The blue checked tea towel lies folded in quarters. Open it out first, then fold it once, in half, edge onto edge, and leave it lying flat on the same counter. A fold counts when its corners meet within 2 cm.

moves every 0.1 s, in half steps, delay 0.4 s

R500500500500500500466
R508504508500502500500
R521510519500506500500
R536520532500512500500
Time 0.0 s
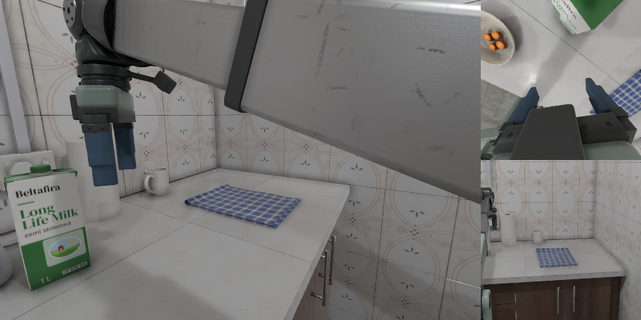C510 R454520335500600500478500597094e473472322

R553528545500516500500
R563532552500518500500
R565532554500520500500
R563530552500520500500
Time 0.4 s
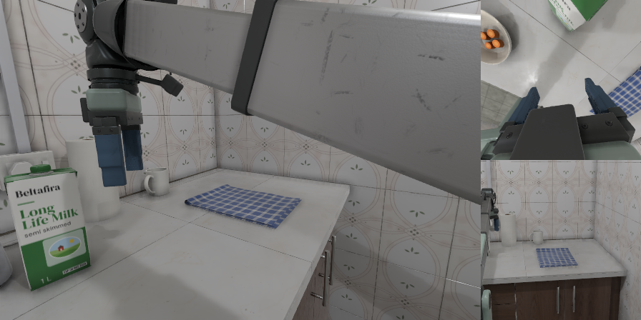C510 R457522338500600500481500598087e475472324

R563530554500520500500
R565530556500520500500
R561530554502520500500
R561530554502518498500
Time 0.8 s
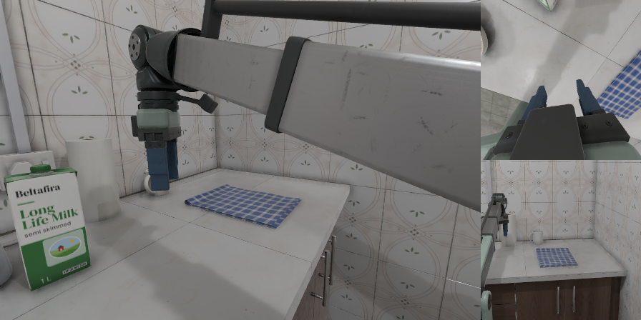C510 R470529349500600500495500600060e487478333

R563532554500518498500
R557528549500518500500
R540520534500514500500
R523512521
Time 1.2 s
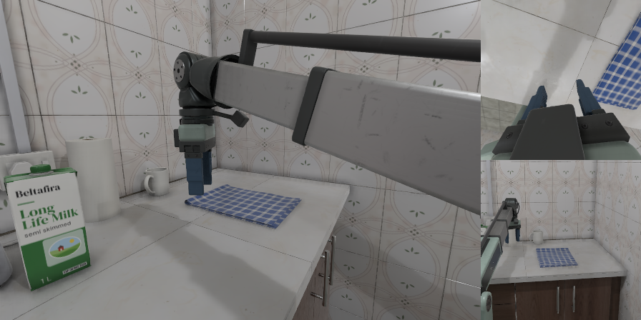C510 R484535361500600500509500600060e499484342

R511504509
R502500502
hold
hold
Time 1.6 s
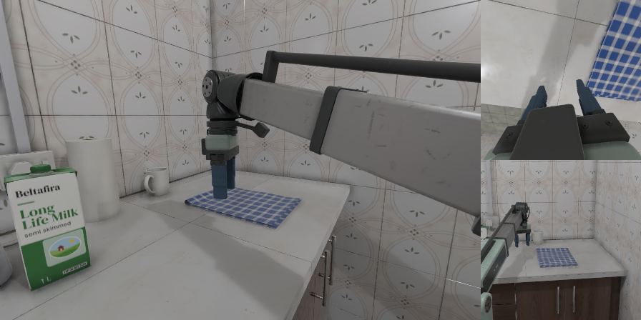C510 R494541370500600499521501598060e509489351

R506502508500504500500
R519506519500508500500
R536512532500512500500
R551516545500516500500
R557518555502518500500
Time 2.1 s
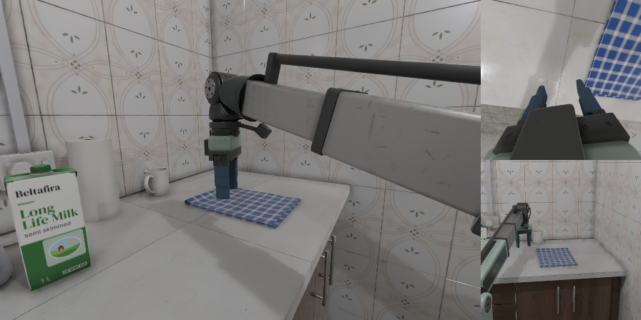C510 R495541370500600500521500598060e510490352

R559518557502518500500
R559518555500518500500
R559518555500518500500
R561518556500520500500
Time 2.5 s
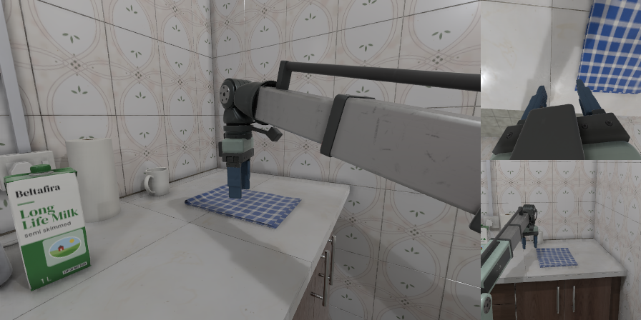C510 R504544378500600500531500595060e517492358

R559520555500520500500
R551518547500516500500
R540512538502512498500
R525506523502508498500
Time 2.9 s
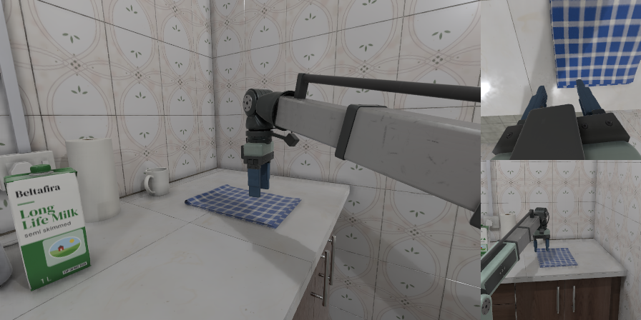C510 R516548390500600500543500590060e528495368

hold
R502500500500500500500
hold
R500500500500500500534
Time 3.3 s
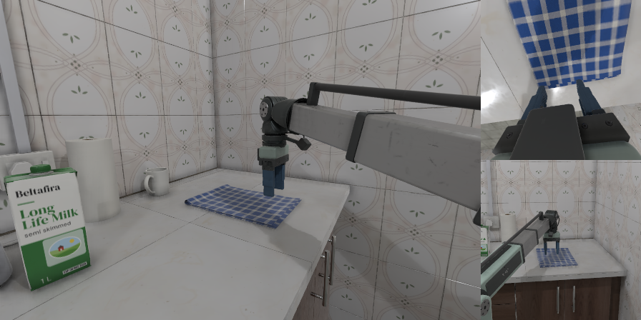C510 R526551400500600500553500585060e537498377

R496500504500504500500
R492502508500512500500
R489506513500522500500
R485508517500532500500
R483510521500536500500
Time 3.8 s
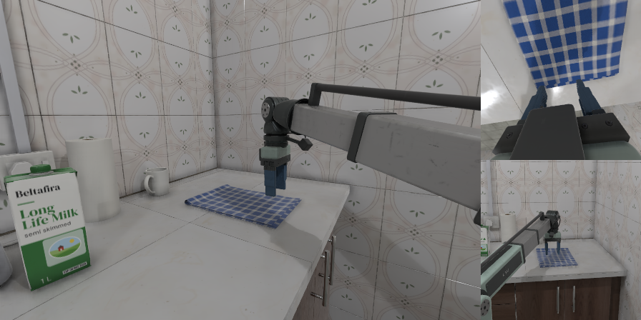C510 R527551400500600500554500584060e538499378

R481510523500538500500
R481510523500538500500
R481510521500538500500
R481510521500538500500
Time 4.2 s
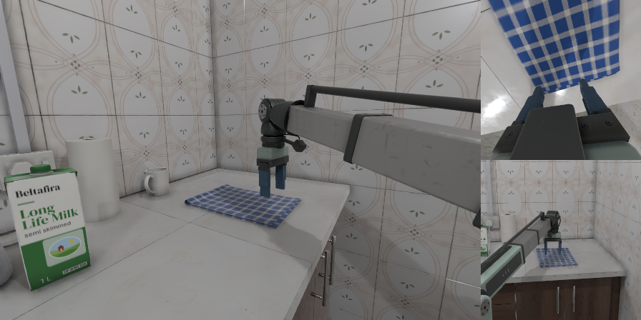C510 R525552403500600500566500575077e536499381

R481510521500538500500
R483510521500538500500
R483510523500538502500
R481510523500538502500
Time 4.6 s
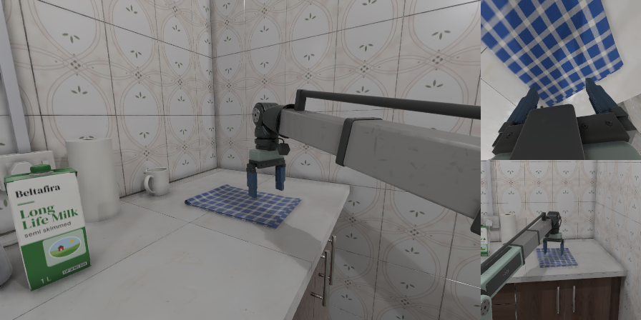C510 R521554407500600500585500553094e532501386

R481510523500536500500
R481510523500538500500
R483510521500536500500
R483510521500536500500
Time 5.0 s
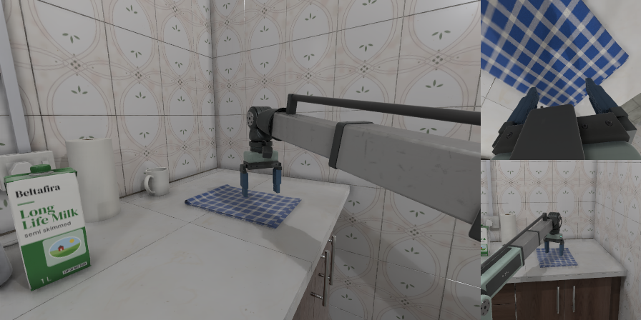C510 R517556412500600500596500527094e529503390

R481508521500538500500
R481508521500538500500
R481510521502536500500
R481510523502538500500
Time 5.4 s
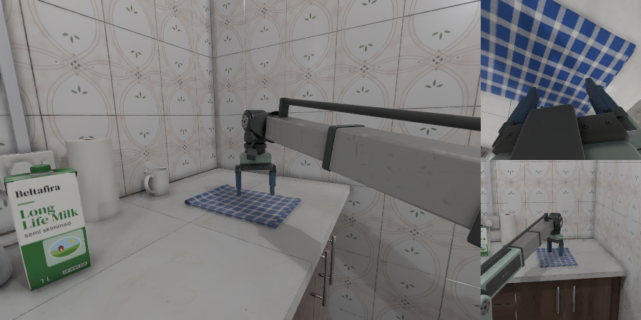C510 R513559417500600500600500499094e525505395

R481508521500538500500
R485508519500532500500
R489508515500524500500
R492504508500514500500
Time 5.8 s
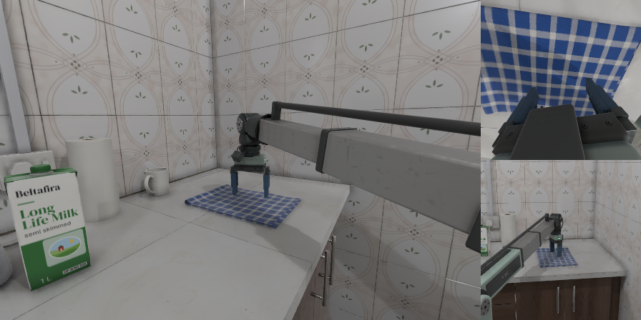C510 R509561422500600500596500471094e521507400

R496502504
hold
hold
hold
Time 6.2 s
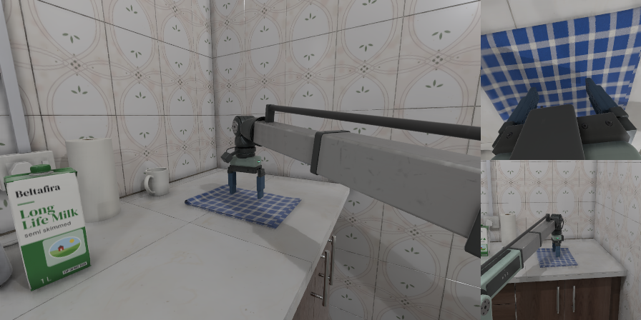C510 R506562426500600500586500449094e518508404

R500502500
R500504500
R500506500
R500506498
R498506498
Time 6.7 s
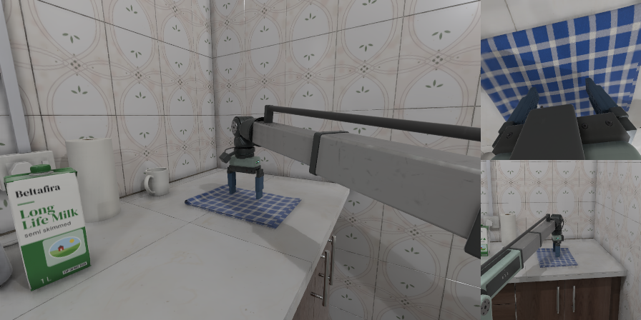C510 R505563426500600500585500447094e517508404

R498506498500502502500
R500506500
R500506500500500500500
R500508500
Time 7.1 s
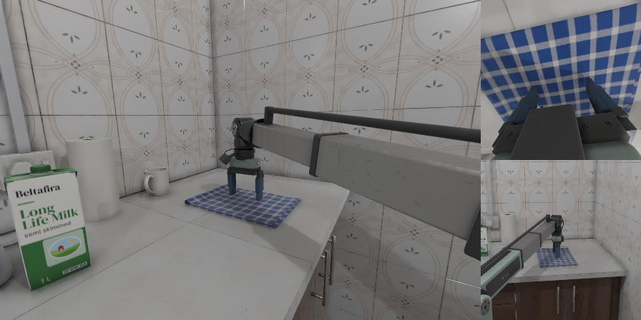C510 R505564426500600500585500447094e517509404

R500506500
R500506500
R498506498
R498506498
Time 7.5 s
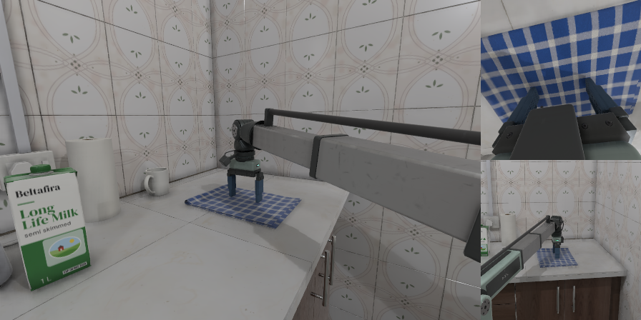C510 R505565426500600500585500447094e517510404

R500506500
R500506500
R500506500
R500500500
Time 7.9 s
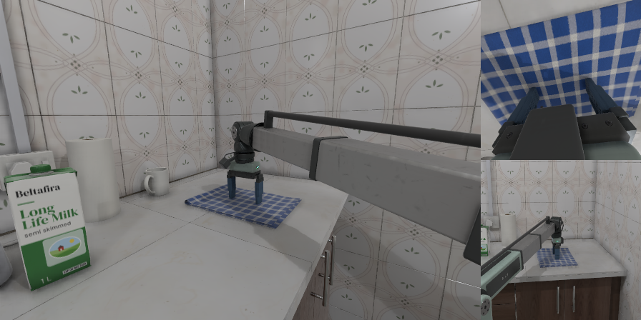C510 R505567426500600500585500447094e517512404

hold
hold
hold
hold
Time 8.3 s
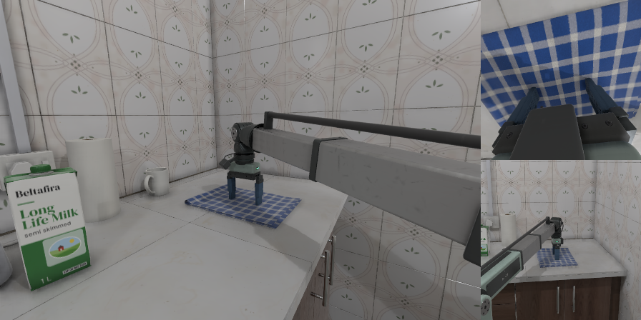C510 R505567426500600500585500447094e517513404

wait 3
R500502500
R504502502500496500500
R510502501500490500500
R512502501500488500500
R512502501500486500500
R512502503500486500500
R514502503500486500500
R514502503500486500500
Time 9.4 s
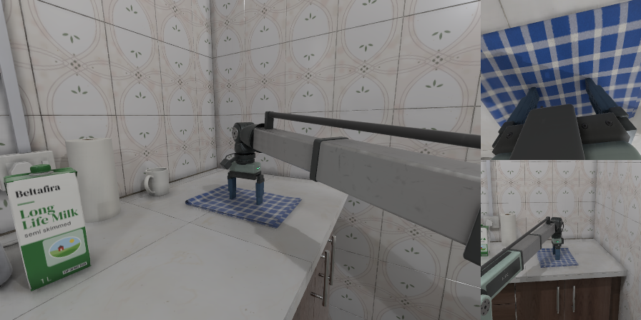C510 R506567426500600500586500449094e518512404

R514502503500486500500
R514502503500486500500
R514504503500486500500
R512502503500486500500
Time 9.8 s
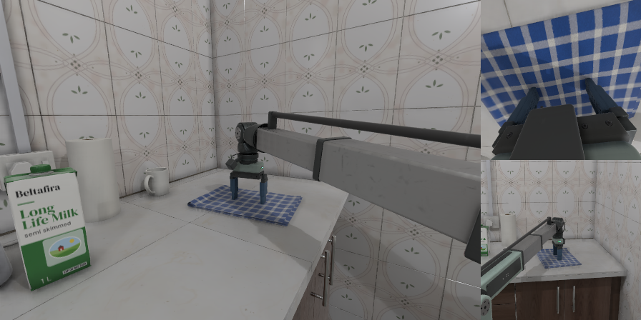C510 R508567426500600500591500458094e520512404

R512502503500486500500
R510502501500490500500
hold
hold
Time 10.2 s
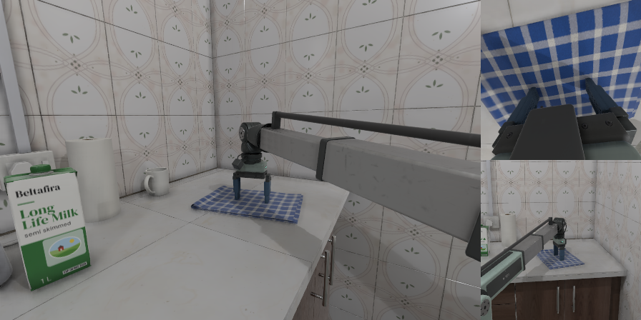C510 R511567427500600500595500468094e523513405

hold
R502502502500498500500
R506504502500494500500
R510502501500488500500
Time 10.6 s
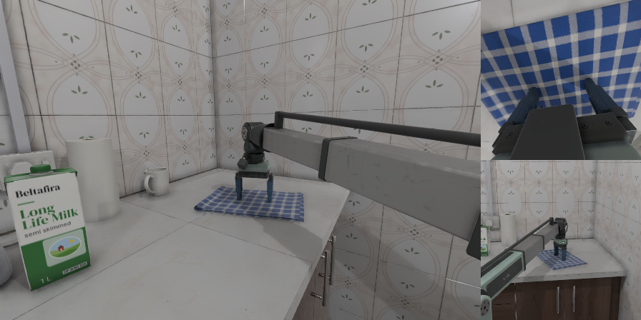C510 R513567427500600500597500475094e524512405

R514502503500482500500
R518502503500478500500
R520502503500478500500
R520502503500478500500
R520502505500476500500
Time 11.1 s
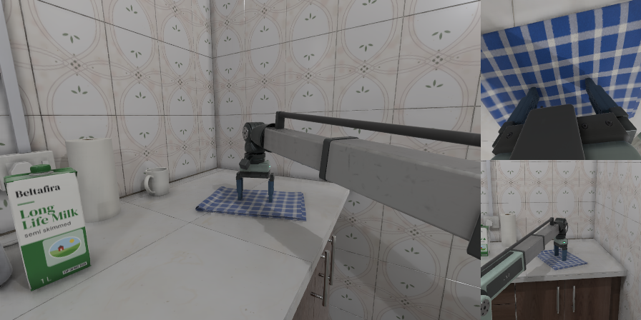C510 R514567427500600500598500479094e525512405

R520502505500476500500
R520502503500478500500
R520502503500478500500
R520502503500476500500
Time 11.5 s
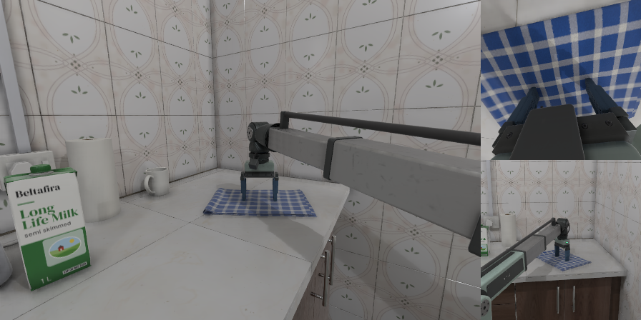C510 R518567428500600500600500495094e529513406

R520502503500476500500
R520502503500478500500
R520502505500478500500
R520502505500478500500
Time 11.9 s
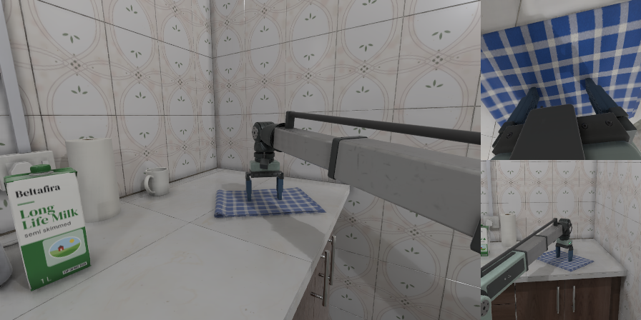C510 R522567429500600500599500512094e533513406

R520502503500476500500
R520502503500476500500
R520502503500478500500
R520502503500478500500
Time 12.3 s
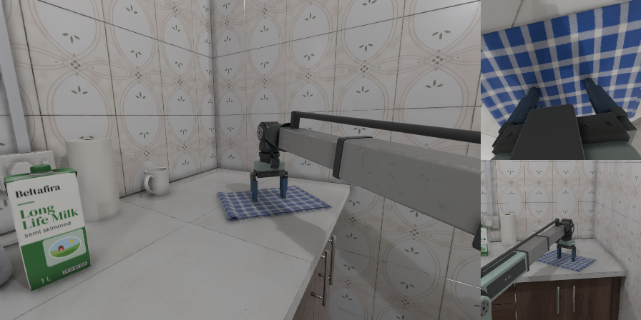C510 R526567429500600500596500528094e536513407

R520502503500476500500
R520502505500478500500
R520502505500478500500
R520502503500476500500
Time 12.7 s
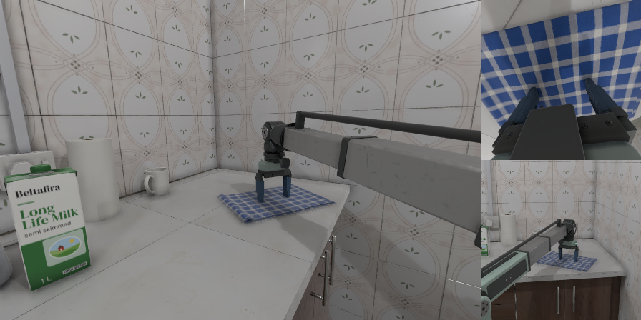C510 R530567430500600500590500544094e540513407

R520502503500476500500
R520502503500478500500
R520502503500478500500
R520502505500476500500
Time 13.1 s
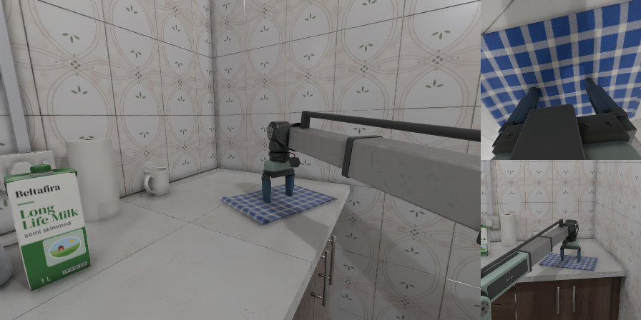C510 R534567431500600500581500558094e544513408

R520502505500476500500
R520502503500478500500
R518502503500480500500
R516502503500482500500
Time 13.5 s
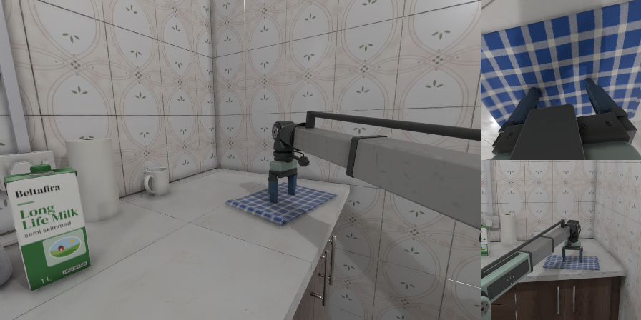C510 R538567431500600500570500571094e547513408

R510502501500488500500
hold
hold
R504484502
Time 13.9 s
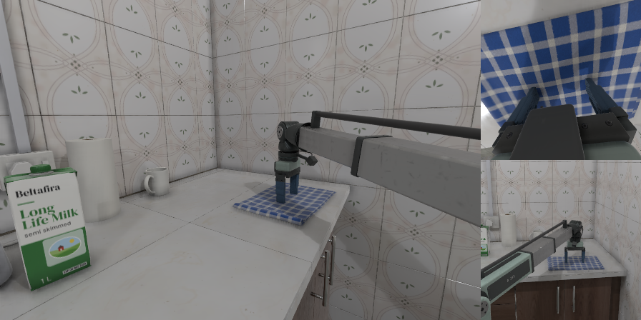C510 R543567432500600500558500582094e551513408

R508470508500500498490
R513476517500500498468
R520492529
R531500546
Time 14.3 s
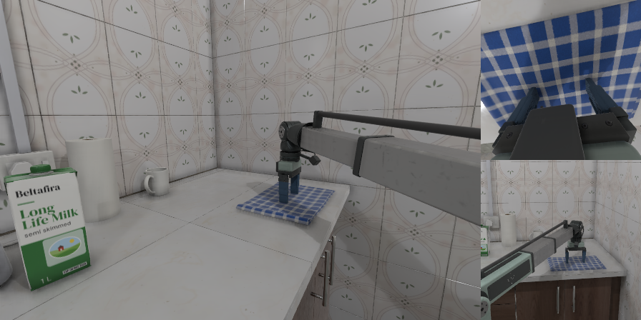C510 R544567432500600500553500585094e552513408

R540504560
R544504566
R546502567
R544500568
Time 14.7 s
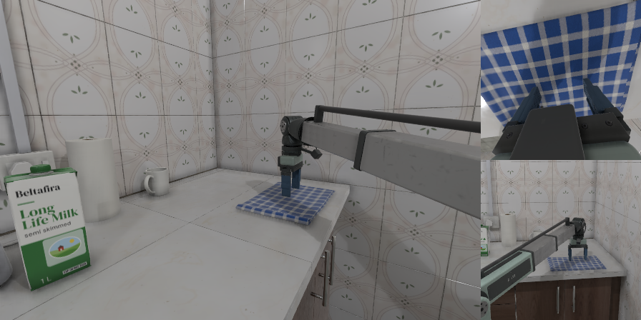C510 R547563436500600500553500585081e554509412

R544502566
R535502552
R526500537
R513498519
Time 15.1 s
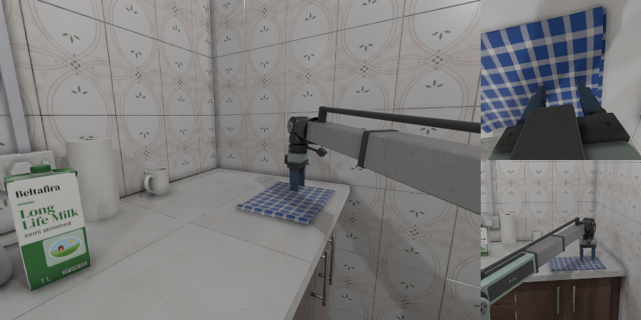C510 R555564449500600500553500585062e562509425

hold
hold
hold
R498504498
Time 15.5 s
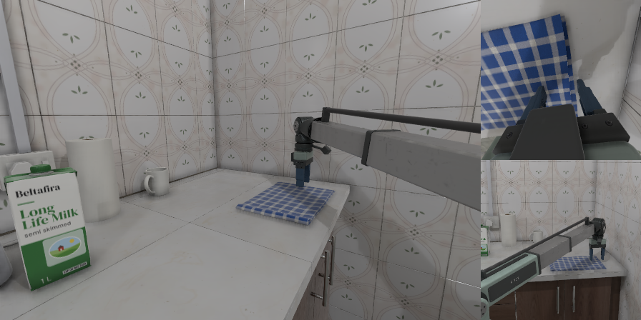C510 R563564460500600500553500585062e568509436

R498506498
R498508498
R498508498
R498508498
R498506498
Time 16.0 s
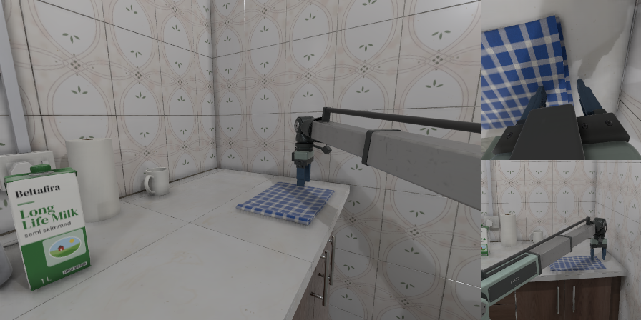C510 R564564461500600500553500585062e569509437

R498506498
R498508498
hold
hold
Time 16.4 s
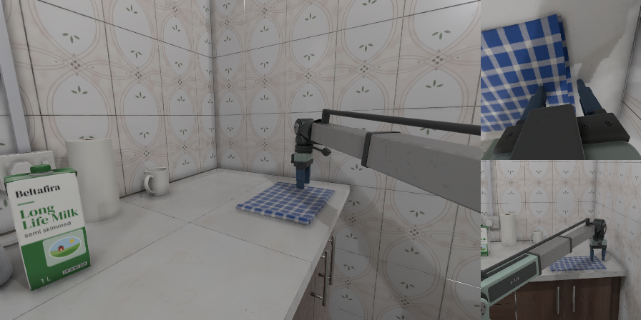C510 R563566461501600500553500585062e568511436

hold
hold
hold
R500502500
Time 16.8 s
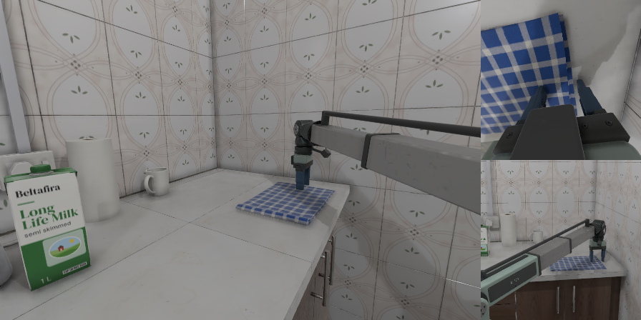C510 R563567460500600500553500585062e568512436

R500504500500500502496
R500502498
R498500496500500500492
hold
R498502496500500500490
R498502496
R498500496500500500496
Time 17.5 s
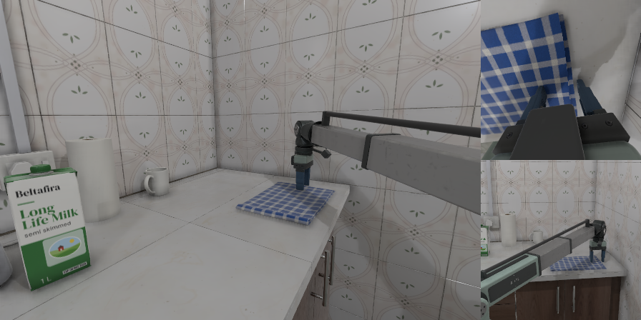C510 R563567460500600500553500585062e568512436

R498500496
R498500496
hold
hold
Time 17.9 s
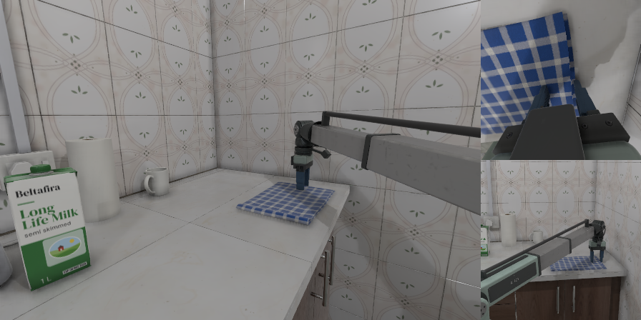C510 R562567459500600500553500585049e568512435

hold
hold
hold
R500502500
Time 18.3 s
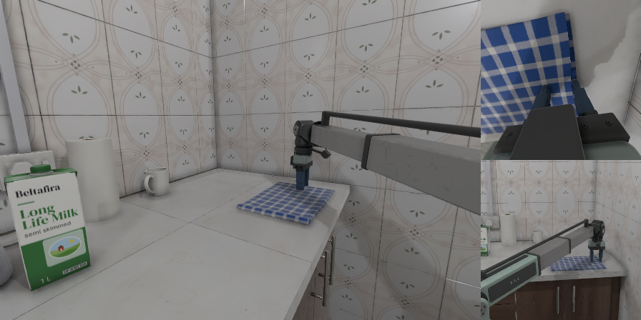C510 R562567459500600500553500585045e568512434

R500504500
hold
R500504500500500500496
R498504498
R498502496500500500492
R498502494
R498504496500500500493
R498504496
R498502496500500500495
R496502496
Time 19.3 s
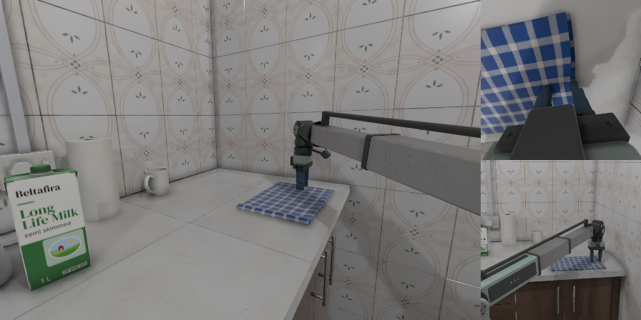C510 R562567458500600500553500585038e567512434

R496504496
hold
hold
hold
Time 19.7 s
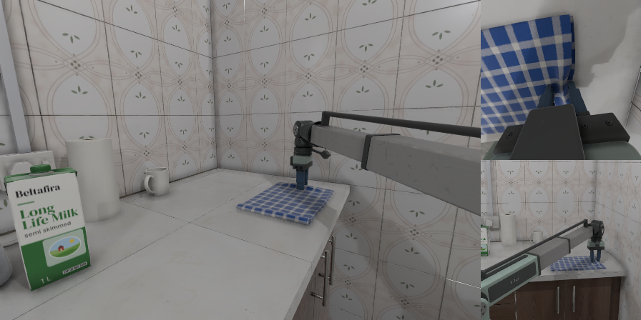C510 R561567457500600500553500585030e567512433

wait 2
R500502498504500498500
R500502498506500496500
R500502498506500496500
R500500500506500496500
hold
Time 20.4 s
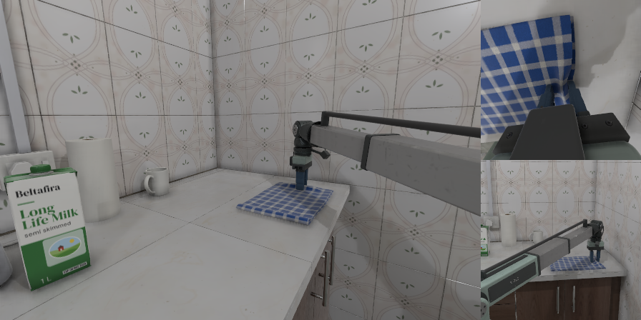C510 R561567457500600500553500585030e567512433

hold
hold
hold
hold
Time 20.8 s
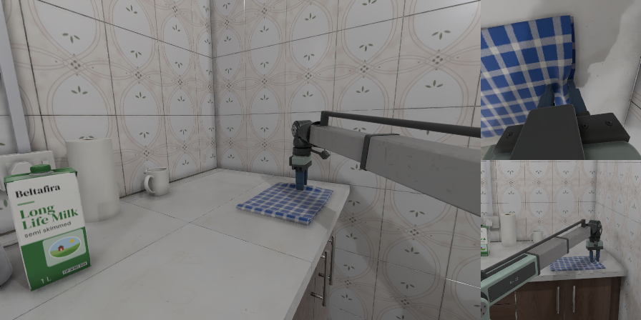C510 R561567457503600504553495585030e565512430

R502502502498500502505
R504502504498500502510
R504502506
R504502506498500500514
R504502506496500502500
R502502504496500502506
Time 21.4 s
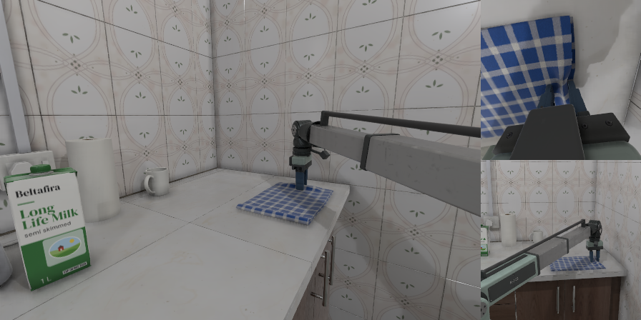C510 R561567457502600504553496585030e565512431

R502502504496500502500
R502502502496500502500
R502502502
hold
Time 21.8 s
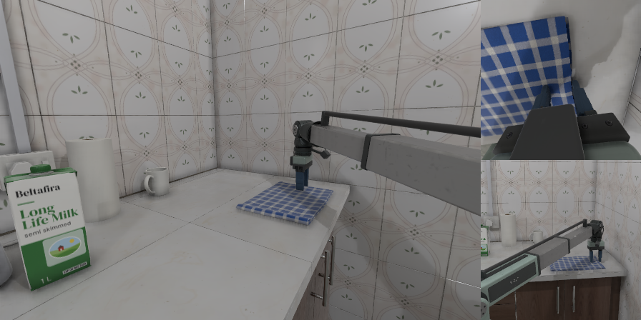C510 R562567458501600502553498585047e567512433

hold
hold
hold
R500500500496500502500
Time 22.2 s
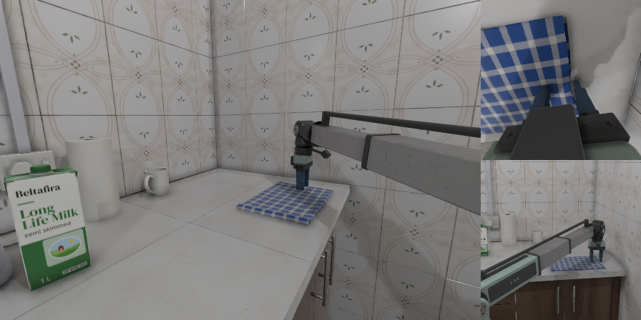C510 R562567459500600500553500585048e568512435

R500498500492500502500
R500496500488500507500
R500496500485500511500
R500498500481500511500
R500500500481500511500
R500500500488500509500
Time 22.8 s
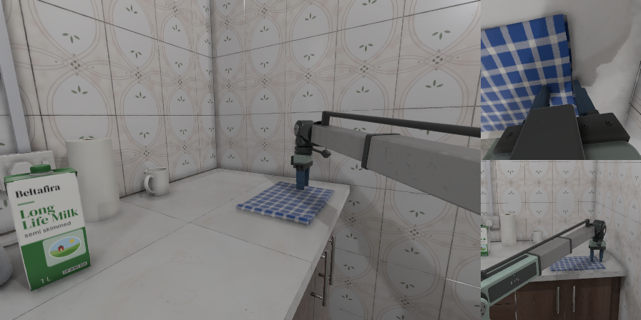C510 R562567459498600496553505585048e568512436

hold
hold
hold
hold
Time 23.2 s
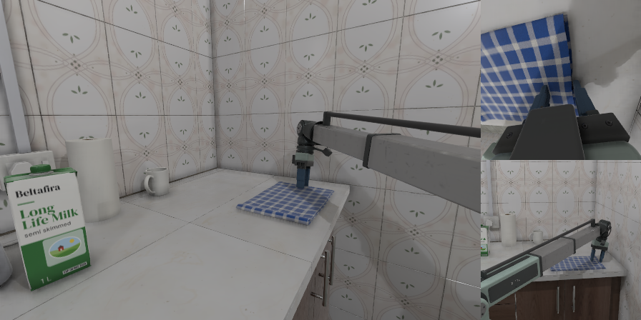C510 R562567459490598483552520583048e572512443

hold
R500502500
R500504500
hold
R500500500
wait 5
R500500500510502493500
R498500502517502487500
R498500500521500487500
R500502502519500489500
R500502500514500491500
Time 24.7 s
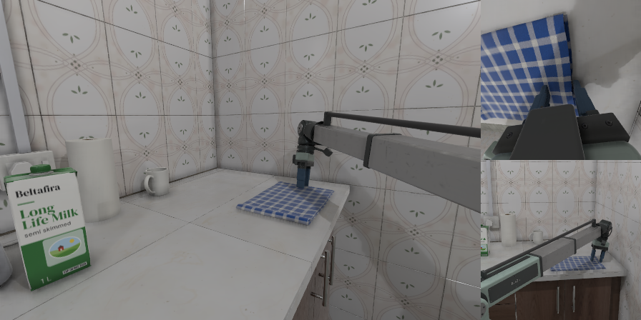C510 R562567459489598483552520583048e573513444

R500502500510500493500
hold
hold
hold
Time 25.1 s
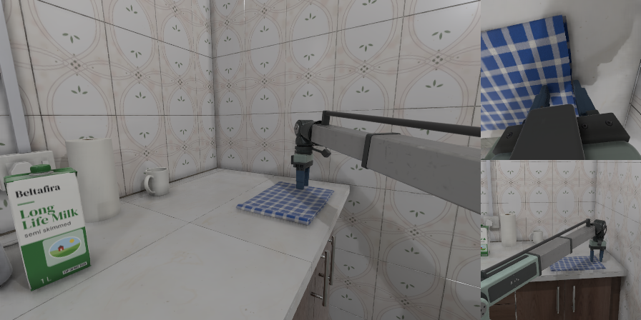C510 R562567459498600497554503584048e569512437

R500500498502500500496
R500500496502498500492
R498500494
R498500496500500498488
R498500496502500498500
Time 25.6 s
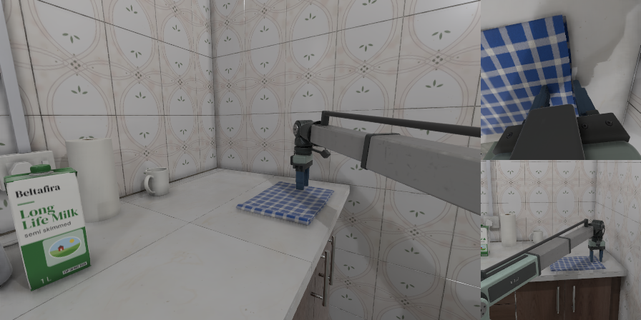C510 R562567459501600500554499584048e567512434

R498500496502500498496
R498500494504500498500
R498500496
hold
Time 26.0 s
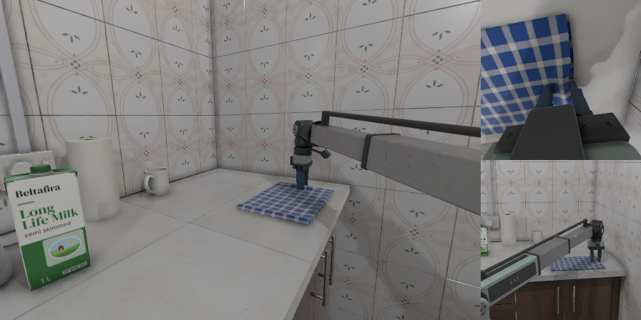C510 R562567458501600501553498585036e567512433

R500500500
hold
hold
hold
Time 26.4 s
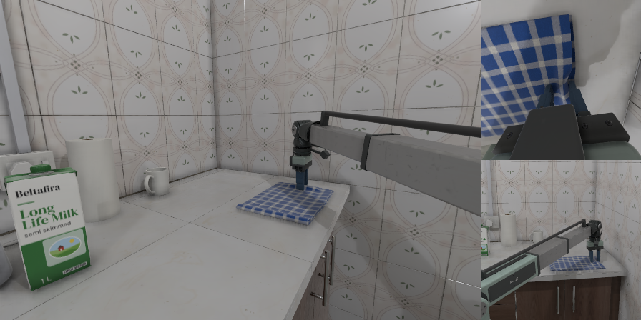C510 R561567457503600503553496585032e566512431

R500500498502500500496
R498500496502500500490
R498500496500500500490
R498500496
R498500496500500500497
R498498496500500500493
R498498496
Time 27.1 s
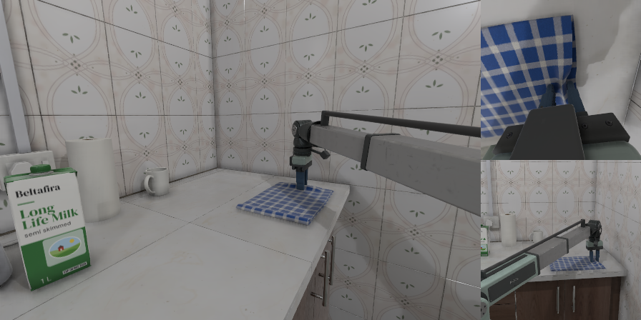C510 R561567457503600504553495585022e565512430

R496500496500500500497
R496500496
R498500496
hold
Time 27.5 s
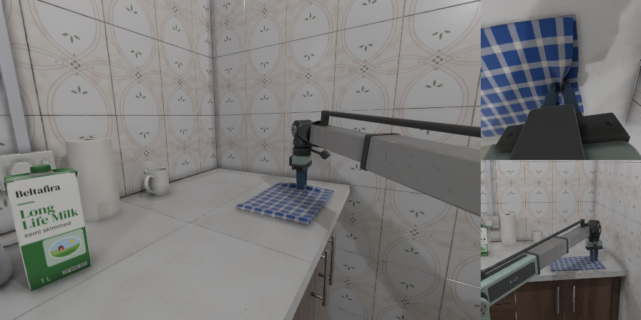C510 R561567456503600504553495585015e565512429

hold
hold
hold
hold
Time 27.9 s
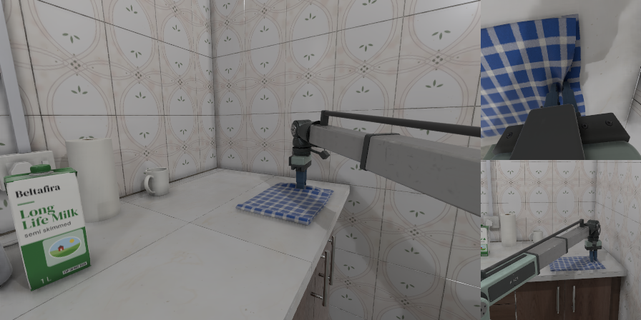C510 R560567455503600504553495585012e564512428

R498500498500500500496
R498500496500500500494
R498500496500500500494
hold
hold
R500500500500500500495
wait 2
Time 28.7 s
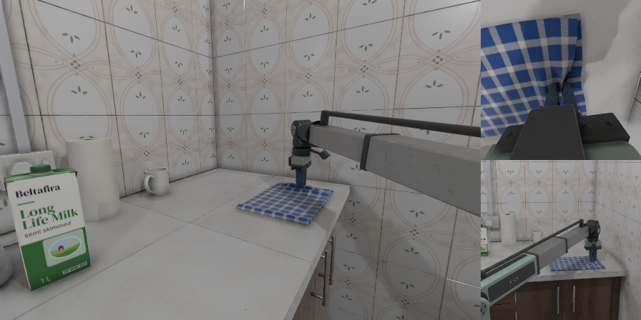C510 R560567454503600504553495585009e564512428

hold
hold
hold
hold
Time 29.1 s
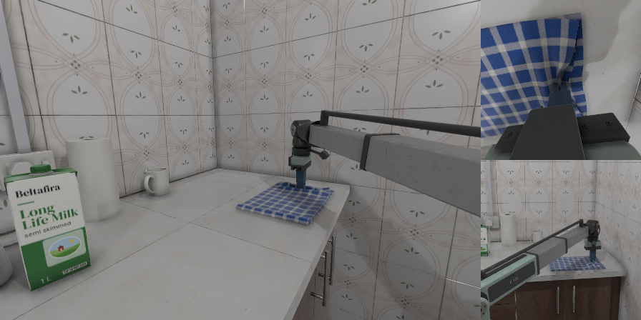C510 R559567454503600504553495585002e564512428

hold
R500494498
R498486496
R496476494
R496468494
R496460492
R493456488
R491456486
R491458486
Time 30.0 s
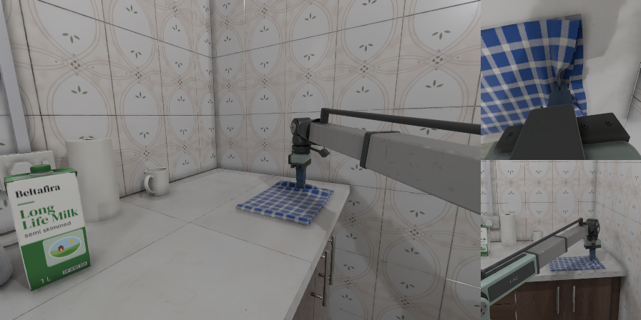C510 R559564454503600504553495585002e564509427

R493468488
R496476492
R498486496
hold
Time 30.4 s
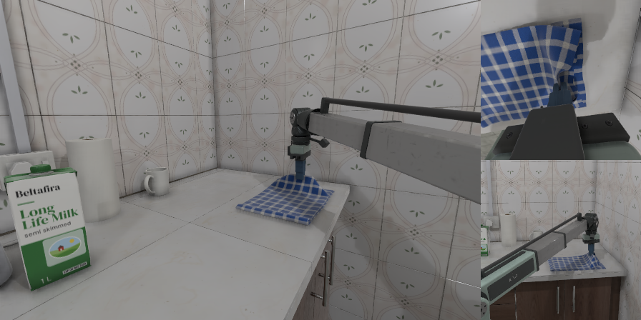C510 R558555451503600504553495585002e563501425

hold
hold
hold
hold
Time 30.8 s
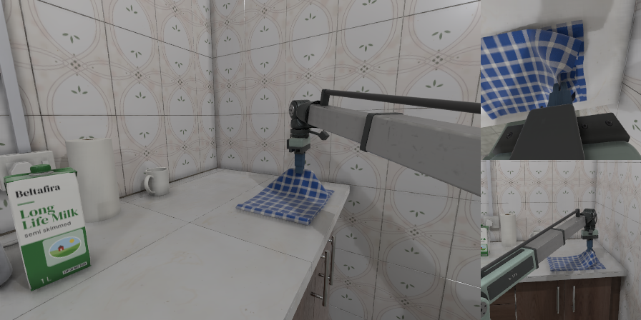C510 R557549450503600504553495585002e562496423

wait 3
R496488496
R493472490
R491456483
R489448479500502500500
R485442477
R484442473
R482444469502500498500
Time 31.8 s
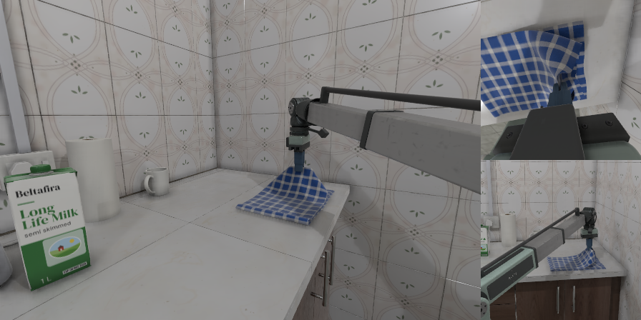C510 R556547449503600504553495585002e561494423

R480448467
R478450465504500498500
R478454463504500498500
R473456457504500498500
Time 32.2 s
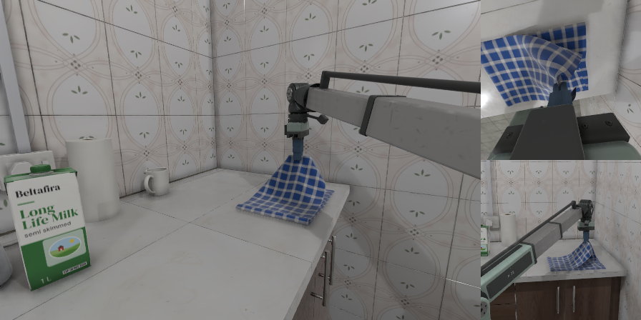C510 R553535444503600504554495584002e558483418

R471458458504500498500
R471462458504500498500
R469464456504500498500
R471468454504500498500
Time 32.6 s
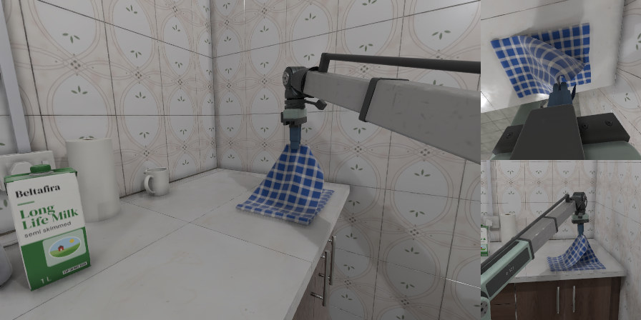C510 R548524436504600507554492584002e554474409

R469472450
R469476450502500498500
R467476450504500496500
R467482448504500496500
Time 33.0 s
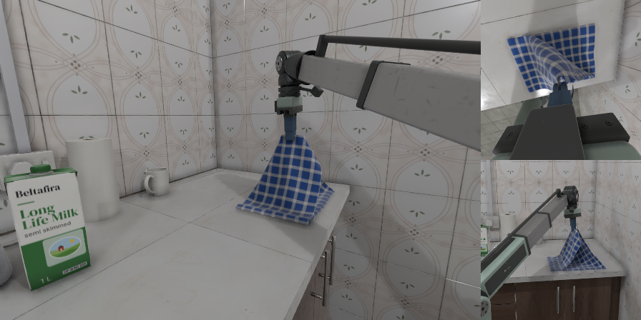C510 R542515427506599510554489584002e547467399

R467486446504500498500
R467490446504500498500
R467492448504500498500
R465494446504500498500
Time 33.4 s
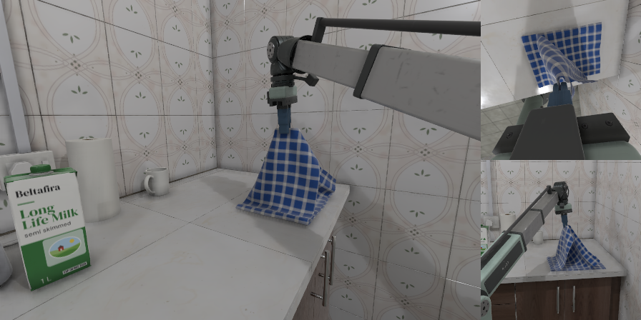C510 R535510416508599512553485583002e540462388

R465496448
R471498456502500498500
R480500469
R491500484502500500500
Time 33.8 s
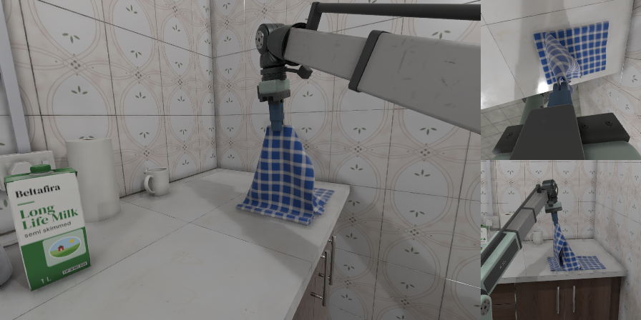C510 R528507404510598515553482583002e533460375

R496500494
hold
hold
hold
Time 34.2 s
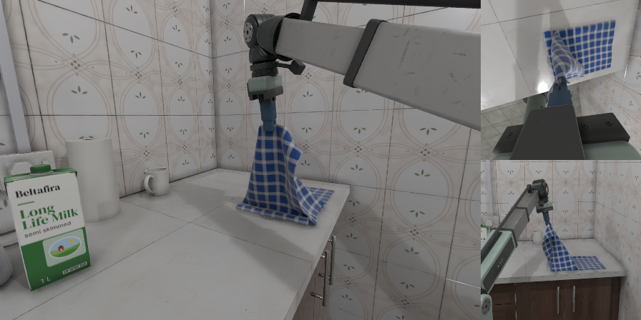C510 R522507395511598517553480583002e528460366

hold
hold
hold
hold
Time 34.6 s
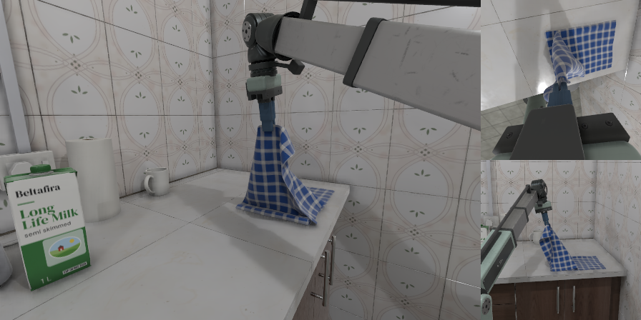C510 R522507394511598517553479582002e527461365

hold
R493500488
R484500475502500498500
R474498459506500496500
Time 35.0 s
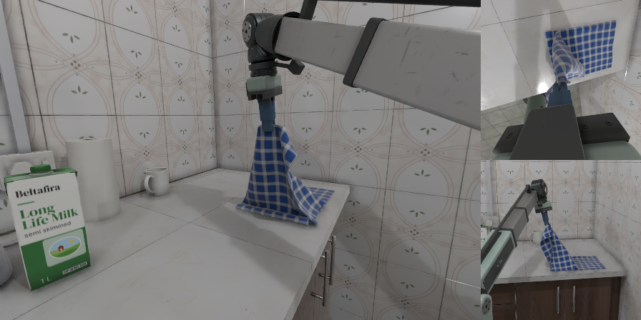C510 R522507394511598517553479582002e527461365

R473498457506500496500
R482500471
hold
hold
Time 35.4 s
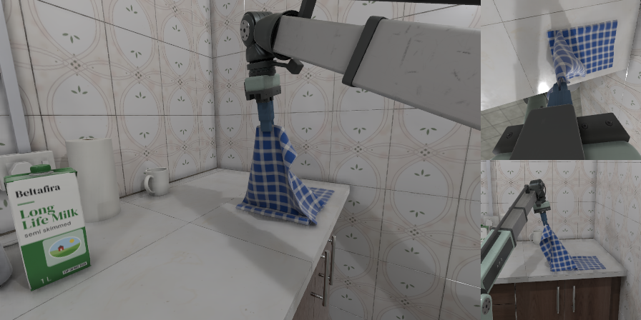C510 R520507392512598518553479582002e526461362

hold
hold
hold
hold
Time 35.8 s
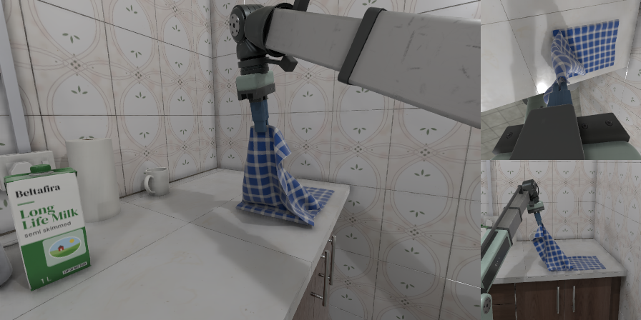C510 R516507386513597520552475582002e522461356

hold
hold
hold
hold
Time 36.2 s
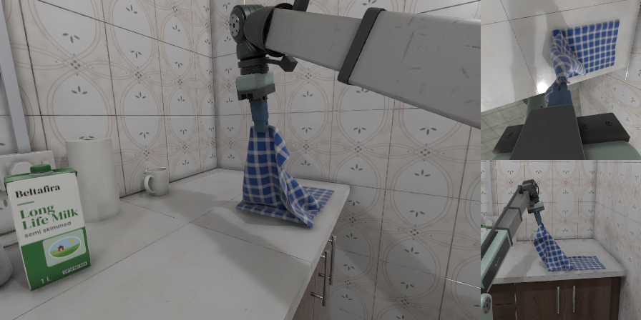C510 R516507386513597520552476582002e522461356

hold
hold
hold
hold
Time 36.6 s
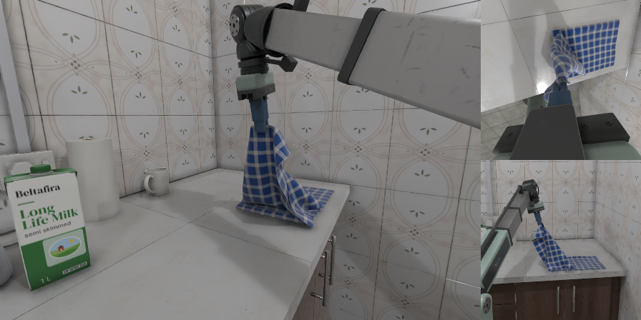C510 R516507386513597520552476582002e522461356

hold
hold
hold
hold
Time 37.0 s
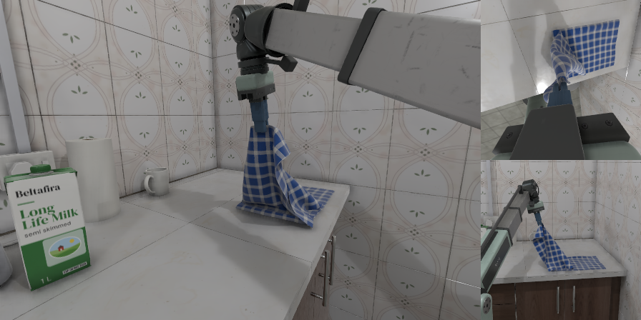C510 R516507386513597520552476582002e522461356

hold
hold
hold
hold
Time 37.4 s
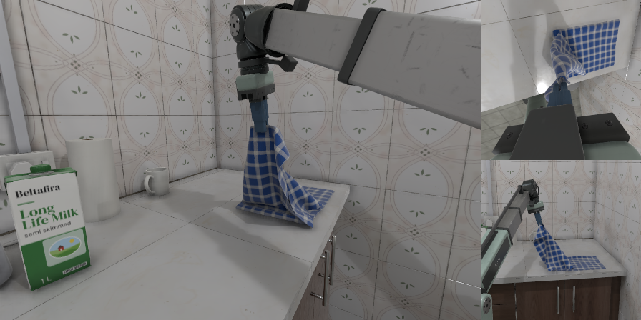C510 R516507386513597520552476582002e522461356

hold
hold
R493500488504498504500
R484502475509498510500
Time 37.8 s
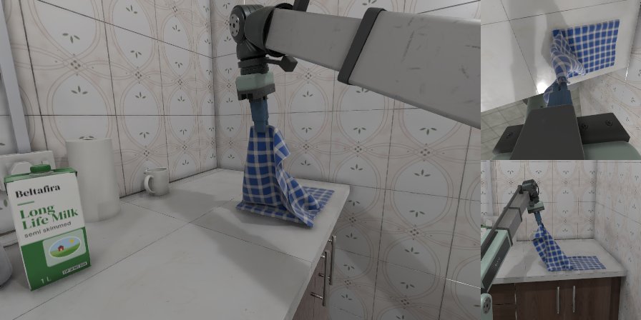C510 R516507386513597520552476582002e522461356

R476504461513496515500
R471508454515496519500
R469514450513498513500
R467520448512498505500
R469524452510500499500
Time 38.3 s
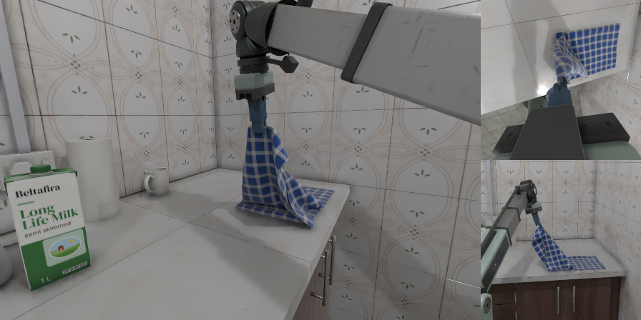C510 R514507382509597524552475581002e523462352

R473528453508500500500
R471534456508500498500
R471536458508500496500
R471538458508502496500
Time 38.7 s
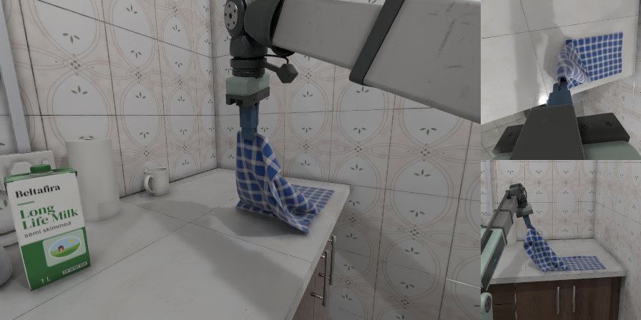C510 R507510371501594534553471580002e522466337

R474540459508502494500
R476542461508502492500
R476544463506502492500
R478546465506500492500
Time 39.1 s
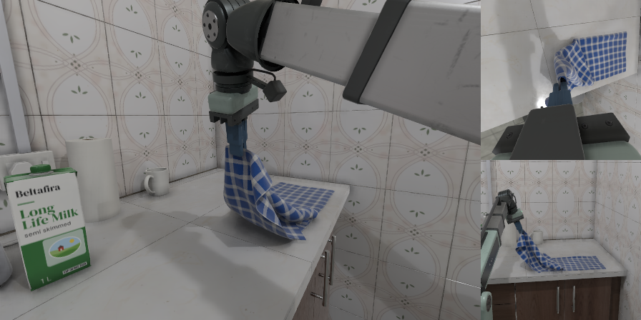C510 R501517362503592539552465578002e517473325

R480548467505500490500
R482550471505502490500
R482552473505504490500
R484554473503502490500
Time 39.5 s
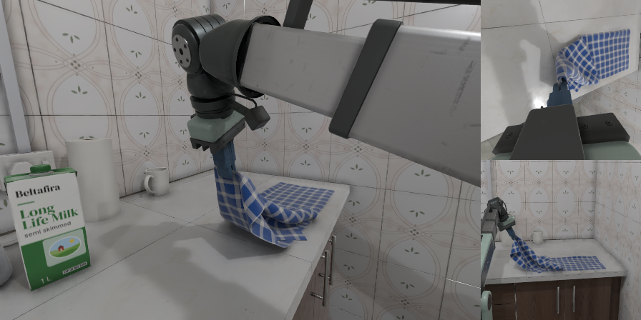C510 R496527354509589544551458575002e510483315

R484554475503502490500
R487556479503502488500
R487560481501502488500
R489560481501504488500
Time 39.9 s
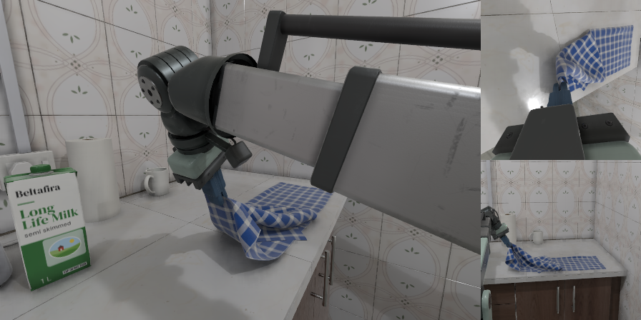C510 R492538347517586548549451572002e503494307

R489556481501504490500
R491546484500502492500
R493532488500500494500
R496516492
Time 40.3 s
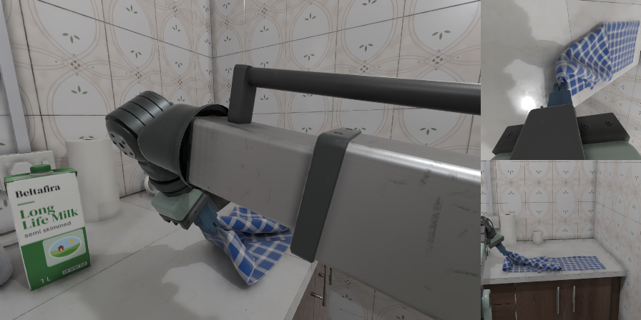C510 R489550343525584549546445570002e497505302

hold
hold
hold
R498512498502502498500
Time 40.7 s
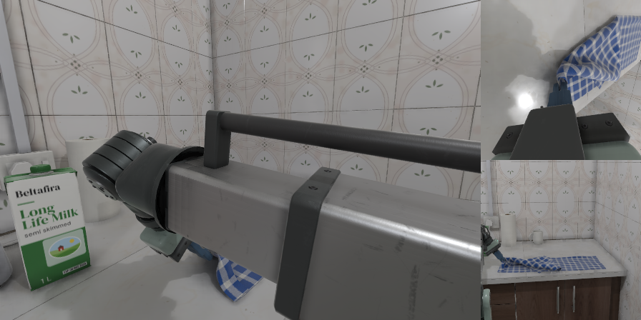C510 R487559340530582549543442569002e492515299

R498522496504502496500
R498526496506502496500
R498522496506500498515
R498512496504500498509
R498500496500500500519
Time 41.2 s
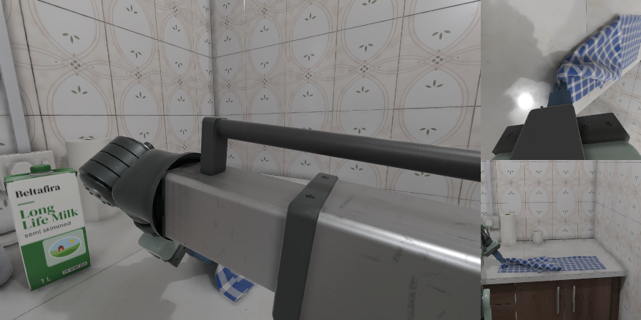C510 R487561339532581549543441569002e491516299

R496492494
R496490492500500500509
R491492486
R489494483500500500517
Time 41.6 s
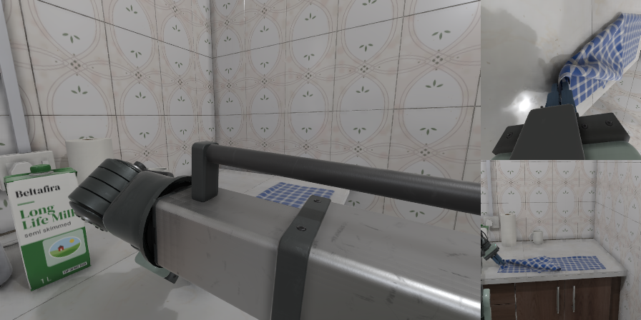C510 R487565339533579552542438566012e490522297

R485492477
R480490471
R478482467
R480472467498500500512
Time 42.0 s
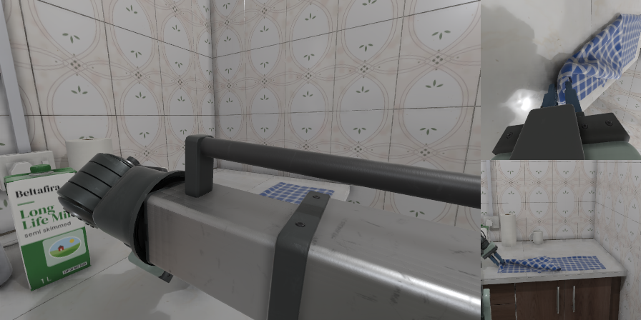C510 R485563336533579552542439567024e489520295

R482458471488500507500
R487448477477500513513
R497448488473500518500
R506458496475500516500
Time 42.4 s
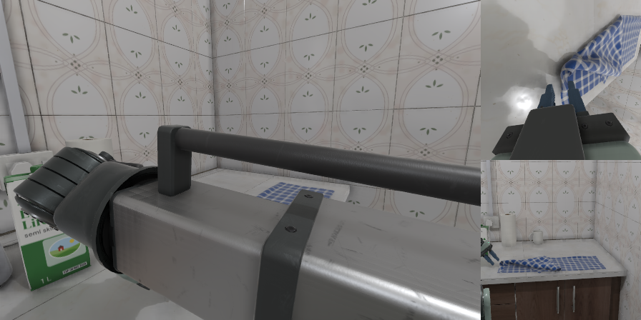C510 R481560330533579552542439567032e485518290

R508476500485500511500
hold
hold
hold
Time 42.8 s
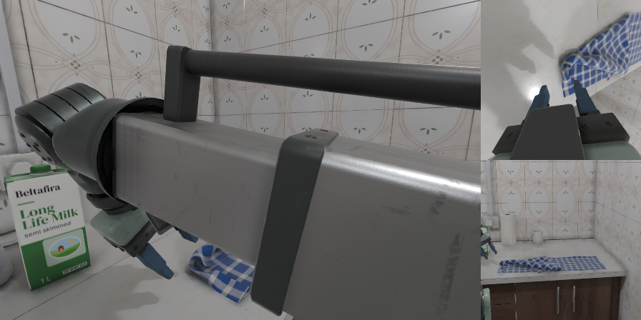C510 R479549326525589539547454575050e486505292

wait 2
R510498507496494498492
R523498517492486498500
R538496526488478499500
R548492531486472499500
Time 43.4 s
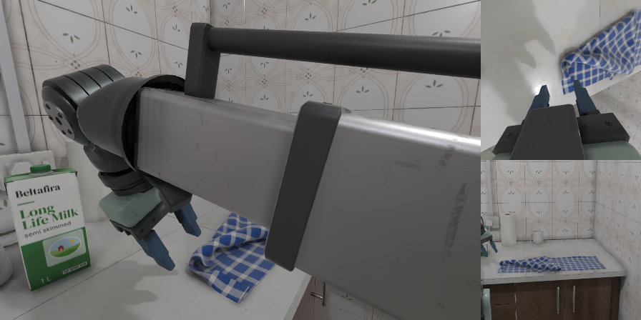C510 R480547326522591534549459577050e489500295

R552492533484468499500
R552494531484468499500
R554494531484468499500
R556494531484468499500
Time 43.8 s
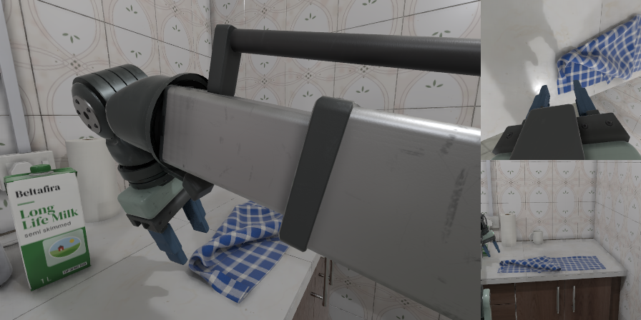C510 R485547329520593531541463584044e494499299

R554494531484468499500
R554496529486468497500
R556498529486466499500
R554500527488466499500
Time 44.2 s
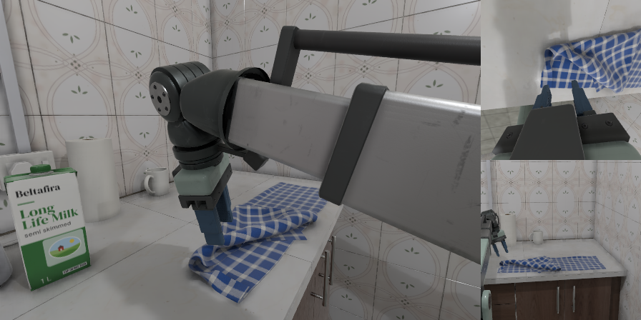C510 R496545336513596524519474595042e508497308

R556504529490466501500
R556506529492466500500
R556508529492466500500
R554512529492464500500
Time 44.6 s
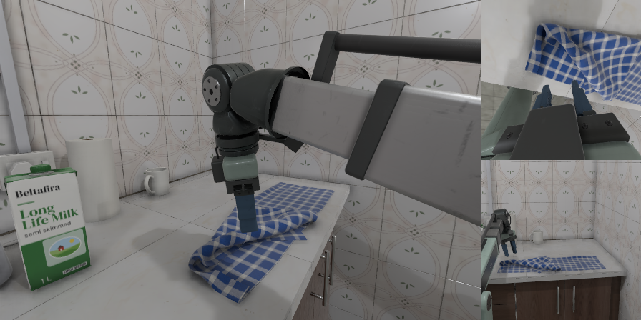C510 R508544342509598515495485599042e520495317

R554518529492464500500
R550520529492466500500
R550526533492464500500
R546530535492466500500
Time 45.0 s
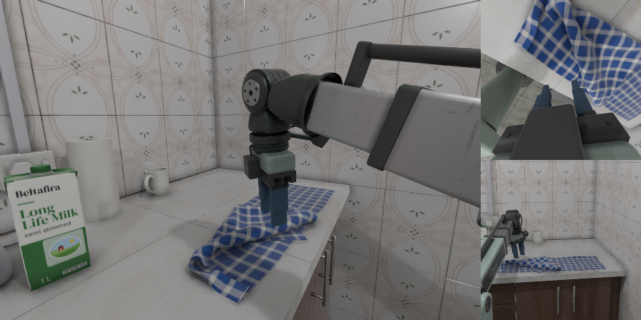C510 R520545349506599510470492595042e532495324

R545536541494466500500
R541540544494466502500
R532534536496470502500
R524524527498478500500
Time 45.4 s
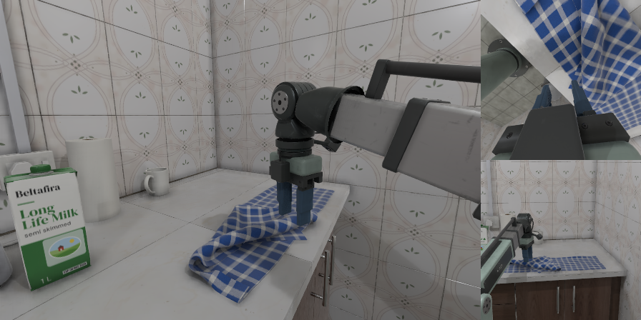C510 R531550355503600505445497584042e543499332

R513512513500490500500
hold
R500500500500500500500
hold
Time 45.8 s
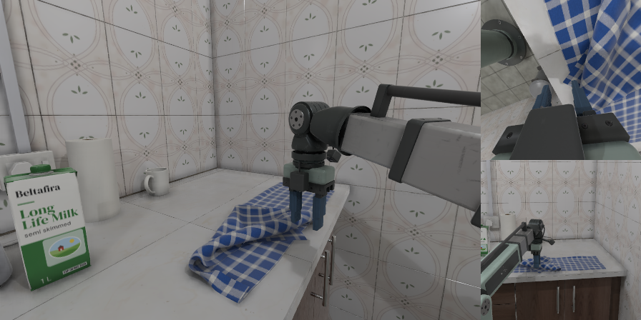C510 R539558364501600501427500568042e551505342

R500502500500500500496
R498514500500500502500
R496526502502500504493
R494530502504500506500
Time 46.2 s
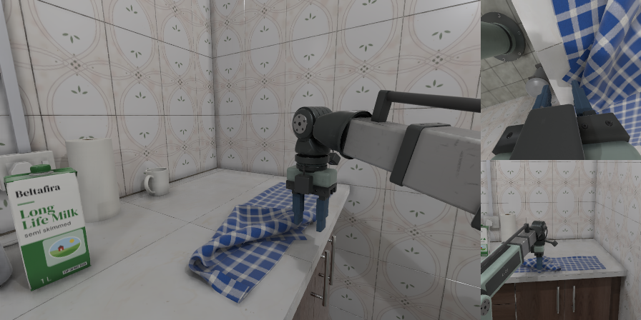C510 R541559365501600501424500565042e552507343

R492526504504500506500
R492520506
R492512506502500502500
R494506504
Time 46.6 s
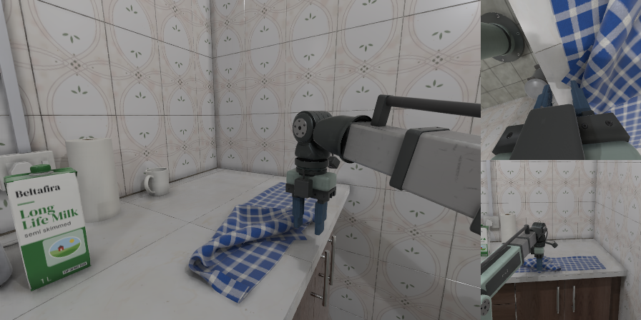C510 R541562366499600501424499565035e553509343

R498502502
hold
hold
hold
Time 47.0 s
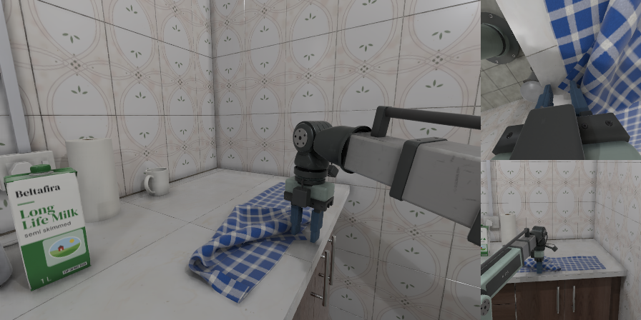C510 R539567367496600503424495565035e553513343

R500502500
R500504500
hold
R500502500
R500502500
R500504500
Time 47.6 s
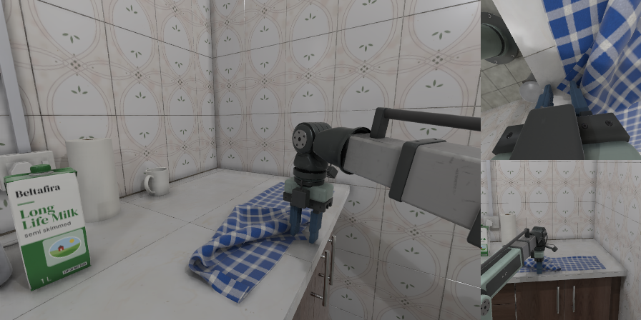C510 R539567367496600504424495565035e553513343

R500504500
R500500500
hold
hold
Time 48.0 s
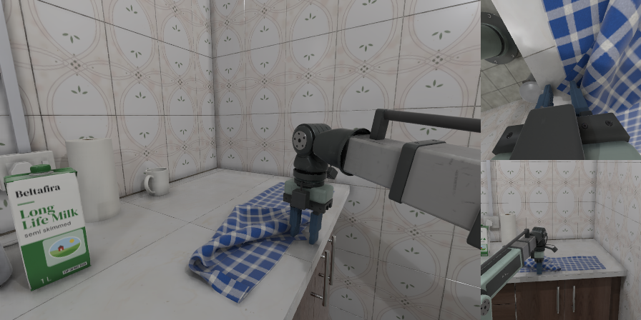C510 R539568367496600504424495565035e553514343

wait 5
R500502500500500502500
R500502500502500502496
R500502502502500502500
R498502502502500502492
R496502504
R494502504502500504488
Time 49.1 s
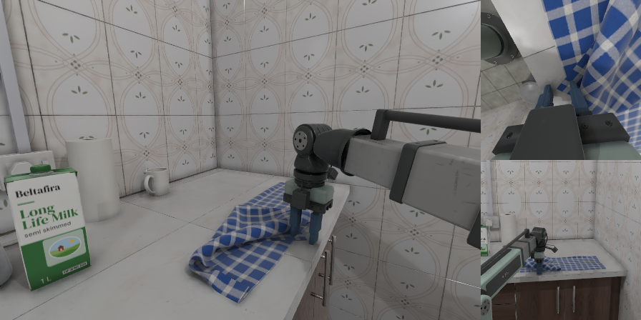C510 R539568367495600504424494565035e553514343

R494502504
R496502502502500502496
R496502504
R496500502500500500496
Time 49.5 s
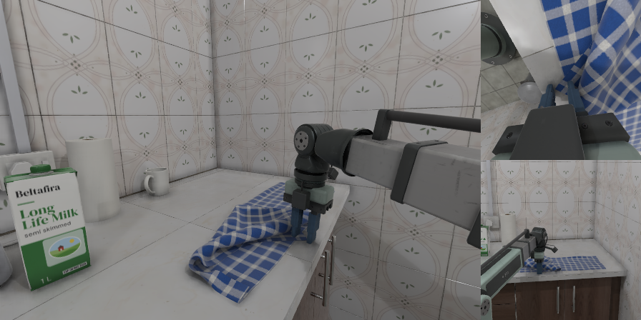C510 R538568367494600505424492564023e553514343

R496500504498500498500
R496500502
hold
hold
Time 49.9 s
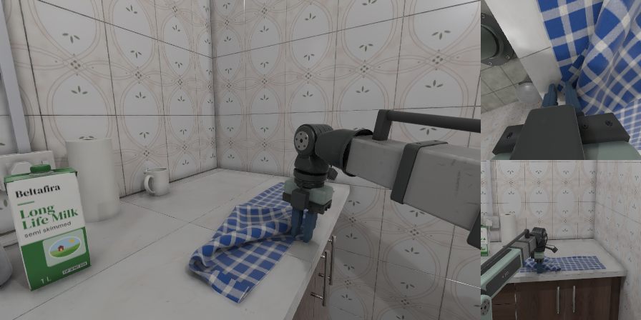C510 R537568368493600506424490564015e553514343

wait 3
R498502502500500500496
R498500502498500498493
R496500502
R496500502500500500500
R498500502500500500497
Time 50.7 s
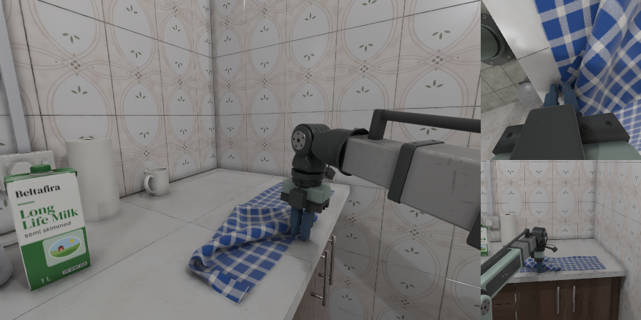C510 R537568368494600505424492564015e552514344

R498502502
R498502502
hold
hold
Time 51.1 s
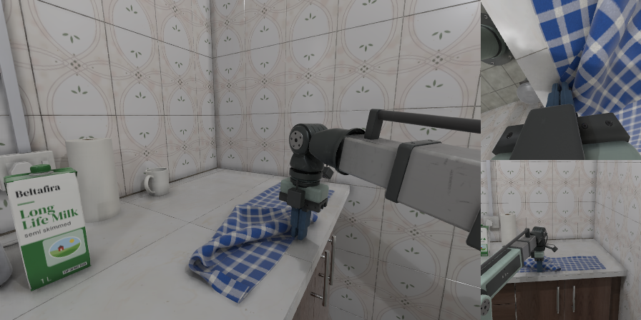C510 R536568369494600505424493565006e551514345

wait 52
R500496498
R500488496
R497480488
R493474480
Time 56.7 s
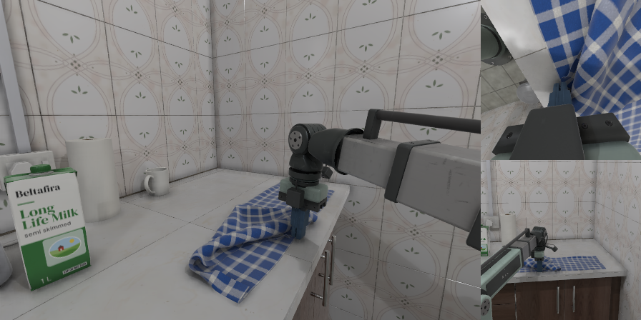C510 R536568369494600505424493565002e551514345

R486472473
R482470471
R482474473
R485480477
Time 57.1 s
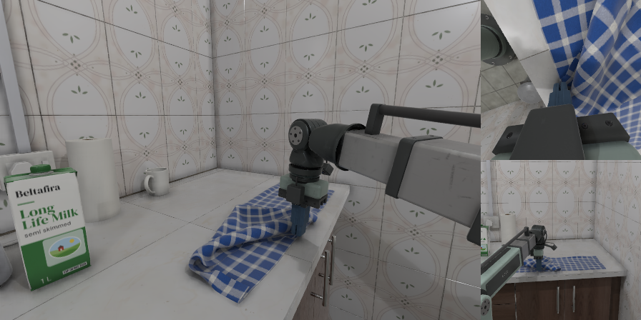C510 R536565368494600505424493565002e551512344

R491490486
R498496496
hold
hold
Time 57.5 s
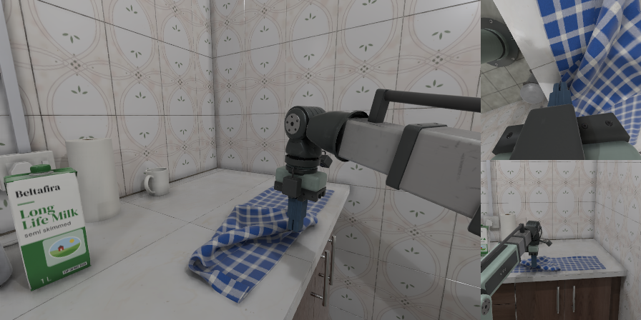C510 R532559362495600505424493565002e548507339

R492496492500498502500
R483490481
R474482467502496502500
R466478460502496504500
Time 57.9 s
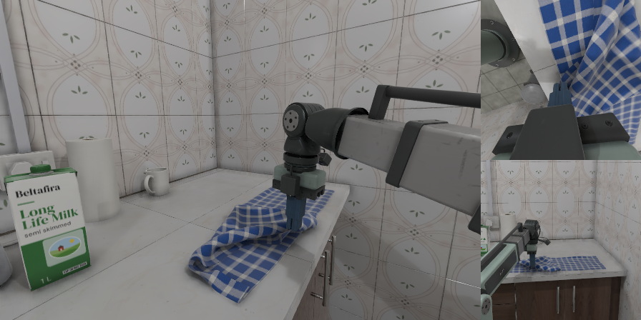C510 R531558361494600505424493565002e547506337

R463476458502496504500
R461476458502496504500
R459474456502494504500
R460474460502494506500
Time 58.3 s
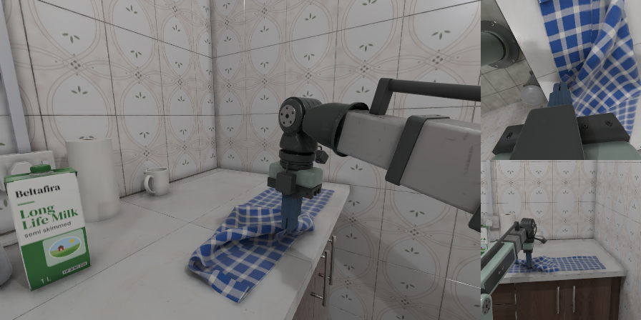C510 R527555355493600506423491563002e545504333

R460472462
R458472464502496504500
R456470467502496504500
R454468471502496504500
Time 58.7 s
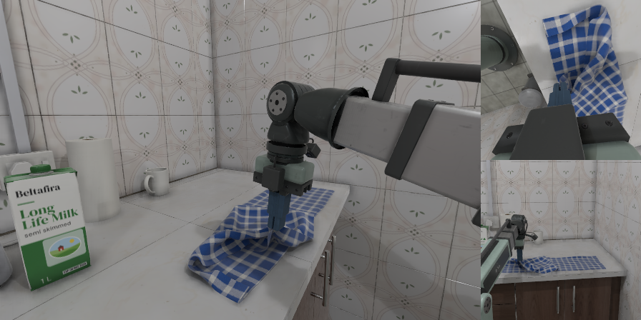C510 R519549346490599507421488560002e540500325

R453466477502496504500
R453466483502496504500
R453466489500496502500
R450464495500496500500
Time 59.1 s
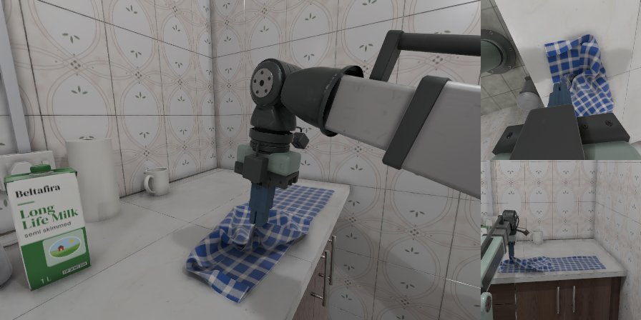C510 R509543339487599509420484557002e534495317

R450464501
R448464505500498500500
R447466511500496500500
R447468517
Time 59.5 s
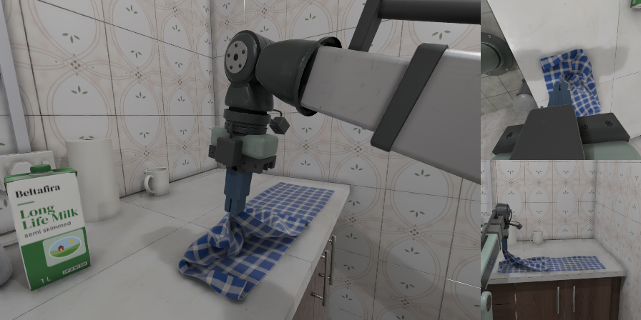C510 R499536336485598509418482555002e526488314

R449472521498498500500
R451474525498496498500
R452478529496496498500
R452480531496496498500
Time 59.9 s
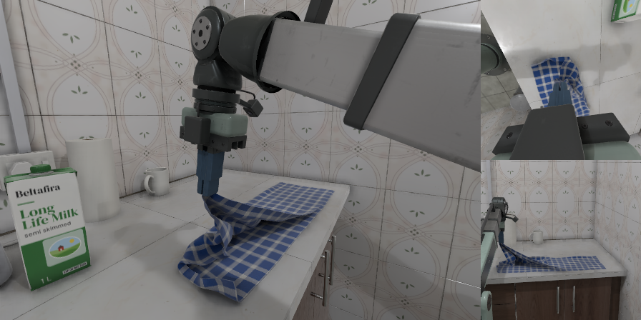C510 R488528337485598509417483553002e515481316

R454484533494498496500
R458486533494498496500
R464488528496498498500
R475490521498498498500
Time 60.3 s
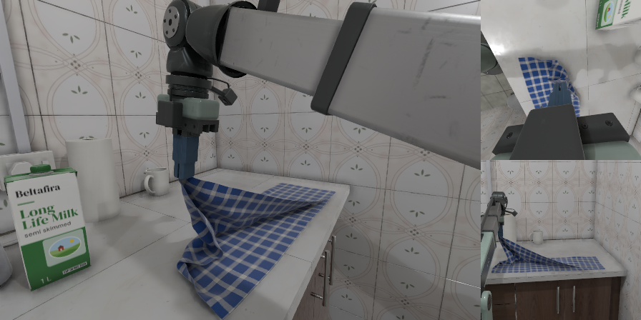C510 R477523343486599507416485551002e504476323

R487496511
hold
hold
hold
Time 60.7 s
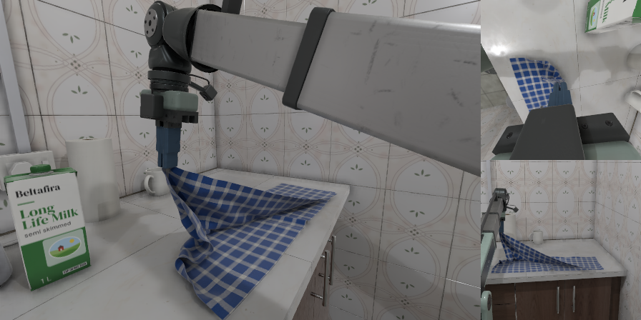C510 R469520349489599503414489550002e494472332

hold
hold
hold
hold
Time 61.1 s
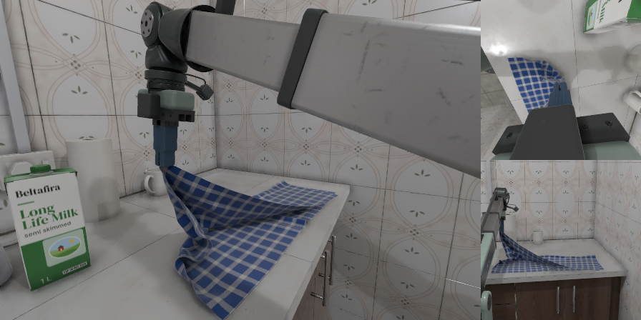C510 R468519350489599503414489550002e492471333

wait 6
R492502508500498500500
R481506519
R470512530500496500500
R462516536
R458516541502496500500
R460516538502494500500
R460520538
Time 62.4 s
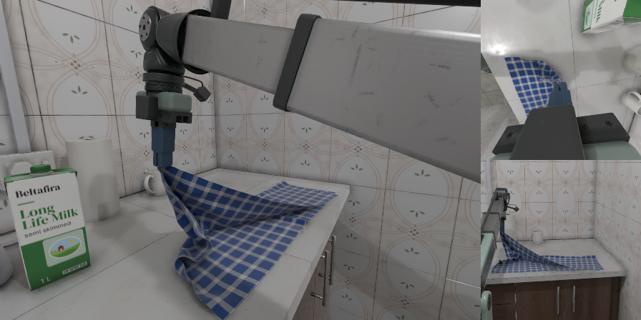C510 R465520353489599503414489549002e490472335

R460524538500496500500
R460528536500496500500
R462530534500496500500
R464532534500496498500
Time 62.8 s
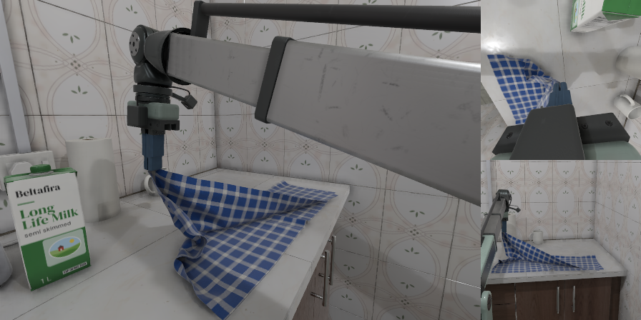C510 R456524361489599503412489546002e482474343

R466534532
R466538530500496500500
R468540528
R470542528500498500500
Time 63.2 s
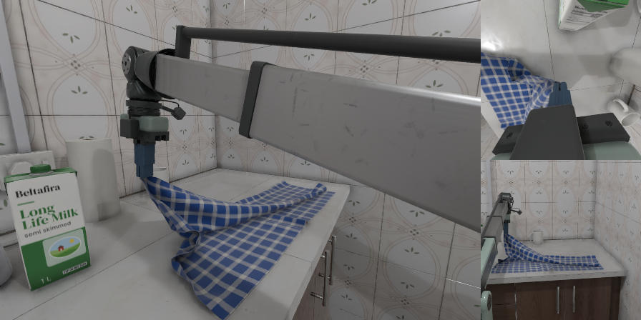C510 R448530369489599502411489544002e473479351

R470544528500496498500
R471546526
R471548524502498500500
R473548522502498500500
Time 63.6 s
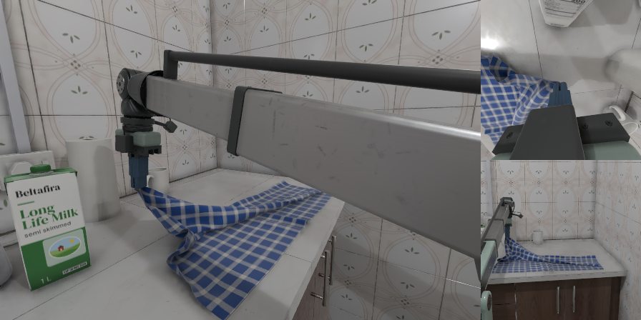C510 R441539375490599502410490542002e466486358

R473550520500496500500
R475550519
R477550517
R481542515500498502500
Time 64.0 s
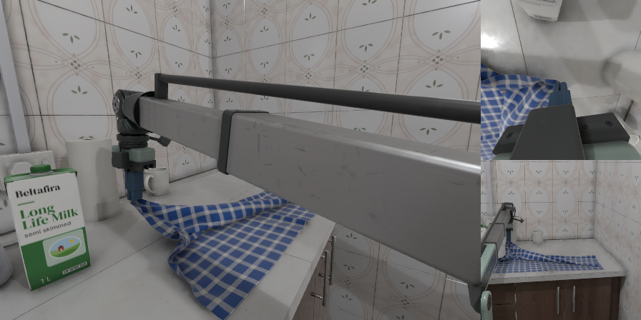C510 R435549381491600502409491540002e459495363

R487528511
R494516506
hold
hold
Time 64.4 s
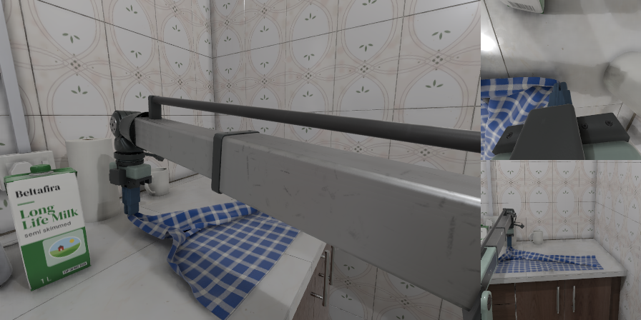C510 R429559385491600502408491538002e454504367

hold
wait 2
R494498496
R486498495498500502500
R477498491496500506500
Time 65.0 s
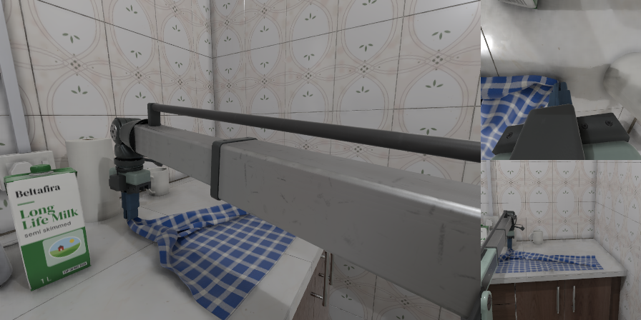C510 R428562386490599502408490538002e453508369

R475498489496500508500
R473500488496500508500
R473502488494500508500
R473502486495500510500
R473502486495500510500
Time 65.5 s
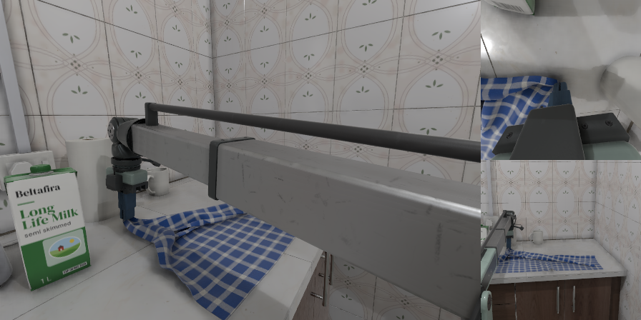C510 R426562385488599500408489538002e451508368

R475506483495498510500
R477508485495498510500
R481506487496500508500
R485504491498500506500
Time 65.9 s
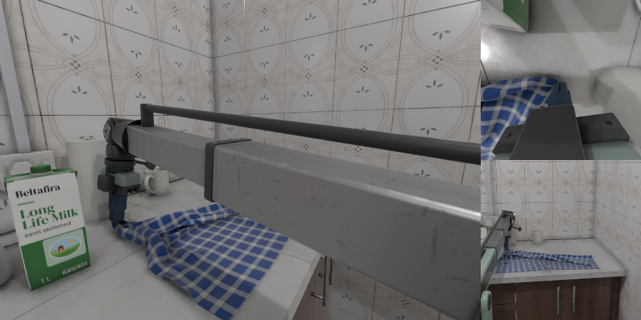C510 R420562382482598497409484538002e449508367

R494502494498500504500
hold
hold
hold
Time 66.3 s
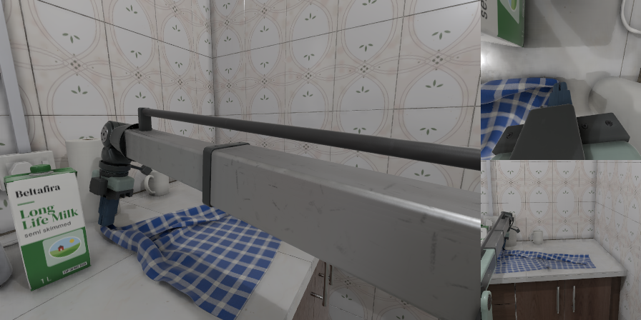C510 R415563379475597494410479538002e448510367

hold
R498506500
R498512500500500500507
R500512500
R500508500
R500504500
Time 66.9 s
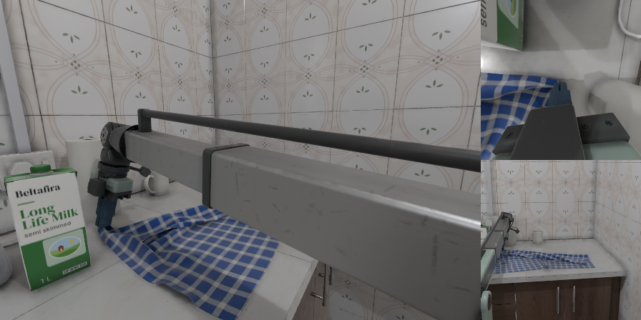C510 R414564378473596493410478539002e449511366

hold
R496498498
R492494498
R490488497
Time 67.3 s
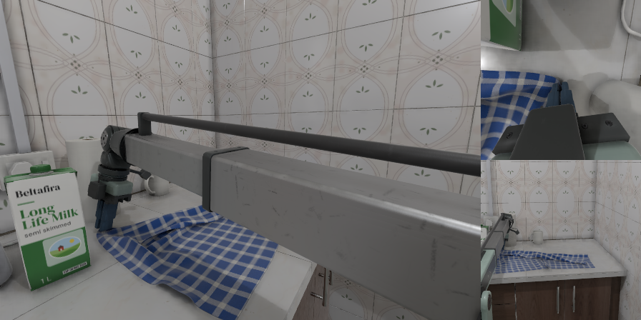C510 R414566378473596493410478539008e448513366

R490484497500500500504
R490476497
R494468498500500500512
R502456500
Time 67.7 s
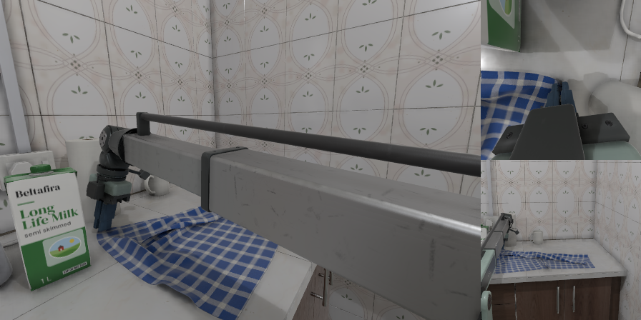C510 R413565378473596493410478539007e448512366

R512448501500500500511
R528442504
R545438509502500498512
R565444518504504492500
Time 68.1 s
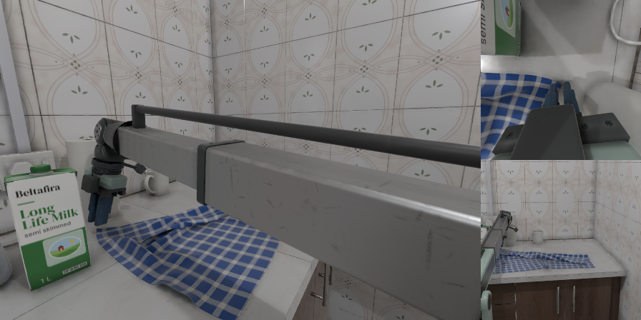C510 R411560377473596493410478539019e446508366

R582454529505508484506
R594466539505514476500
R597478542502516474500
R582486539503518478500
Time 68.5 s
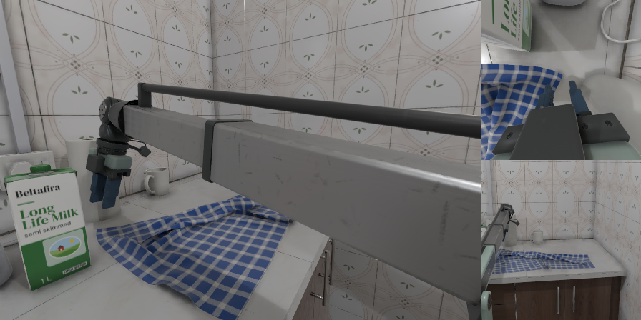C510 R417548378474596493410478538038e451497366

R560494531501518484500
R529498514
hold
R500500500
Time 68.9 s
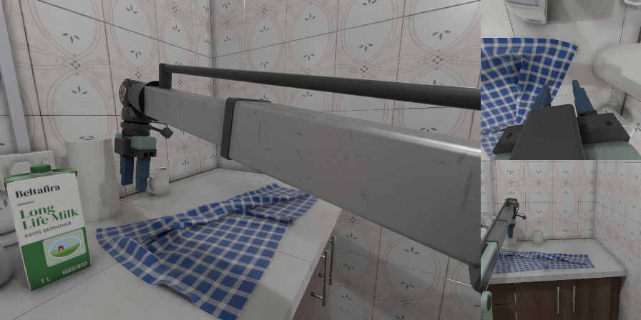C510 R436540386488599498412491546044e461488370

hold
R504502502500502500500
R519500509500508500500
R539500520500514498500
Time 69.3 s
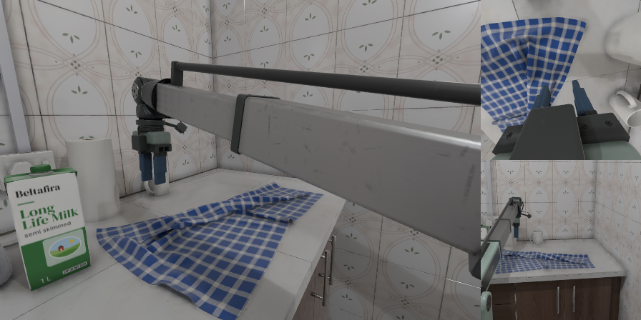C510 R444539390495600499415496553044e464487373

R566500532500522498500
R585500541500528498500
R595498547500530498500
R593500545500530496500
R593502545500530496500
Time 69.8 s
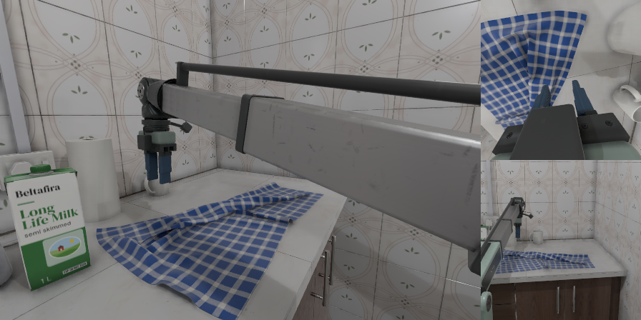C510 R449539392496600499418497558044e468487375

R593502545500530496500
R595504545500532498500
R593506543500532498500
R595506545500530496500
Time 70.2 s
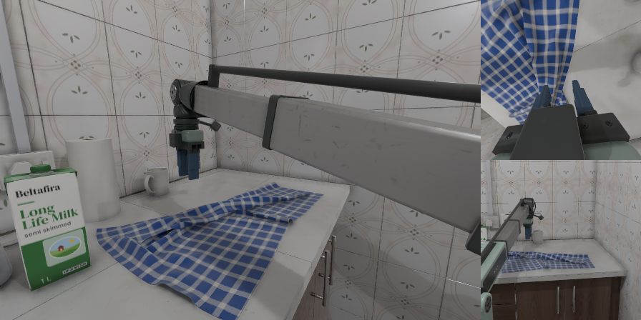C510 R468539401497600500433498574044e485487383

R595508545500530496500
R591512543500530498500
R593514543502530500500
R593514541502530500500
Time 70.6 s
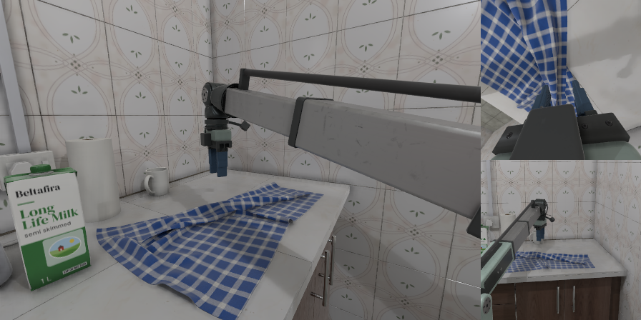C510 R488540411499600500451500587044e502488391

R592516539500530500500
R592518539500528500500
R595518541500528498500
R590518539500530498500
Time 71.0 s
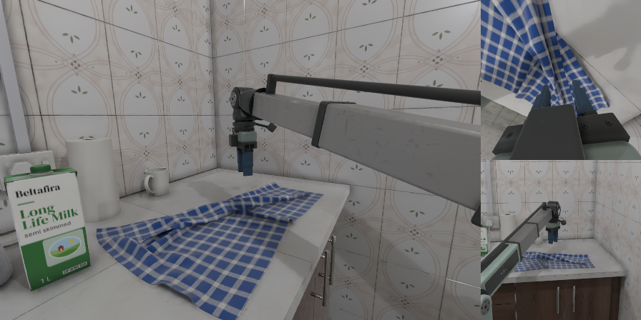C510 R508542420500600500472500596044e520490399

R588520539500530500500
R572516532500522500500
R554512525500516500500
R527506512500510500500
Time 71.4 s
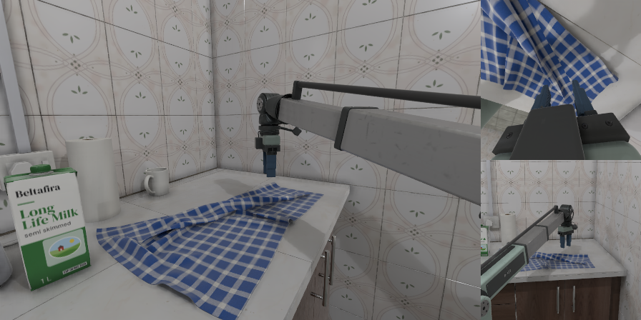C510 R528546429500600500494500600044e538493406

hold
hold
hold
hold
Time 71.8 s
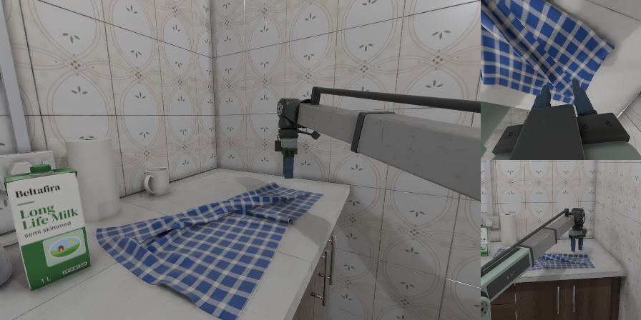C510 R544549436500600500512500599044e552496413

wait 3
R506506504500502500500
R517512509500506500500
R531520514500510500500
R539524518500512500500
R541526520502512500500
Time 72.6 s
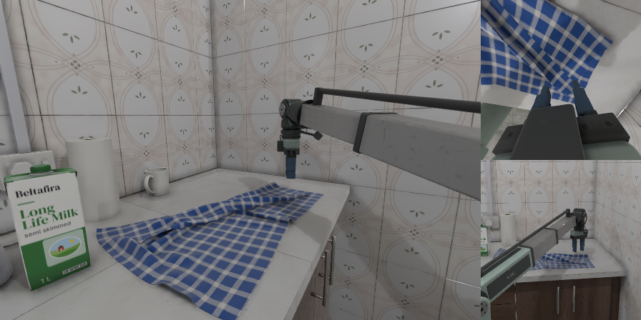C510 R545549436500600500513500599044e553497413

R541526520502512500500
R533522514500510500500
R525516511500508500500
R512508505
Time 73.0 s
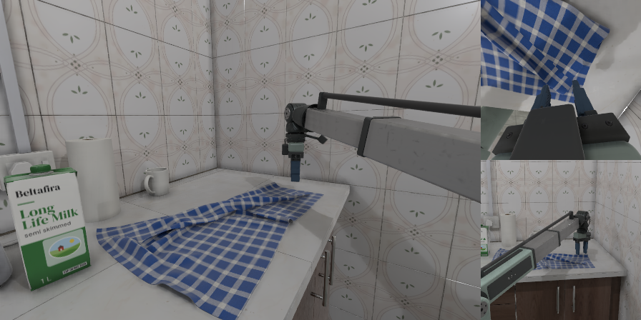C510 R551553439500600500520500598044e558500416

R504502502
hold
hold
R498500496500486500515
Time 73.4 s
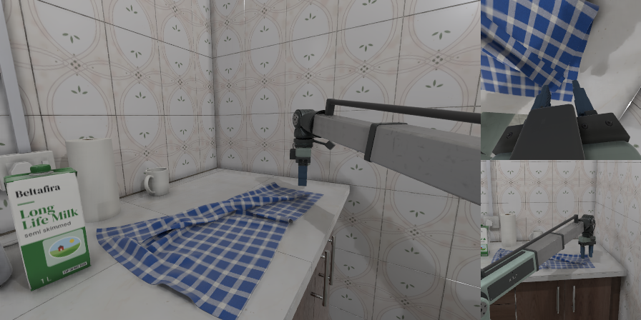C510 R558558442500600500527500596044e564504418

R498500492500470500500
R497500490500464500500
R497502490500466500500
R497504490500464500500
R498508492500464498500
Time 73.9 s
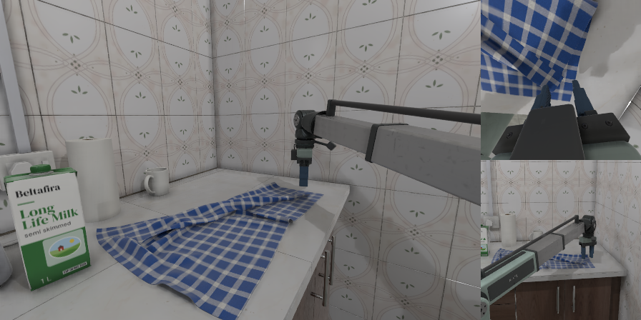C510 R558558442500600500524500597044e565505418

R498512492500464498500
R498514492498466500500
R498518492498468500500
R496524492500470500500
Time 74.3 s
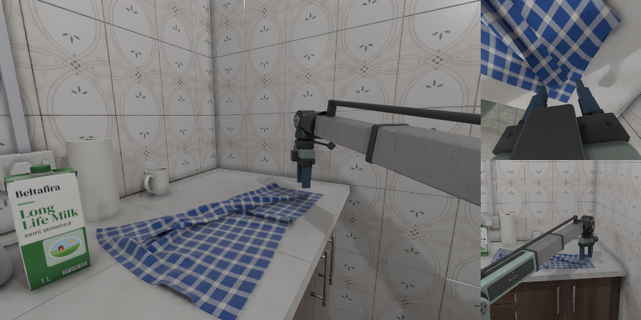C510 R558559440500600500498500600059e564505416

R496526494500478500500
R498524498500488500500
R500516500
hold
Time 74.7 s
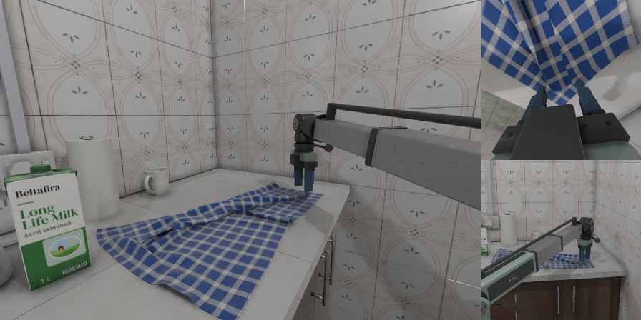C510 R557562439501600500472501596059e563508415

hold
hold
hold
hold
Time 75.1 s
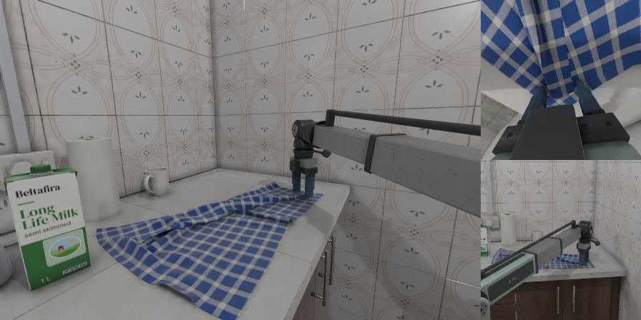C510 R557567438501600500461501592059e563512414

R502500500
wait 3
R500500500500500500493
R500498502
hold
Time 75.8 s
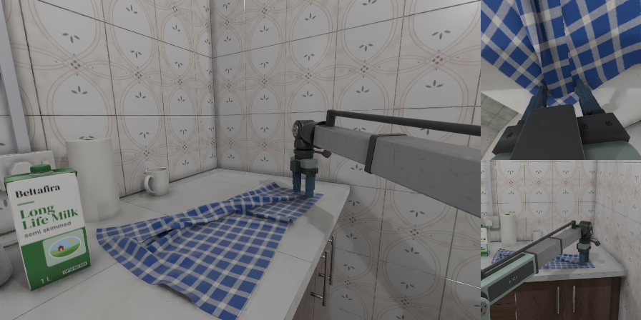C510 R557567438501600500462500592059e563512414

hold
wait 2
R500500498500500500493
hold
R500500500
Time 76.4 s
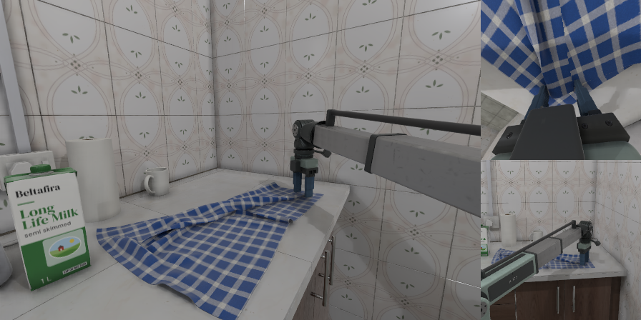C510 R557566438501600500461500592052e563512414

hold
R500500500500500500493
R500500500
hold
hold
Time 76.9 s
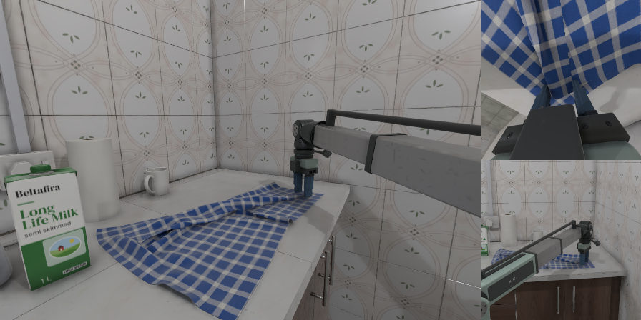C510 R557566438501600500462500592045e563512414

R500500500500500500493
hold
hold
hold
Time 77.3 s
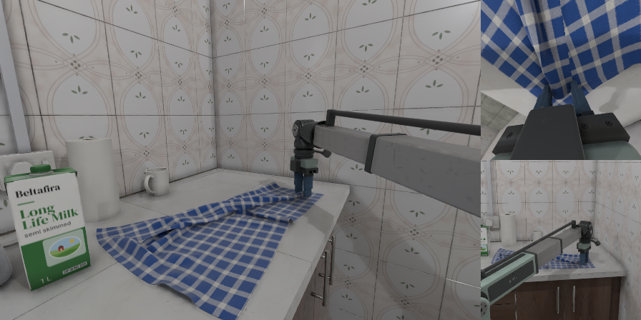C510 R557567438501600500462500592038e563512414

R500500500500500500493
hold
hold
hold
R500500500500500500493
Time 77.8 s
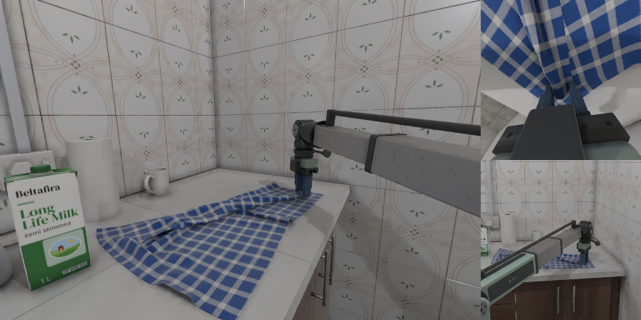C510 R557567438501600500462500592031e563512414

hold
hold
hold
hold
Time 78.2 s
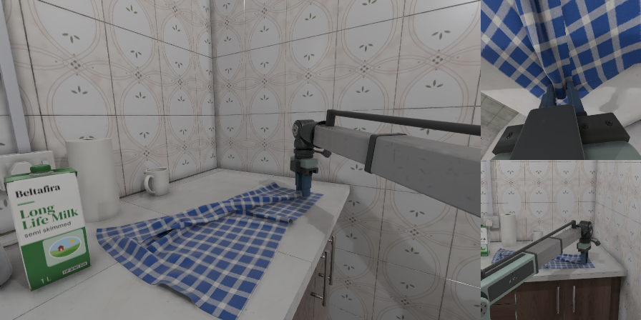C510 R557567438501600500461500592020e563512414

hold
hold
hold
R500500500500500500492
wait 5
R500500500500500500494
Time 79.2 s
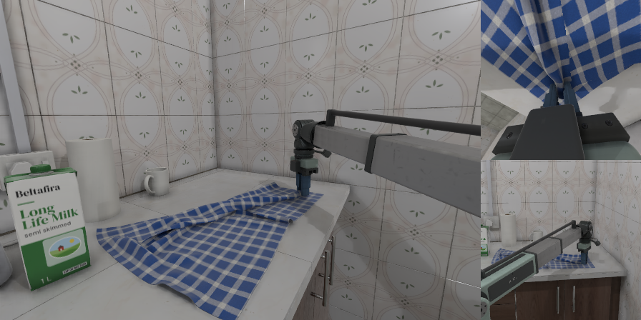C510 R557567438501600500461500592013e563512414

hold
R500500500500500500494
R500500500500500500494
R500500500500500500495
hold
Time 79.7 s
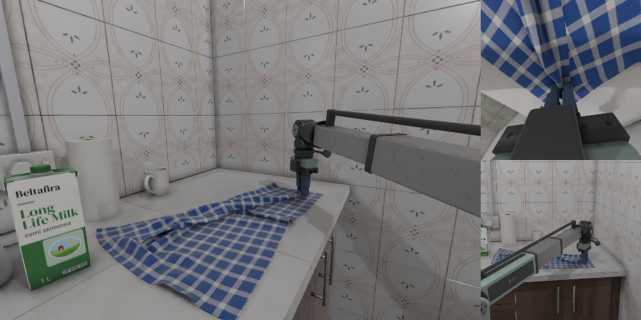C510 R557566438501600500461500592010e563512414

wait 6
R496488504
R490474509
R485460513500500502500
R479452517502500502500
R475446521504502502500
R473444526504504502500
R474448528504504502500
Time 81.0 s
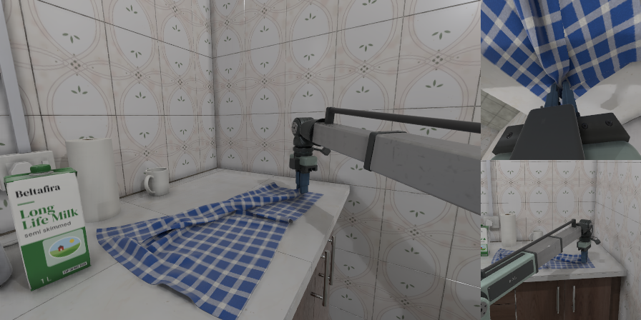C510 R556564439501600500461500592010e562509415

R472450532506502504500
R472454534506502504500
R470456538506504504500
R468458540506504504500
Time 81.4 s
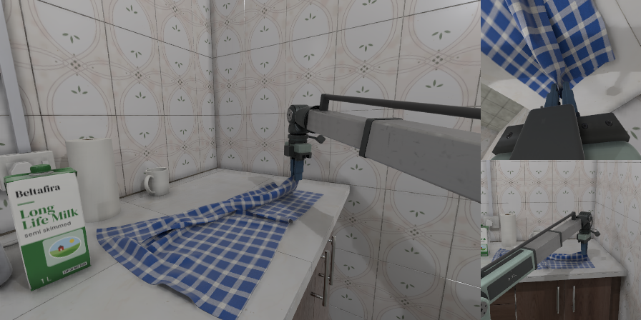C510 R551553443499600502463498593010e559499418

R466462542506504504500
R465468544506504504500
R463470548506504504500
R463476548508504504500
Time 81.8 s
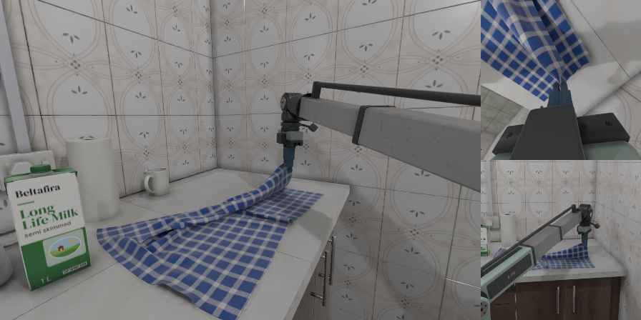C510 R545542451497600507465493593003e554490423

R461482548508504504500
R459488549508504506500
R457494551508504506500
R457502551508504506500
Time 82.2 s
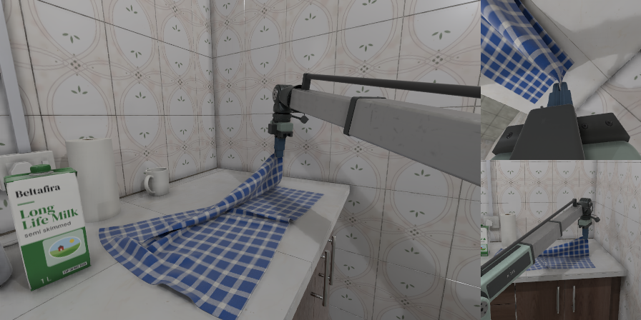C510 R537535460495599511468488594003e548483431

R457508551508504504500
R457514551508504504500
R457520549508502504500
R459526547506502506500
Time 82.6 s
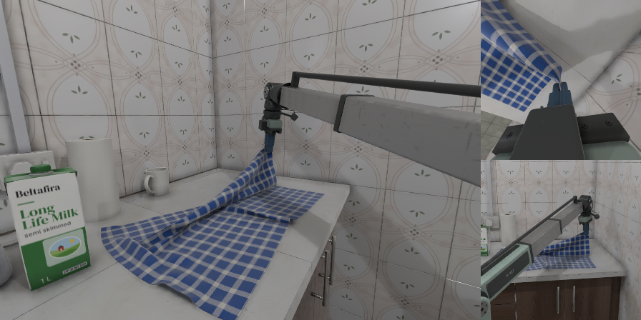C510 R528532471492598517472481594003e541481438

R462530542506504506500
R464534540508504504500
R466538536508502504500
R468542534506502504500
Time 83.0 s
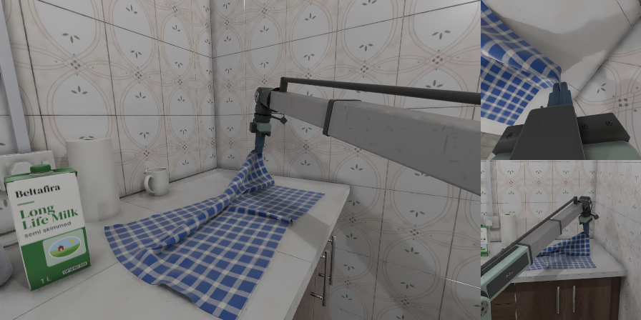C510 R519535482490597523474475593003e533484445

R468546532506502504500
R470548530506502504500
R472550530506504504500
R477538523
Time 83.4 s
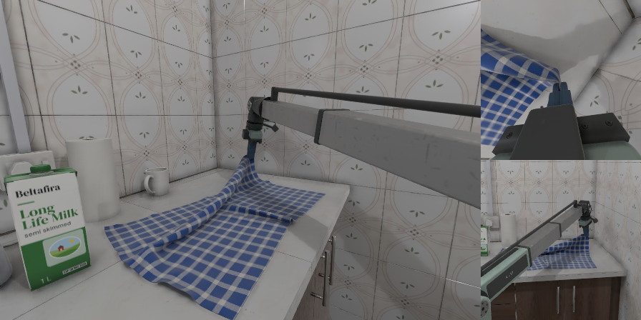C510 R511542490487595528477470593003e527492451

R485528517502502502500
R492516508
R498504502502500500500
hold
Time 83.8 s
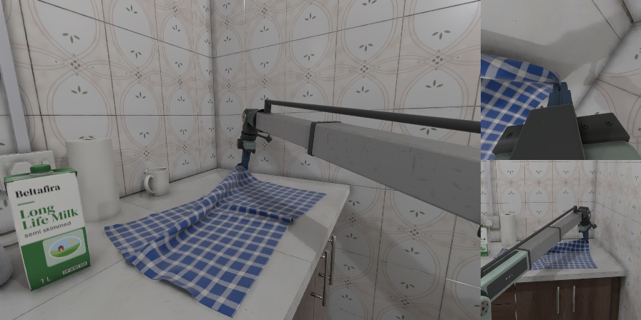C510 R505552497485593533480465592003e522502455

hold
hold
hold
R498502504
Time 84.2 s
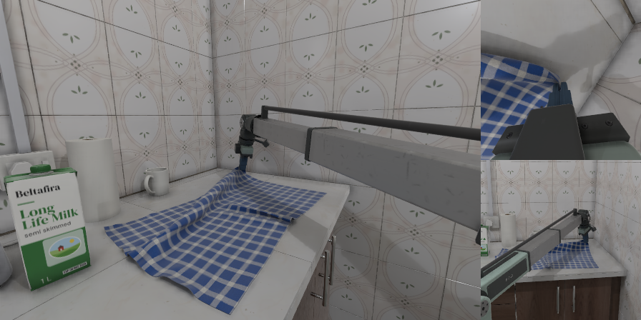C510 R502556499485593534481464591003e520506457

R496506508
R493508514502500502500
R491510519504500502500
R491512521504500500500
R491512521504500500500
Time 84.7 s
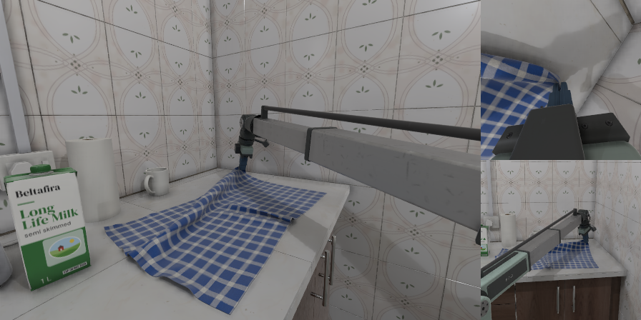C510 R502556500485593534481464591003e520506457

R491512519504500502500
R491512519504500502500
R491514519504500502500
R491514521504500502500
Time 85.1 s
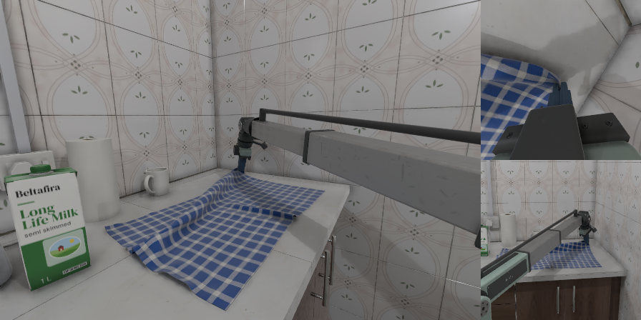C510 R500559504485592536481461590003e519508459

R491514521504498502500
R493512518
R495510514502500502500
R495506510
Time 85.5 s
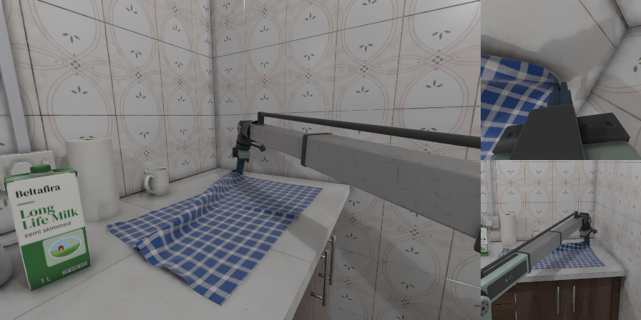C510 R498561508483591539482458589003e518511462

hold
R500502502502500500500
hold
R500500500
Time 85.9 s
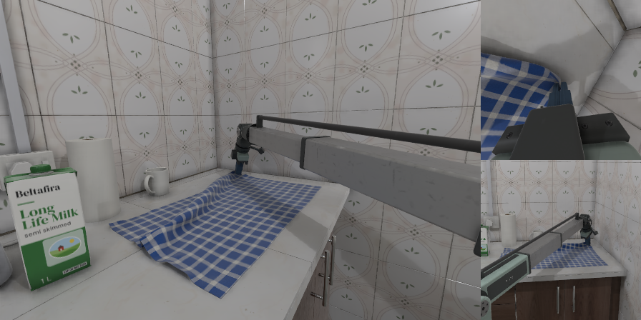C510 R497564511482590540482457588003e517514465

hold
R500502500500500500506
R500504500
R500506500
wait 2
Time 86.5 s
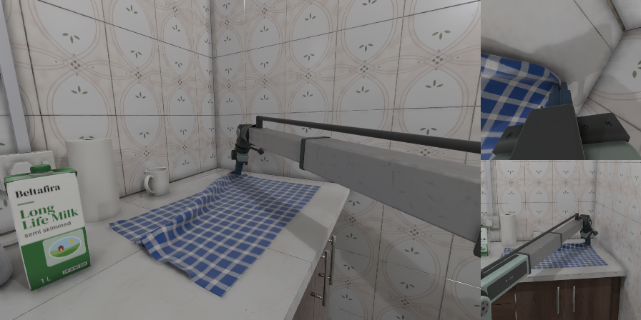C510 R497564512482589541482456588003e516515465

R500502500
R498500502
R496498506
R497494512
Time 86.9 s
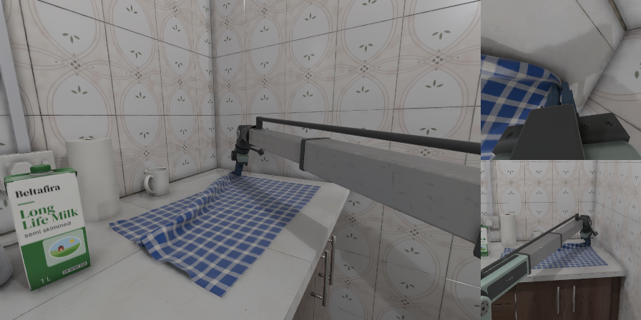C510 R497565512482589541482456588008e516515465

R495490516
R493484518500500500504
R491478517
R495470510500500500512
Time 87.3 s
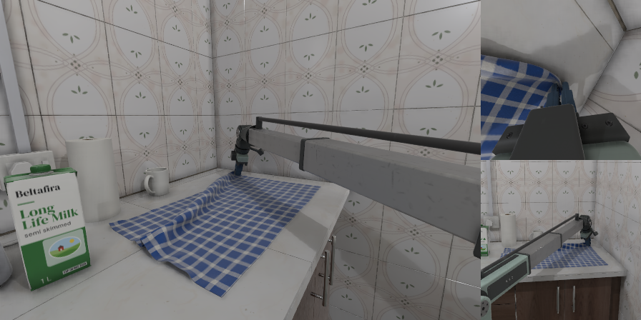C510 R496565512482589541482456588008e516515466

R498460502
R505454488496502500527
R514450469490508499500
R521450451484514499525
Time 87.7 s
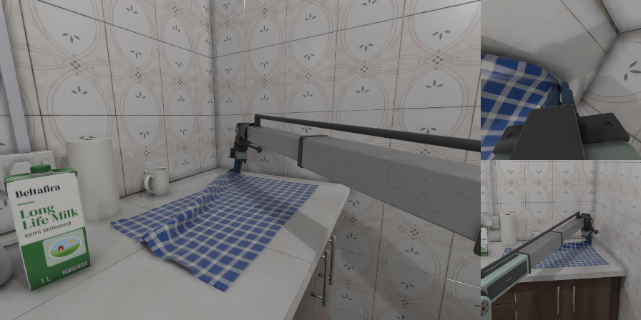C510 R495562516482589541482456588008e515512469

R526458436482516499500
R525474444486514499500
R512486469492508500500
hold
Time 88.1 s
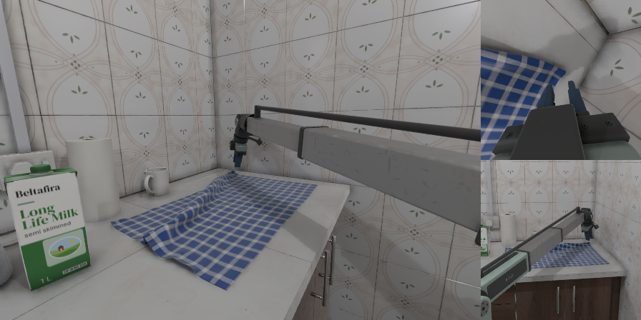C510 R496552513484591538484459590034e515503468

hold
hold
hold
R509500481498502500540
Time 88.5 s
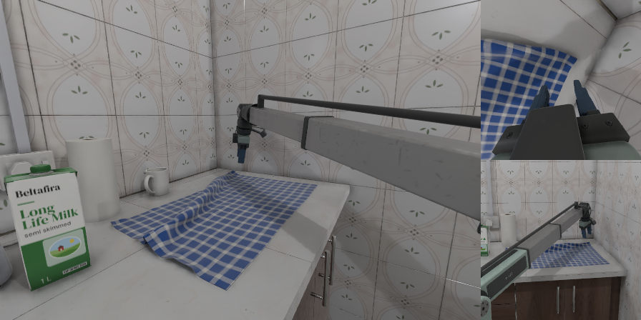C510 R500546503487594531493468594050e517495462

R516500461494506498540
R524500434492512498540
R529504418490514501540
R533504410490516501533
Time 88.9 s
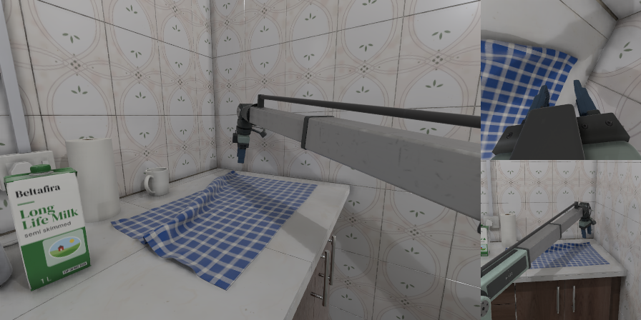C510 R500546503487594530493469595050e517495462

R533504408488516499500
R531502406488516499500
R531502408488516501500
R531502406488516501500
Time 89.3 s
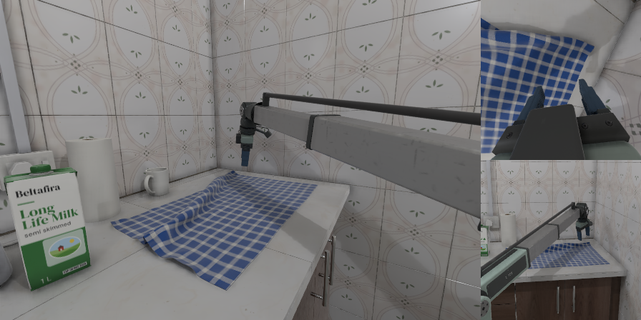C510 R506546488489596525501475597074e521495452

R531502408488516499500
R531502406490516499500
R531504408490516499500
R529506406490516497500
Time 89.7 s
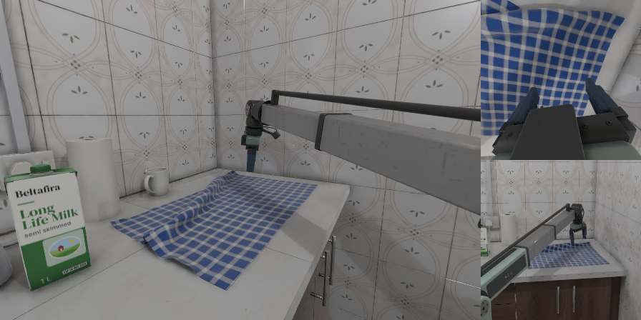C510 R513547468492598518513483598093e526495436

R527508408492516496500
R527510406492516496500
R527514408490516497500
R525520410490518499500
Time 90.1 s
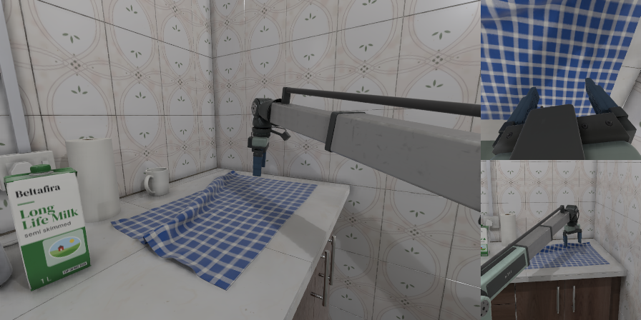C510 R520547448495599512525490596093e532495420

R525524412490518499500
R523530415492516496500
R523534416492516496500
R521542423496514498500
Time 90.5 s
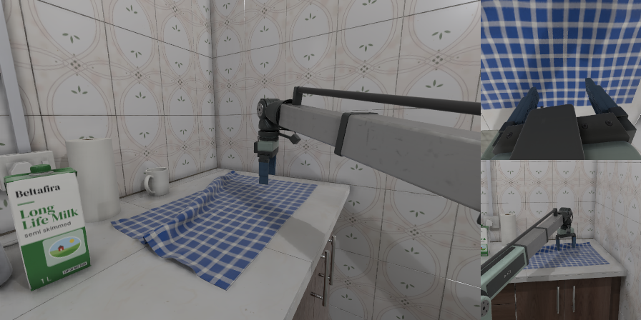C510 R525550427498600506536495593093e536497404

R520546425498512500500
R515540441500508500500
R510532457500506500500
R505518476
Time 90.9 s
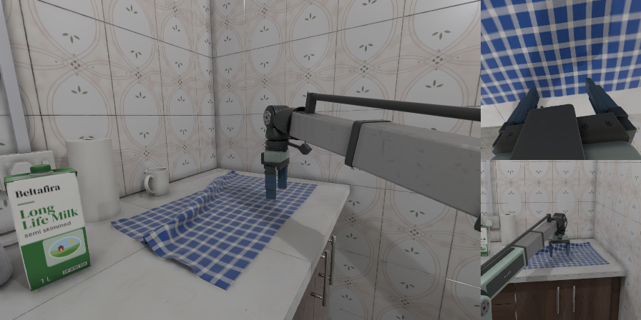C510 R530557409500600500548500588093e540502389

hold
hold
hold
hold
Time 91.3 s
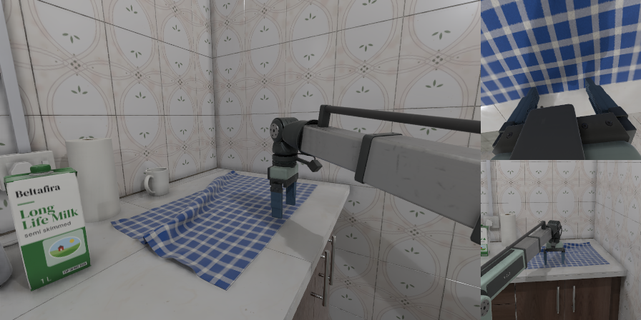C510 R533565398500600500553500585093e544510376

R500502500
R500506500
R498508500
R498506500
R498506500
R498506500498502500500
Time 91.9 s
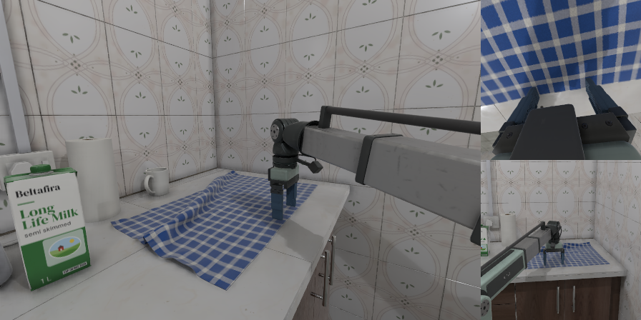C510 R533565397500600500553500585093e544511375

R498506500
R500506500
R500506500
R498506500
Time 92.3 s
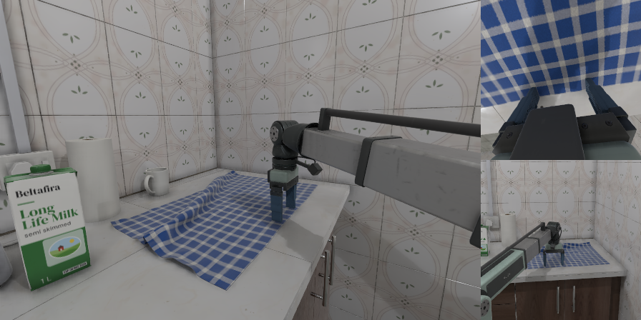C510 R533567397500600500553500585093e543512375

R498506500
R500500500
hold
hold
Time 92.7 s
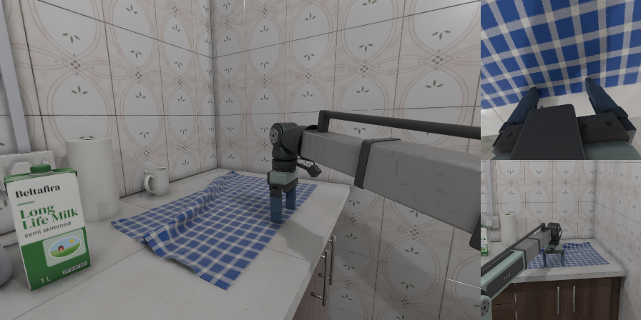C510 R533568397500600499554501584093e543513375

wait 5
R502502500
R506502494
R513502485500500502500
R521502477
R526502470500502500500
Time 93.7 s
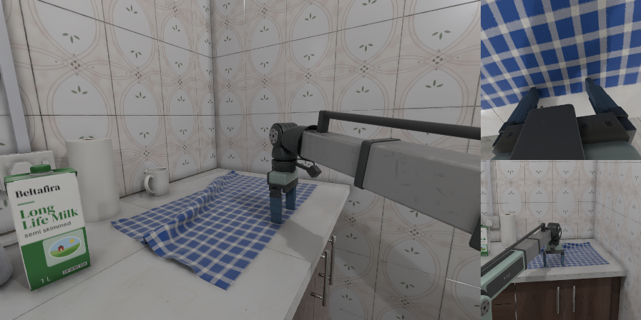C510 R533568397500600499554500584093e543513375

R528504468500502500500
R528502466
R528502466
R526504468
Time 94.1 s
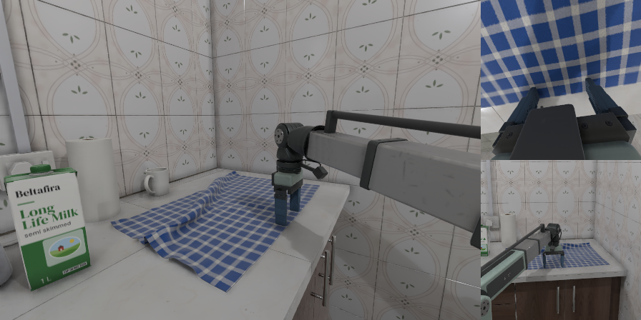C510 R536568394500600500554500584093e546513372

R523504475500502500500
R517502483
R510502491
hold
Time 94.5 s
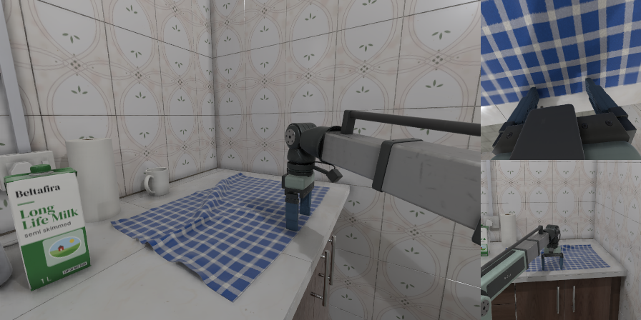C510 R542568387500600500554500584093e552514365

hold
R500500500
R500494500
R500486500500500500490
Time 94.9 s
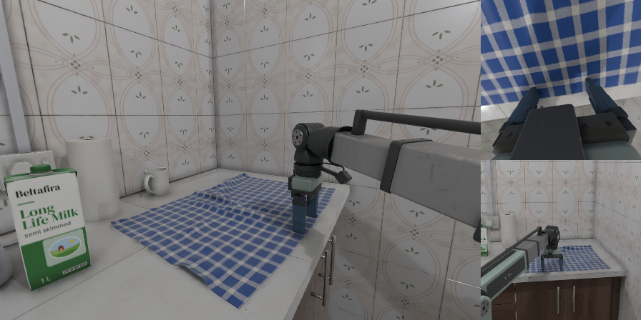C510 R545568384500600500555500584093e555514361

R494474508500496500460
R485462519500490500460
R476448531498482500460
R469438544498476500460
R465442556500472500468
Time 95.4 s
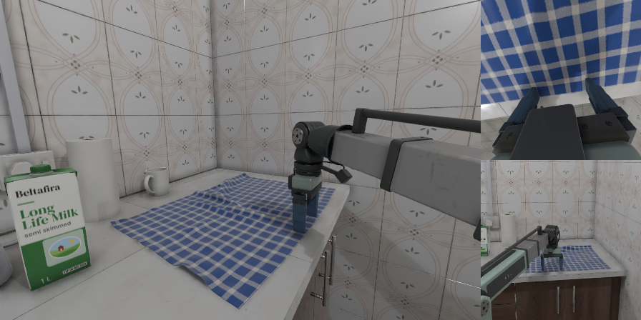C510 R545567384500600500555500584093e555513361

R462454566500466500500
R462468574500464500500
R459476581500466500500
R459486589500466500500
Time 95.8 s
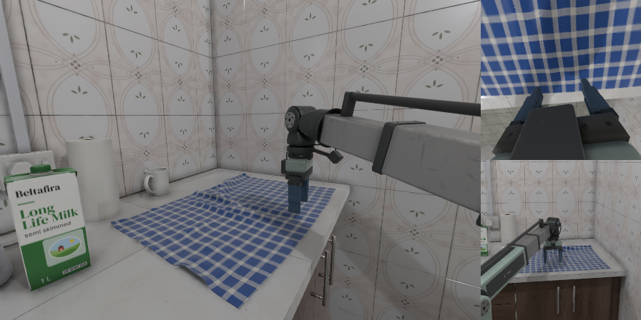C510 R540556390500600499544501590073e550503368

R461494590502466500500
R459502595502464500500
R460504597500464500500
R460506597500466500500
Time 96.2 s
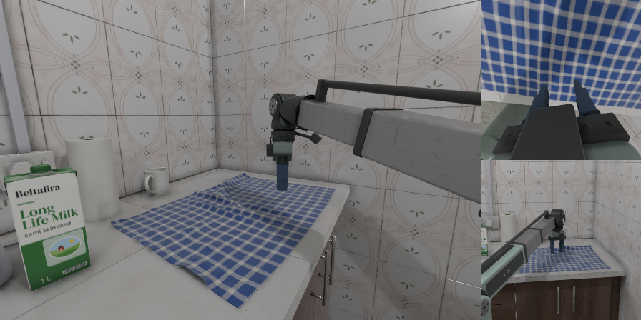C510 R531548406500600499520501598050e542496385

R461508594500466500500
R461510592500464500500
R463510592500464502500
R463508590502464502500
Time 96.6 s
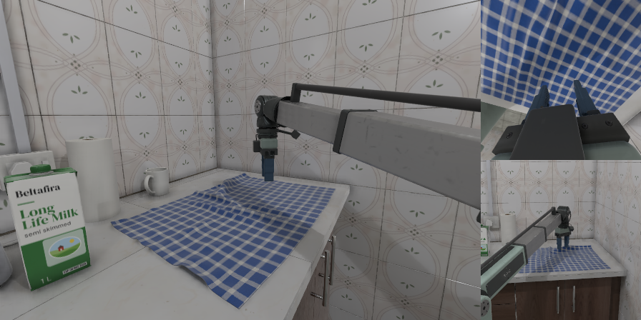C510 R523548426500600499493501600050e533495404

R467506586502464500500
R469506584500464500500
R471508584500466500500
R471508580502466500500
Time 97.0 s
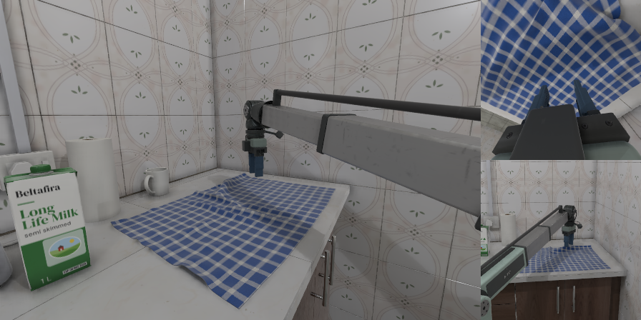C510 R514549447500600499467501595050e525496425

R469508580502464500500
R476504562500472500500
R483504547500480500500
R491500523500490500500
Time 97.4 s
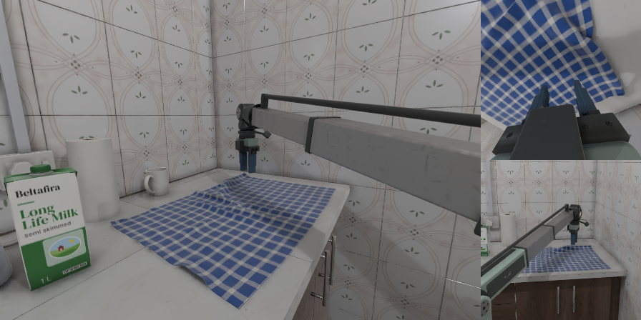C510 R508551465500600499444501583050e518497443

R498500506
hold
hold
R496504508500496502496
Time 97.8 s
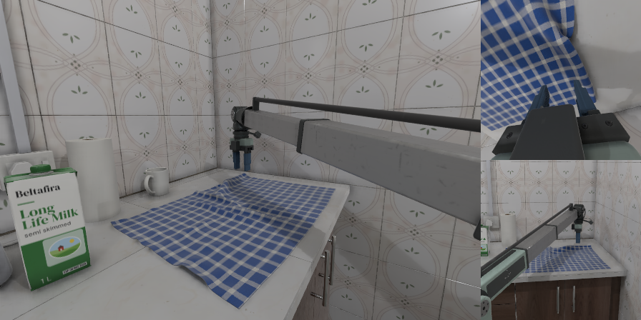C510 R502552479501600499427501568050e512498457

R495510516500492502500
R491518523500488500500
R488522527502486500500
R484526533502484500500
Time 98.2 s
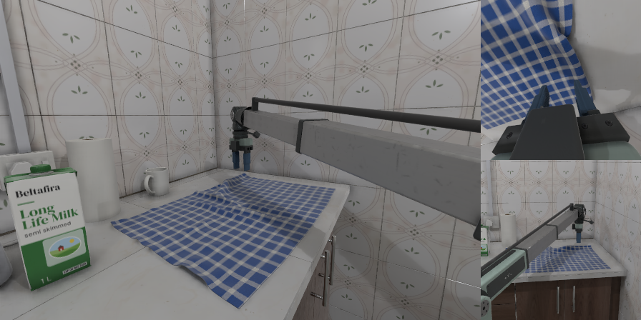C510 R502552480501600500426501568050e512498457

R486526531500486502500
R490522527500488502500
R493514518500490500500
R497506510
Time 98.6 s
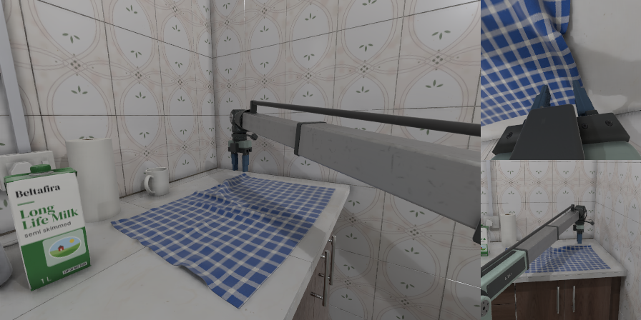C510 R500556484500600500421500561046e510501462

R498502504
hold
hold
R494506498500496500494
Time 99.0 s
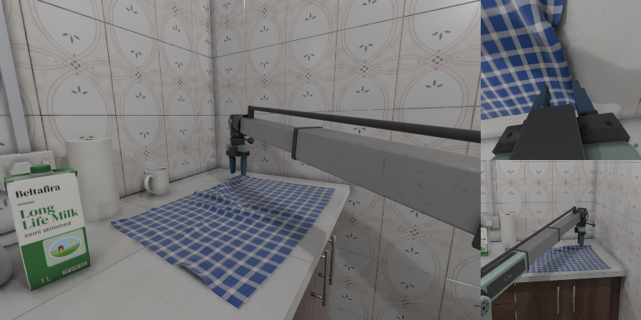C510 R498560490499600500416499554046e508505467

R488514499500494500500
R486518499500494500500
R490520501500496500504
R494522500
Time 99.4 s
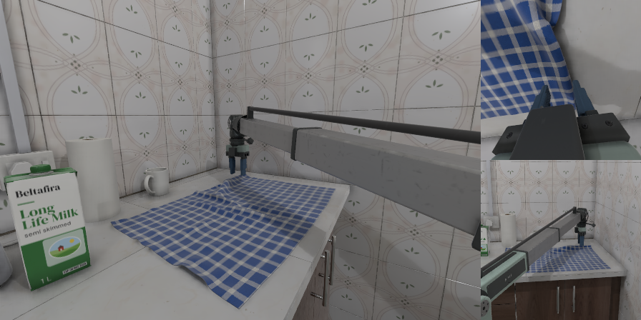C510 R497560490500600500415500553046e508505468

R498522500500498500500
R500512500
R500504500
hold
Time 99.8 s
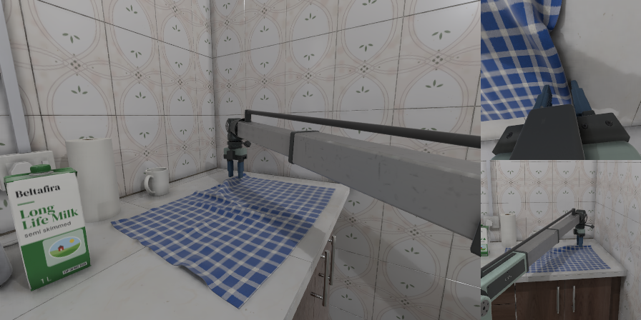C510 R495564490500600500413500550040e506509467

hold
hold
hold
R500500500500500500492
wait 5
R500500500500500500492
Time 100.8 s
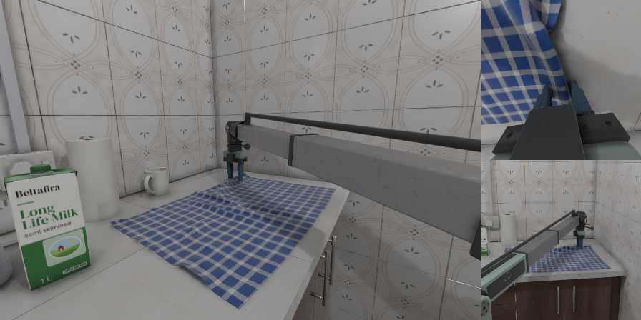C510 R495567490500600500413500549040e505511467

hold
hold
hold
R500500500500500500492
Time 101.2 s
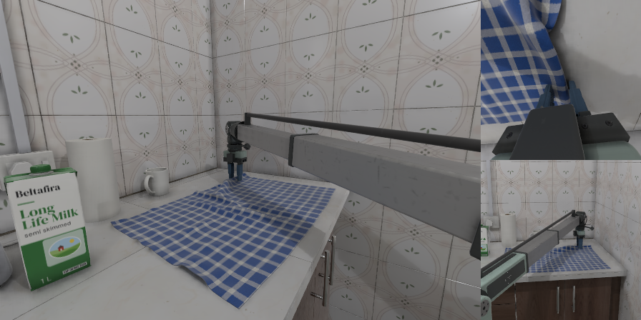C510 R495567490500600500413500549028e505511467

hold
hold
hold
hold
hold
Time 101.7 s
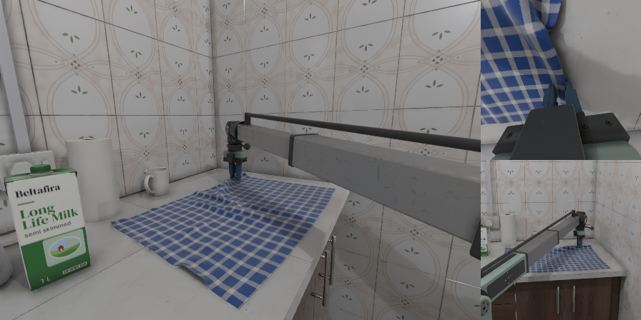C510 R495567490500600500413500549016e505511467

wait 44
R500500500500500500492
hold
hold
hold
hold
hold
R500500500500500500495
hold
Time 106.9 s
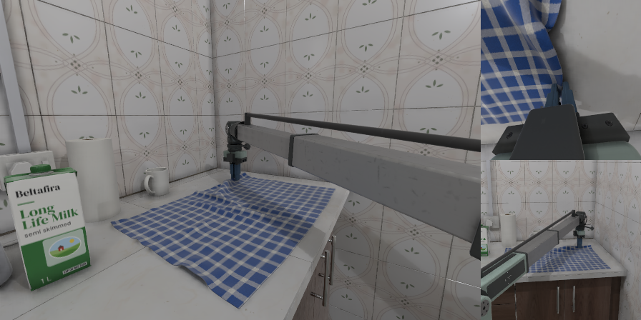C510 R495567490500600500413500549006e505511467

hold
hold
hold
hold
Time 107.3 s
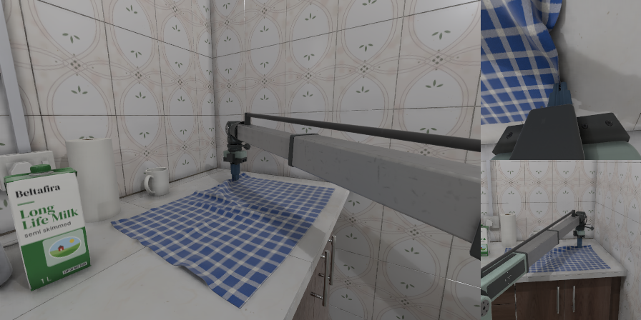C510 R495567490500600500413500549002e505511467

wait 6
R500494500502500500500
R500488500
R500480502504500502500
R498478502504500504500
R498474500506500504500
R500474500506500502500
R500472500506500502500
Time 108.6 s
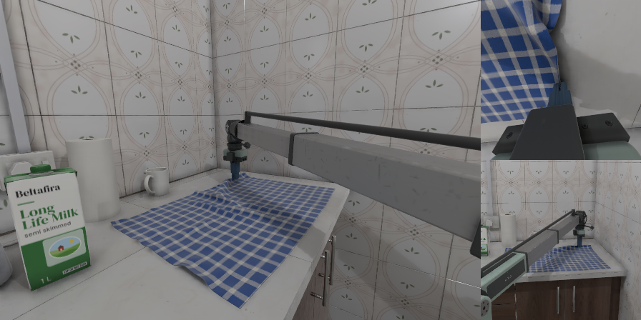C510 R495565490500600501413499549002e505510467

R500474500506500504500
R500478500506500504500
R500484500504500502500
hold
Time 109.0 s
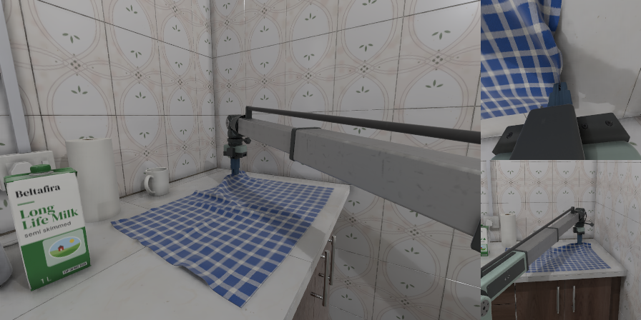C510 R495559490497600505413495549002e506505465

hold
hold
hold
hold
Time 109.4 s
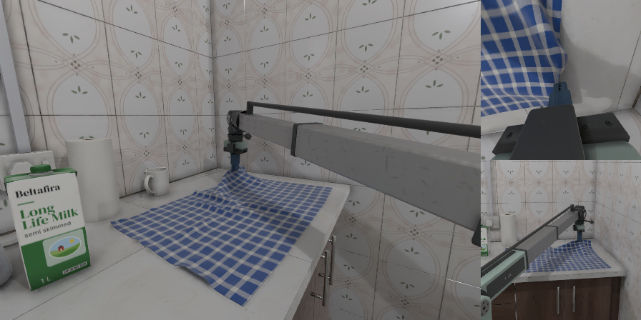C510 R494555490496599509413492549002e507501463

R500500502504500504500
R500502502507500510500
R500504502511500515500
R498504504513500519500
R496504504513500519500
R496504504515500521500
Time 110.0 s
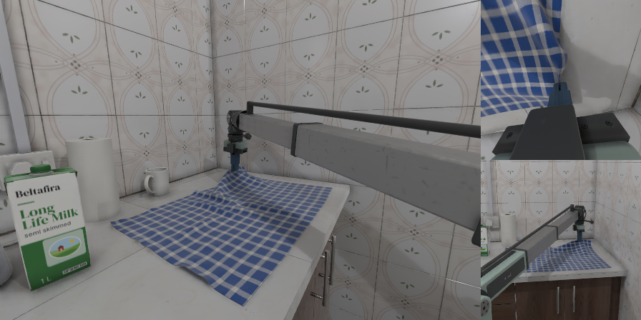C510 R494555491495599510413491548002e508501462

R496504502515498521500
R498504500515498521500
R498506502513500521500
R498506502513500521500
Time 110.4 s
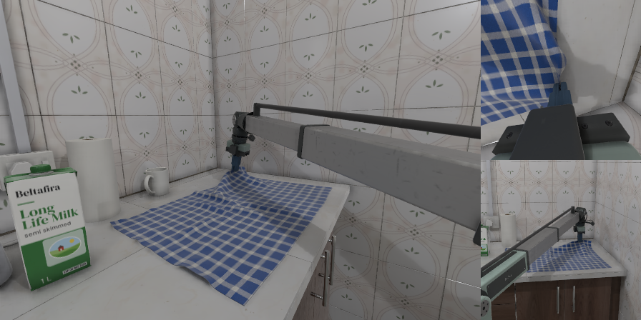C510 R494556491482597518415476547002e514503458

R498508502513498519500
R500508500515498521500
R500508500515500521500
R498508498513500521500
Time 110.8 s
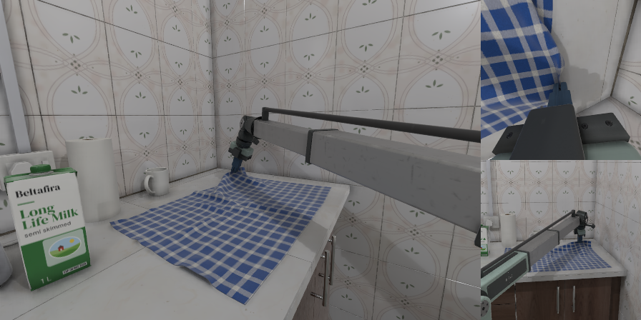C510 R493557492468590528420458543002e522508452

R498506500511500517500
R502504500507500512500
R502502500504500506500
hold
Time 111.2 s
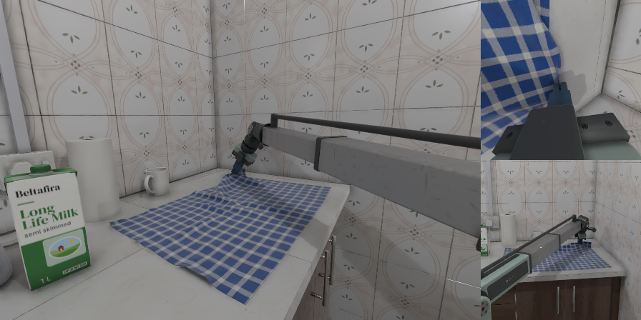C510 R493559492454581537427442537002e529514447

hold
hold
hold
hold
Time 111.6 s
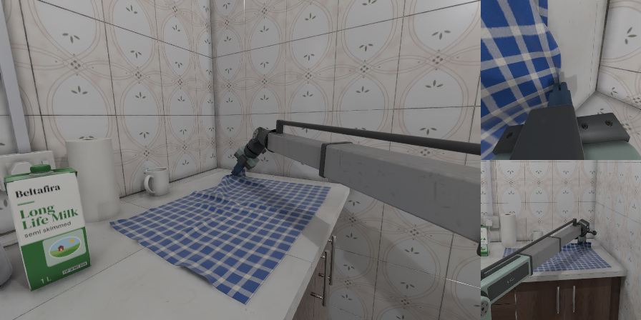C510 R493560492447574541433433533002e533519444

R500500500500500500514
R500500500500500500507
hold
hold
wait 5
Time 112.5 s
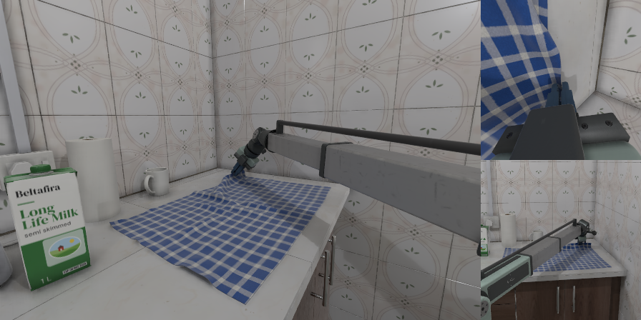C510 R493560492447574542433433533008e533519444

hold
R498500502
R494500504
R488500507
R484500509
R481500511
R481500511
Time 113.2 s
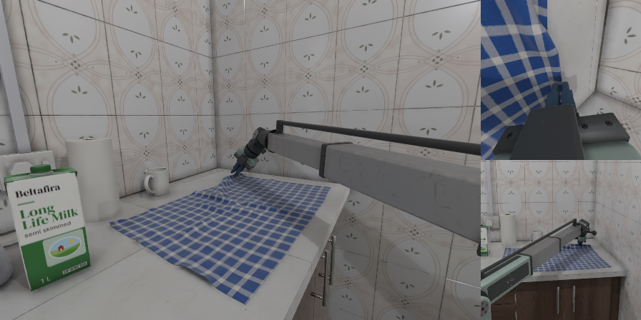C510 R493560492447574542433433533008e532519445

R481500511
R481498513
R481498513
R481496511
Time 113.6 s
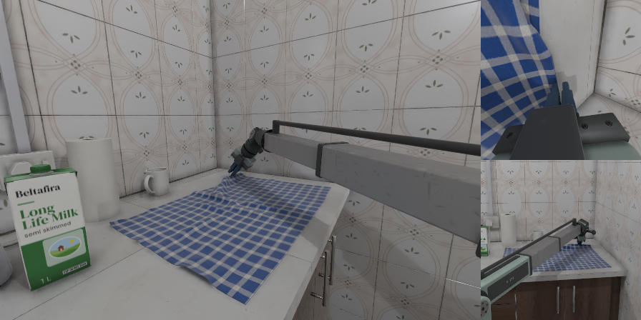C510 R489560494447574542433433533008e530519447

R481494511500500500503
R481490513
R483486511500500500511
R486478509
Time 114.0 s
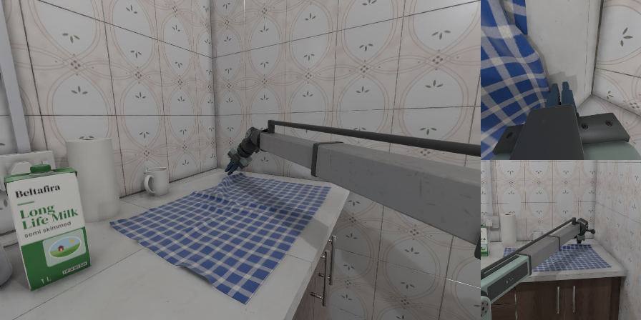C510 R485560497447574542433433533008e526519449

R492468506500500500516
R498460502
R502464500
hold
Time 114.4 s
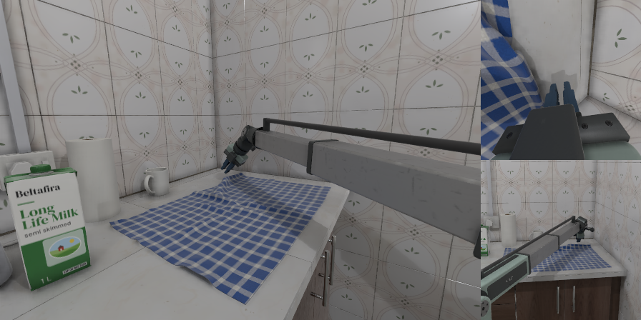C510 R481557499447574542433433533018e522517452

hold
hold
R500500500
R500500500498500500520
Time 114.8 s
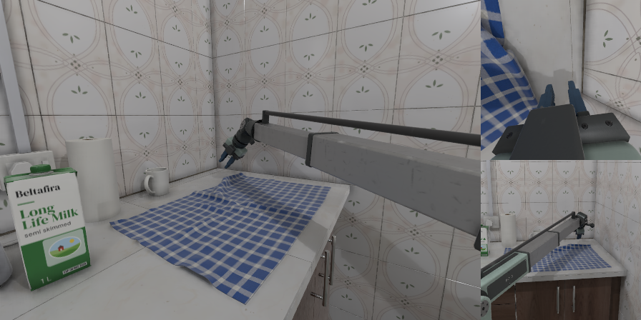C510 R481550500447574542433433533029e521510453

R498500496494506500500
R498500492490512501500
R495502484484520499500
R495502482480526499500
R493502478478530499500
R493502478478530499500
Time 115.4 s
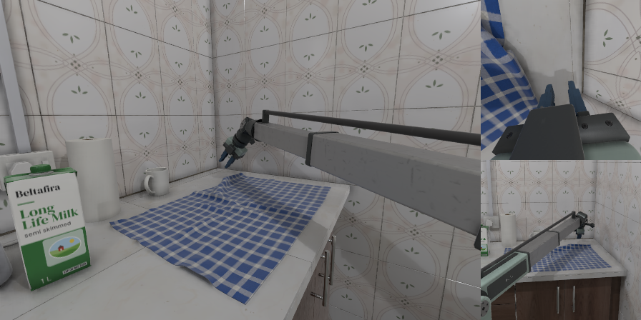C510 R481550499448575541434434536029e521509453

R491502479478528499500
R493502478476528499500
R495502476476530499500
R492502474476530499500
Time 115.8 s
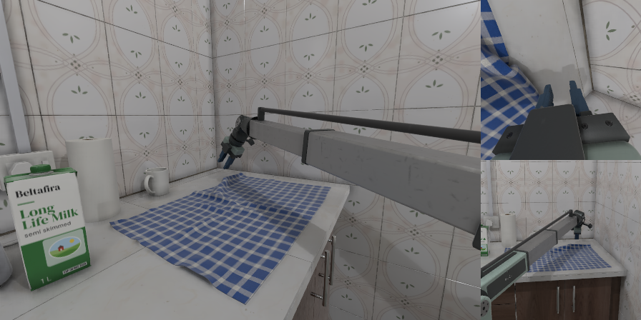C510 R480550496455580539442441556039e516507450

R490504475476528497500
R490504475476528497500
R492504474478530499500
R492502474478530499500
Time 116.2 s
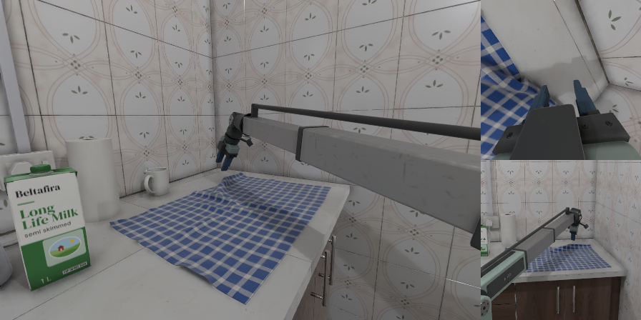C510 R478551491463587534456452576049e510504449

R490504473480530497500
R490504473484532495500
R490504473486534495500
R490504473486534495500
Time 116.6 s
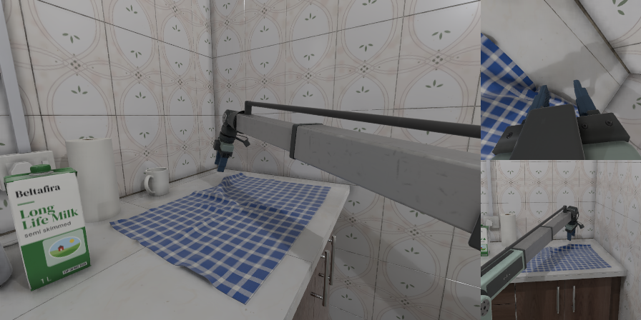C510 R477552485471592525474467591049e505502449

R492506472486534493500
R492508472488534493500
R490510473488534493500
R490512473486532493500
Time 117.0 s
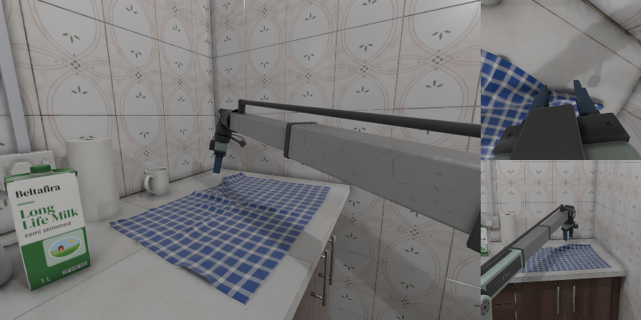C510 R475552479478596519497480598049e499501446

R493514476486532495500
R495518476486534495500
R495522476486534493500
R495524478488534493500
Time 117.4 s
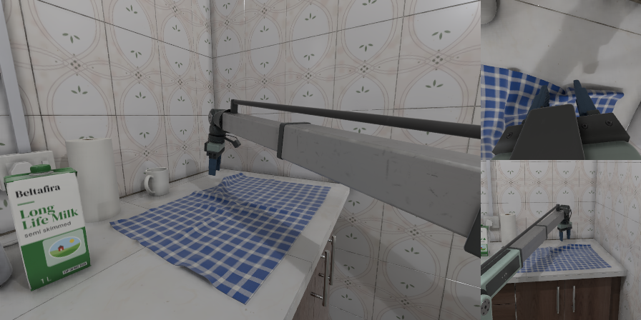C510 R473554473488598514521489597049e492501444

R497526484490534495500
R497528486494534494500
R497526490496530496500
R499520490498522498500
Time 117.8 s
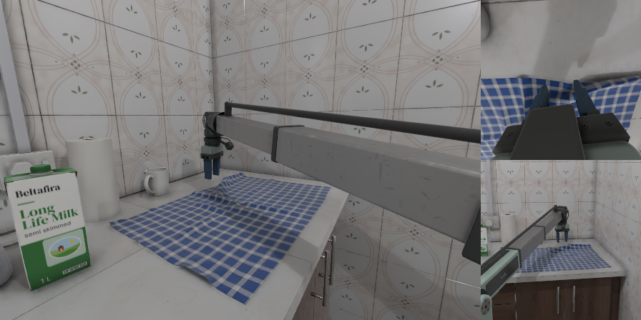C510 R471558468495600505545498589049e487503444

R502512496498510498500
hold
R500500500500500500500
hold
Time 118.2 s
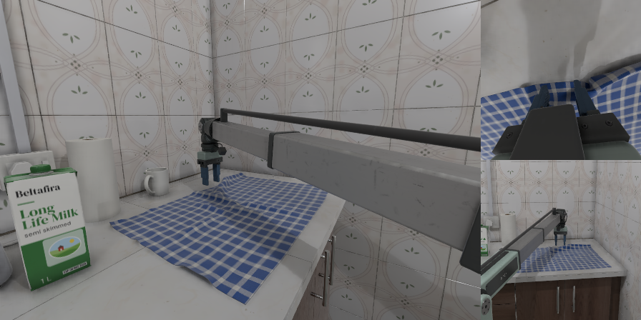C510 R471563465499600501565500576049e484508443

hold
R502502502
R506506502500502500500
R508508502
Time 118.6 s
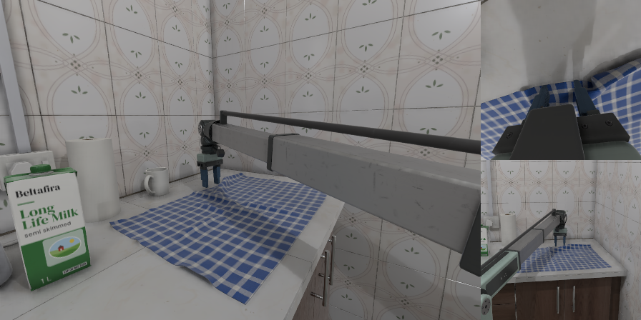C510 R471565464500600500569500573049e484510443

R508506502
R506506502500502500500
R506506502
R504504502
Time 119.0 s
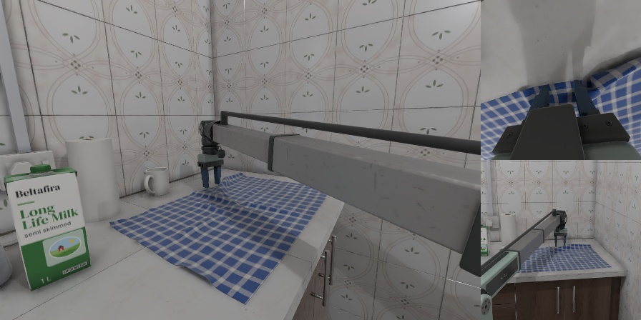C510 R472566465500600500569500572049e484510443

hold
hold
hold
hold
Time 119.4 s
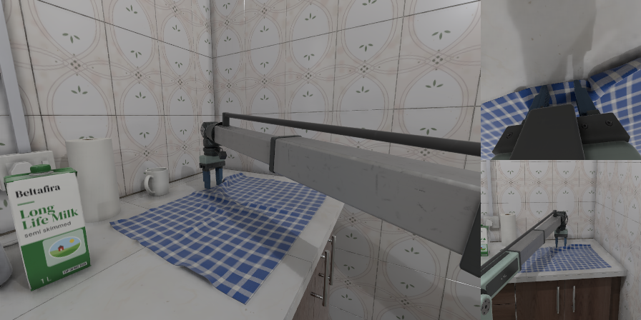C510 R473567465500600500570500572049e486511443

R500502500
hold
R500504500
R500504500
R500504500
R500502500
R500504500
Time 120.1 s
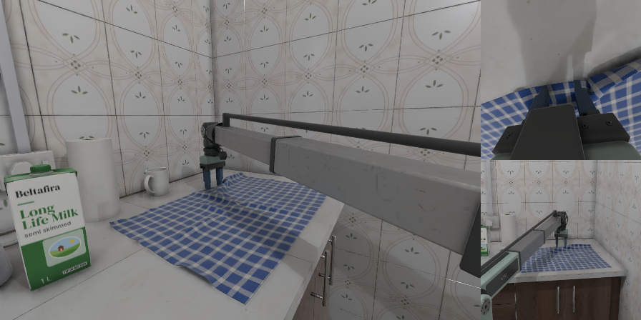C510 R473567465500600500570500572049e486512444

hold
R500500500
hold
hold
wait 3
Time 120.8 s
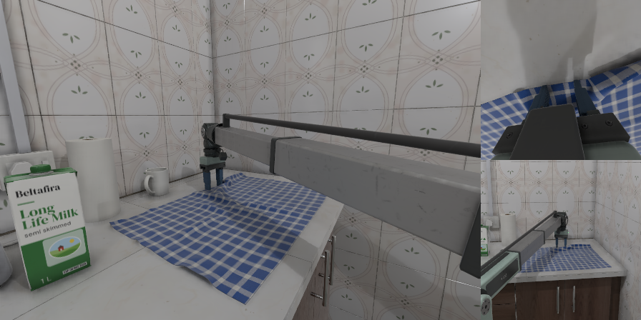C510 R473568465500600500570500572049e486512443

hold
R500502500
hold
R498502500498498500500
R494504502498494500500
R492504504500490500500
R488504507500486500500
R486504507500484500500
R486504507500484500500
R486504507500484500500
R486504507500484500500
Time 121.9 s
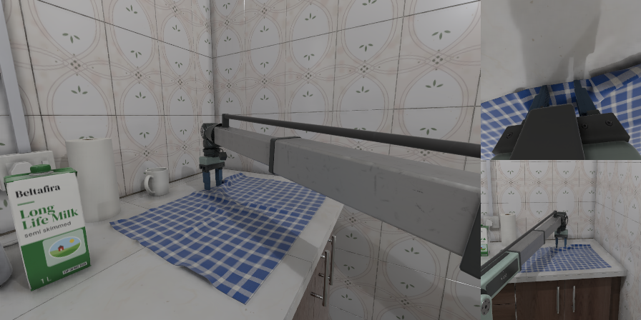C510 R472568465500600500567500574049e485513444

R486504507500484500500
R486504509500484502500
R486504509500484502500
R488504507500484500500
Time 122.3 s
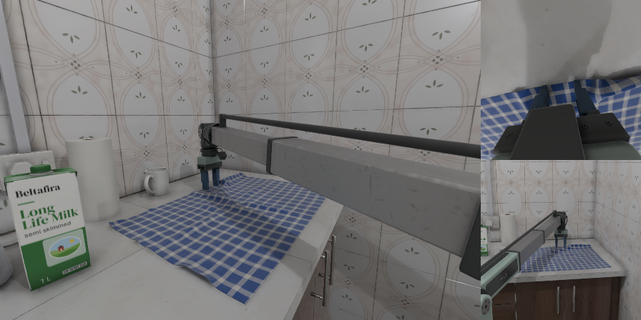C510 R470568467500600500558500581049e482512446

R490504507500488500500
R492504506500490500500
R494504504
hold
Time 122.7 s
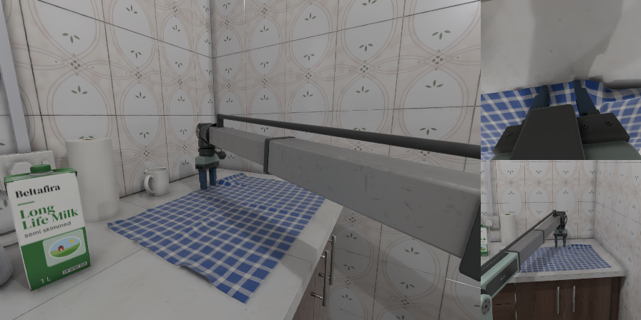C510 R467568468500600500548500588049e480512447

hold
R500494500
R500488500500498500490
R500484498500492500483
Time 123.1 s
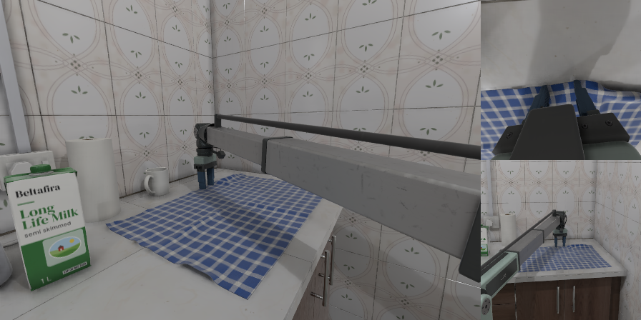C510 R465568469500600500542500591049e478512448

R500484496500484500500
R501480490500474502500
R501476486500466502500
R501476486500462500500
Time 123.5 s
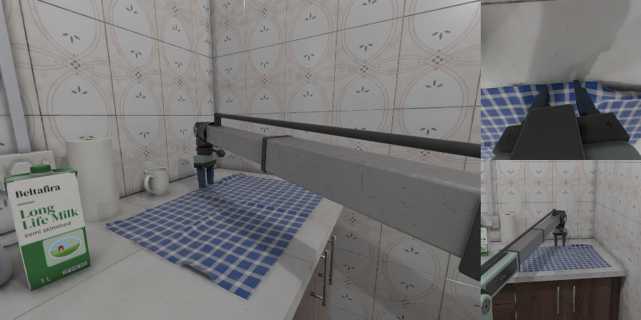C510 R465566469500600500540500591049e478511448

R499480486500460500500
R497484484500462500500
R497488482500462500500
R497492484500462500500
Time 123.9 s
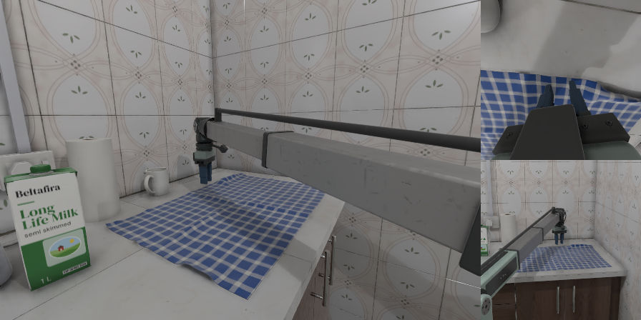C510 R465562467499600500521500598032e479507446

R497494482500462500500
R493498480500462500500
R493502482500462500500
R493504482500462500500
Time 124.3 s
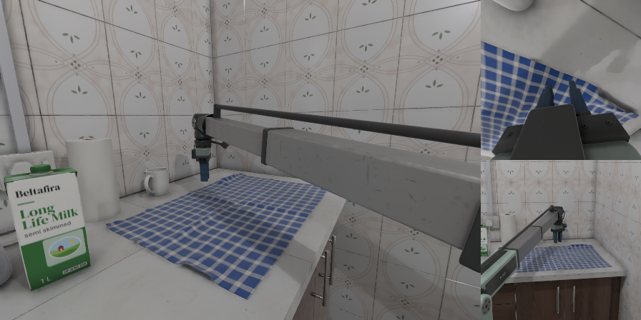C510 R465559463500600500492500600032e478504443

R493504482500462500500
R493506482500462500500
R493508484500464500500
R491508484500462500500
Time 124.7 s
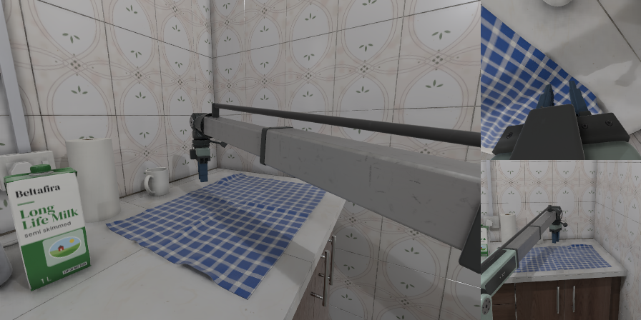C510 R464558460500600500463500593032e478504439

R489508485500462500500
R489508485500462500500
R489506485500462500500
R491504488500470500500
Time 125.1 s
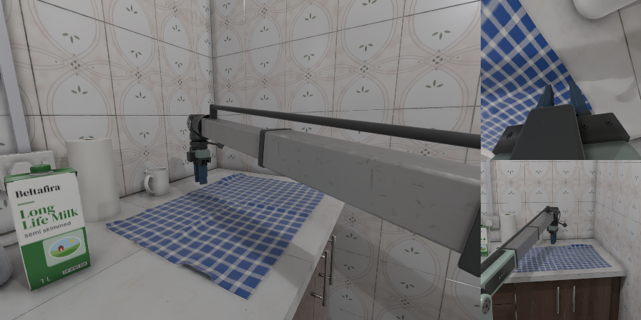C510 R462560456500600500439500579032e476505436

R491504490500478500500
hold
hold
R502500500500500500500
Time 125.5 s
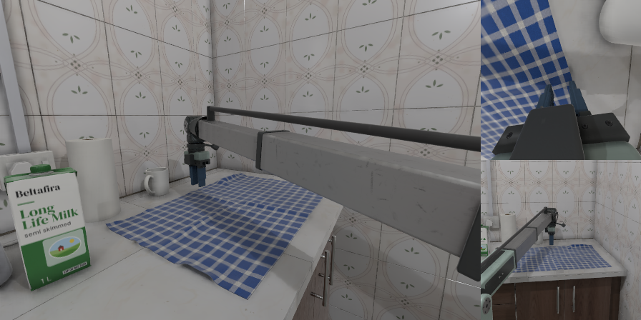C510 R460561453500600500419500559032e474506433

hold
R500500500
hold
hold
hold
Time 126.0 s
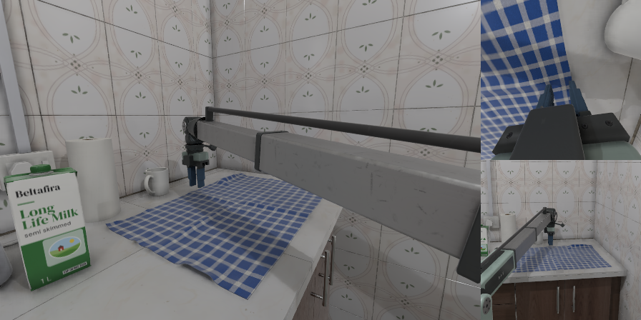C510 R459562452500600500415500553032e473507432

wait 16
R493506510498500496500
R487512521498500494500
R489518517
R496518504
R500516500
R502512500
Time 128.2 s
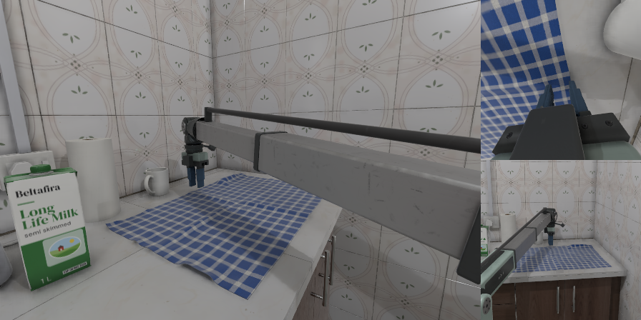C510 R458563453502600499415502553032e472507433

R502508500
hold
hold
hold
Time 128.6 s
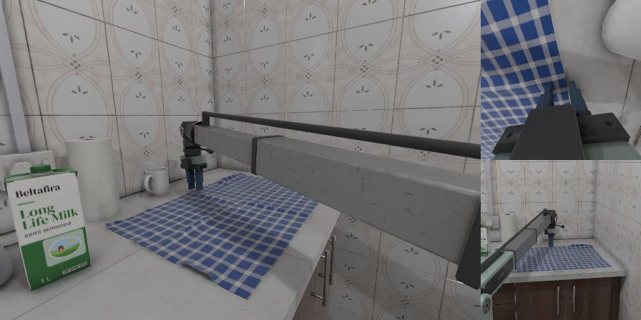C510 R457566455503600499415503553032e470510435

hold
R500502500
R500504500
R500506500
R500504500
R500504500
R500504502
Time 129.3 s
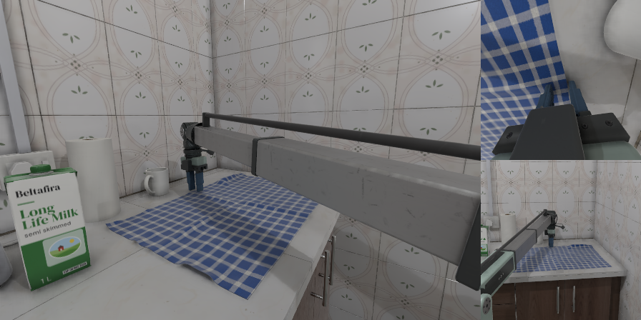C510 R457567455503600499415503553032e470511435

R500504502
R500504500
R500506500
R500500500
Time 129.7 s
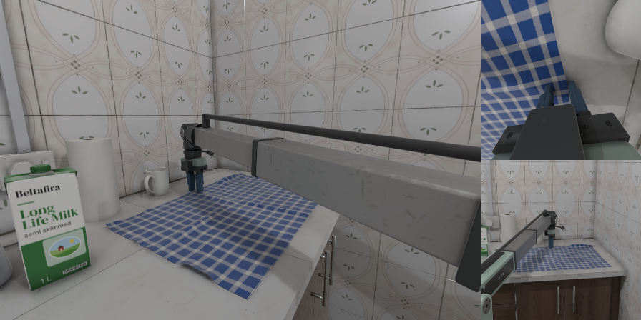C510 R457568455503600499415503553032e470512435

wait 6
R500502500
R500502500500500500496
R502504498
R504504498500500500492
R504504498
R504502498500500500488
R504502498
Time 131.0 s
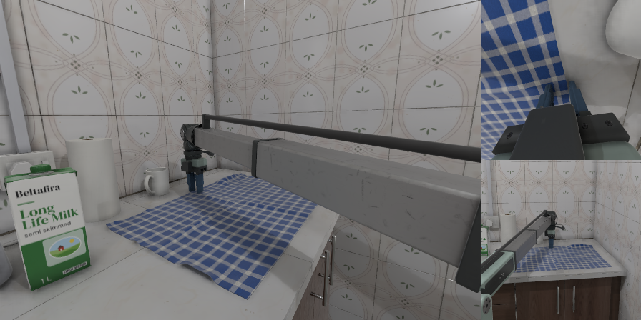C510 R457568455503600499415503553032e470513435

R504504498500500500496
R504504498
R504504498500500500495
R504504498
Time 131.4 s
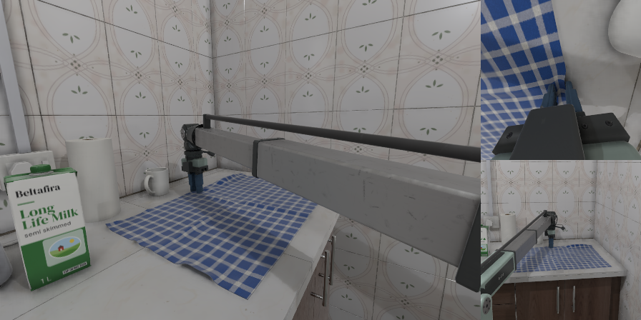C510 R458568454503600499416503553021e471513435

R504504498
hold
hold
R500502500
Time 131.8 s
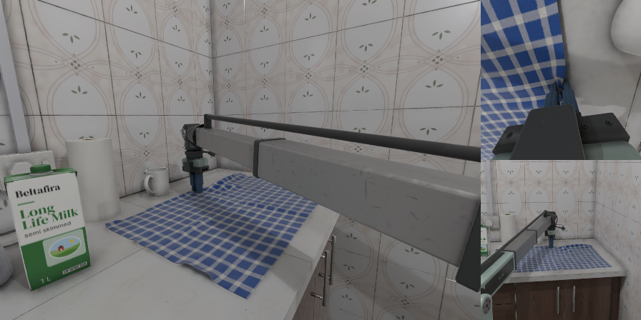C510 R459568454503600499416503553013e471513434

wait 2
R502502498500500500495
R502502498500500500494
R504502498500500500494
R504502498
R504504498
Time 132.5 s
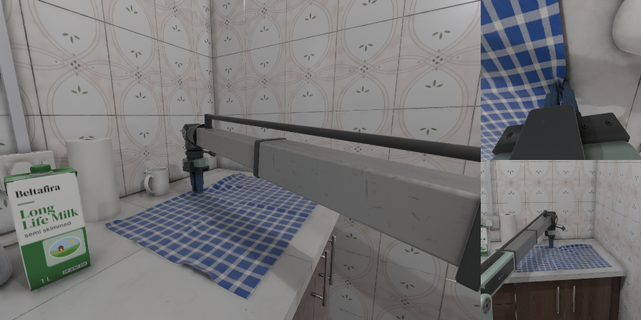C510 R459568453503600499416503553013e472513434

R502504498500500500495
hold
hold
hold
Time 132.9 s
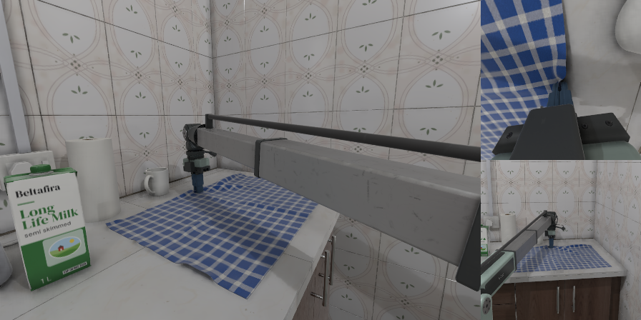C510 R460568453503600499416503553004e473513433

R502492498
R506478496500500502500
R508460494502500504500
R510448491502500504500
R512444491502498504500
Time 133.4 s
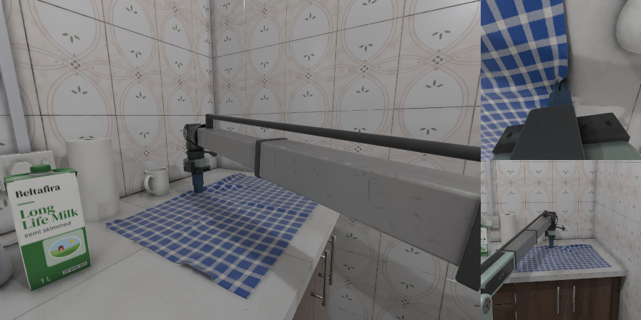C510 R460568453503600498416503554002e473513433

R514444491502500504500
R517446489502500504500
R519448489502500504500
R523450487502500504500
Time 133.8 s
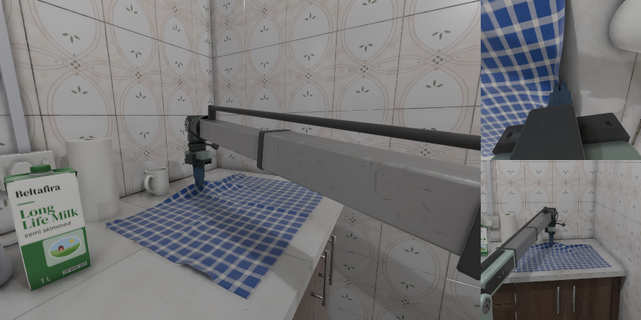C510 R462559451500600500415501553002e475506431

R527452484502500504500
R529456482502500504500
R533458478502500506500
R533464478502500506500
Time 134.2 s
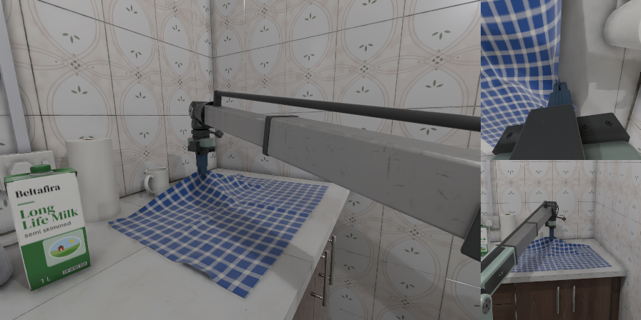C510 R466547449497600501415497553002e480495428

R535462476504500504500
R539464476504500504500
R541468476502500506500
R543474475502500506500
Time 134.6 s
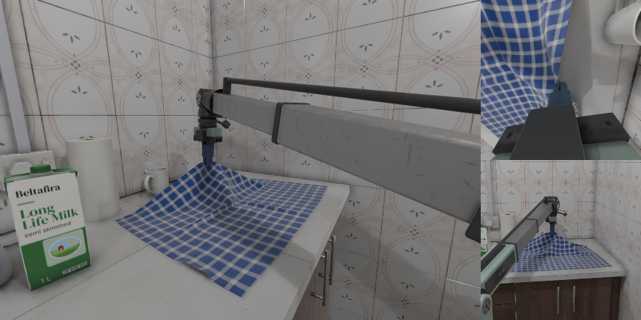C510 R473538445494600503416493553002e488486423

R545474473504500506500
R545478473504500506500
R544482471504500506500
R544486471502500506500
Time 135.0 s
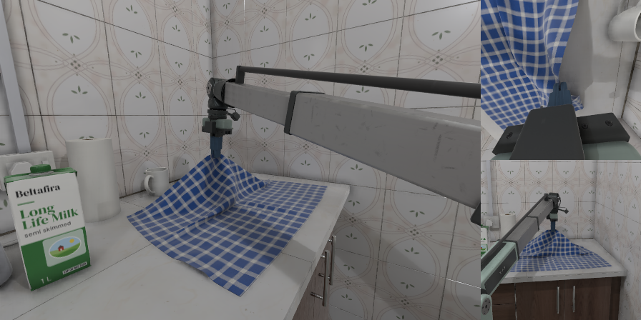C510 R481531440490599506416489553002e498480416

R546488471502500506500
R548492471504500506500
R548496469504500506500
R546500469502500506500
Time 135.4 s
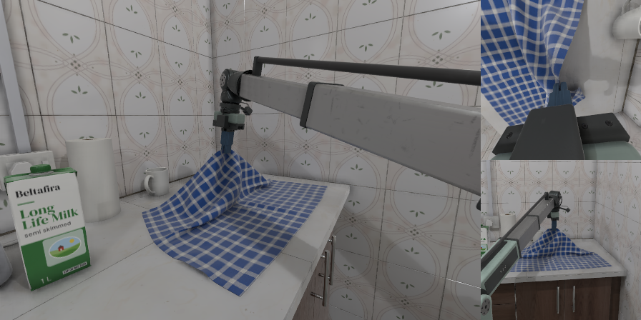C510 R491526433486599509416483552002e509476409

R546502471502500504500
R548502471504500504500
R544504471504500506500
R537504474502500506500
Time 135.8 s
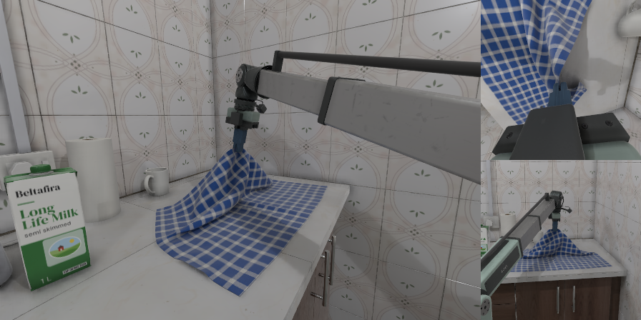C510 R501525427482598511417478552002e521476400

R527502482502500504500
R516500491
hold
hold
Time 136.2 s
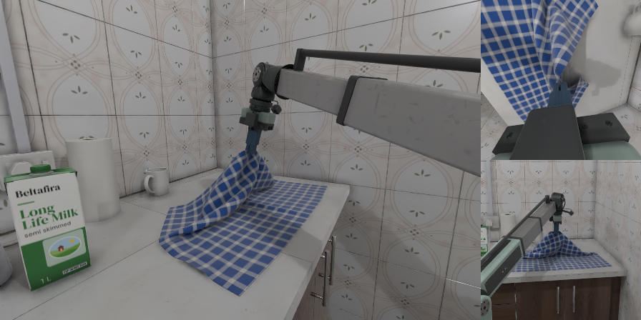C510 R511526421478597514418474551002e533477392

hold
hold
hold
hold
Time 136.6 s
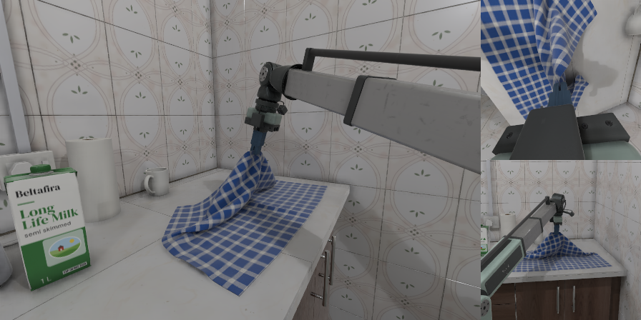C510 R513526419477596514418473551002e537478389

hold
R510504493
R519508487502500504500
R531512480504500506500
R539516476504500506500
R543520473504500508500
R543522475504502508500
R541524474504502508500
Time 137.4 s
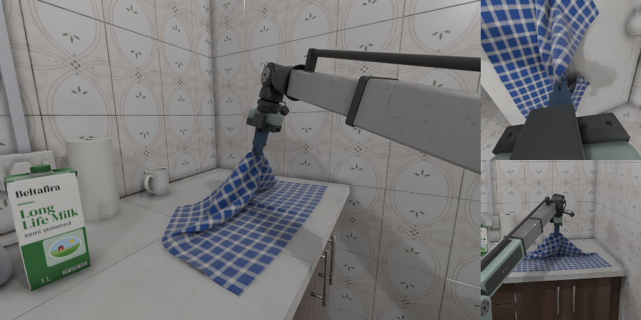C510 R515527418476596515419472551002e539479388

R539524474504500506500
R539528476504500508500
R535532478506500508500
R535536478507500510500
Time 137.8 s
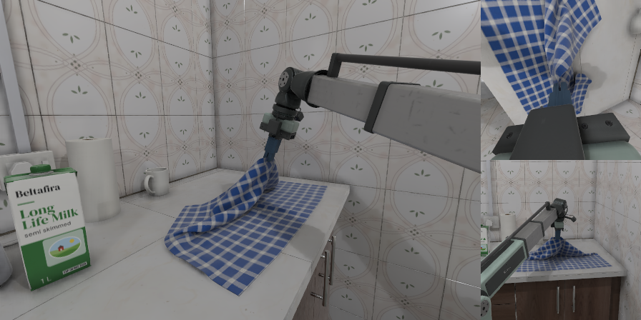C510 R524531413471594518421466550002e550484380

R533536480507500510500
R529540482504500508500
R525544484504500508500
R523546487506500508500
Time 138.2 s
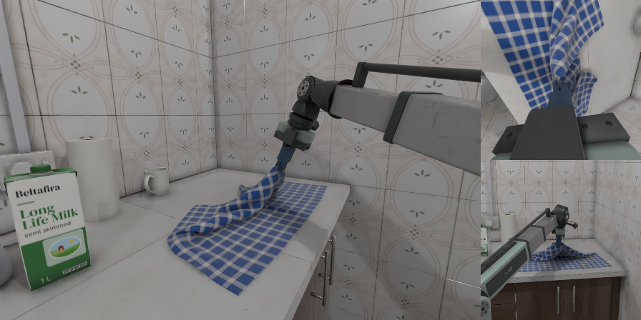C510 R532537407466591522423460549002e560491372

R519546487506500508500
R517546489504500508500
R517548491504500508500
R516548491507500510500
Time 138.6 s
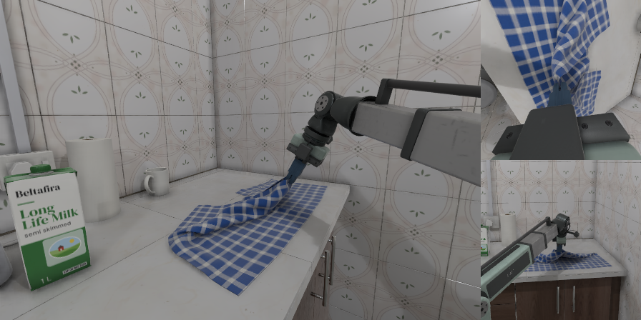C510 R538545403460588525426453547002e569500366

R516546491507500510500
R514540491504500508500
R508528494502500506500
R504512496
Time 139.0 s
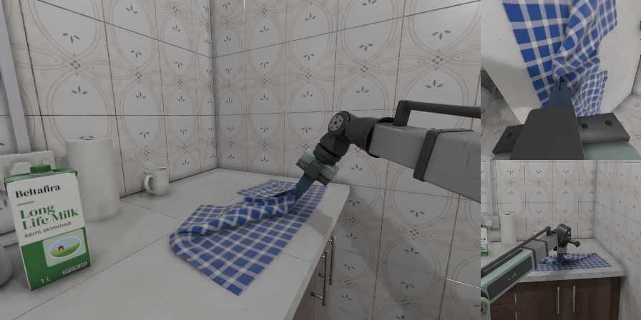C510 R542556401455584529429446545002e575511361

R502504498
hold
hold
hold
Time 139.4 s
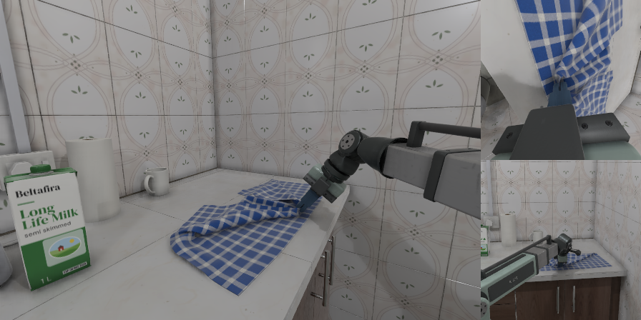C510 R545564399450580532432441543002e580520357

R502502500502500500515
R504506498502500500507
hold
hold
hold
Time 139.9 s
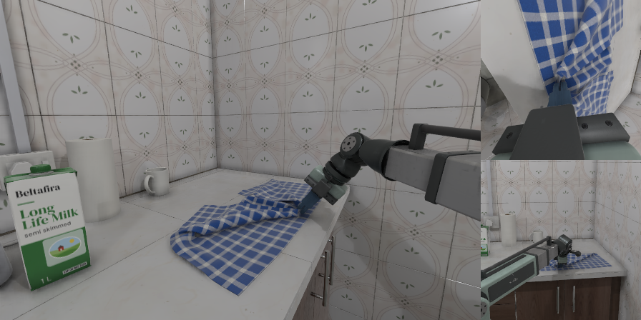C510 R545565399450580532432440543002e580521357

hold
R504500498
R508498496
R514496491
R515496489
R517494487
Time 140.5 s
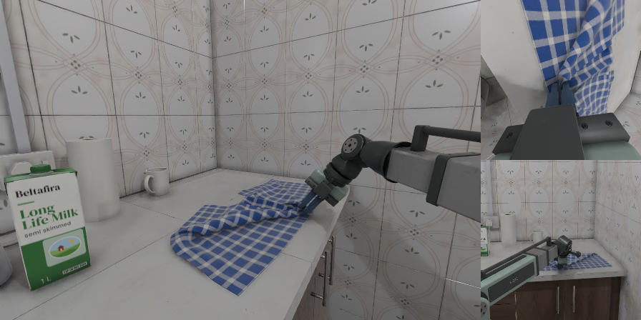C510 R545565399450580532432440543008e581521356

R517490487500500500504
R519482489
R517476491498500500512
R512466493
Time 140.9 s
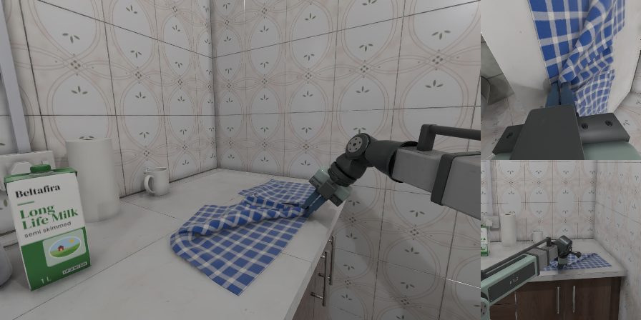C510 R548565397450580532432440543008e583521354

R506462496
R502474498
hold
R500500500
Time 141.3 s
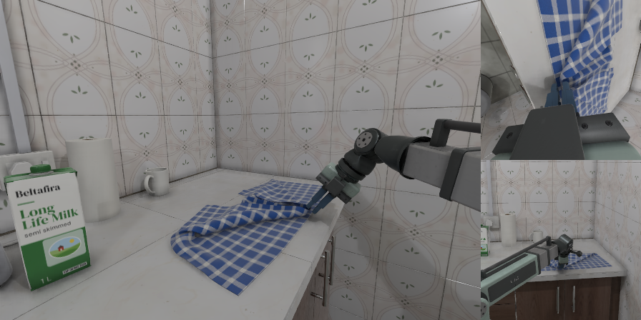C510 R552561395450580532432440543014e586518352

hold
R500498500500500500515
R494486506500498494500
R487472515497494486500
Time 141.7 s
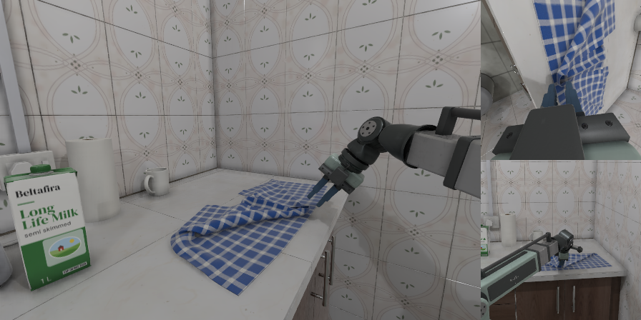C510 R553556394450580532432440543020e587513352

R476458527493490478500
R470454538490488473500
R463460546492484474500
R457470551493482476500
R449482555495480478500
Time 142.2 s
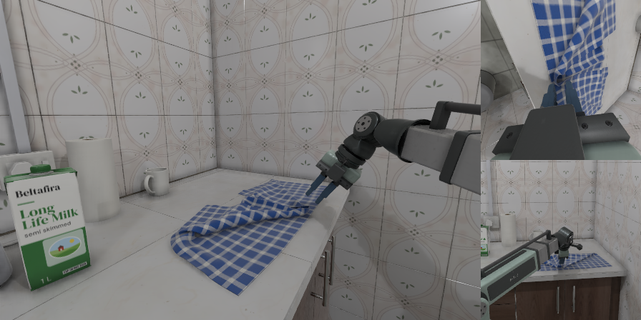C510 R551553396453583530429444542025e584510354

R443492559495480480500
R442504562495480482500
R440512566495480480500
R440518566495480480500
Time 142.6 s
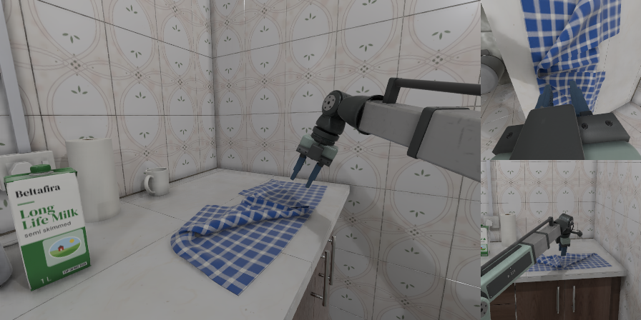C510 R544544405467592520415461536035e570497370

R440522566495482482500
R442526562497482486500
R441528560495480486500
R443530555495478488500
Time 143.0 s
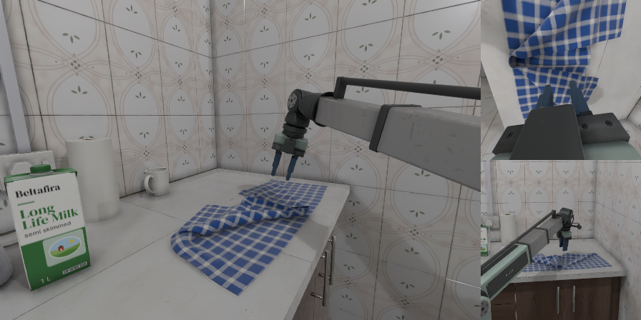C510 R531545418478597513406476524035e552494388

R443532553495480488500
R445532551495480488500
R447532549495480490500
R456528543496484492500
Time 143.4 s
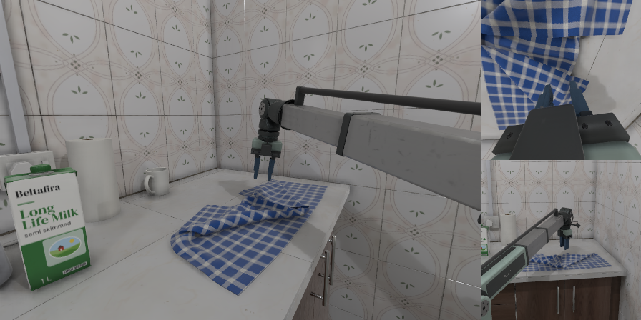C510 R518550432489599507401488510035e535497405

R470518530498488494500
R483510515
R494504502500498498500
hold
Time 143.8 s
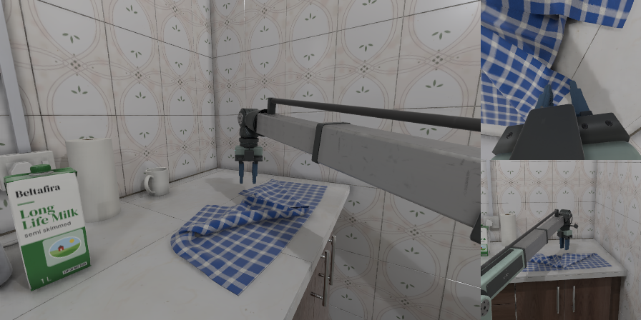C510 R506557443497600502400497495035e519503420

R500500500
R500502502
R494510502500504498500
R490518503500508494500
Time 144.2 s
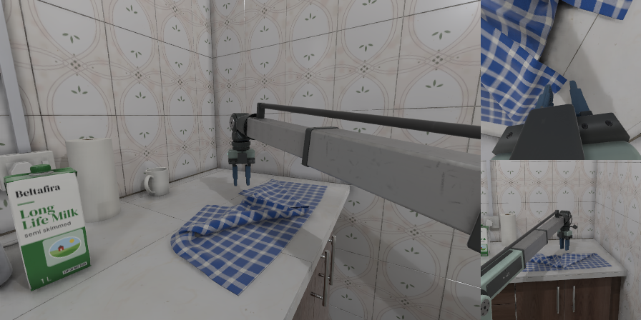C510 R502560447500600500401500490035e514505425

R492524500
R498524500500504498500
R500522500
R500518500
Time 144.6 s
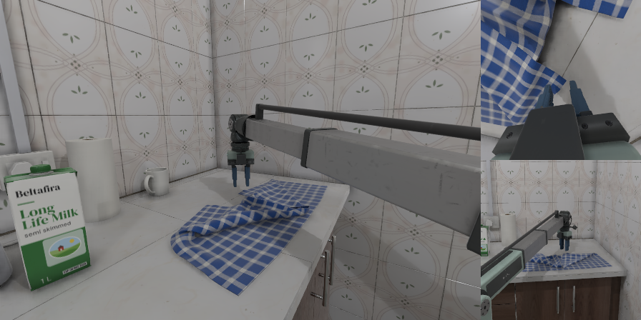C510 R501561447501600500400501492035e513506425

R500510500
hold
hold
R500502500
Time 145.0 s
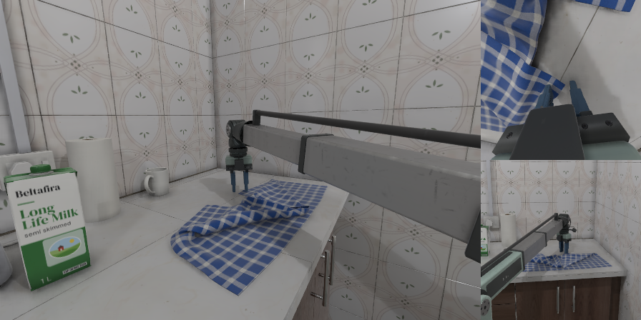C510 R501566447503600500400503494035e511510425

R500504500
R500504500
R500504500
R500504500
R500504500
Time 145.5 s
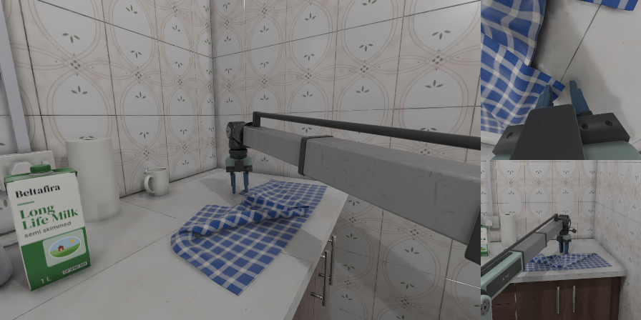C510 R501567447503600500400503494035e511512425

R500504500
R500504500
R500504500
R500500500
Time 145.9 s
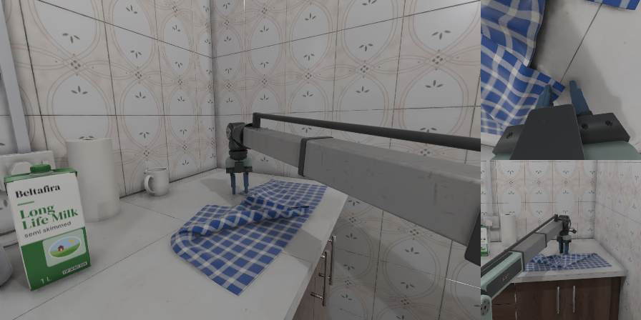C510 R501568447503600500400503494035e511513425

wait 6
R500502500
R500504500500500500496
R502504500
R504504500500500500491
R506504502
R504504502500500500494
R506504500
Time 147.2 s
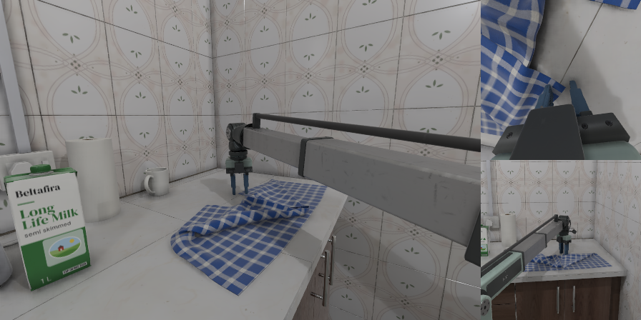C510 R501568447503600500400503494035e511513425

R504504500500500502495
R506504500
R504504500500500500496
R506504502
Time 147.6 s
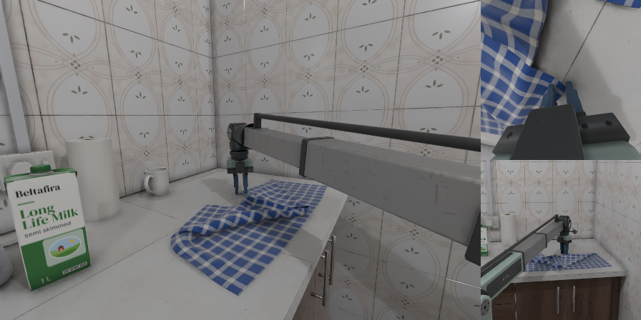C510 R502568447503600500400503494022e511513425

hold
R502506500
hold
R500504500
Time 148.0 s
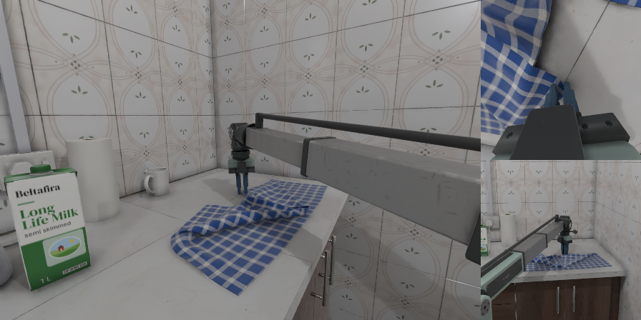C510 R503568447503600500400503494013e513513425

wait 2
R502504500500498500495
R504504500500498500493
R506504500500500500493
R506504500500500500494
hold
R502504500500500500495
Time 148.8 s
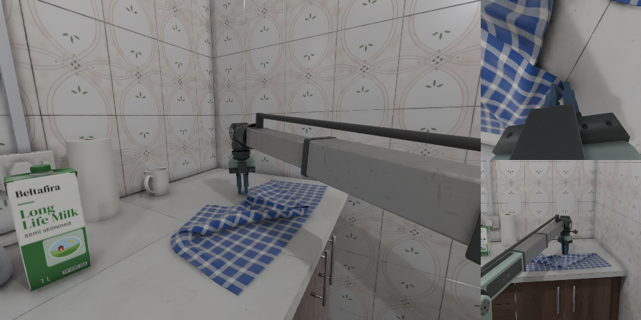C510 R503568447503600500400503494013e513513425

hold
hold
hold
R502494502500500502500
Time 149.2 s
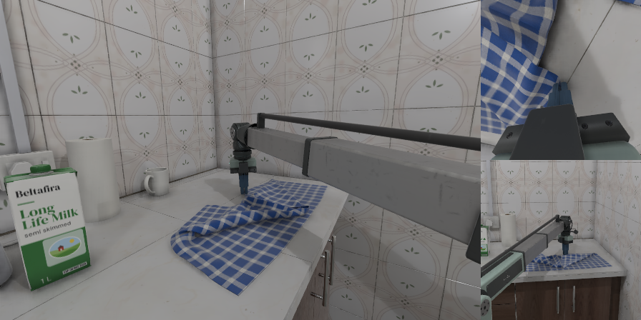C510 R504568447503600500400503494003e514513425

R504480504500502504500
R506462504500502504500
R510452503502504504500
R516446505504504504500
R520448505504504504500
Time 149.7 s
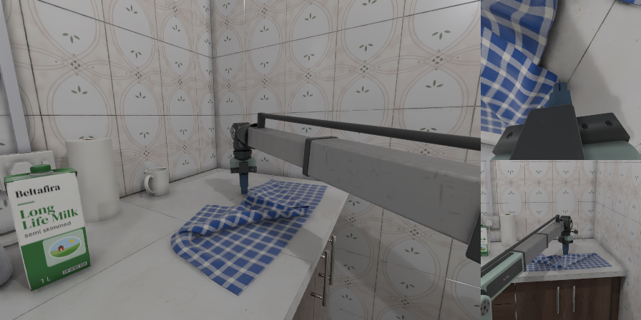C510 R505568448502600500400502494001e515512425

R524450503506504504500
R528448502506504504500
R532456504508504504500
R537458508508504504500
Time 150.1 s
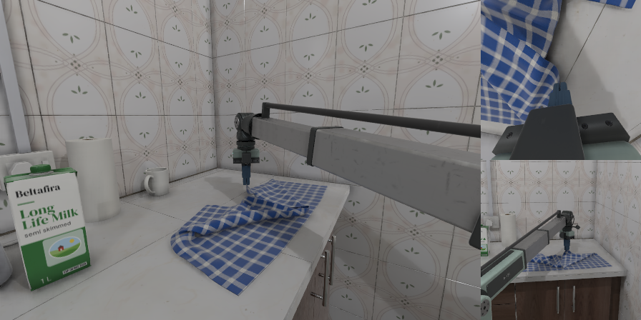C510 R507558449499600502400499496001e518504425

R541460508510504503500
R543466510510504503500
R547468509510504503500
R549472509510504503500
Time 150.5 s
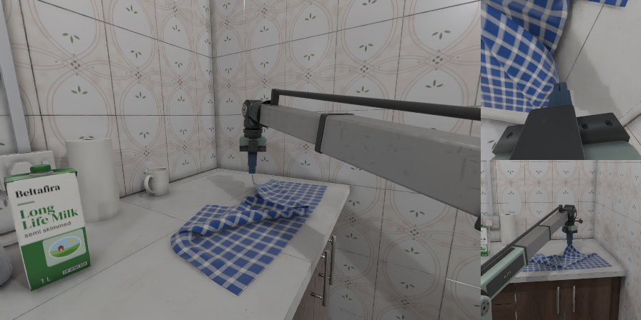C510 R513547449497600507400497499001e525495423

R551476509510504503500
R551480509510504503500
R555484511512504503500
R555488511512504503500
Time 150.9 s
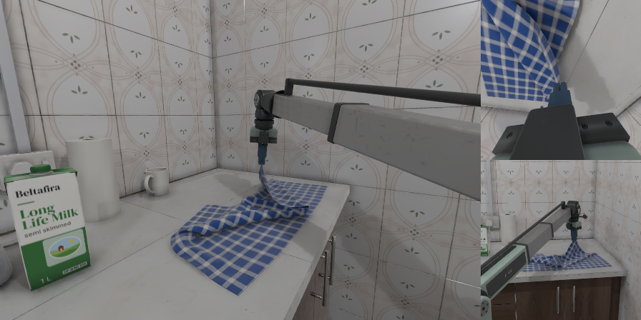C510 R522540451494599514400494502001e535488420

R553490511512504503500
R555494511510504503500
R555498511510504503500
R555502513512504503500
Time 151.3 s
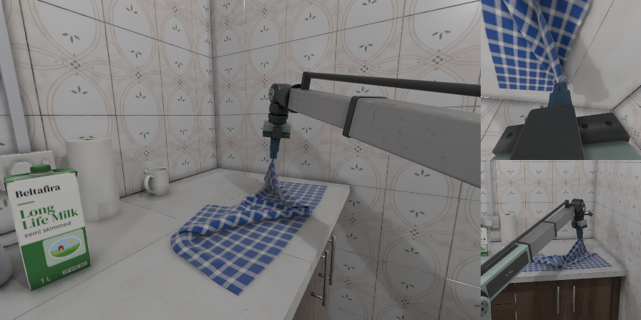C510 R534535453492597522401491504001e546485418

R555506511512504503500
R555510511510504503500
R557512511510506505500
R553516511510504505500
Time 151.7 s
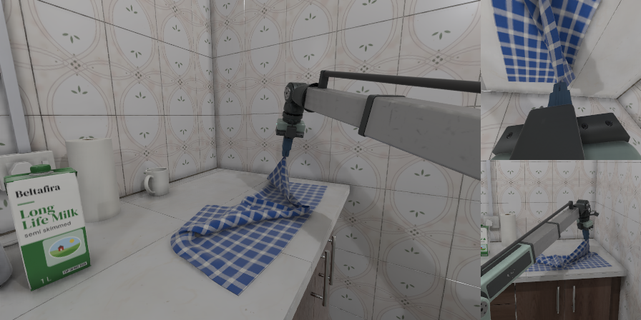C510 R545534456490595530401488506001e558485415

R553520509512504503500
R551524509512504503500
R549526509510504503500
R547530509508504504500
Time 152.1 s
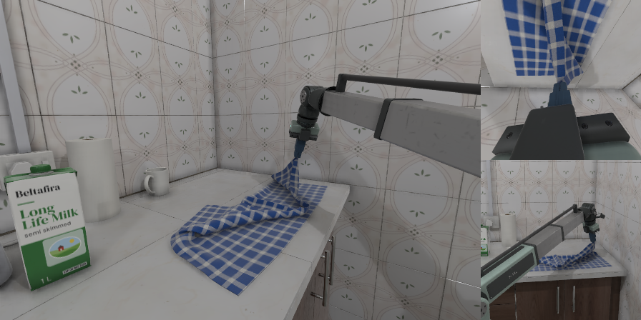C510 R557535458488592538402484508001e569488412

R545534507508504504500
R545536507510504503500
R541540510510502503500
R533542508508502504500
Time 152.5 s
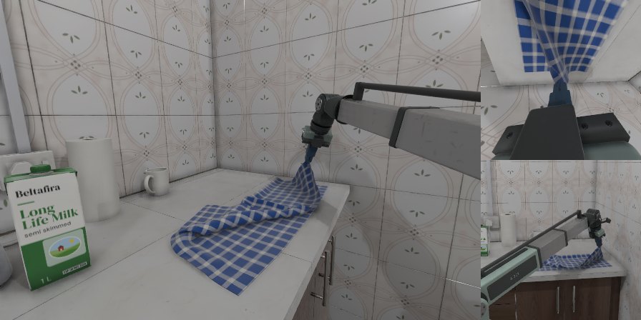C510 R568540460487588546402481510001e580495410

R530546506506502504500
R524548505506500504500
R516538503506500504500
R512530501
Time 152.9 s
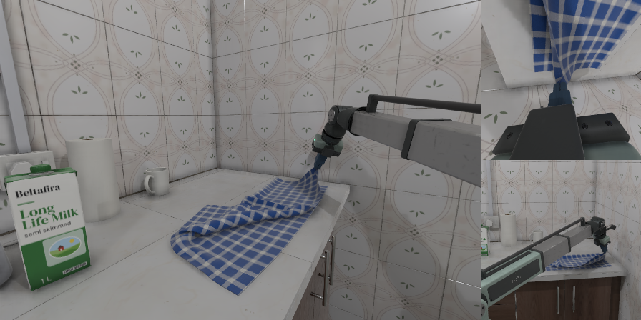C510 R577548462486584552403477510001e589504408

R508514502
hold
hold
hold
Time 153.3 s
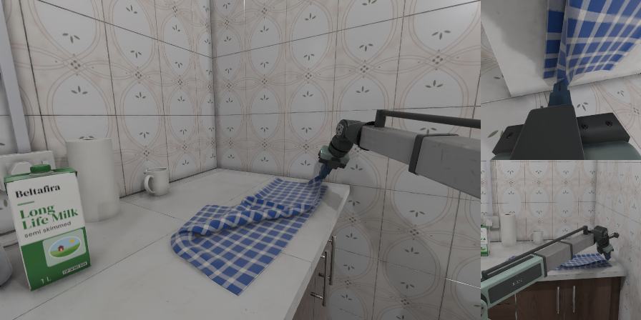C510 R582558463484581556404474510001e594514406

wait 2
R500506500
R502512500502500502500
R502516500
R502516500500498502500
R502516502
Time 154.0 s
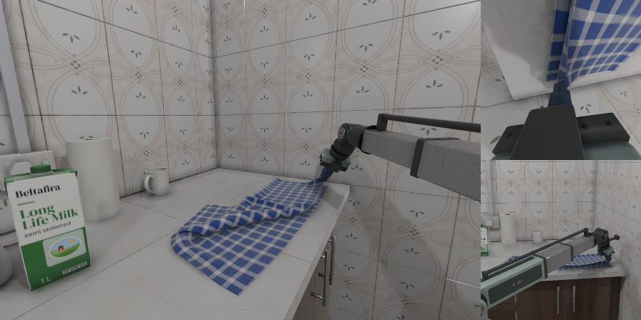C510 R583559463484581557404474510001e595515406

R504514502
R502508500
R500502500502500500514
R500500500502500500508
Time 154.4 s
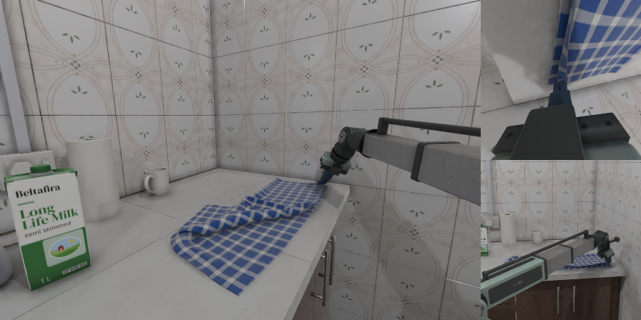C510 R584562463483580557404473509001e596518406

hold
hold
hold
hold
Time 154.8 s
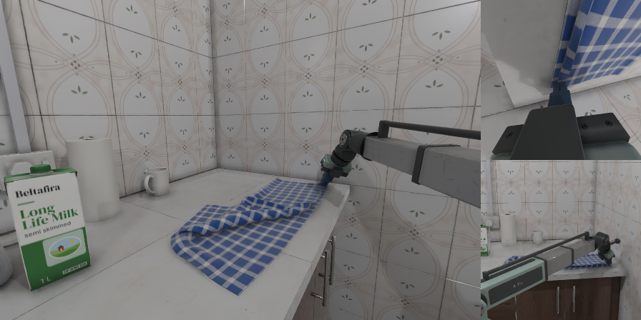C510 R584564464482580557404473509001e597520406

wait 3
R504500500
R510500497
R514498495
R518496495
R520492495
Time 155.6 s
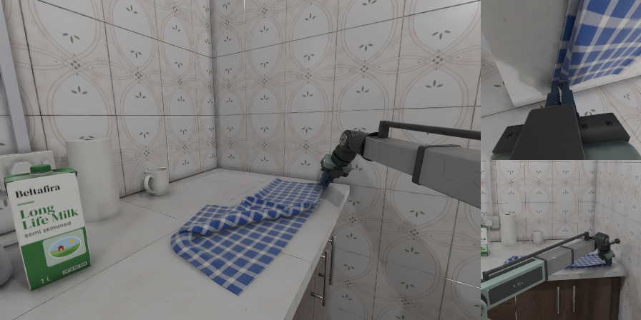C510 R584564464482580558404473509009e597520406

R520488493500500500503
R517482491
R513476489500500500513
R503466484
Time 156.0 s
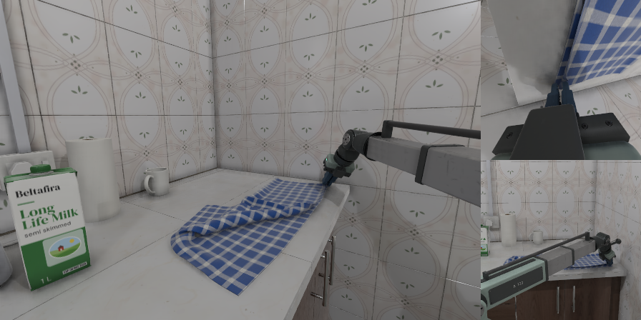C510 R587564463482580558404473509009e599520405

R493460482498500500519
R483458487
R480462493
R486478497
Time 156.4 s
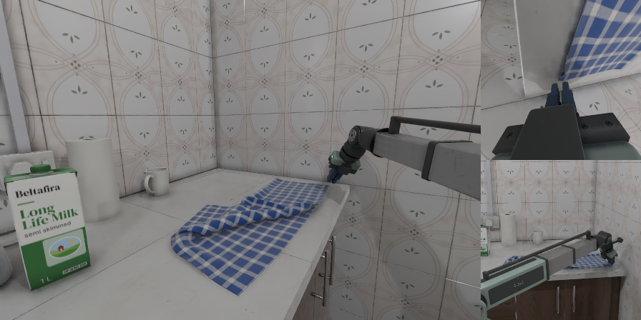C510 R591560461482580558404473508011e603517403

R496492498
hold
hold
R484496493496504502505
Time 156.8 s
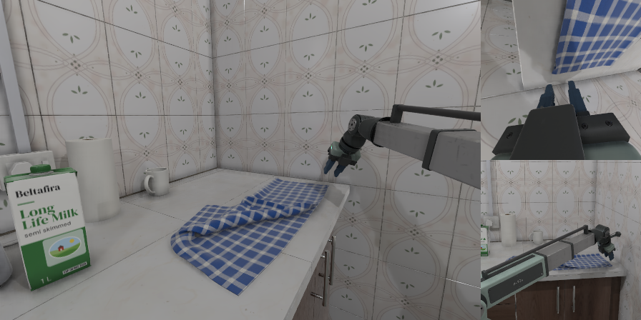C510 R588552458482580557404473509030e600509401

R463490484490508503500
R442484473484514501500
R430482468478516501500
R436484470480516503500
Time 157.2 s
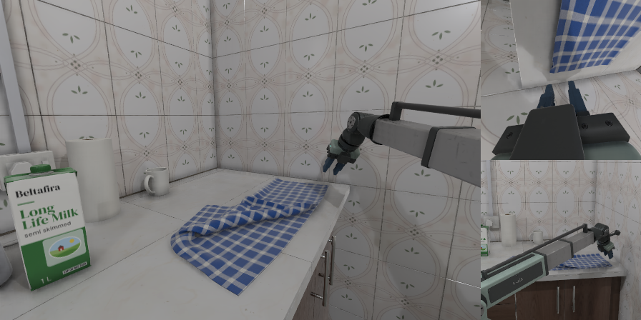C510 R587551458482580557404473509030e600508400

R455488479486512503500
R475496489
hold
R500500500498500500500
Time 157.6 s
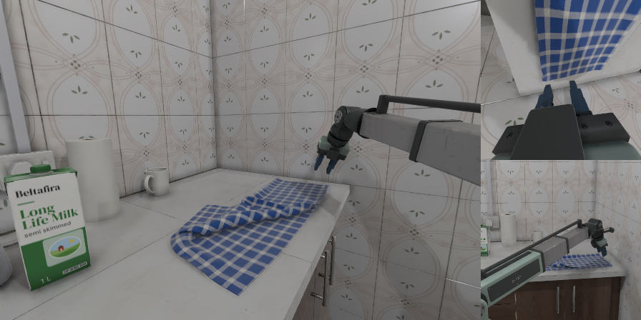C510 R576548453486586549406473520035e588503400

hold
R500500500
R496500498
R482500495498502500500
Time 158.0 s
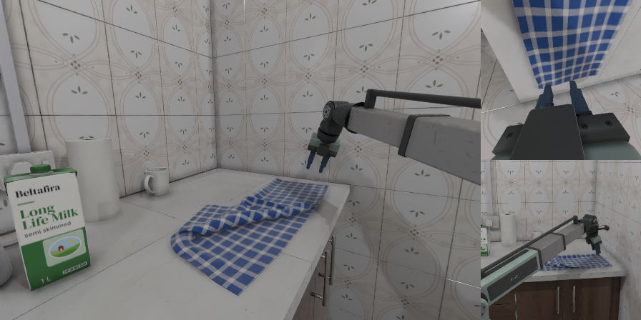C510 R570546450487589545408473527035e582500400

R465498490494508500500
R443496483490512501500
R427494478486514501500
R418496475486516501500
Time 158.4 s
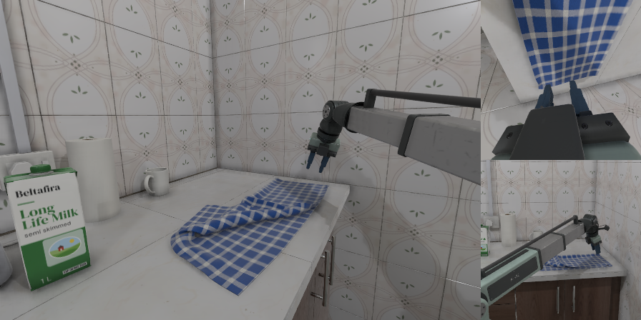C510 R570546450487589544408473527035e582500400

R420498475486518503500
R420500475484518503500
R418500475484516503500
R418500475484516501500
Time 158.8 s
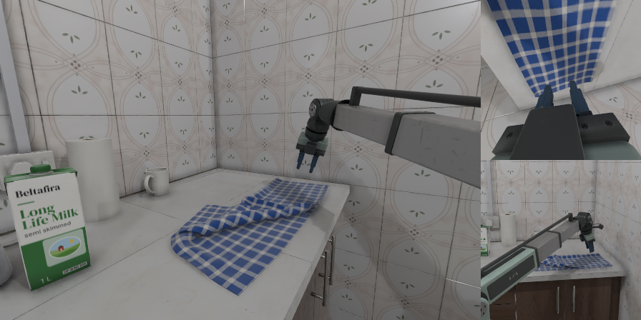C510 R558545446490592538410475536035e570498401

R418504475484516501500
R416506475484516503500
R420508475486516503500
R420512475488518501500
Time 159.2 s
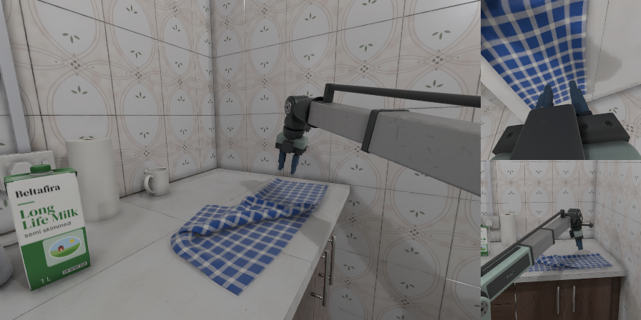C510 R541545441493595529416479550035e553495401

R420514475488518501500
R422516475488518501500
R422518475490518501500
R420522475492518498500
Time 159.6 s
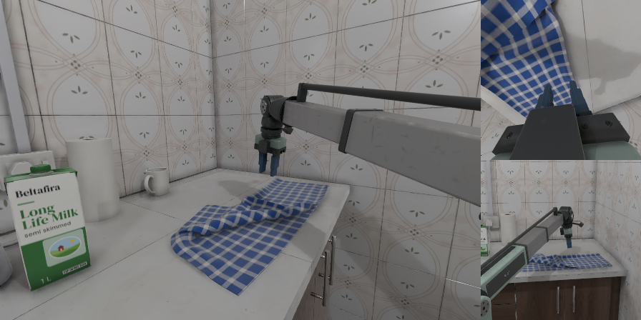C510 R523546435495598519423484562035e536495402

R424522476492516498500
R422524475492518500500
R422524473492518500500
R424526474490518499500
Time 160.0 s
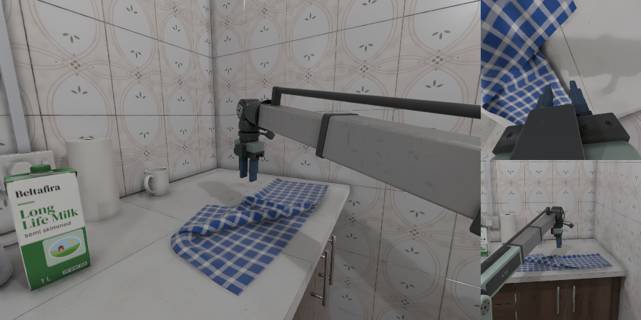C510 R506550430497599512433490574035e519497401

R424526474490518499500
R441522481494514500500
R455514485496510500500
R480506493
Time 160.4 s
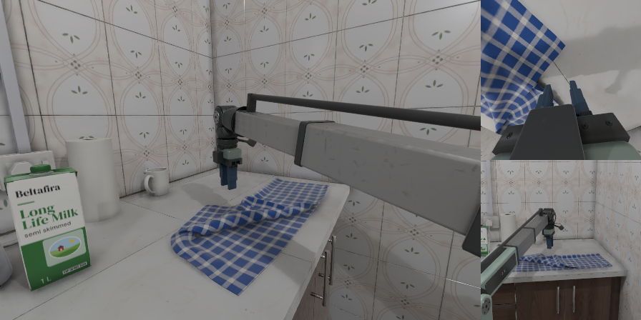C510 R490555424499600506443494582035e503501400

R492502496
hold
hold
R500508498496502500500
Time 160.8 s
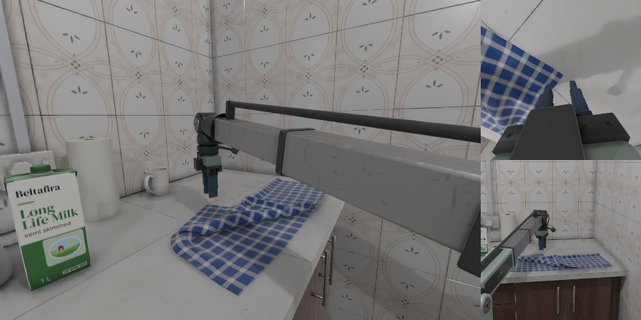C510 R476560420500600501453499588035e491505399

R500516496494502498500
R500522496
R500522498
R500522500
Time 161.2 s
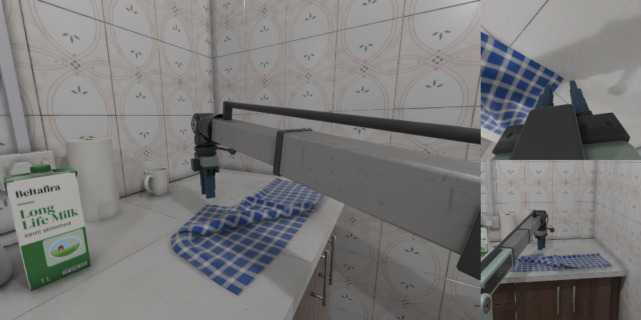C510 R475560419500600501453500588035e490506399

R500518500
R500510500
hold
hold
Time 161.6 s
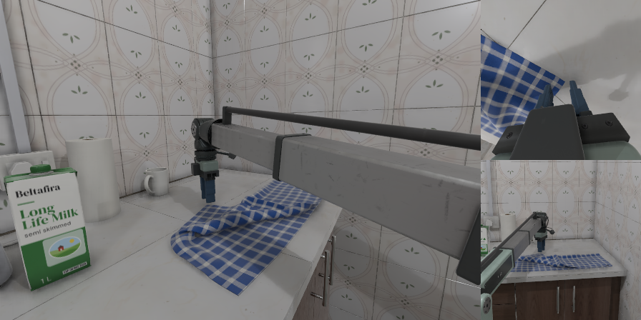C510 R475564419501600498454502589035e489509400

hold
hold
R500502500
R500504500
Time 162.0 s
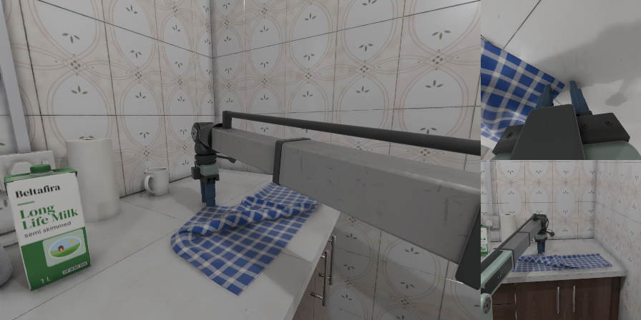C510 R475566419501600498454502589035e489512400

R500506500
hold
R500504502
R500504500
R500504500
R500504500
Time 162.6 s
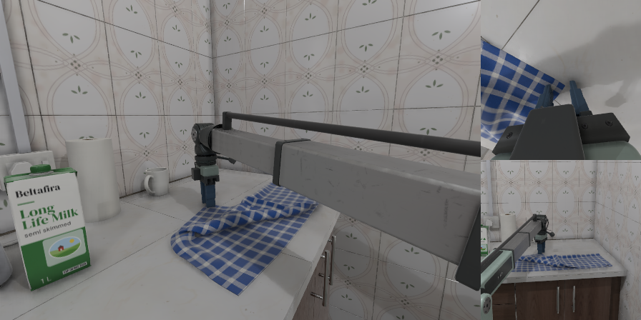C510 R475567419501600498454502589035e489512400

R500506500
R500500500
hold
hold
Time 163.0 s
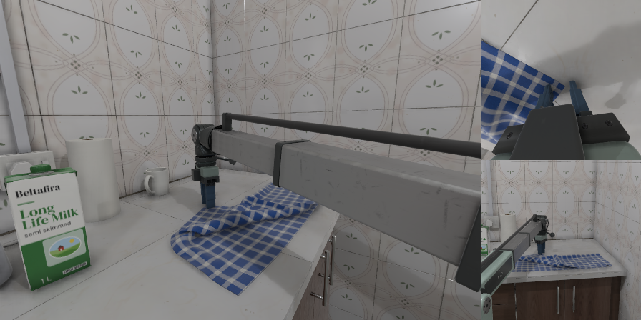C510 R475568419501600498454502589035e489513400

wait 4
R500502500
R500504500500500500496
R502504498
R502504496500500500492
R502504496
R502504498500500500495
R502504496
R502504496500500500496
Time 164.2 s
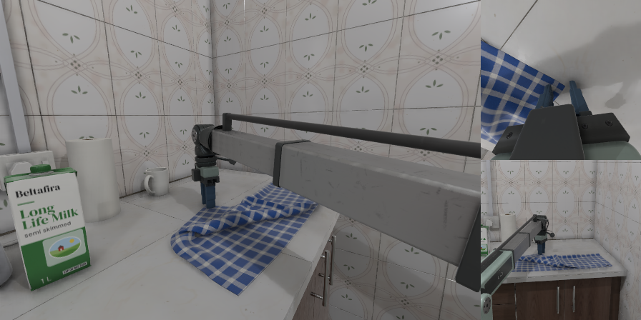C510 R475568419501600498454503589031e489513400

R502504496
R502504496500500500496
R504504494
hold
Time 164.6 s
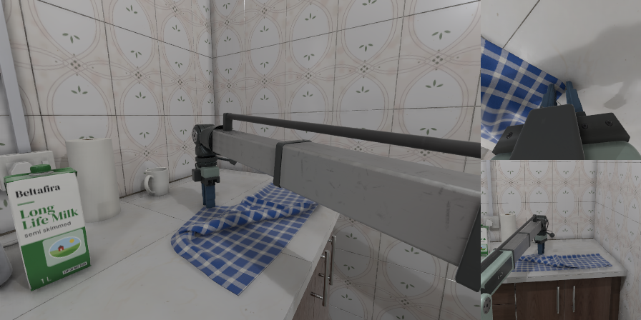C510 R476568418501600498454503589022e490513399

R502504496
hold
hold
hold
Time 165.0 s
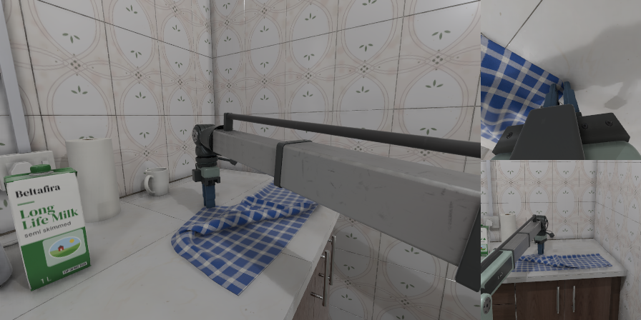C510 R476568417501600497454503589014e490513398

hold
R500504498500500500495
R502504496500500500493
R502504496500500500493
R502504496
R502504498
R502504498500500500495
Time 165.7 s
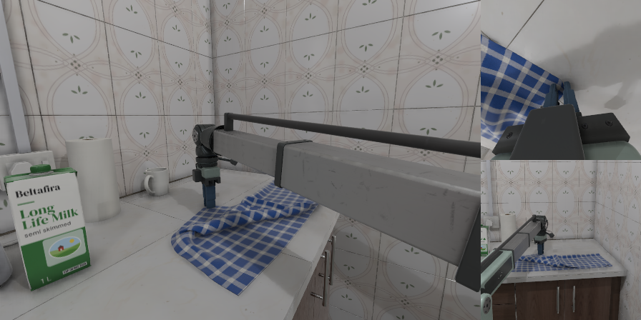C510 R476568416501600498454503589014e490513398

hold
hold
hold
R502494496
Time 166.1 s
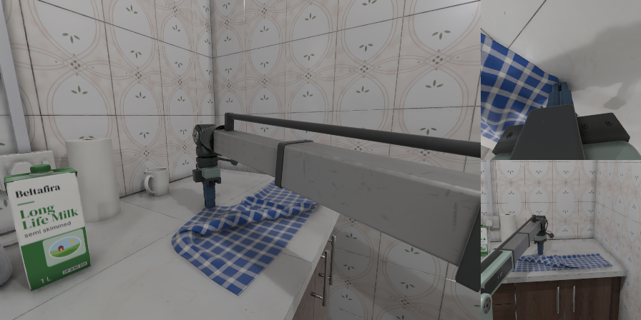C510 R477568416501600498454503589004e491513397

R504480494502500502500
R505462490504500504500
R505450488506500504500
R505446484506500504500
R507450480504502504500
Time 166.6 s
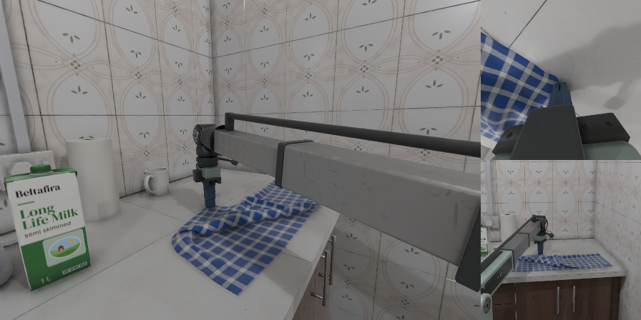C510 R477568415501600497454503589002e491513397

R506450474504502504500
R506452470504502504500
R508456467506502504500
R510460467506504504500
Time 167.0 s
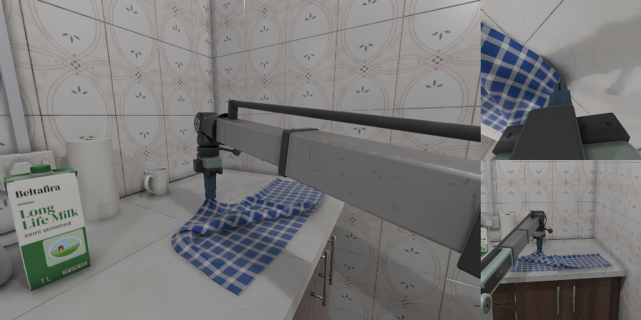C510 R478558413499600501454498589001e494504392

R510462463506504504500
R512464459506504506500
R512470457508504506500
R511474453508504506500
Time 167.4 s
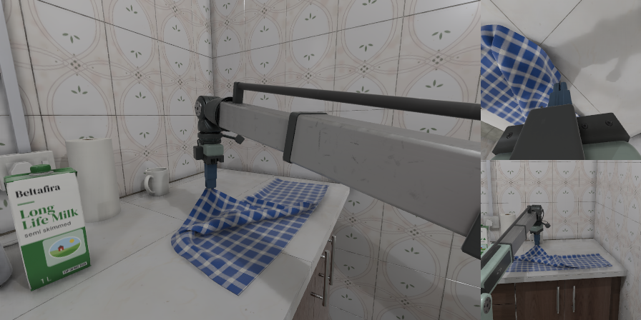C510 R480548406496600505455494589001e497495384

R513476451506504504500
R515480451506504504500
R515484451508504504500
R515484449508504504500
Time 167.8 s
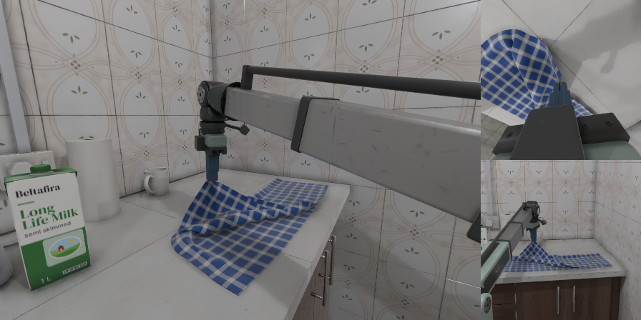C510 R482540398492599510459487590001e501489373

R513488445506504504500
R513492445506504504500
R513496447506504504500
R515498447506502504500
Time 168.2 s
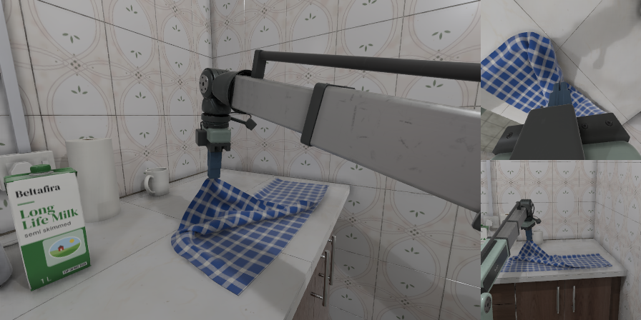C510 R485536387490598516462481590001e506486359

R515502447506502504500
R515504445508504504500
R515508447506504502500
R515510447506504502500
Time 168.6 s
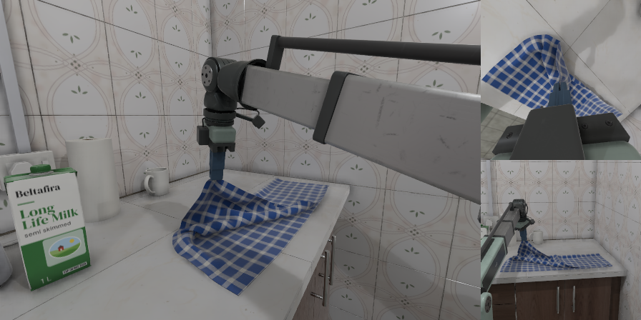C510 R488533376488597521465476590001e511485345

R515514449506504502500
R515516449506504502500
R513520451504504502500
R513522451504504502500
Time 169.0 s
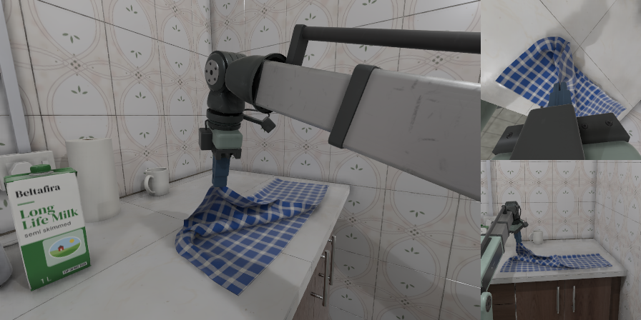C510 R491534364486595527468470590001e516487331

R513526453506504502500
R513530453506504502500
R514534457504506502500
R512536459504506502500
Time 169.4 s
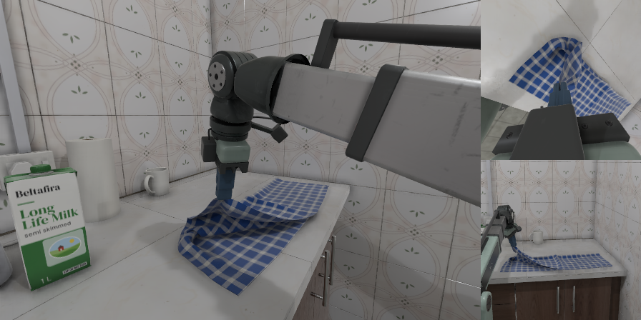C510 R494538353486594531471466589001e520491319

R510538463506504502500
R510542465506504502500
R508546469506504502500
R506548474504504502500
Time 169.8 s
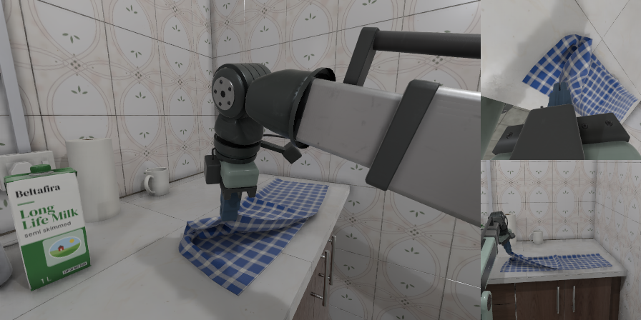C510 R497544343486593535474462589001e524498307

R505538480504504502500
R503526486504502500500
R502514492
hold
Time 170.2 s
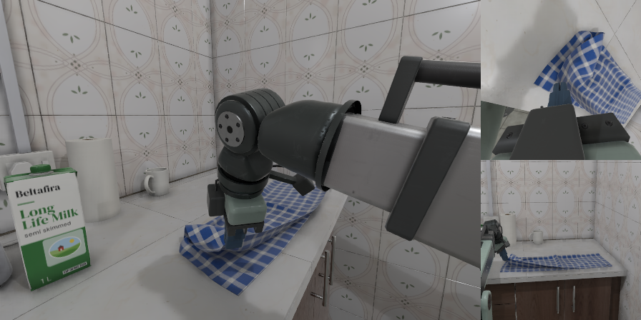C510 R499553336486591540478458588001e526507298

hold
hold
hold
hold
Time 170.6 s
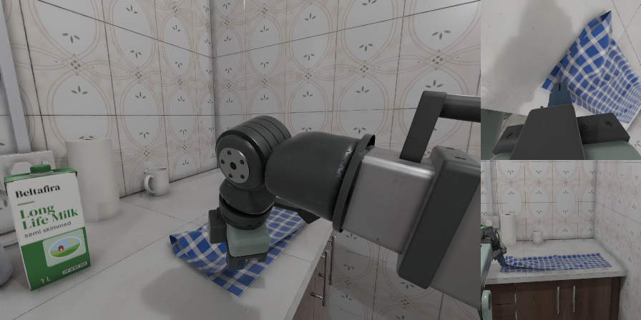C510 R500559333487590542479456587001e527513293

hold
R504504498
R506508494
R508508494502500502500
R508508494
R510508491502500500500
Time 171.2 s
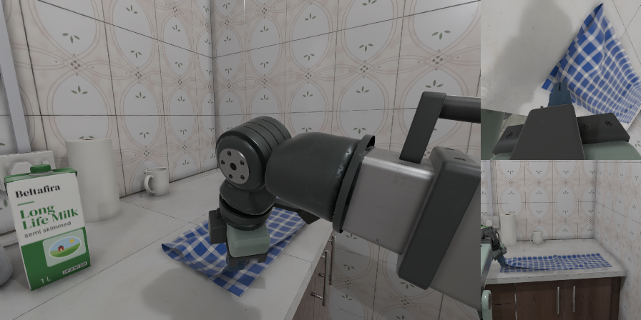C510 R500560333487590542479456587001e527513294

R508506492
R508506494502500500500
R506506494
R504504496
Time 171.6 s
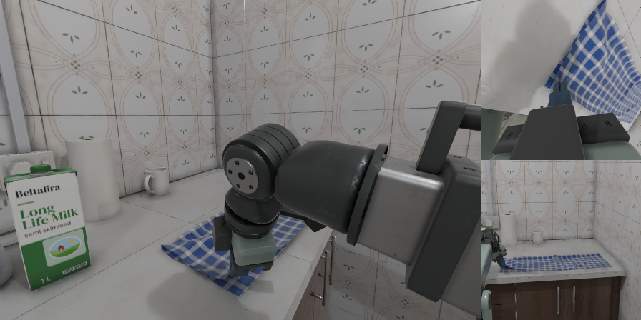C510 R502561331486589543480455587001e529514292

hold
hold
hold
R498504500502502498500
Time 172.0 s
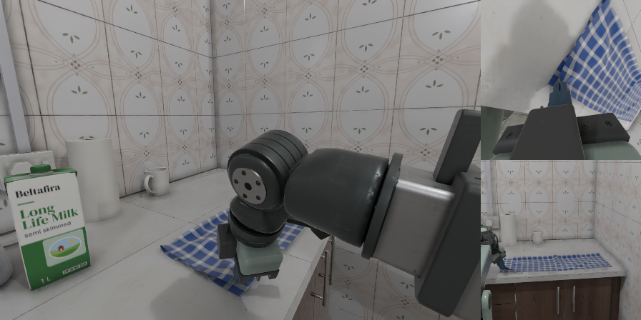C510 R503563330486589544479454586001e531516290

R496508500502502494500
R496510502502502492500
R496508502500502494515
R498506502500502496508
hold
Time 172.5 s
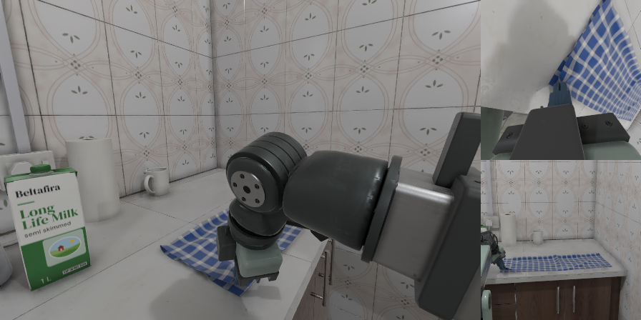C510 R503563330488589545479454586001e531516289

R500500500
hold
hold
hold
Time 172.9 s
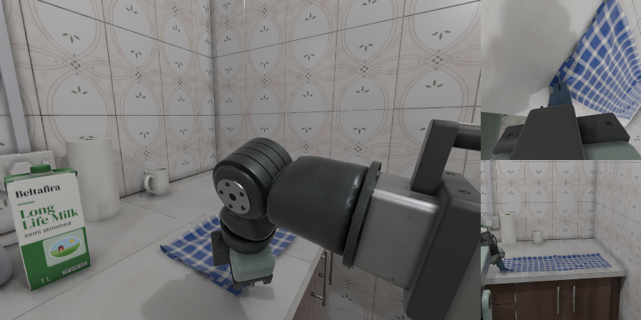C510 R503565330492589545479454586001e527517290

hold
hold
hold
hold
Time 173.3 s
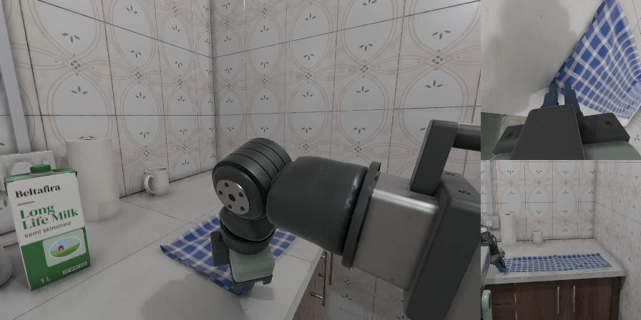C510 R503565330492589545479454586016e527517290

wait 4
R502500494498500498500
R503500488498500496500
R503498486498500496500
R503496484498502496500
R505492480496502494500
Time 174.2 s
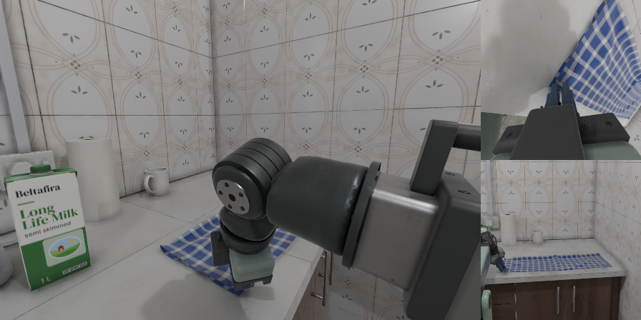C510 R503565330492589545479455586009e527517290

R505488478496502494505
R503482478494500494500
R501476482492500496521
R497466486488500501500
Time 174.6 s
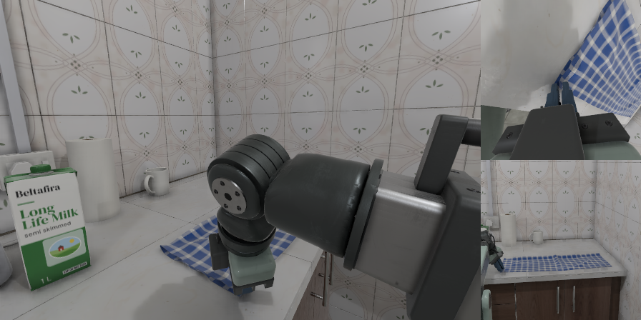C510 R503564327495590543478457587009e527517288

R495456490484500505533
R488446497483498509500
R482444503483498511535
R480452507483498511500
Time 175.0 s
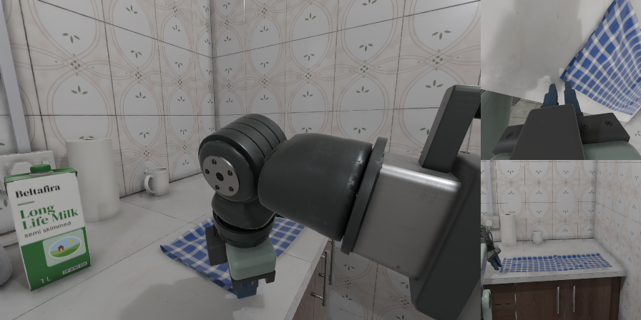C510 R504560322498592538477462590021e525512286

R480464507486498509500
R486480505
hold
R500500500
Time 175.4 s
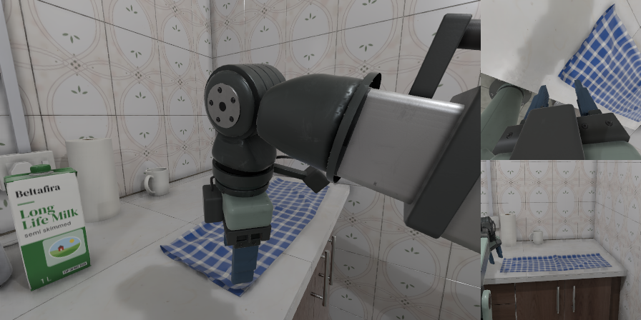C510 R501548322492596526478472594057e525501292

hold
R498498500498500500524
R492488494
R481476489496502502500
R471462482494504506500
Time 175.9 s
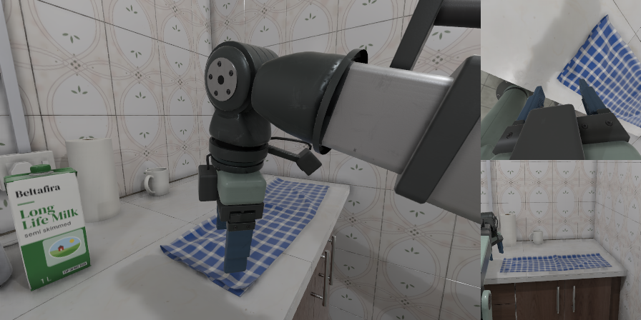C510 R499545323489597522478476595070e524497296

R461450476494506508500
R458446472494506506500
R456444475492506506500
R459446476492506508500
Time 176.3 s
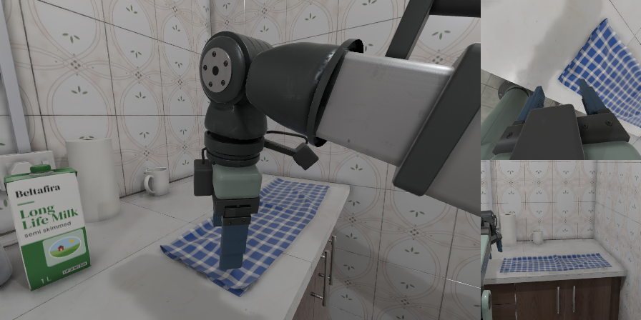C510 R497542321488597520479477595070e523494296

R458446474492504508500
R467458478494504506500
R475468485496504504500
R488484493
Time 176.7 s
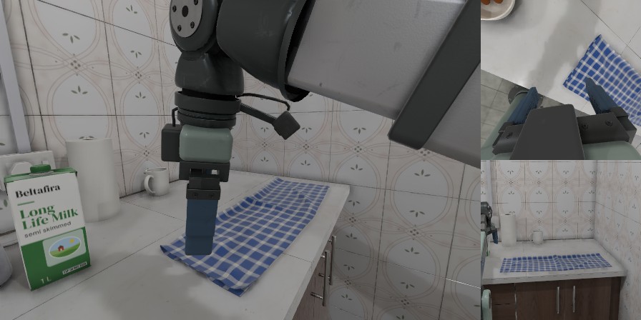C510 R489531316484597517484481597094e517484294

R496496496
hold
hold
hold
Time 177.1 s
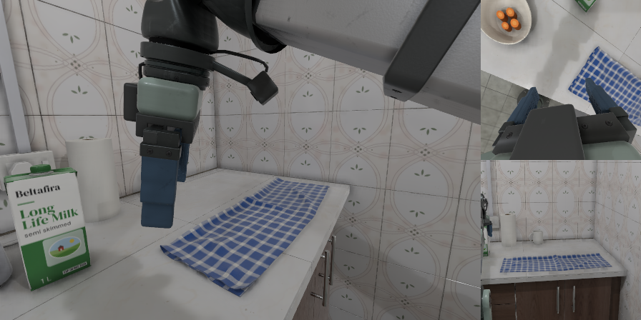C510 R481521312480597513488484598094e512476292

hold
hold
hold
hold
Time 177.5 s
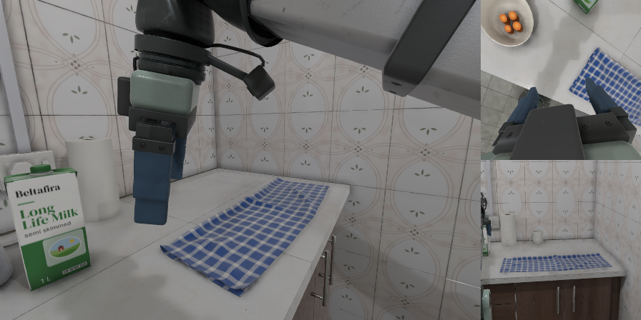C510 R481521311480597513488484598094e512476292

hold
hold
hold
hold
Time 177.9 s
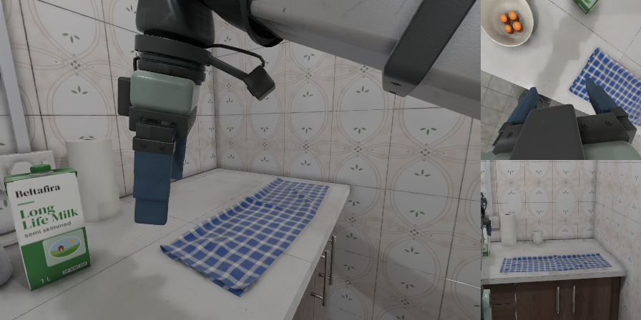C510 R481521311480597513488484598094e512476292

hold
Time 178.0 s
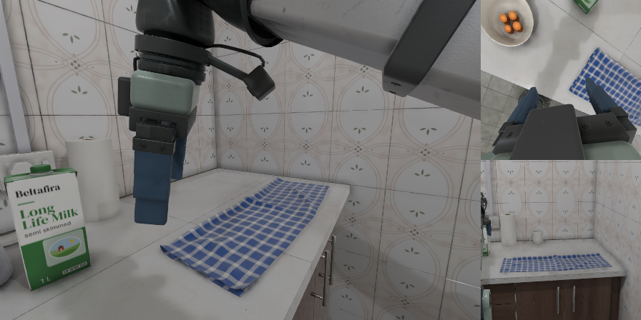C510 R481521311480597513488484598094e512476292

hold
hold
hold
hold
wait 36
done
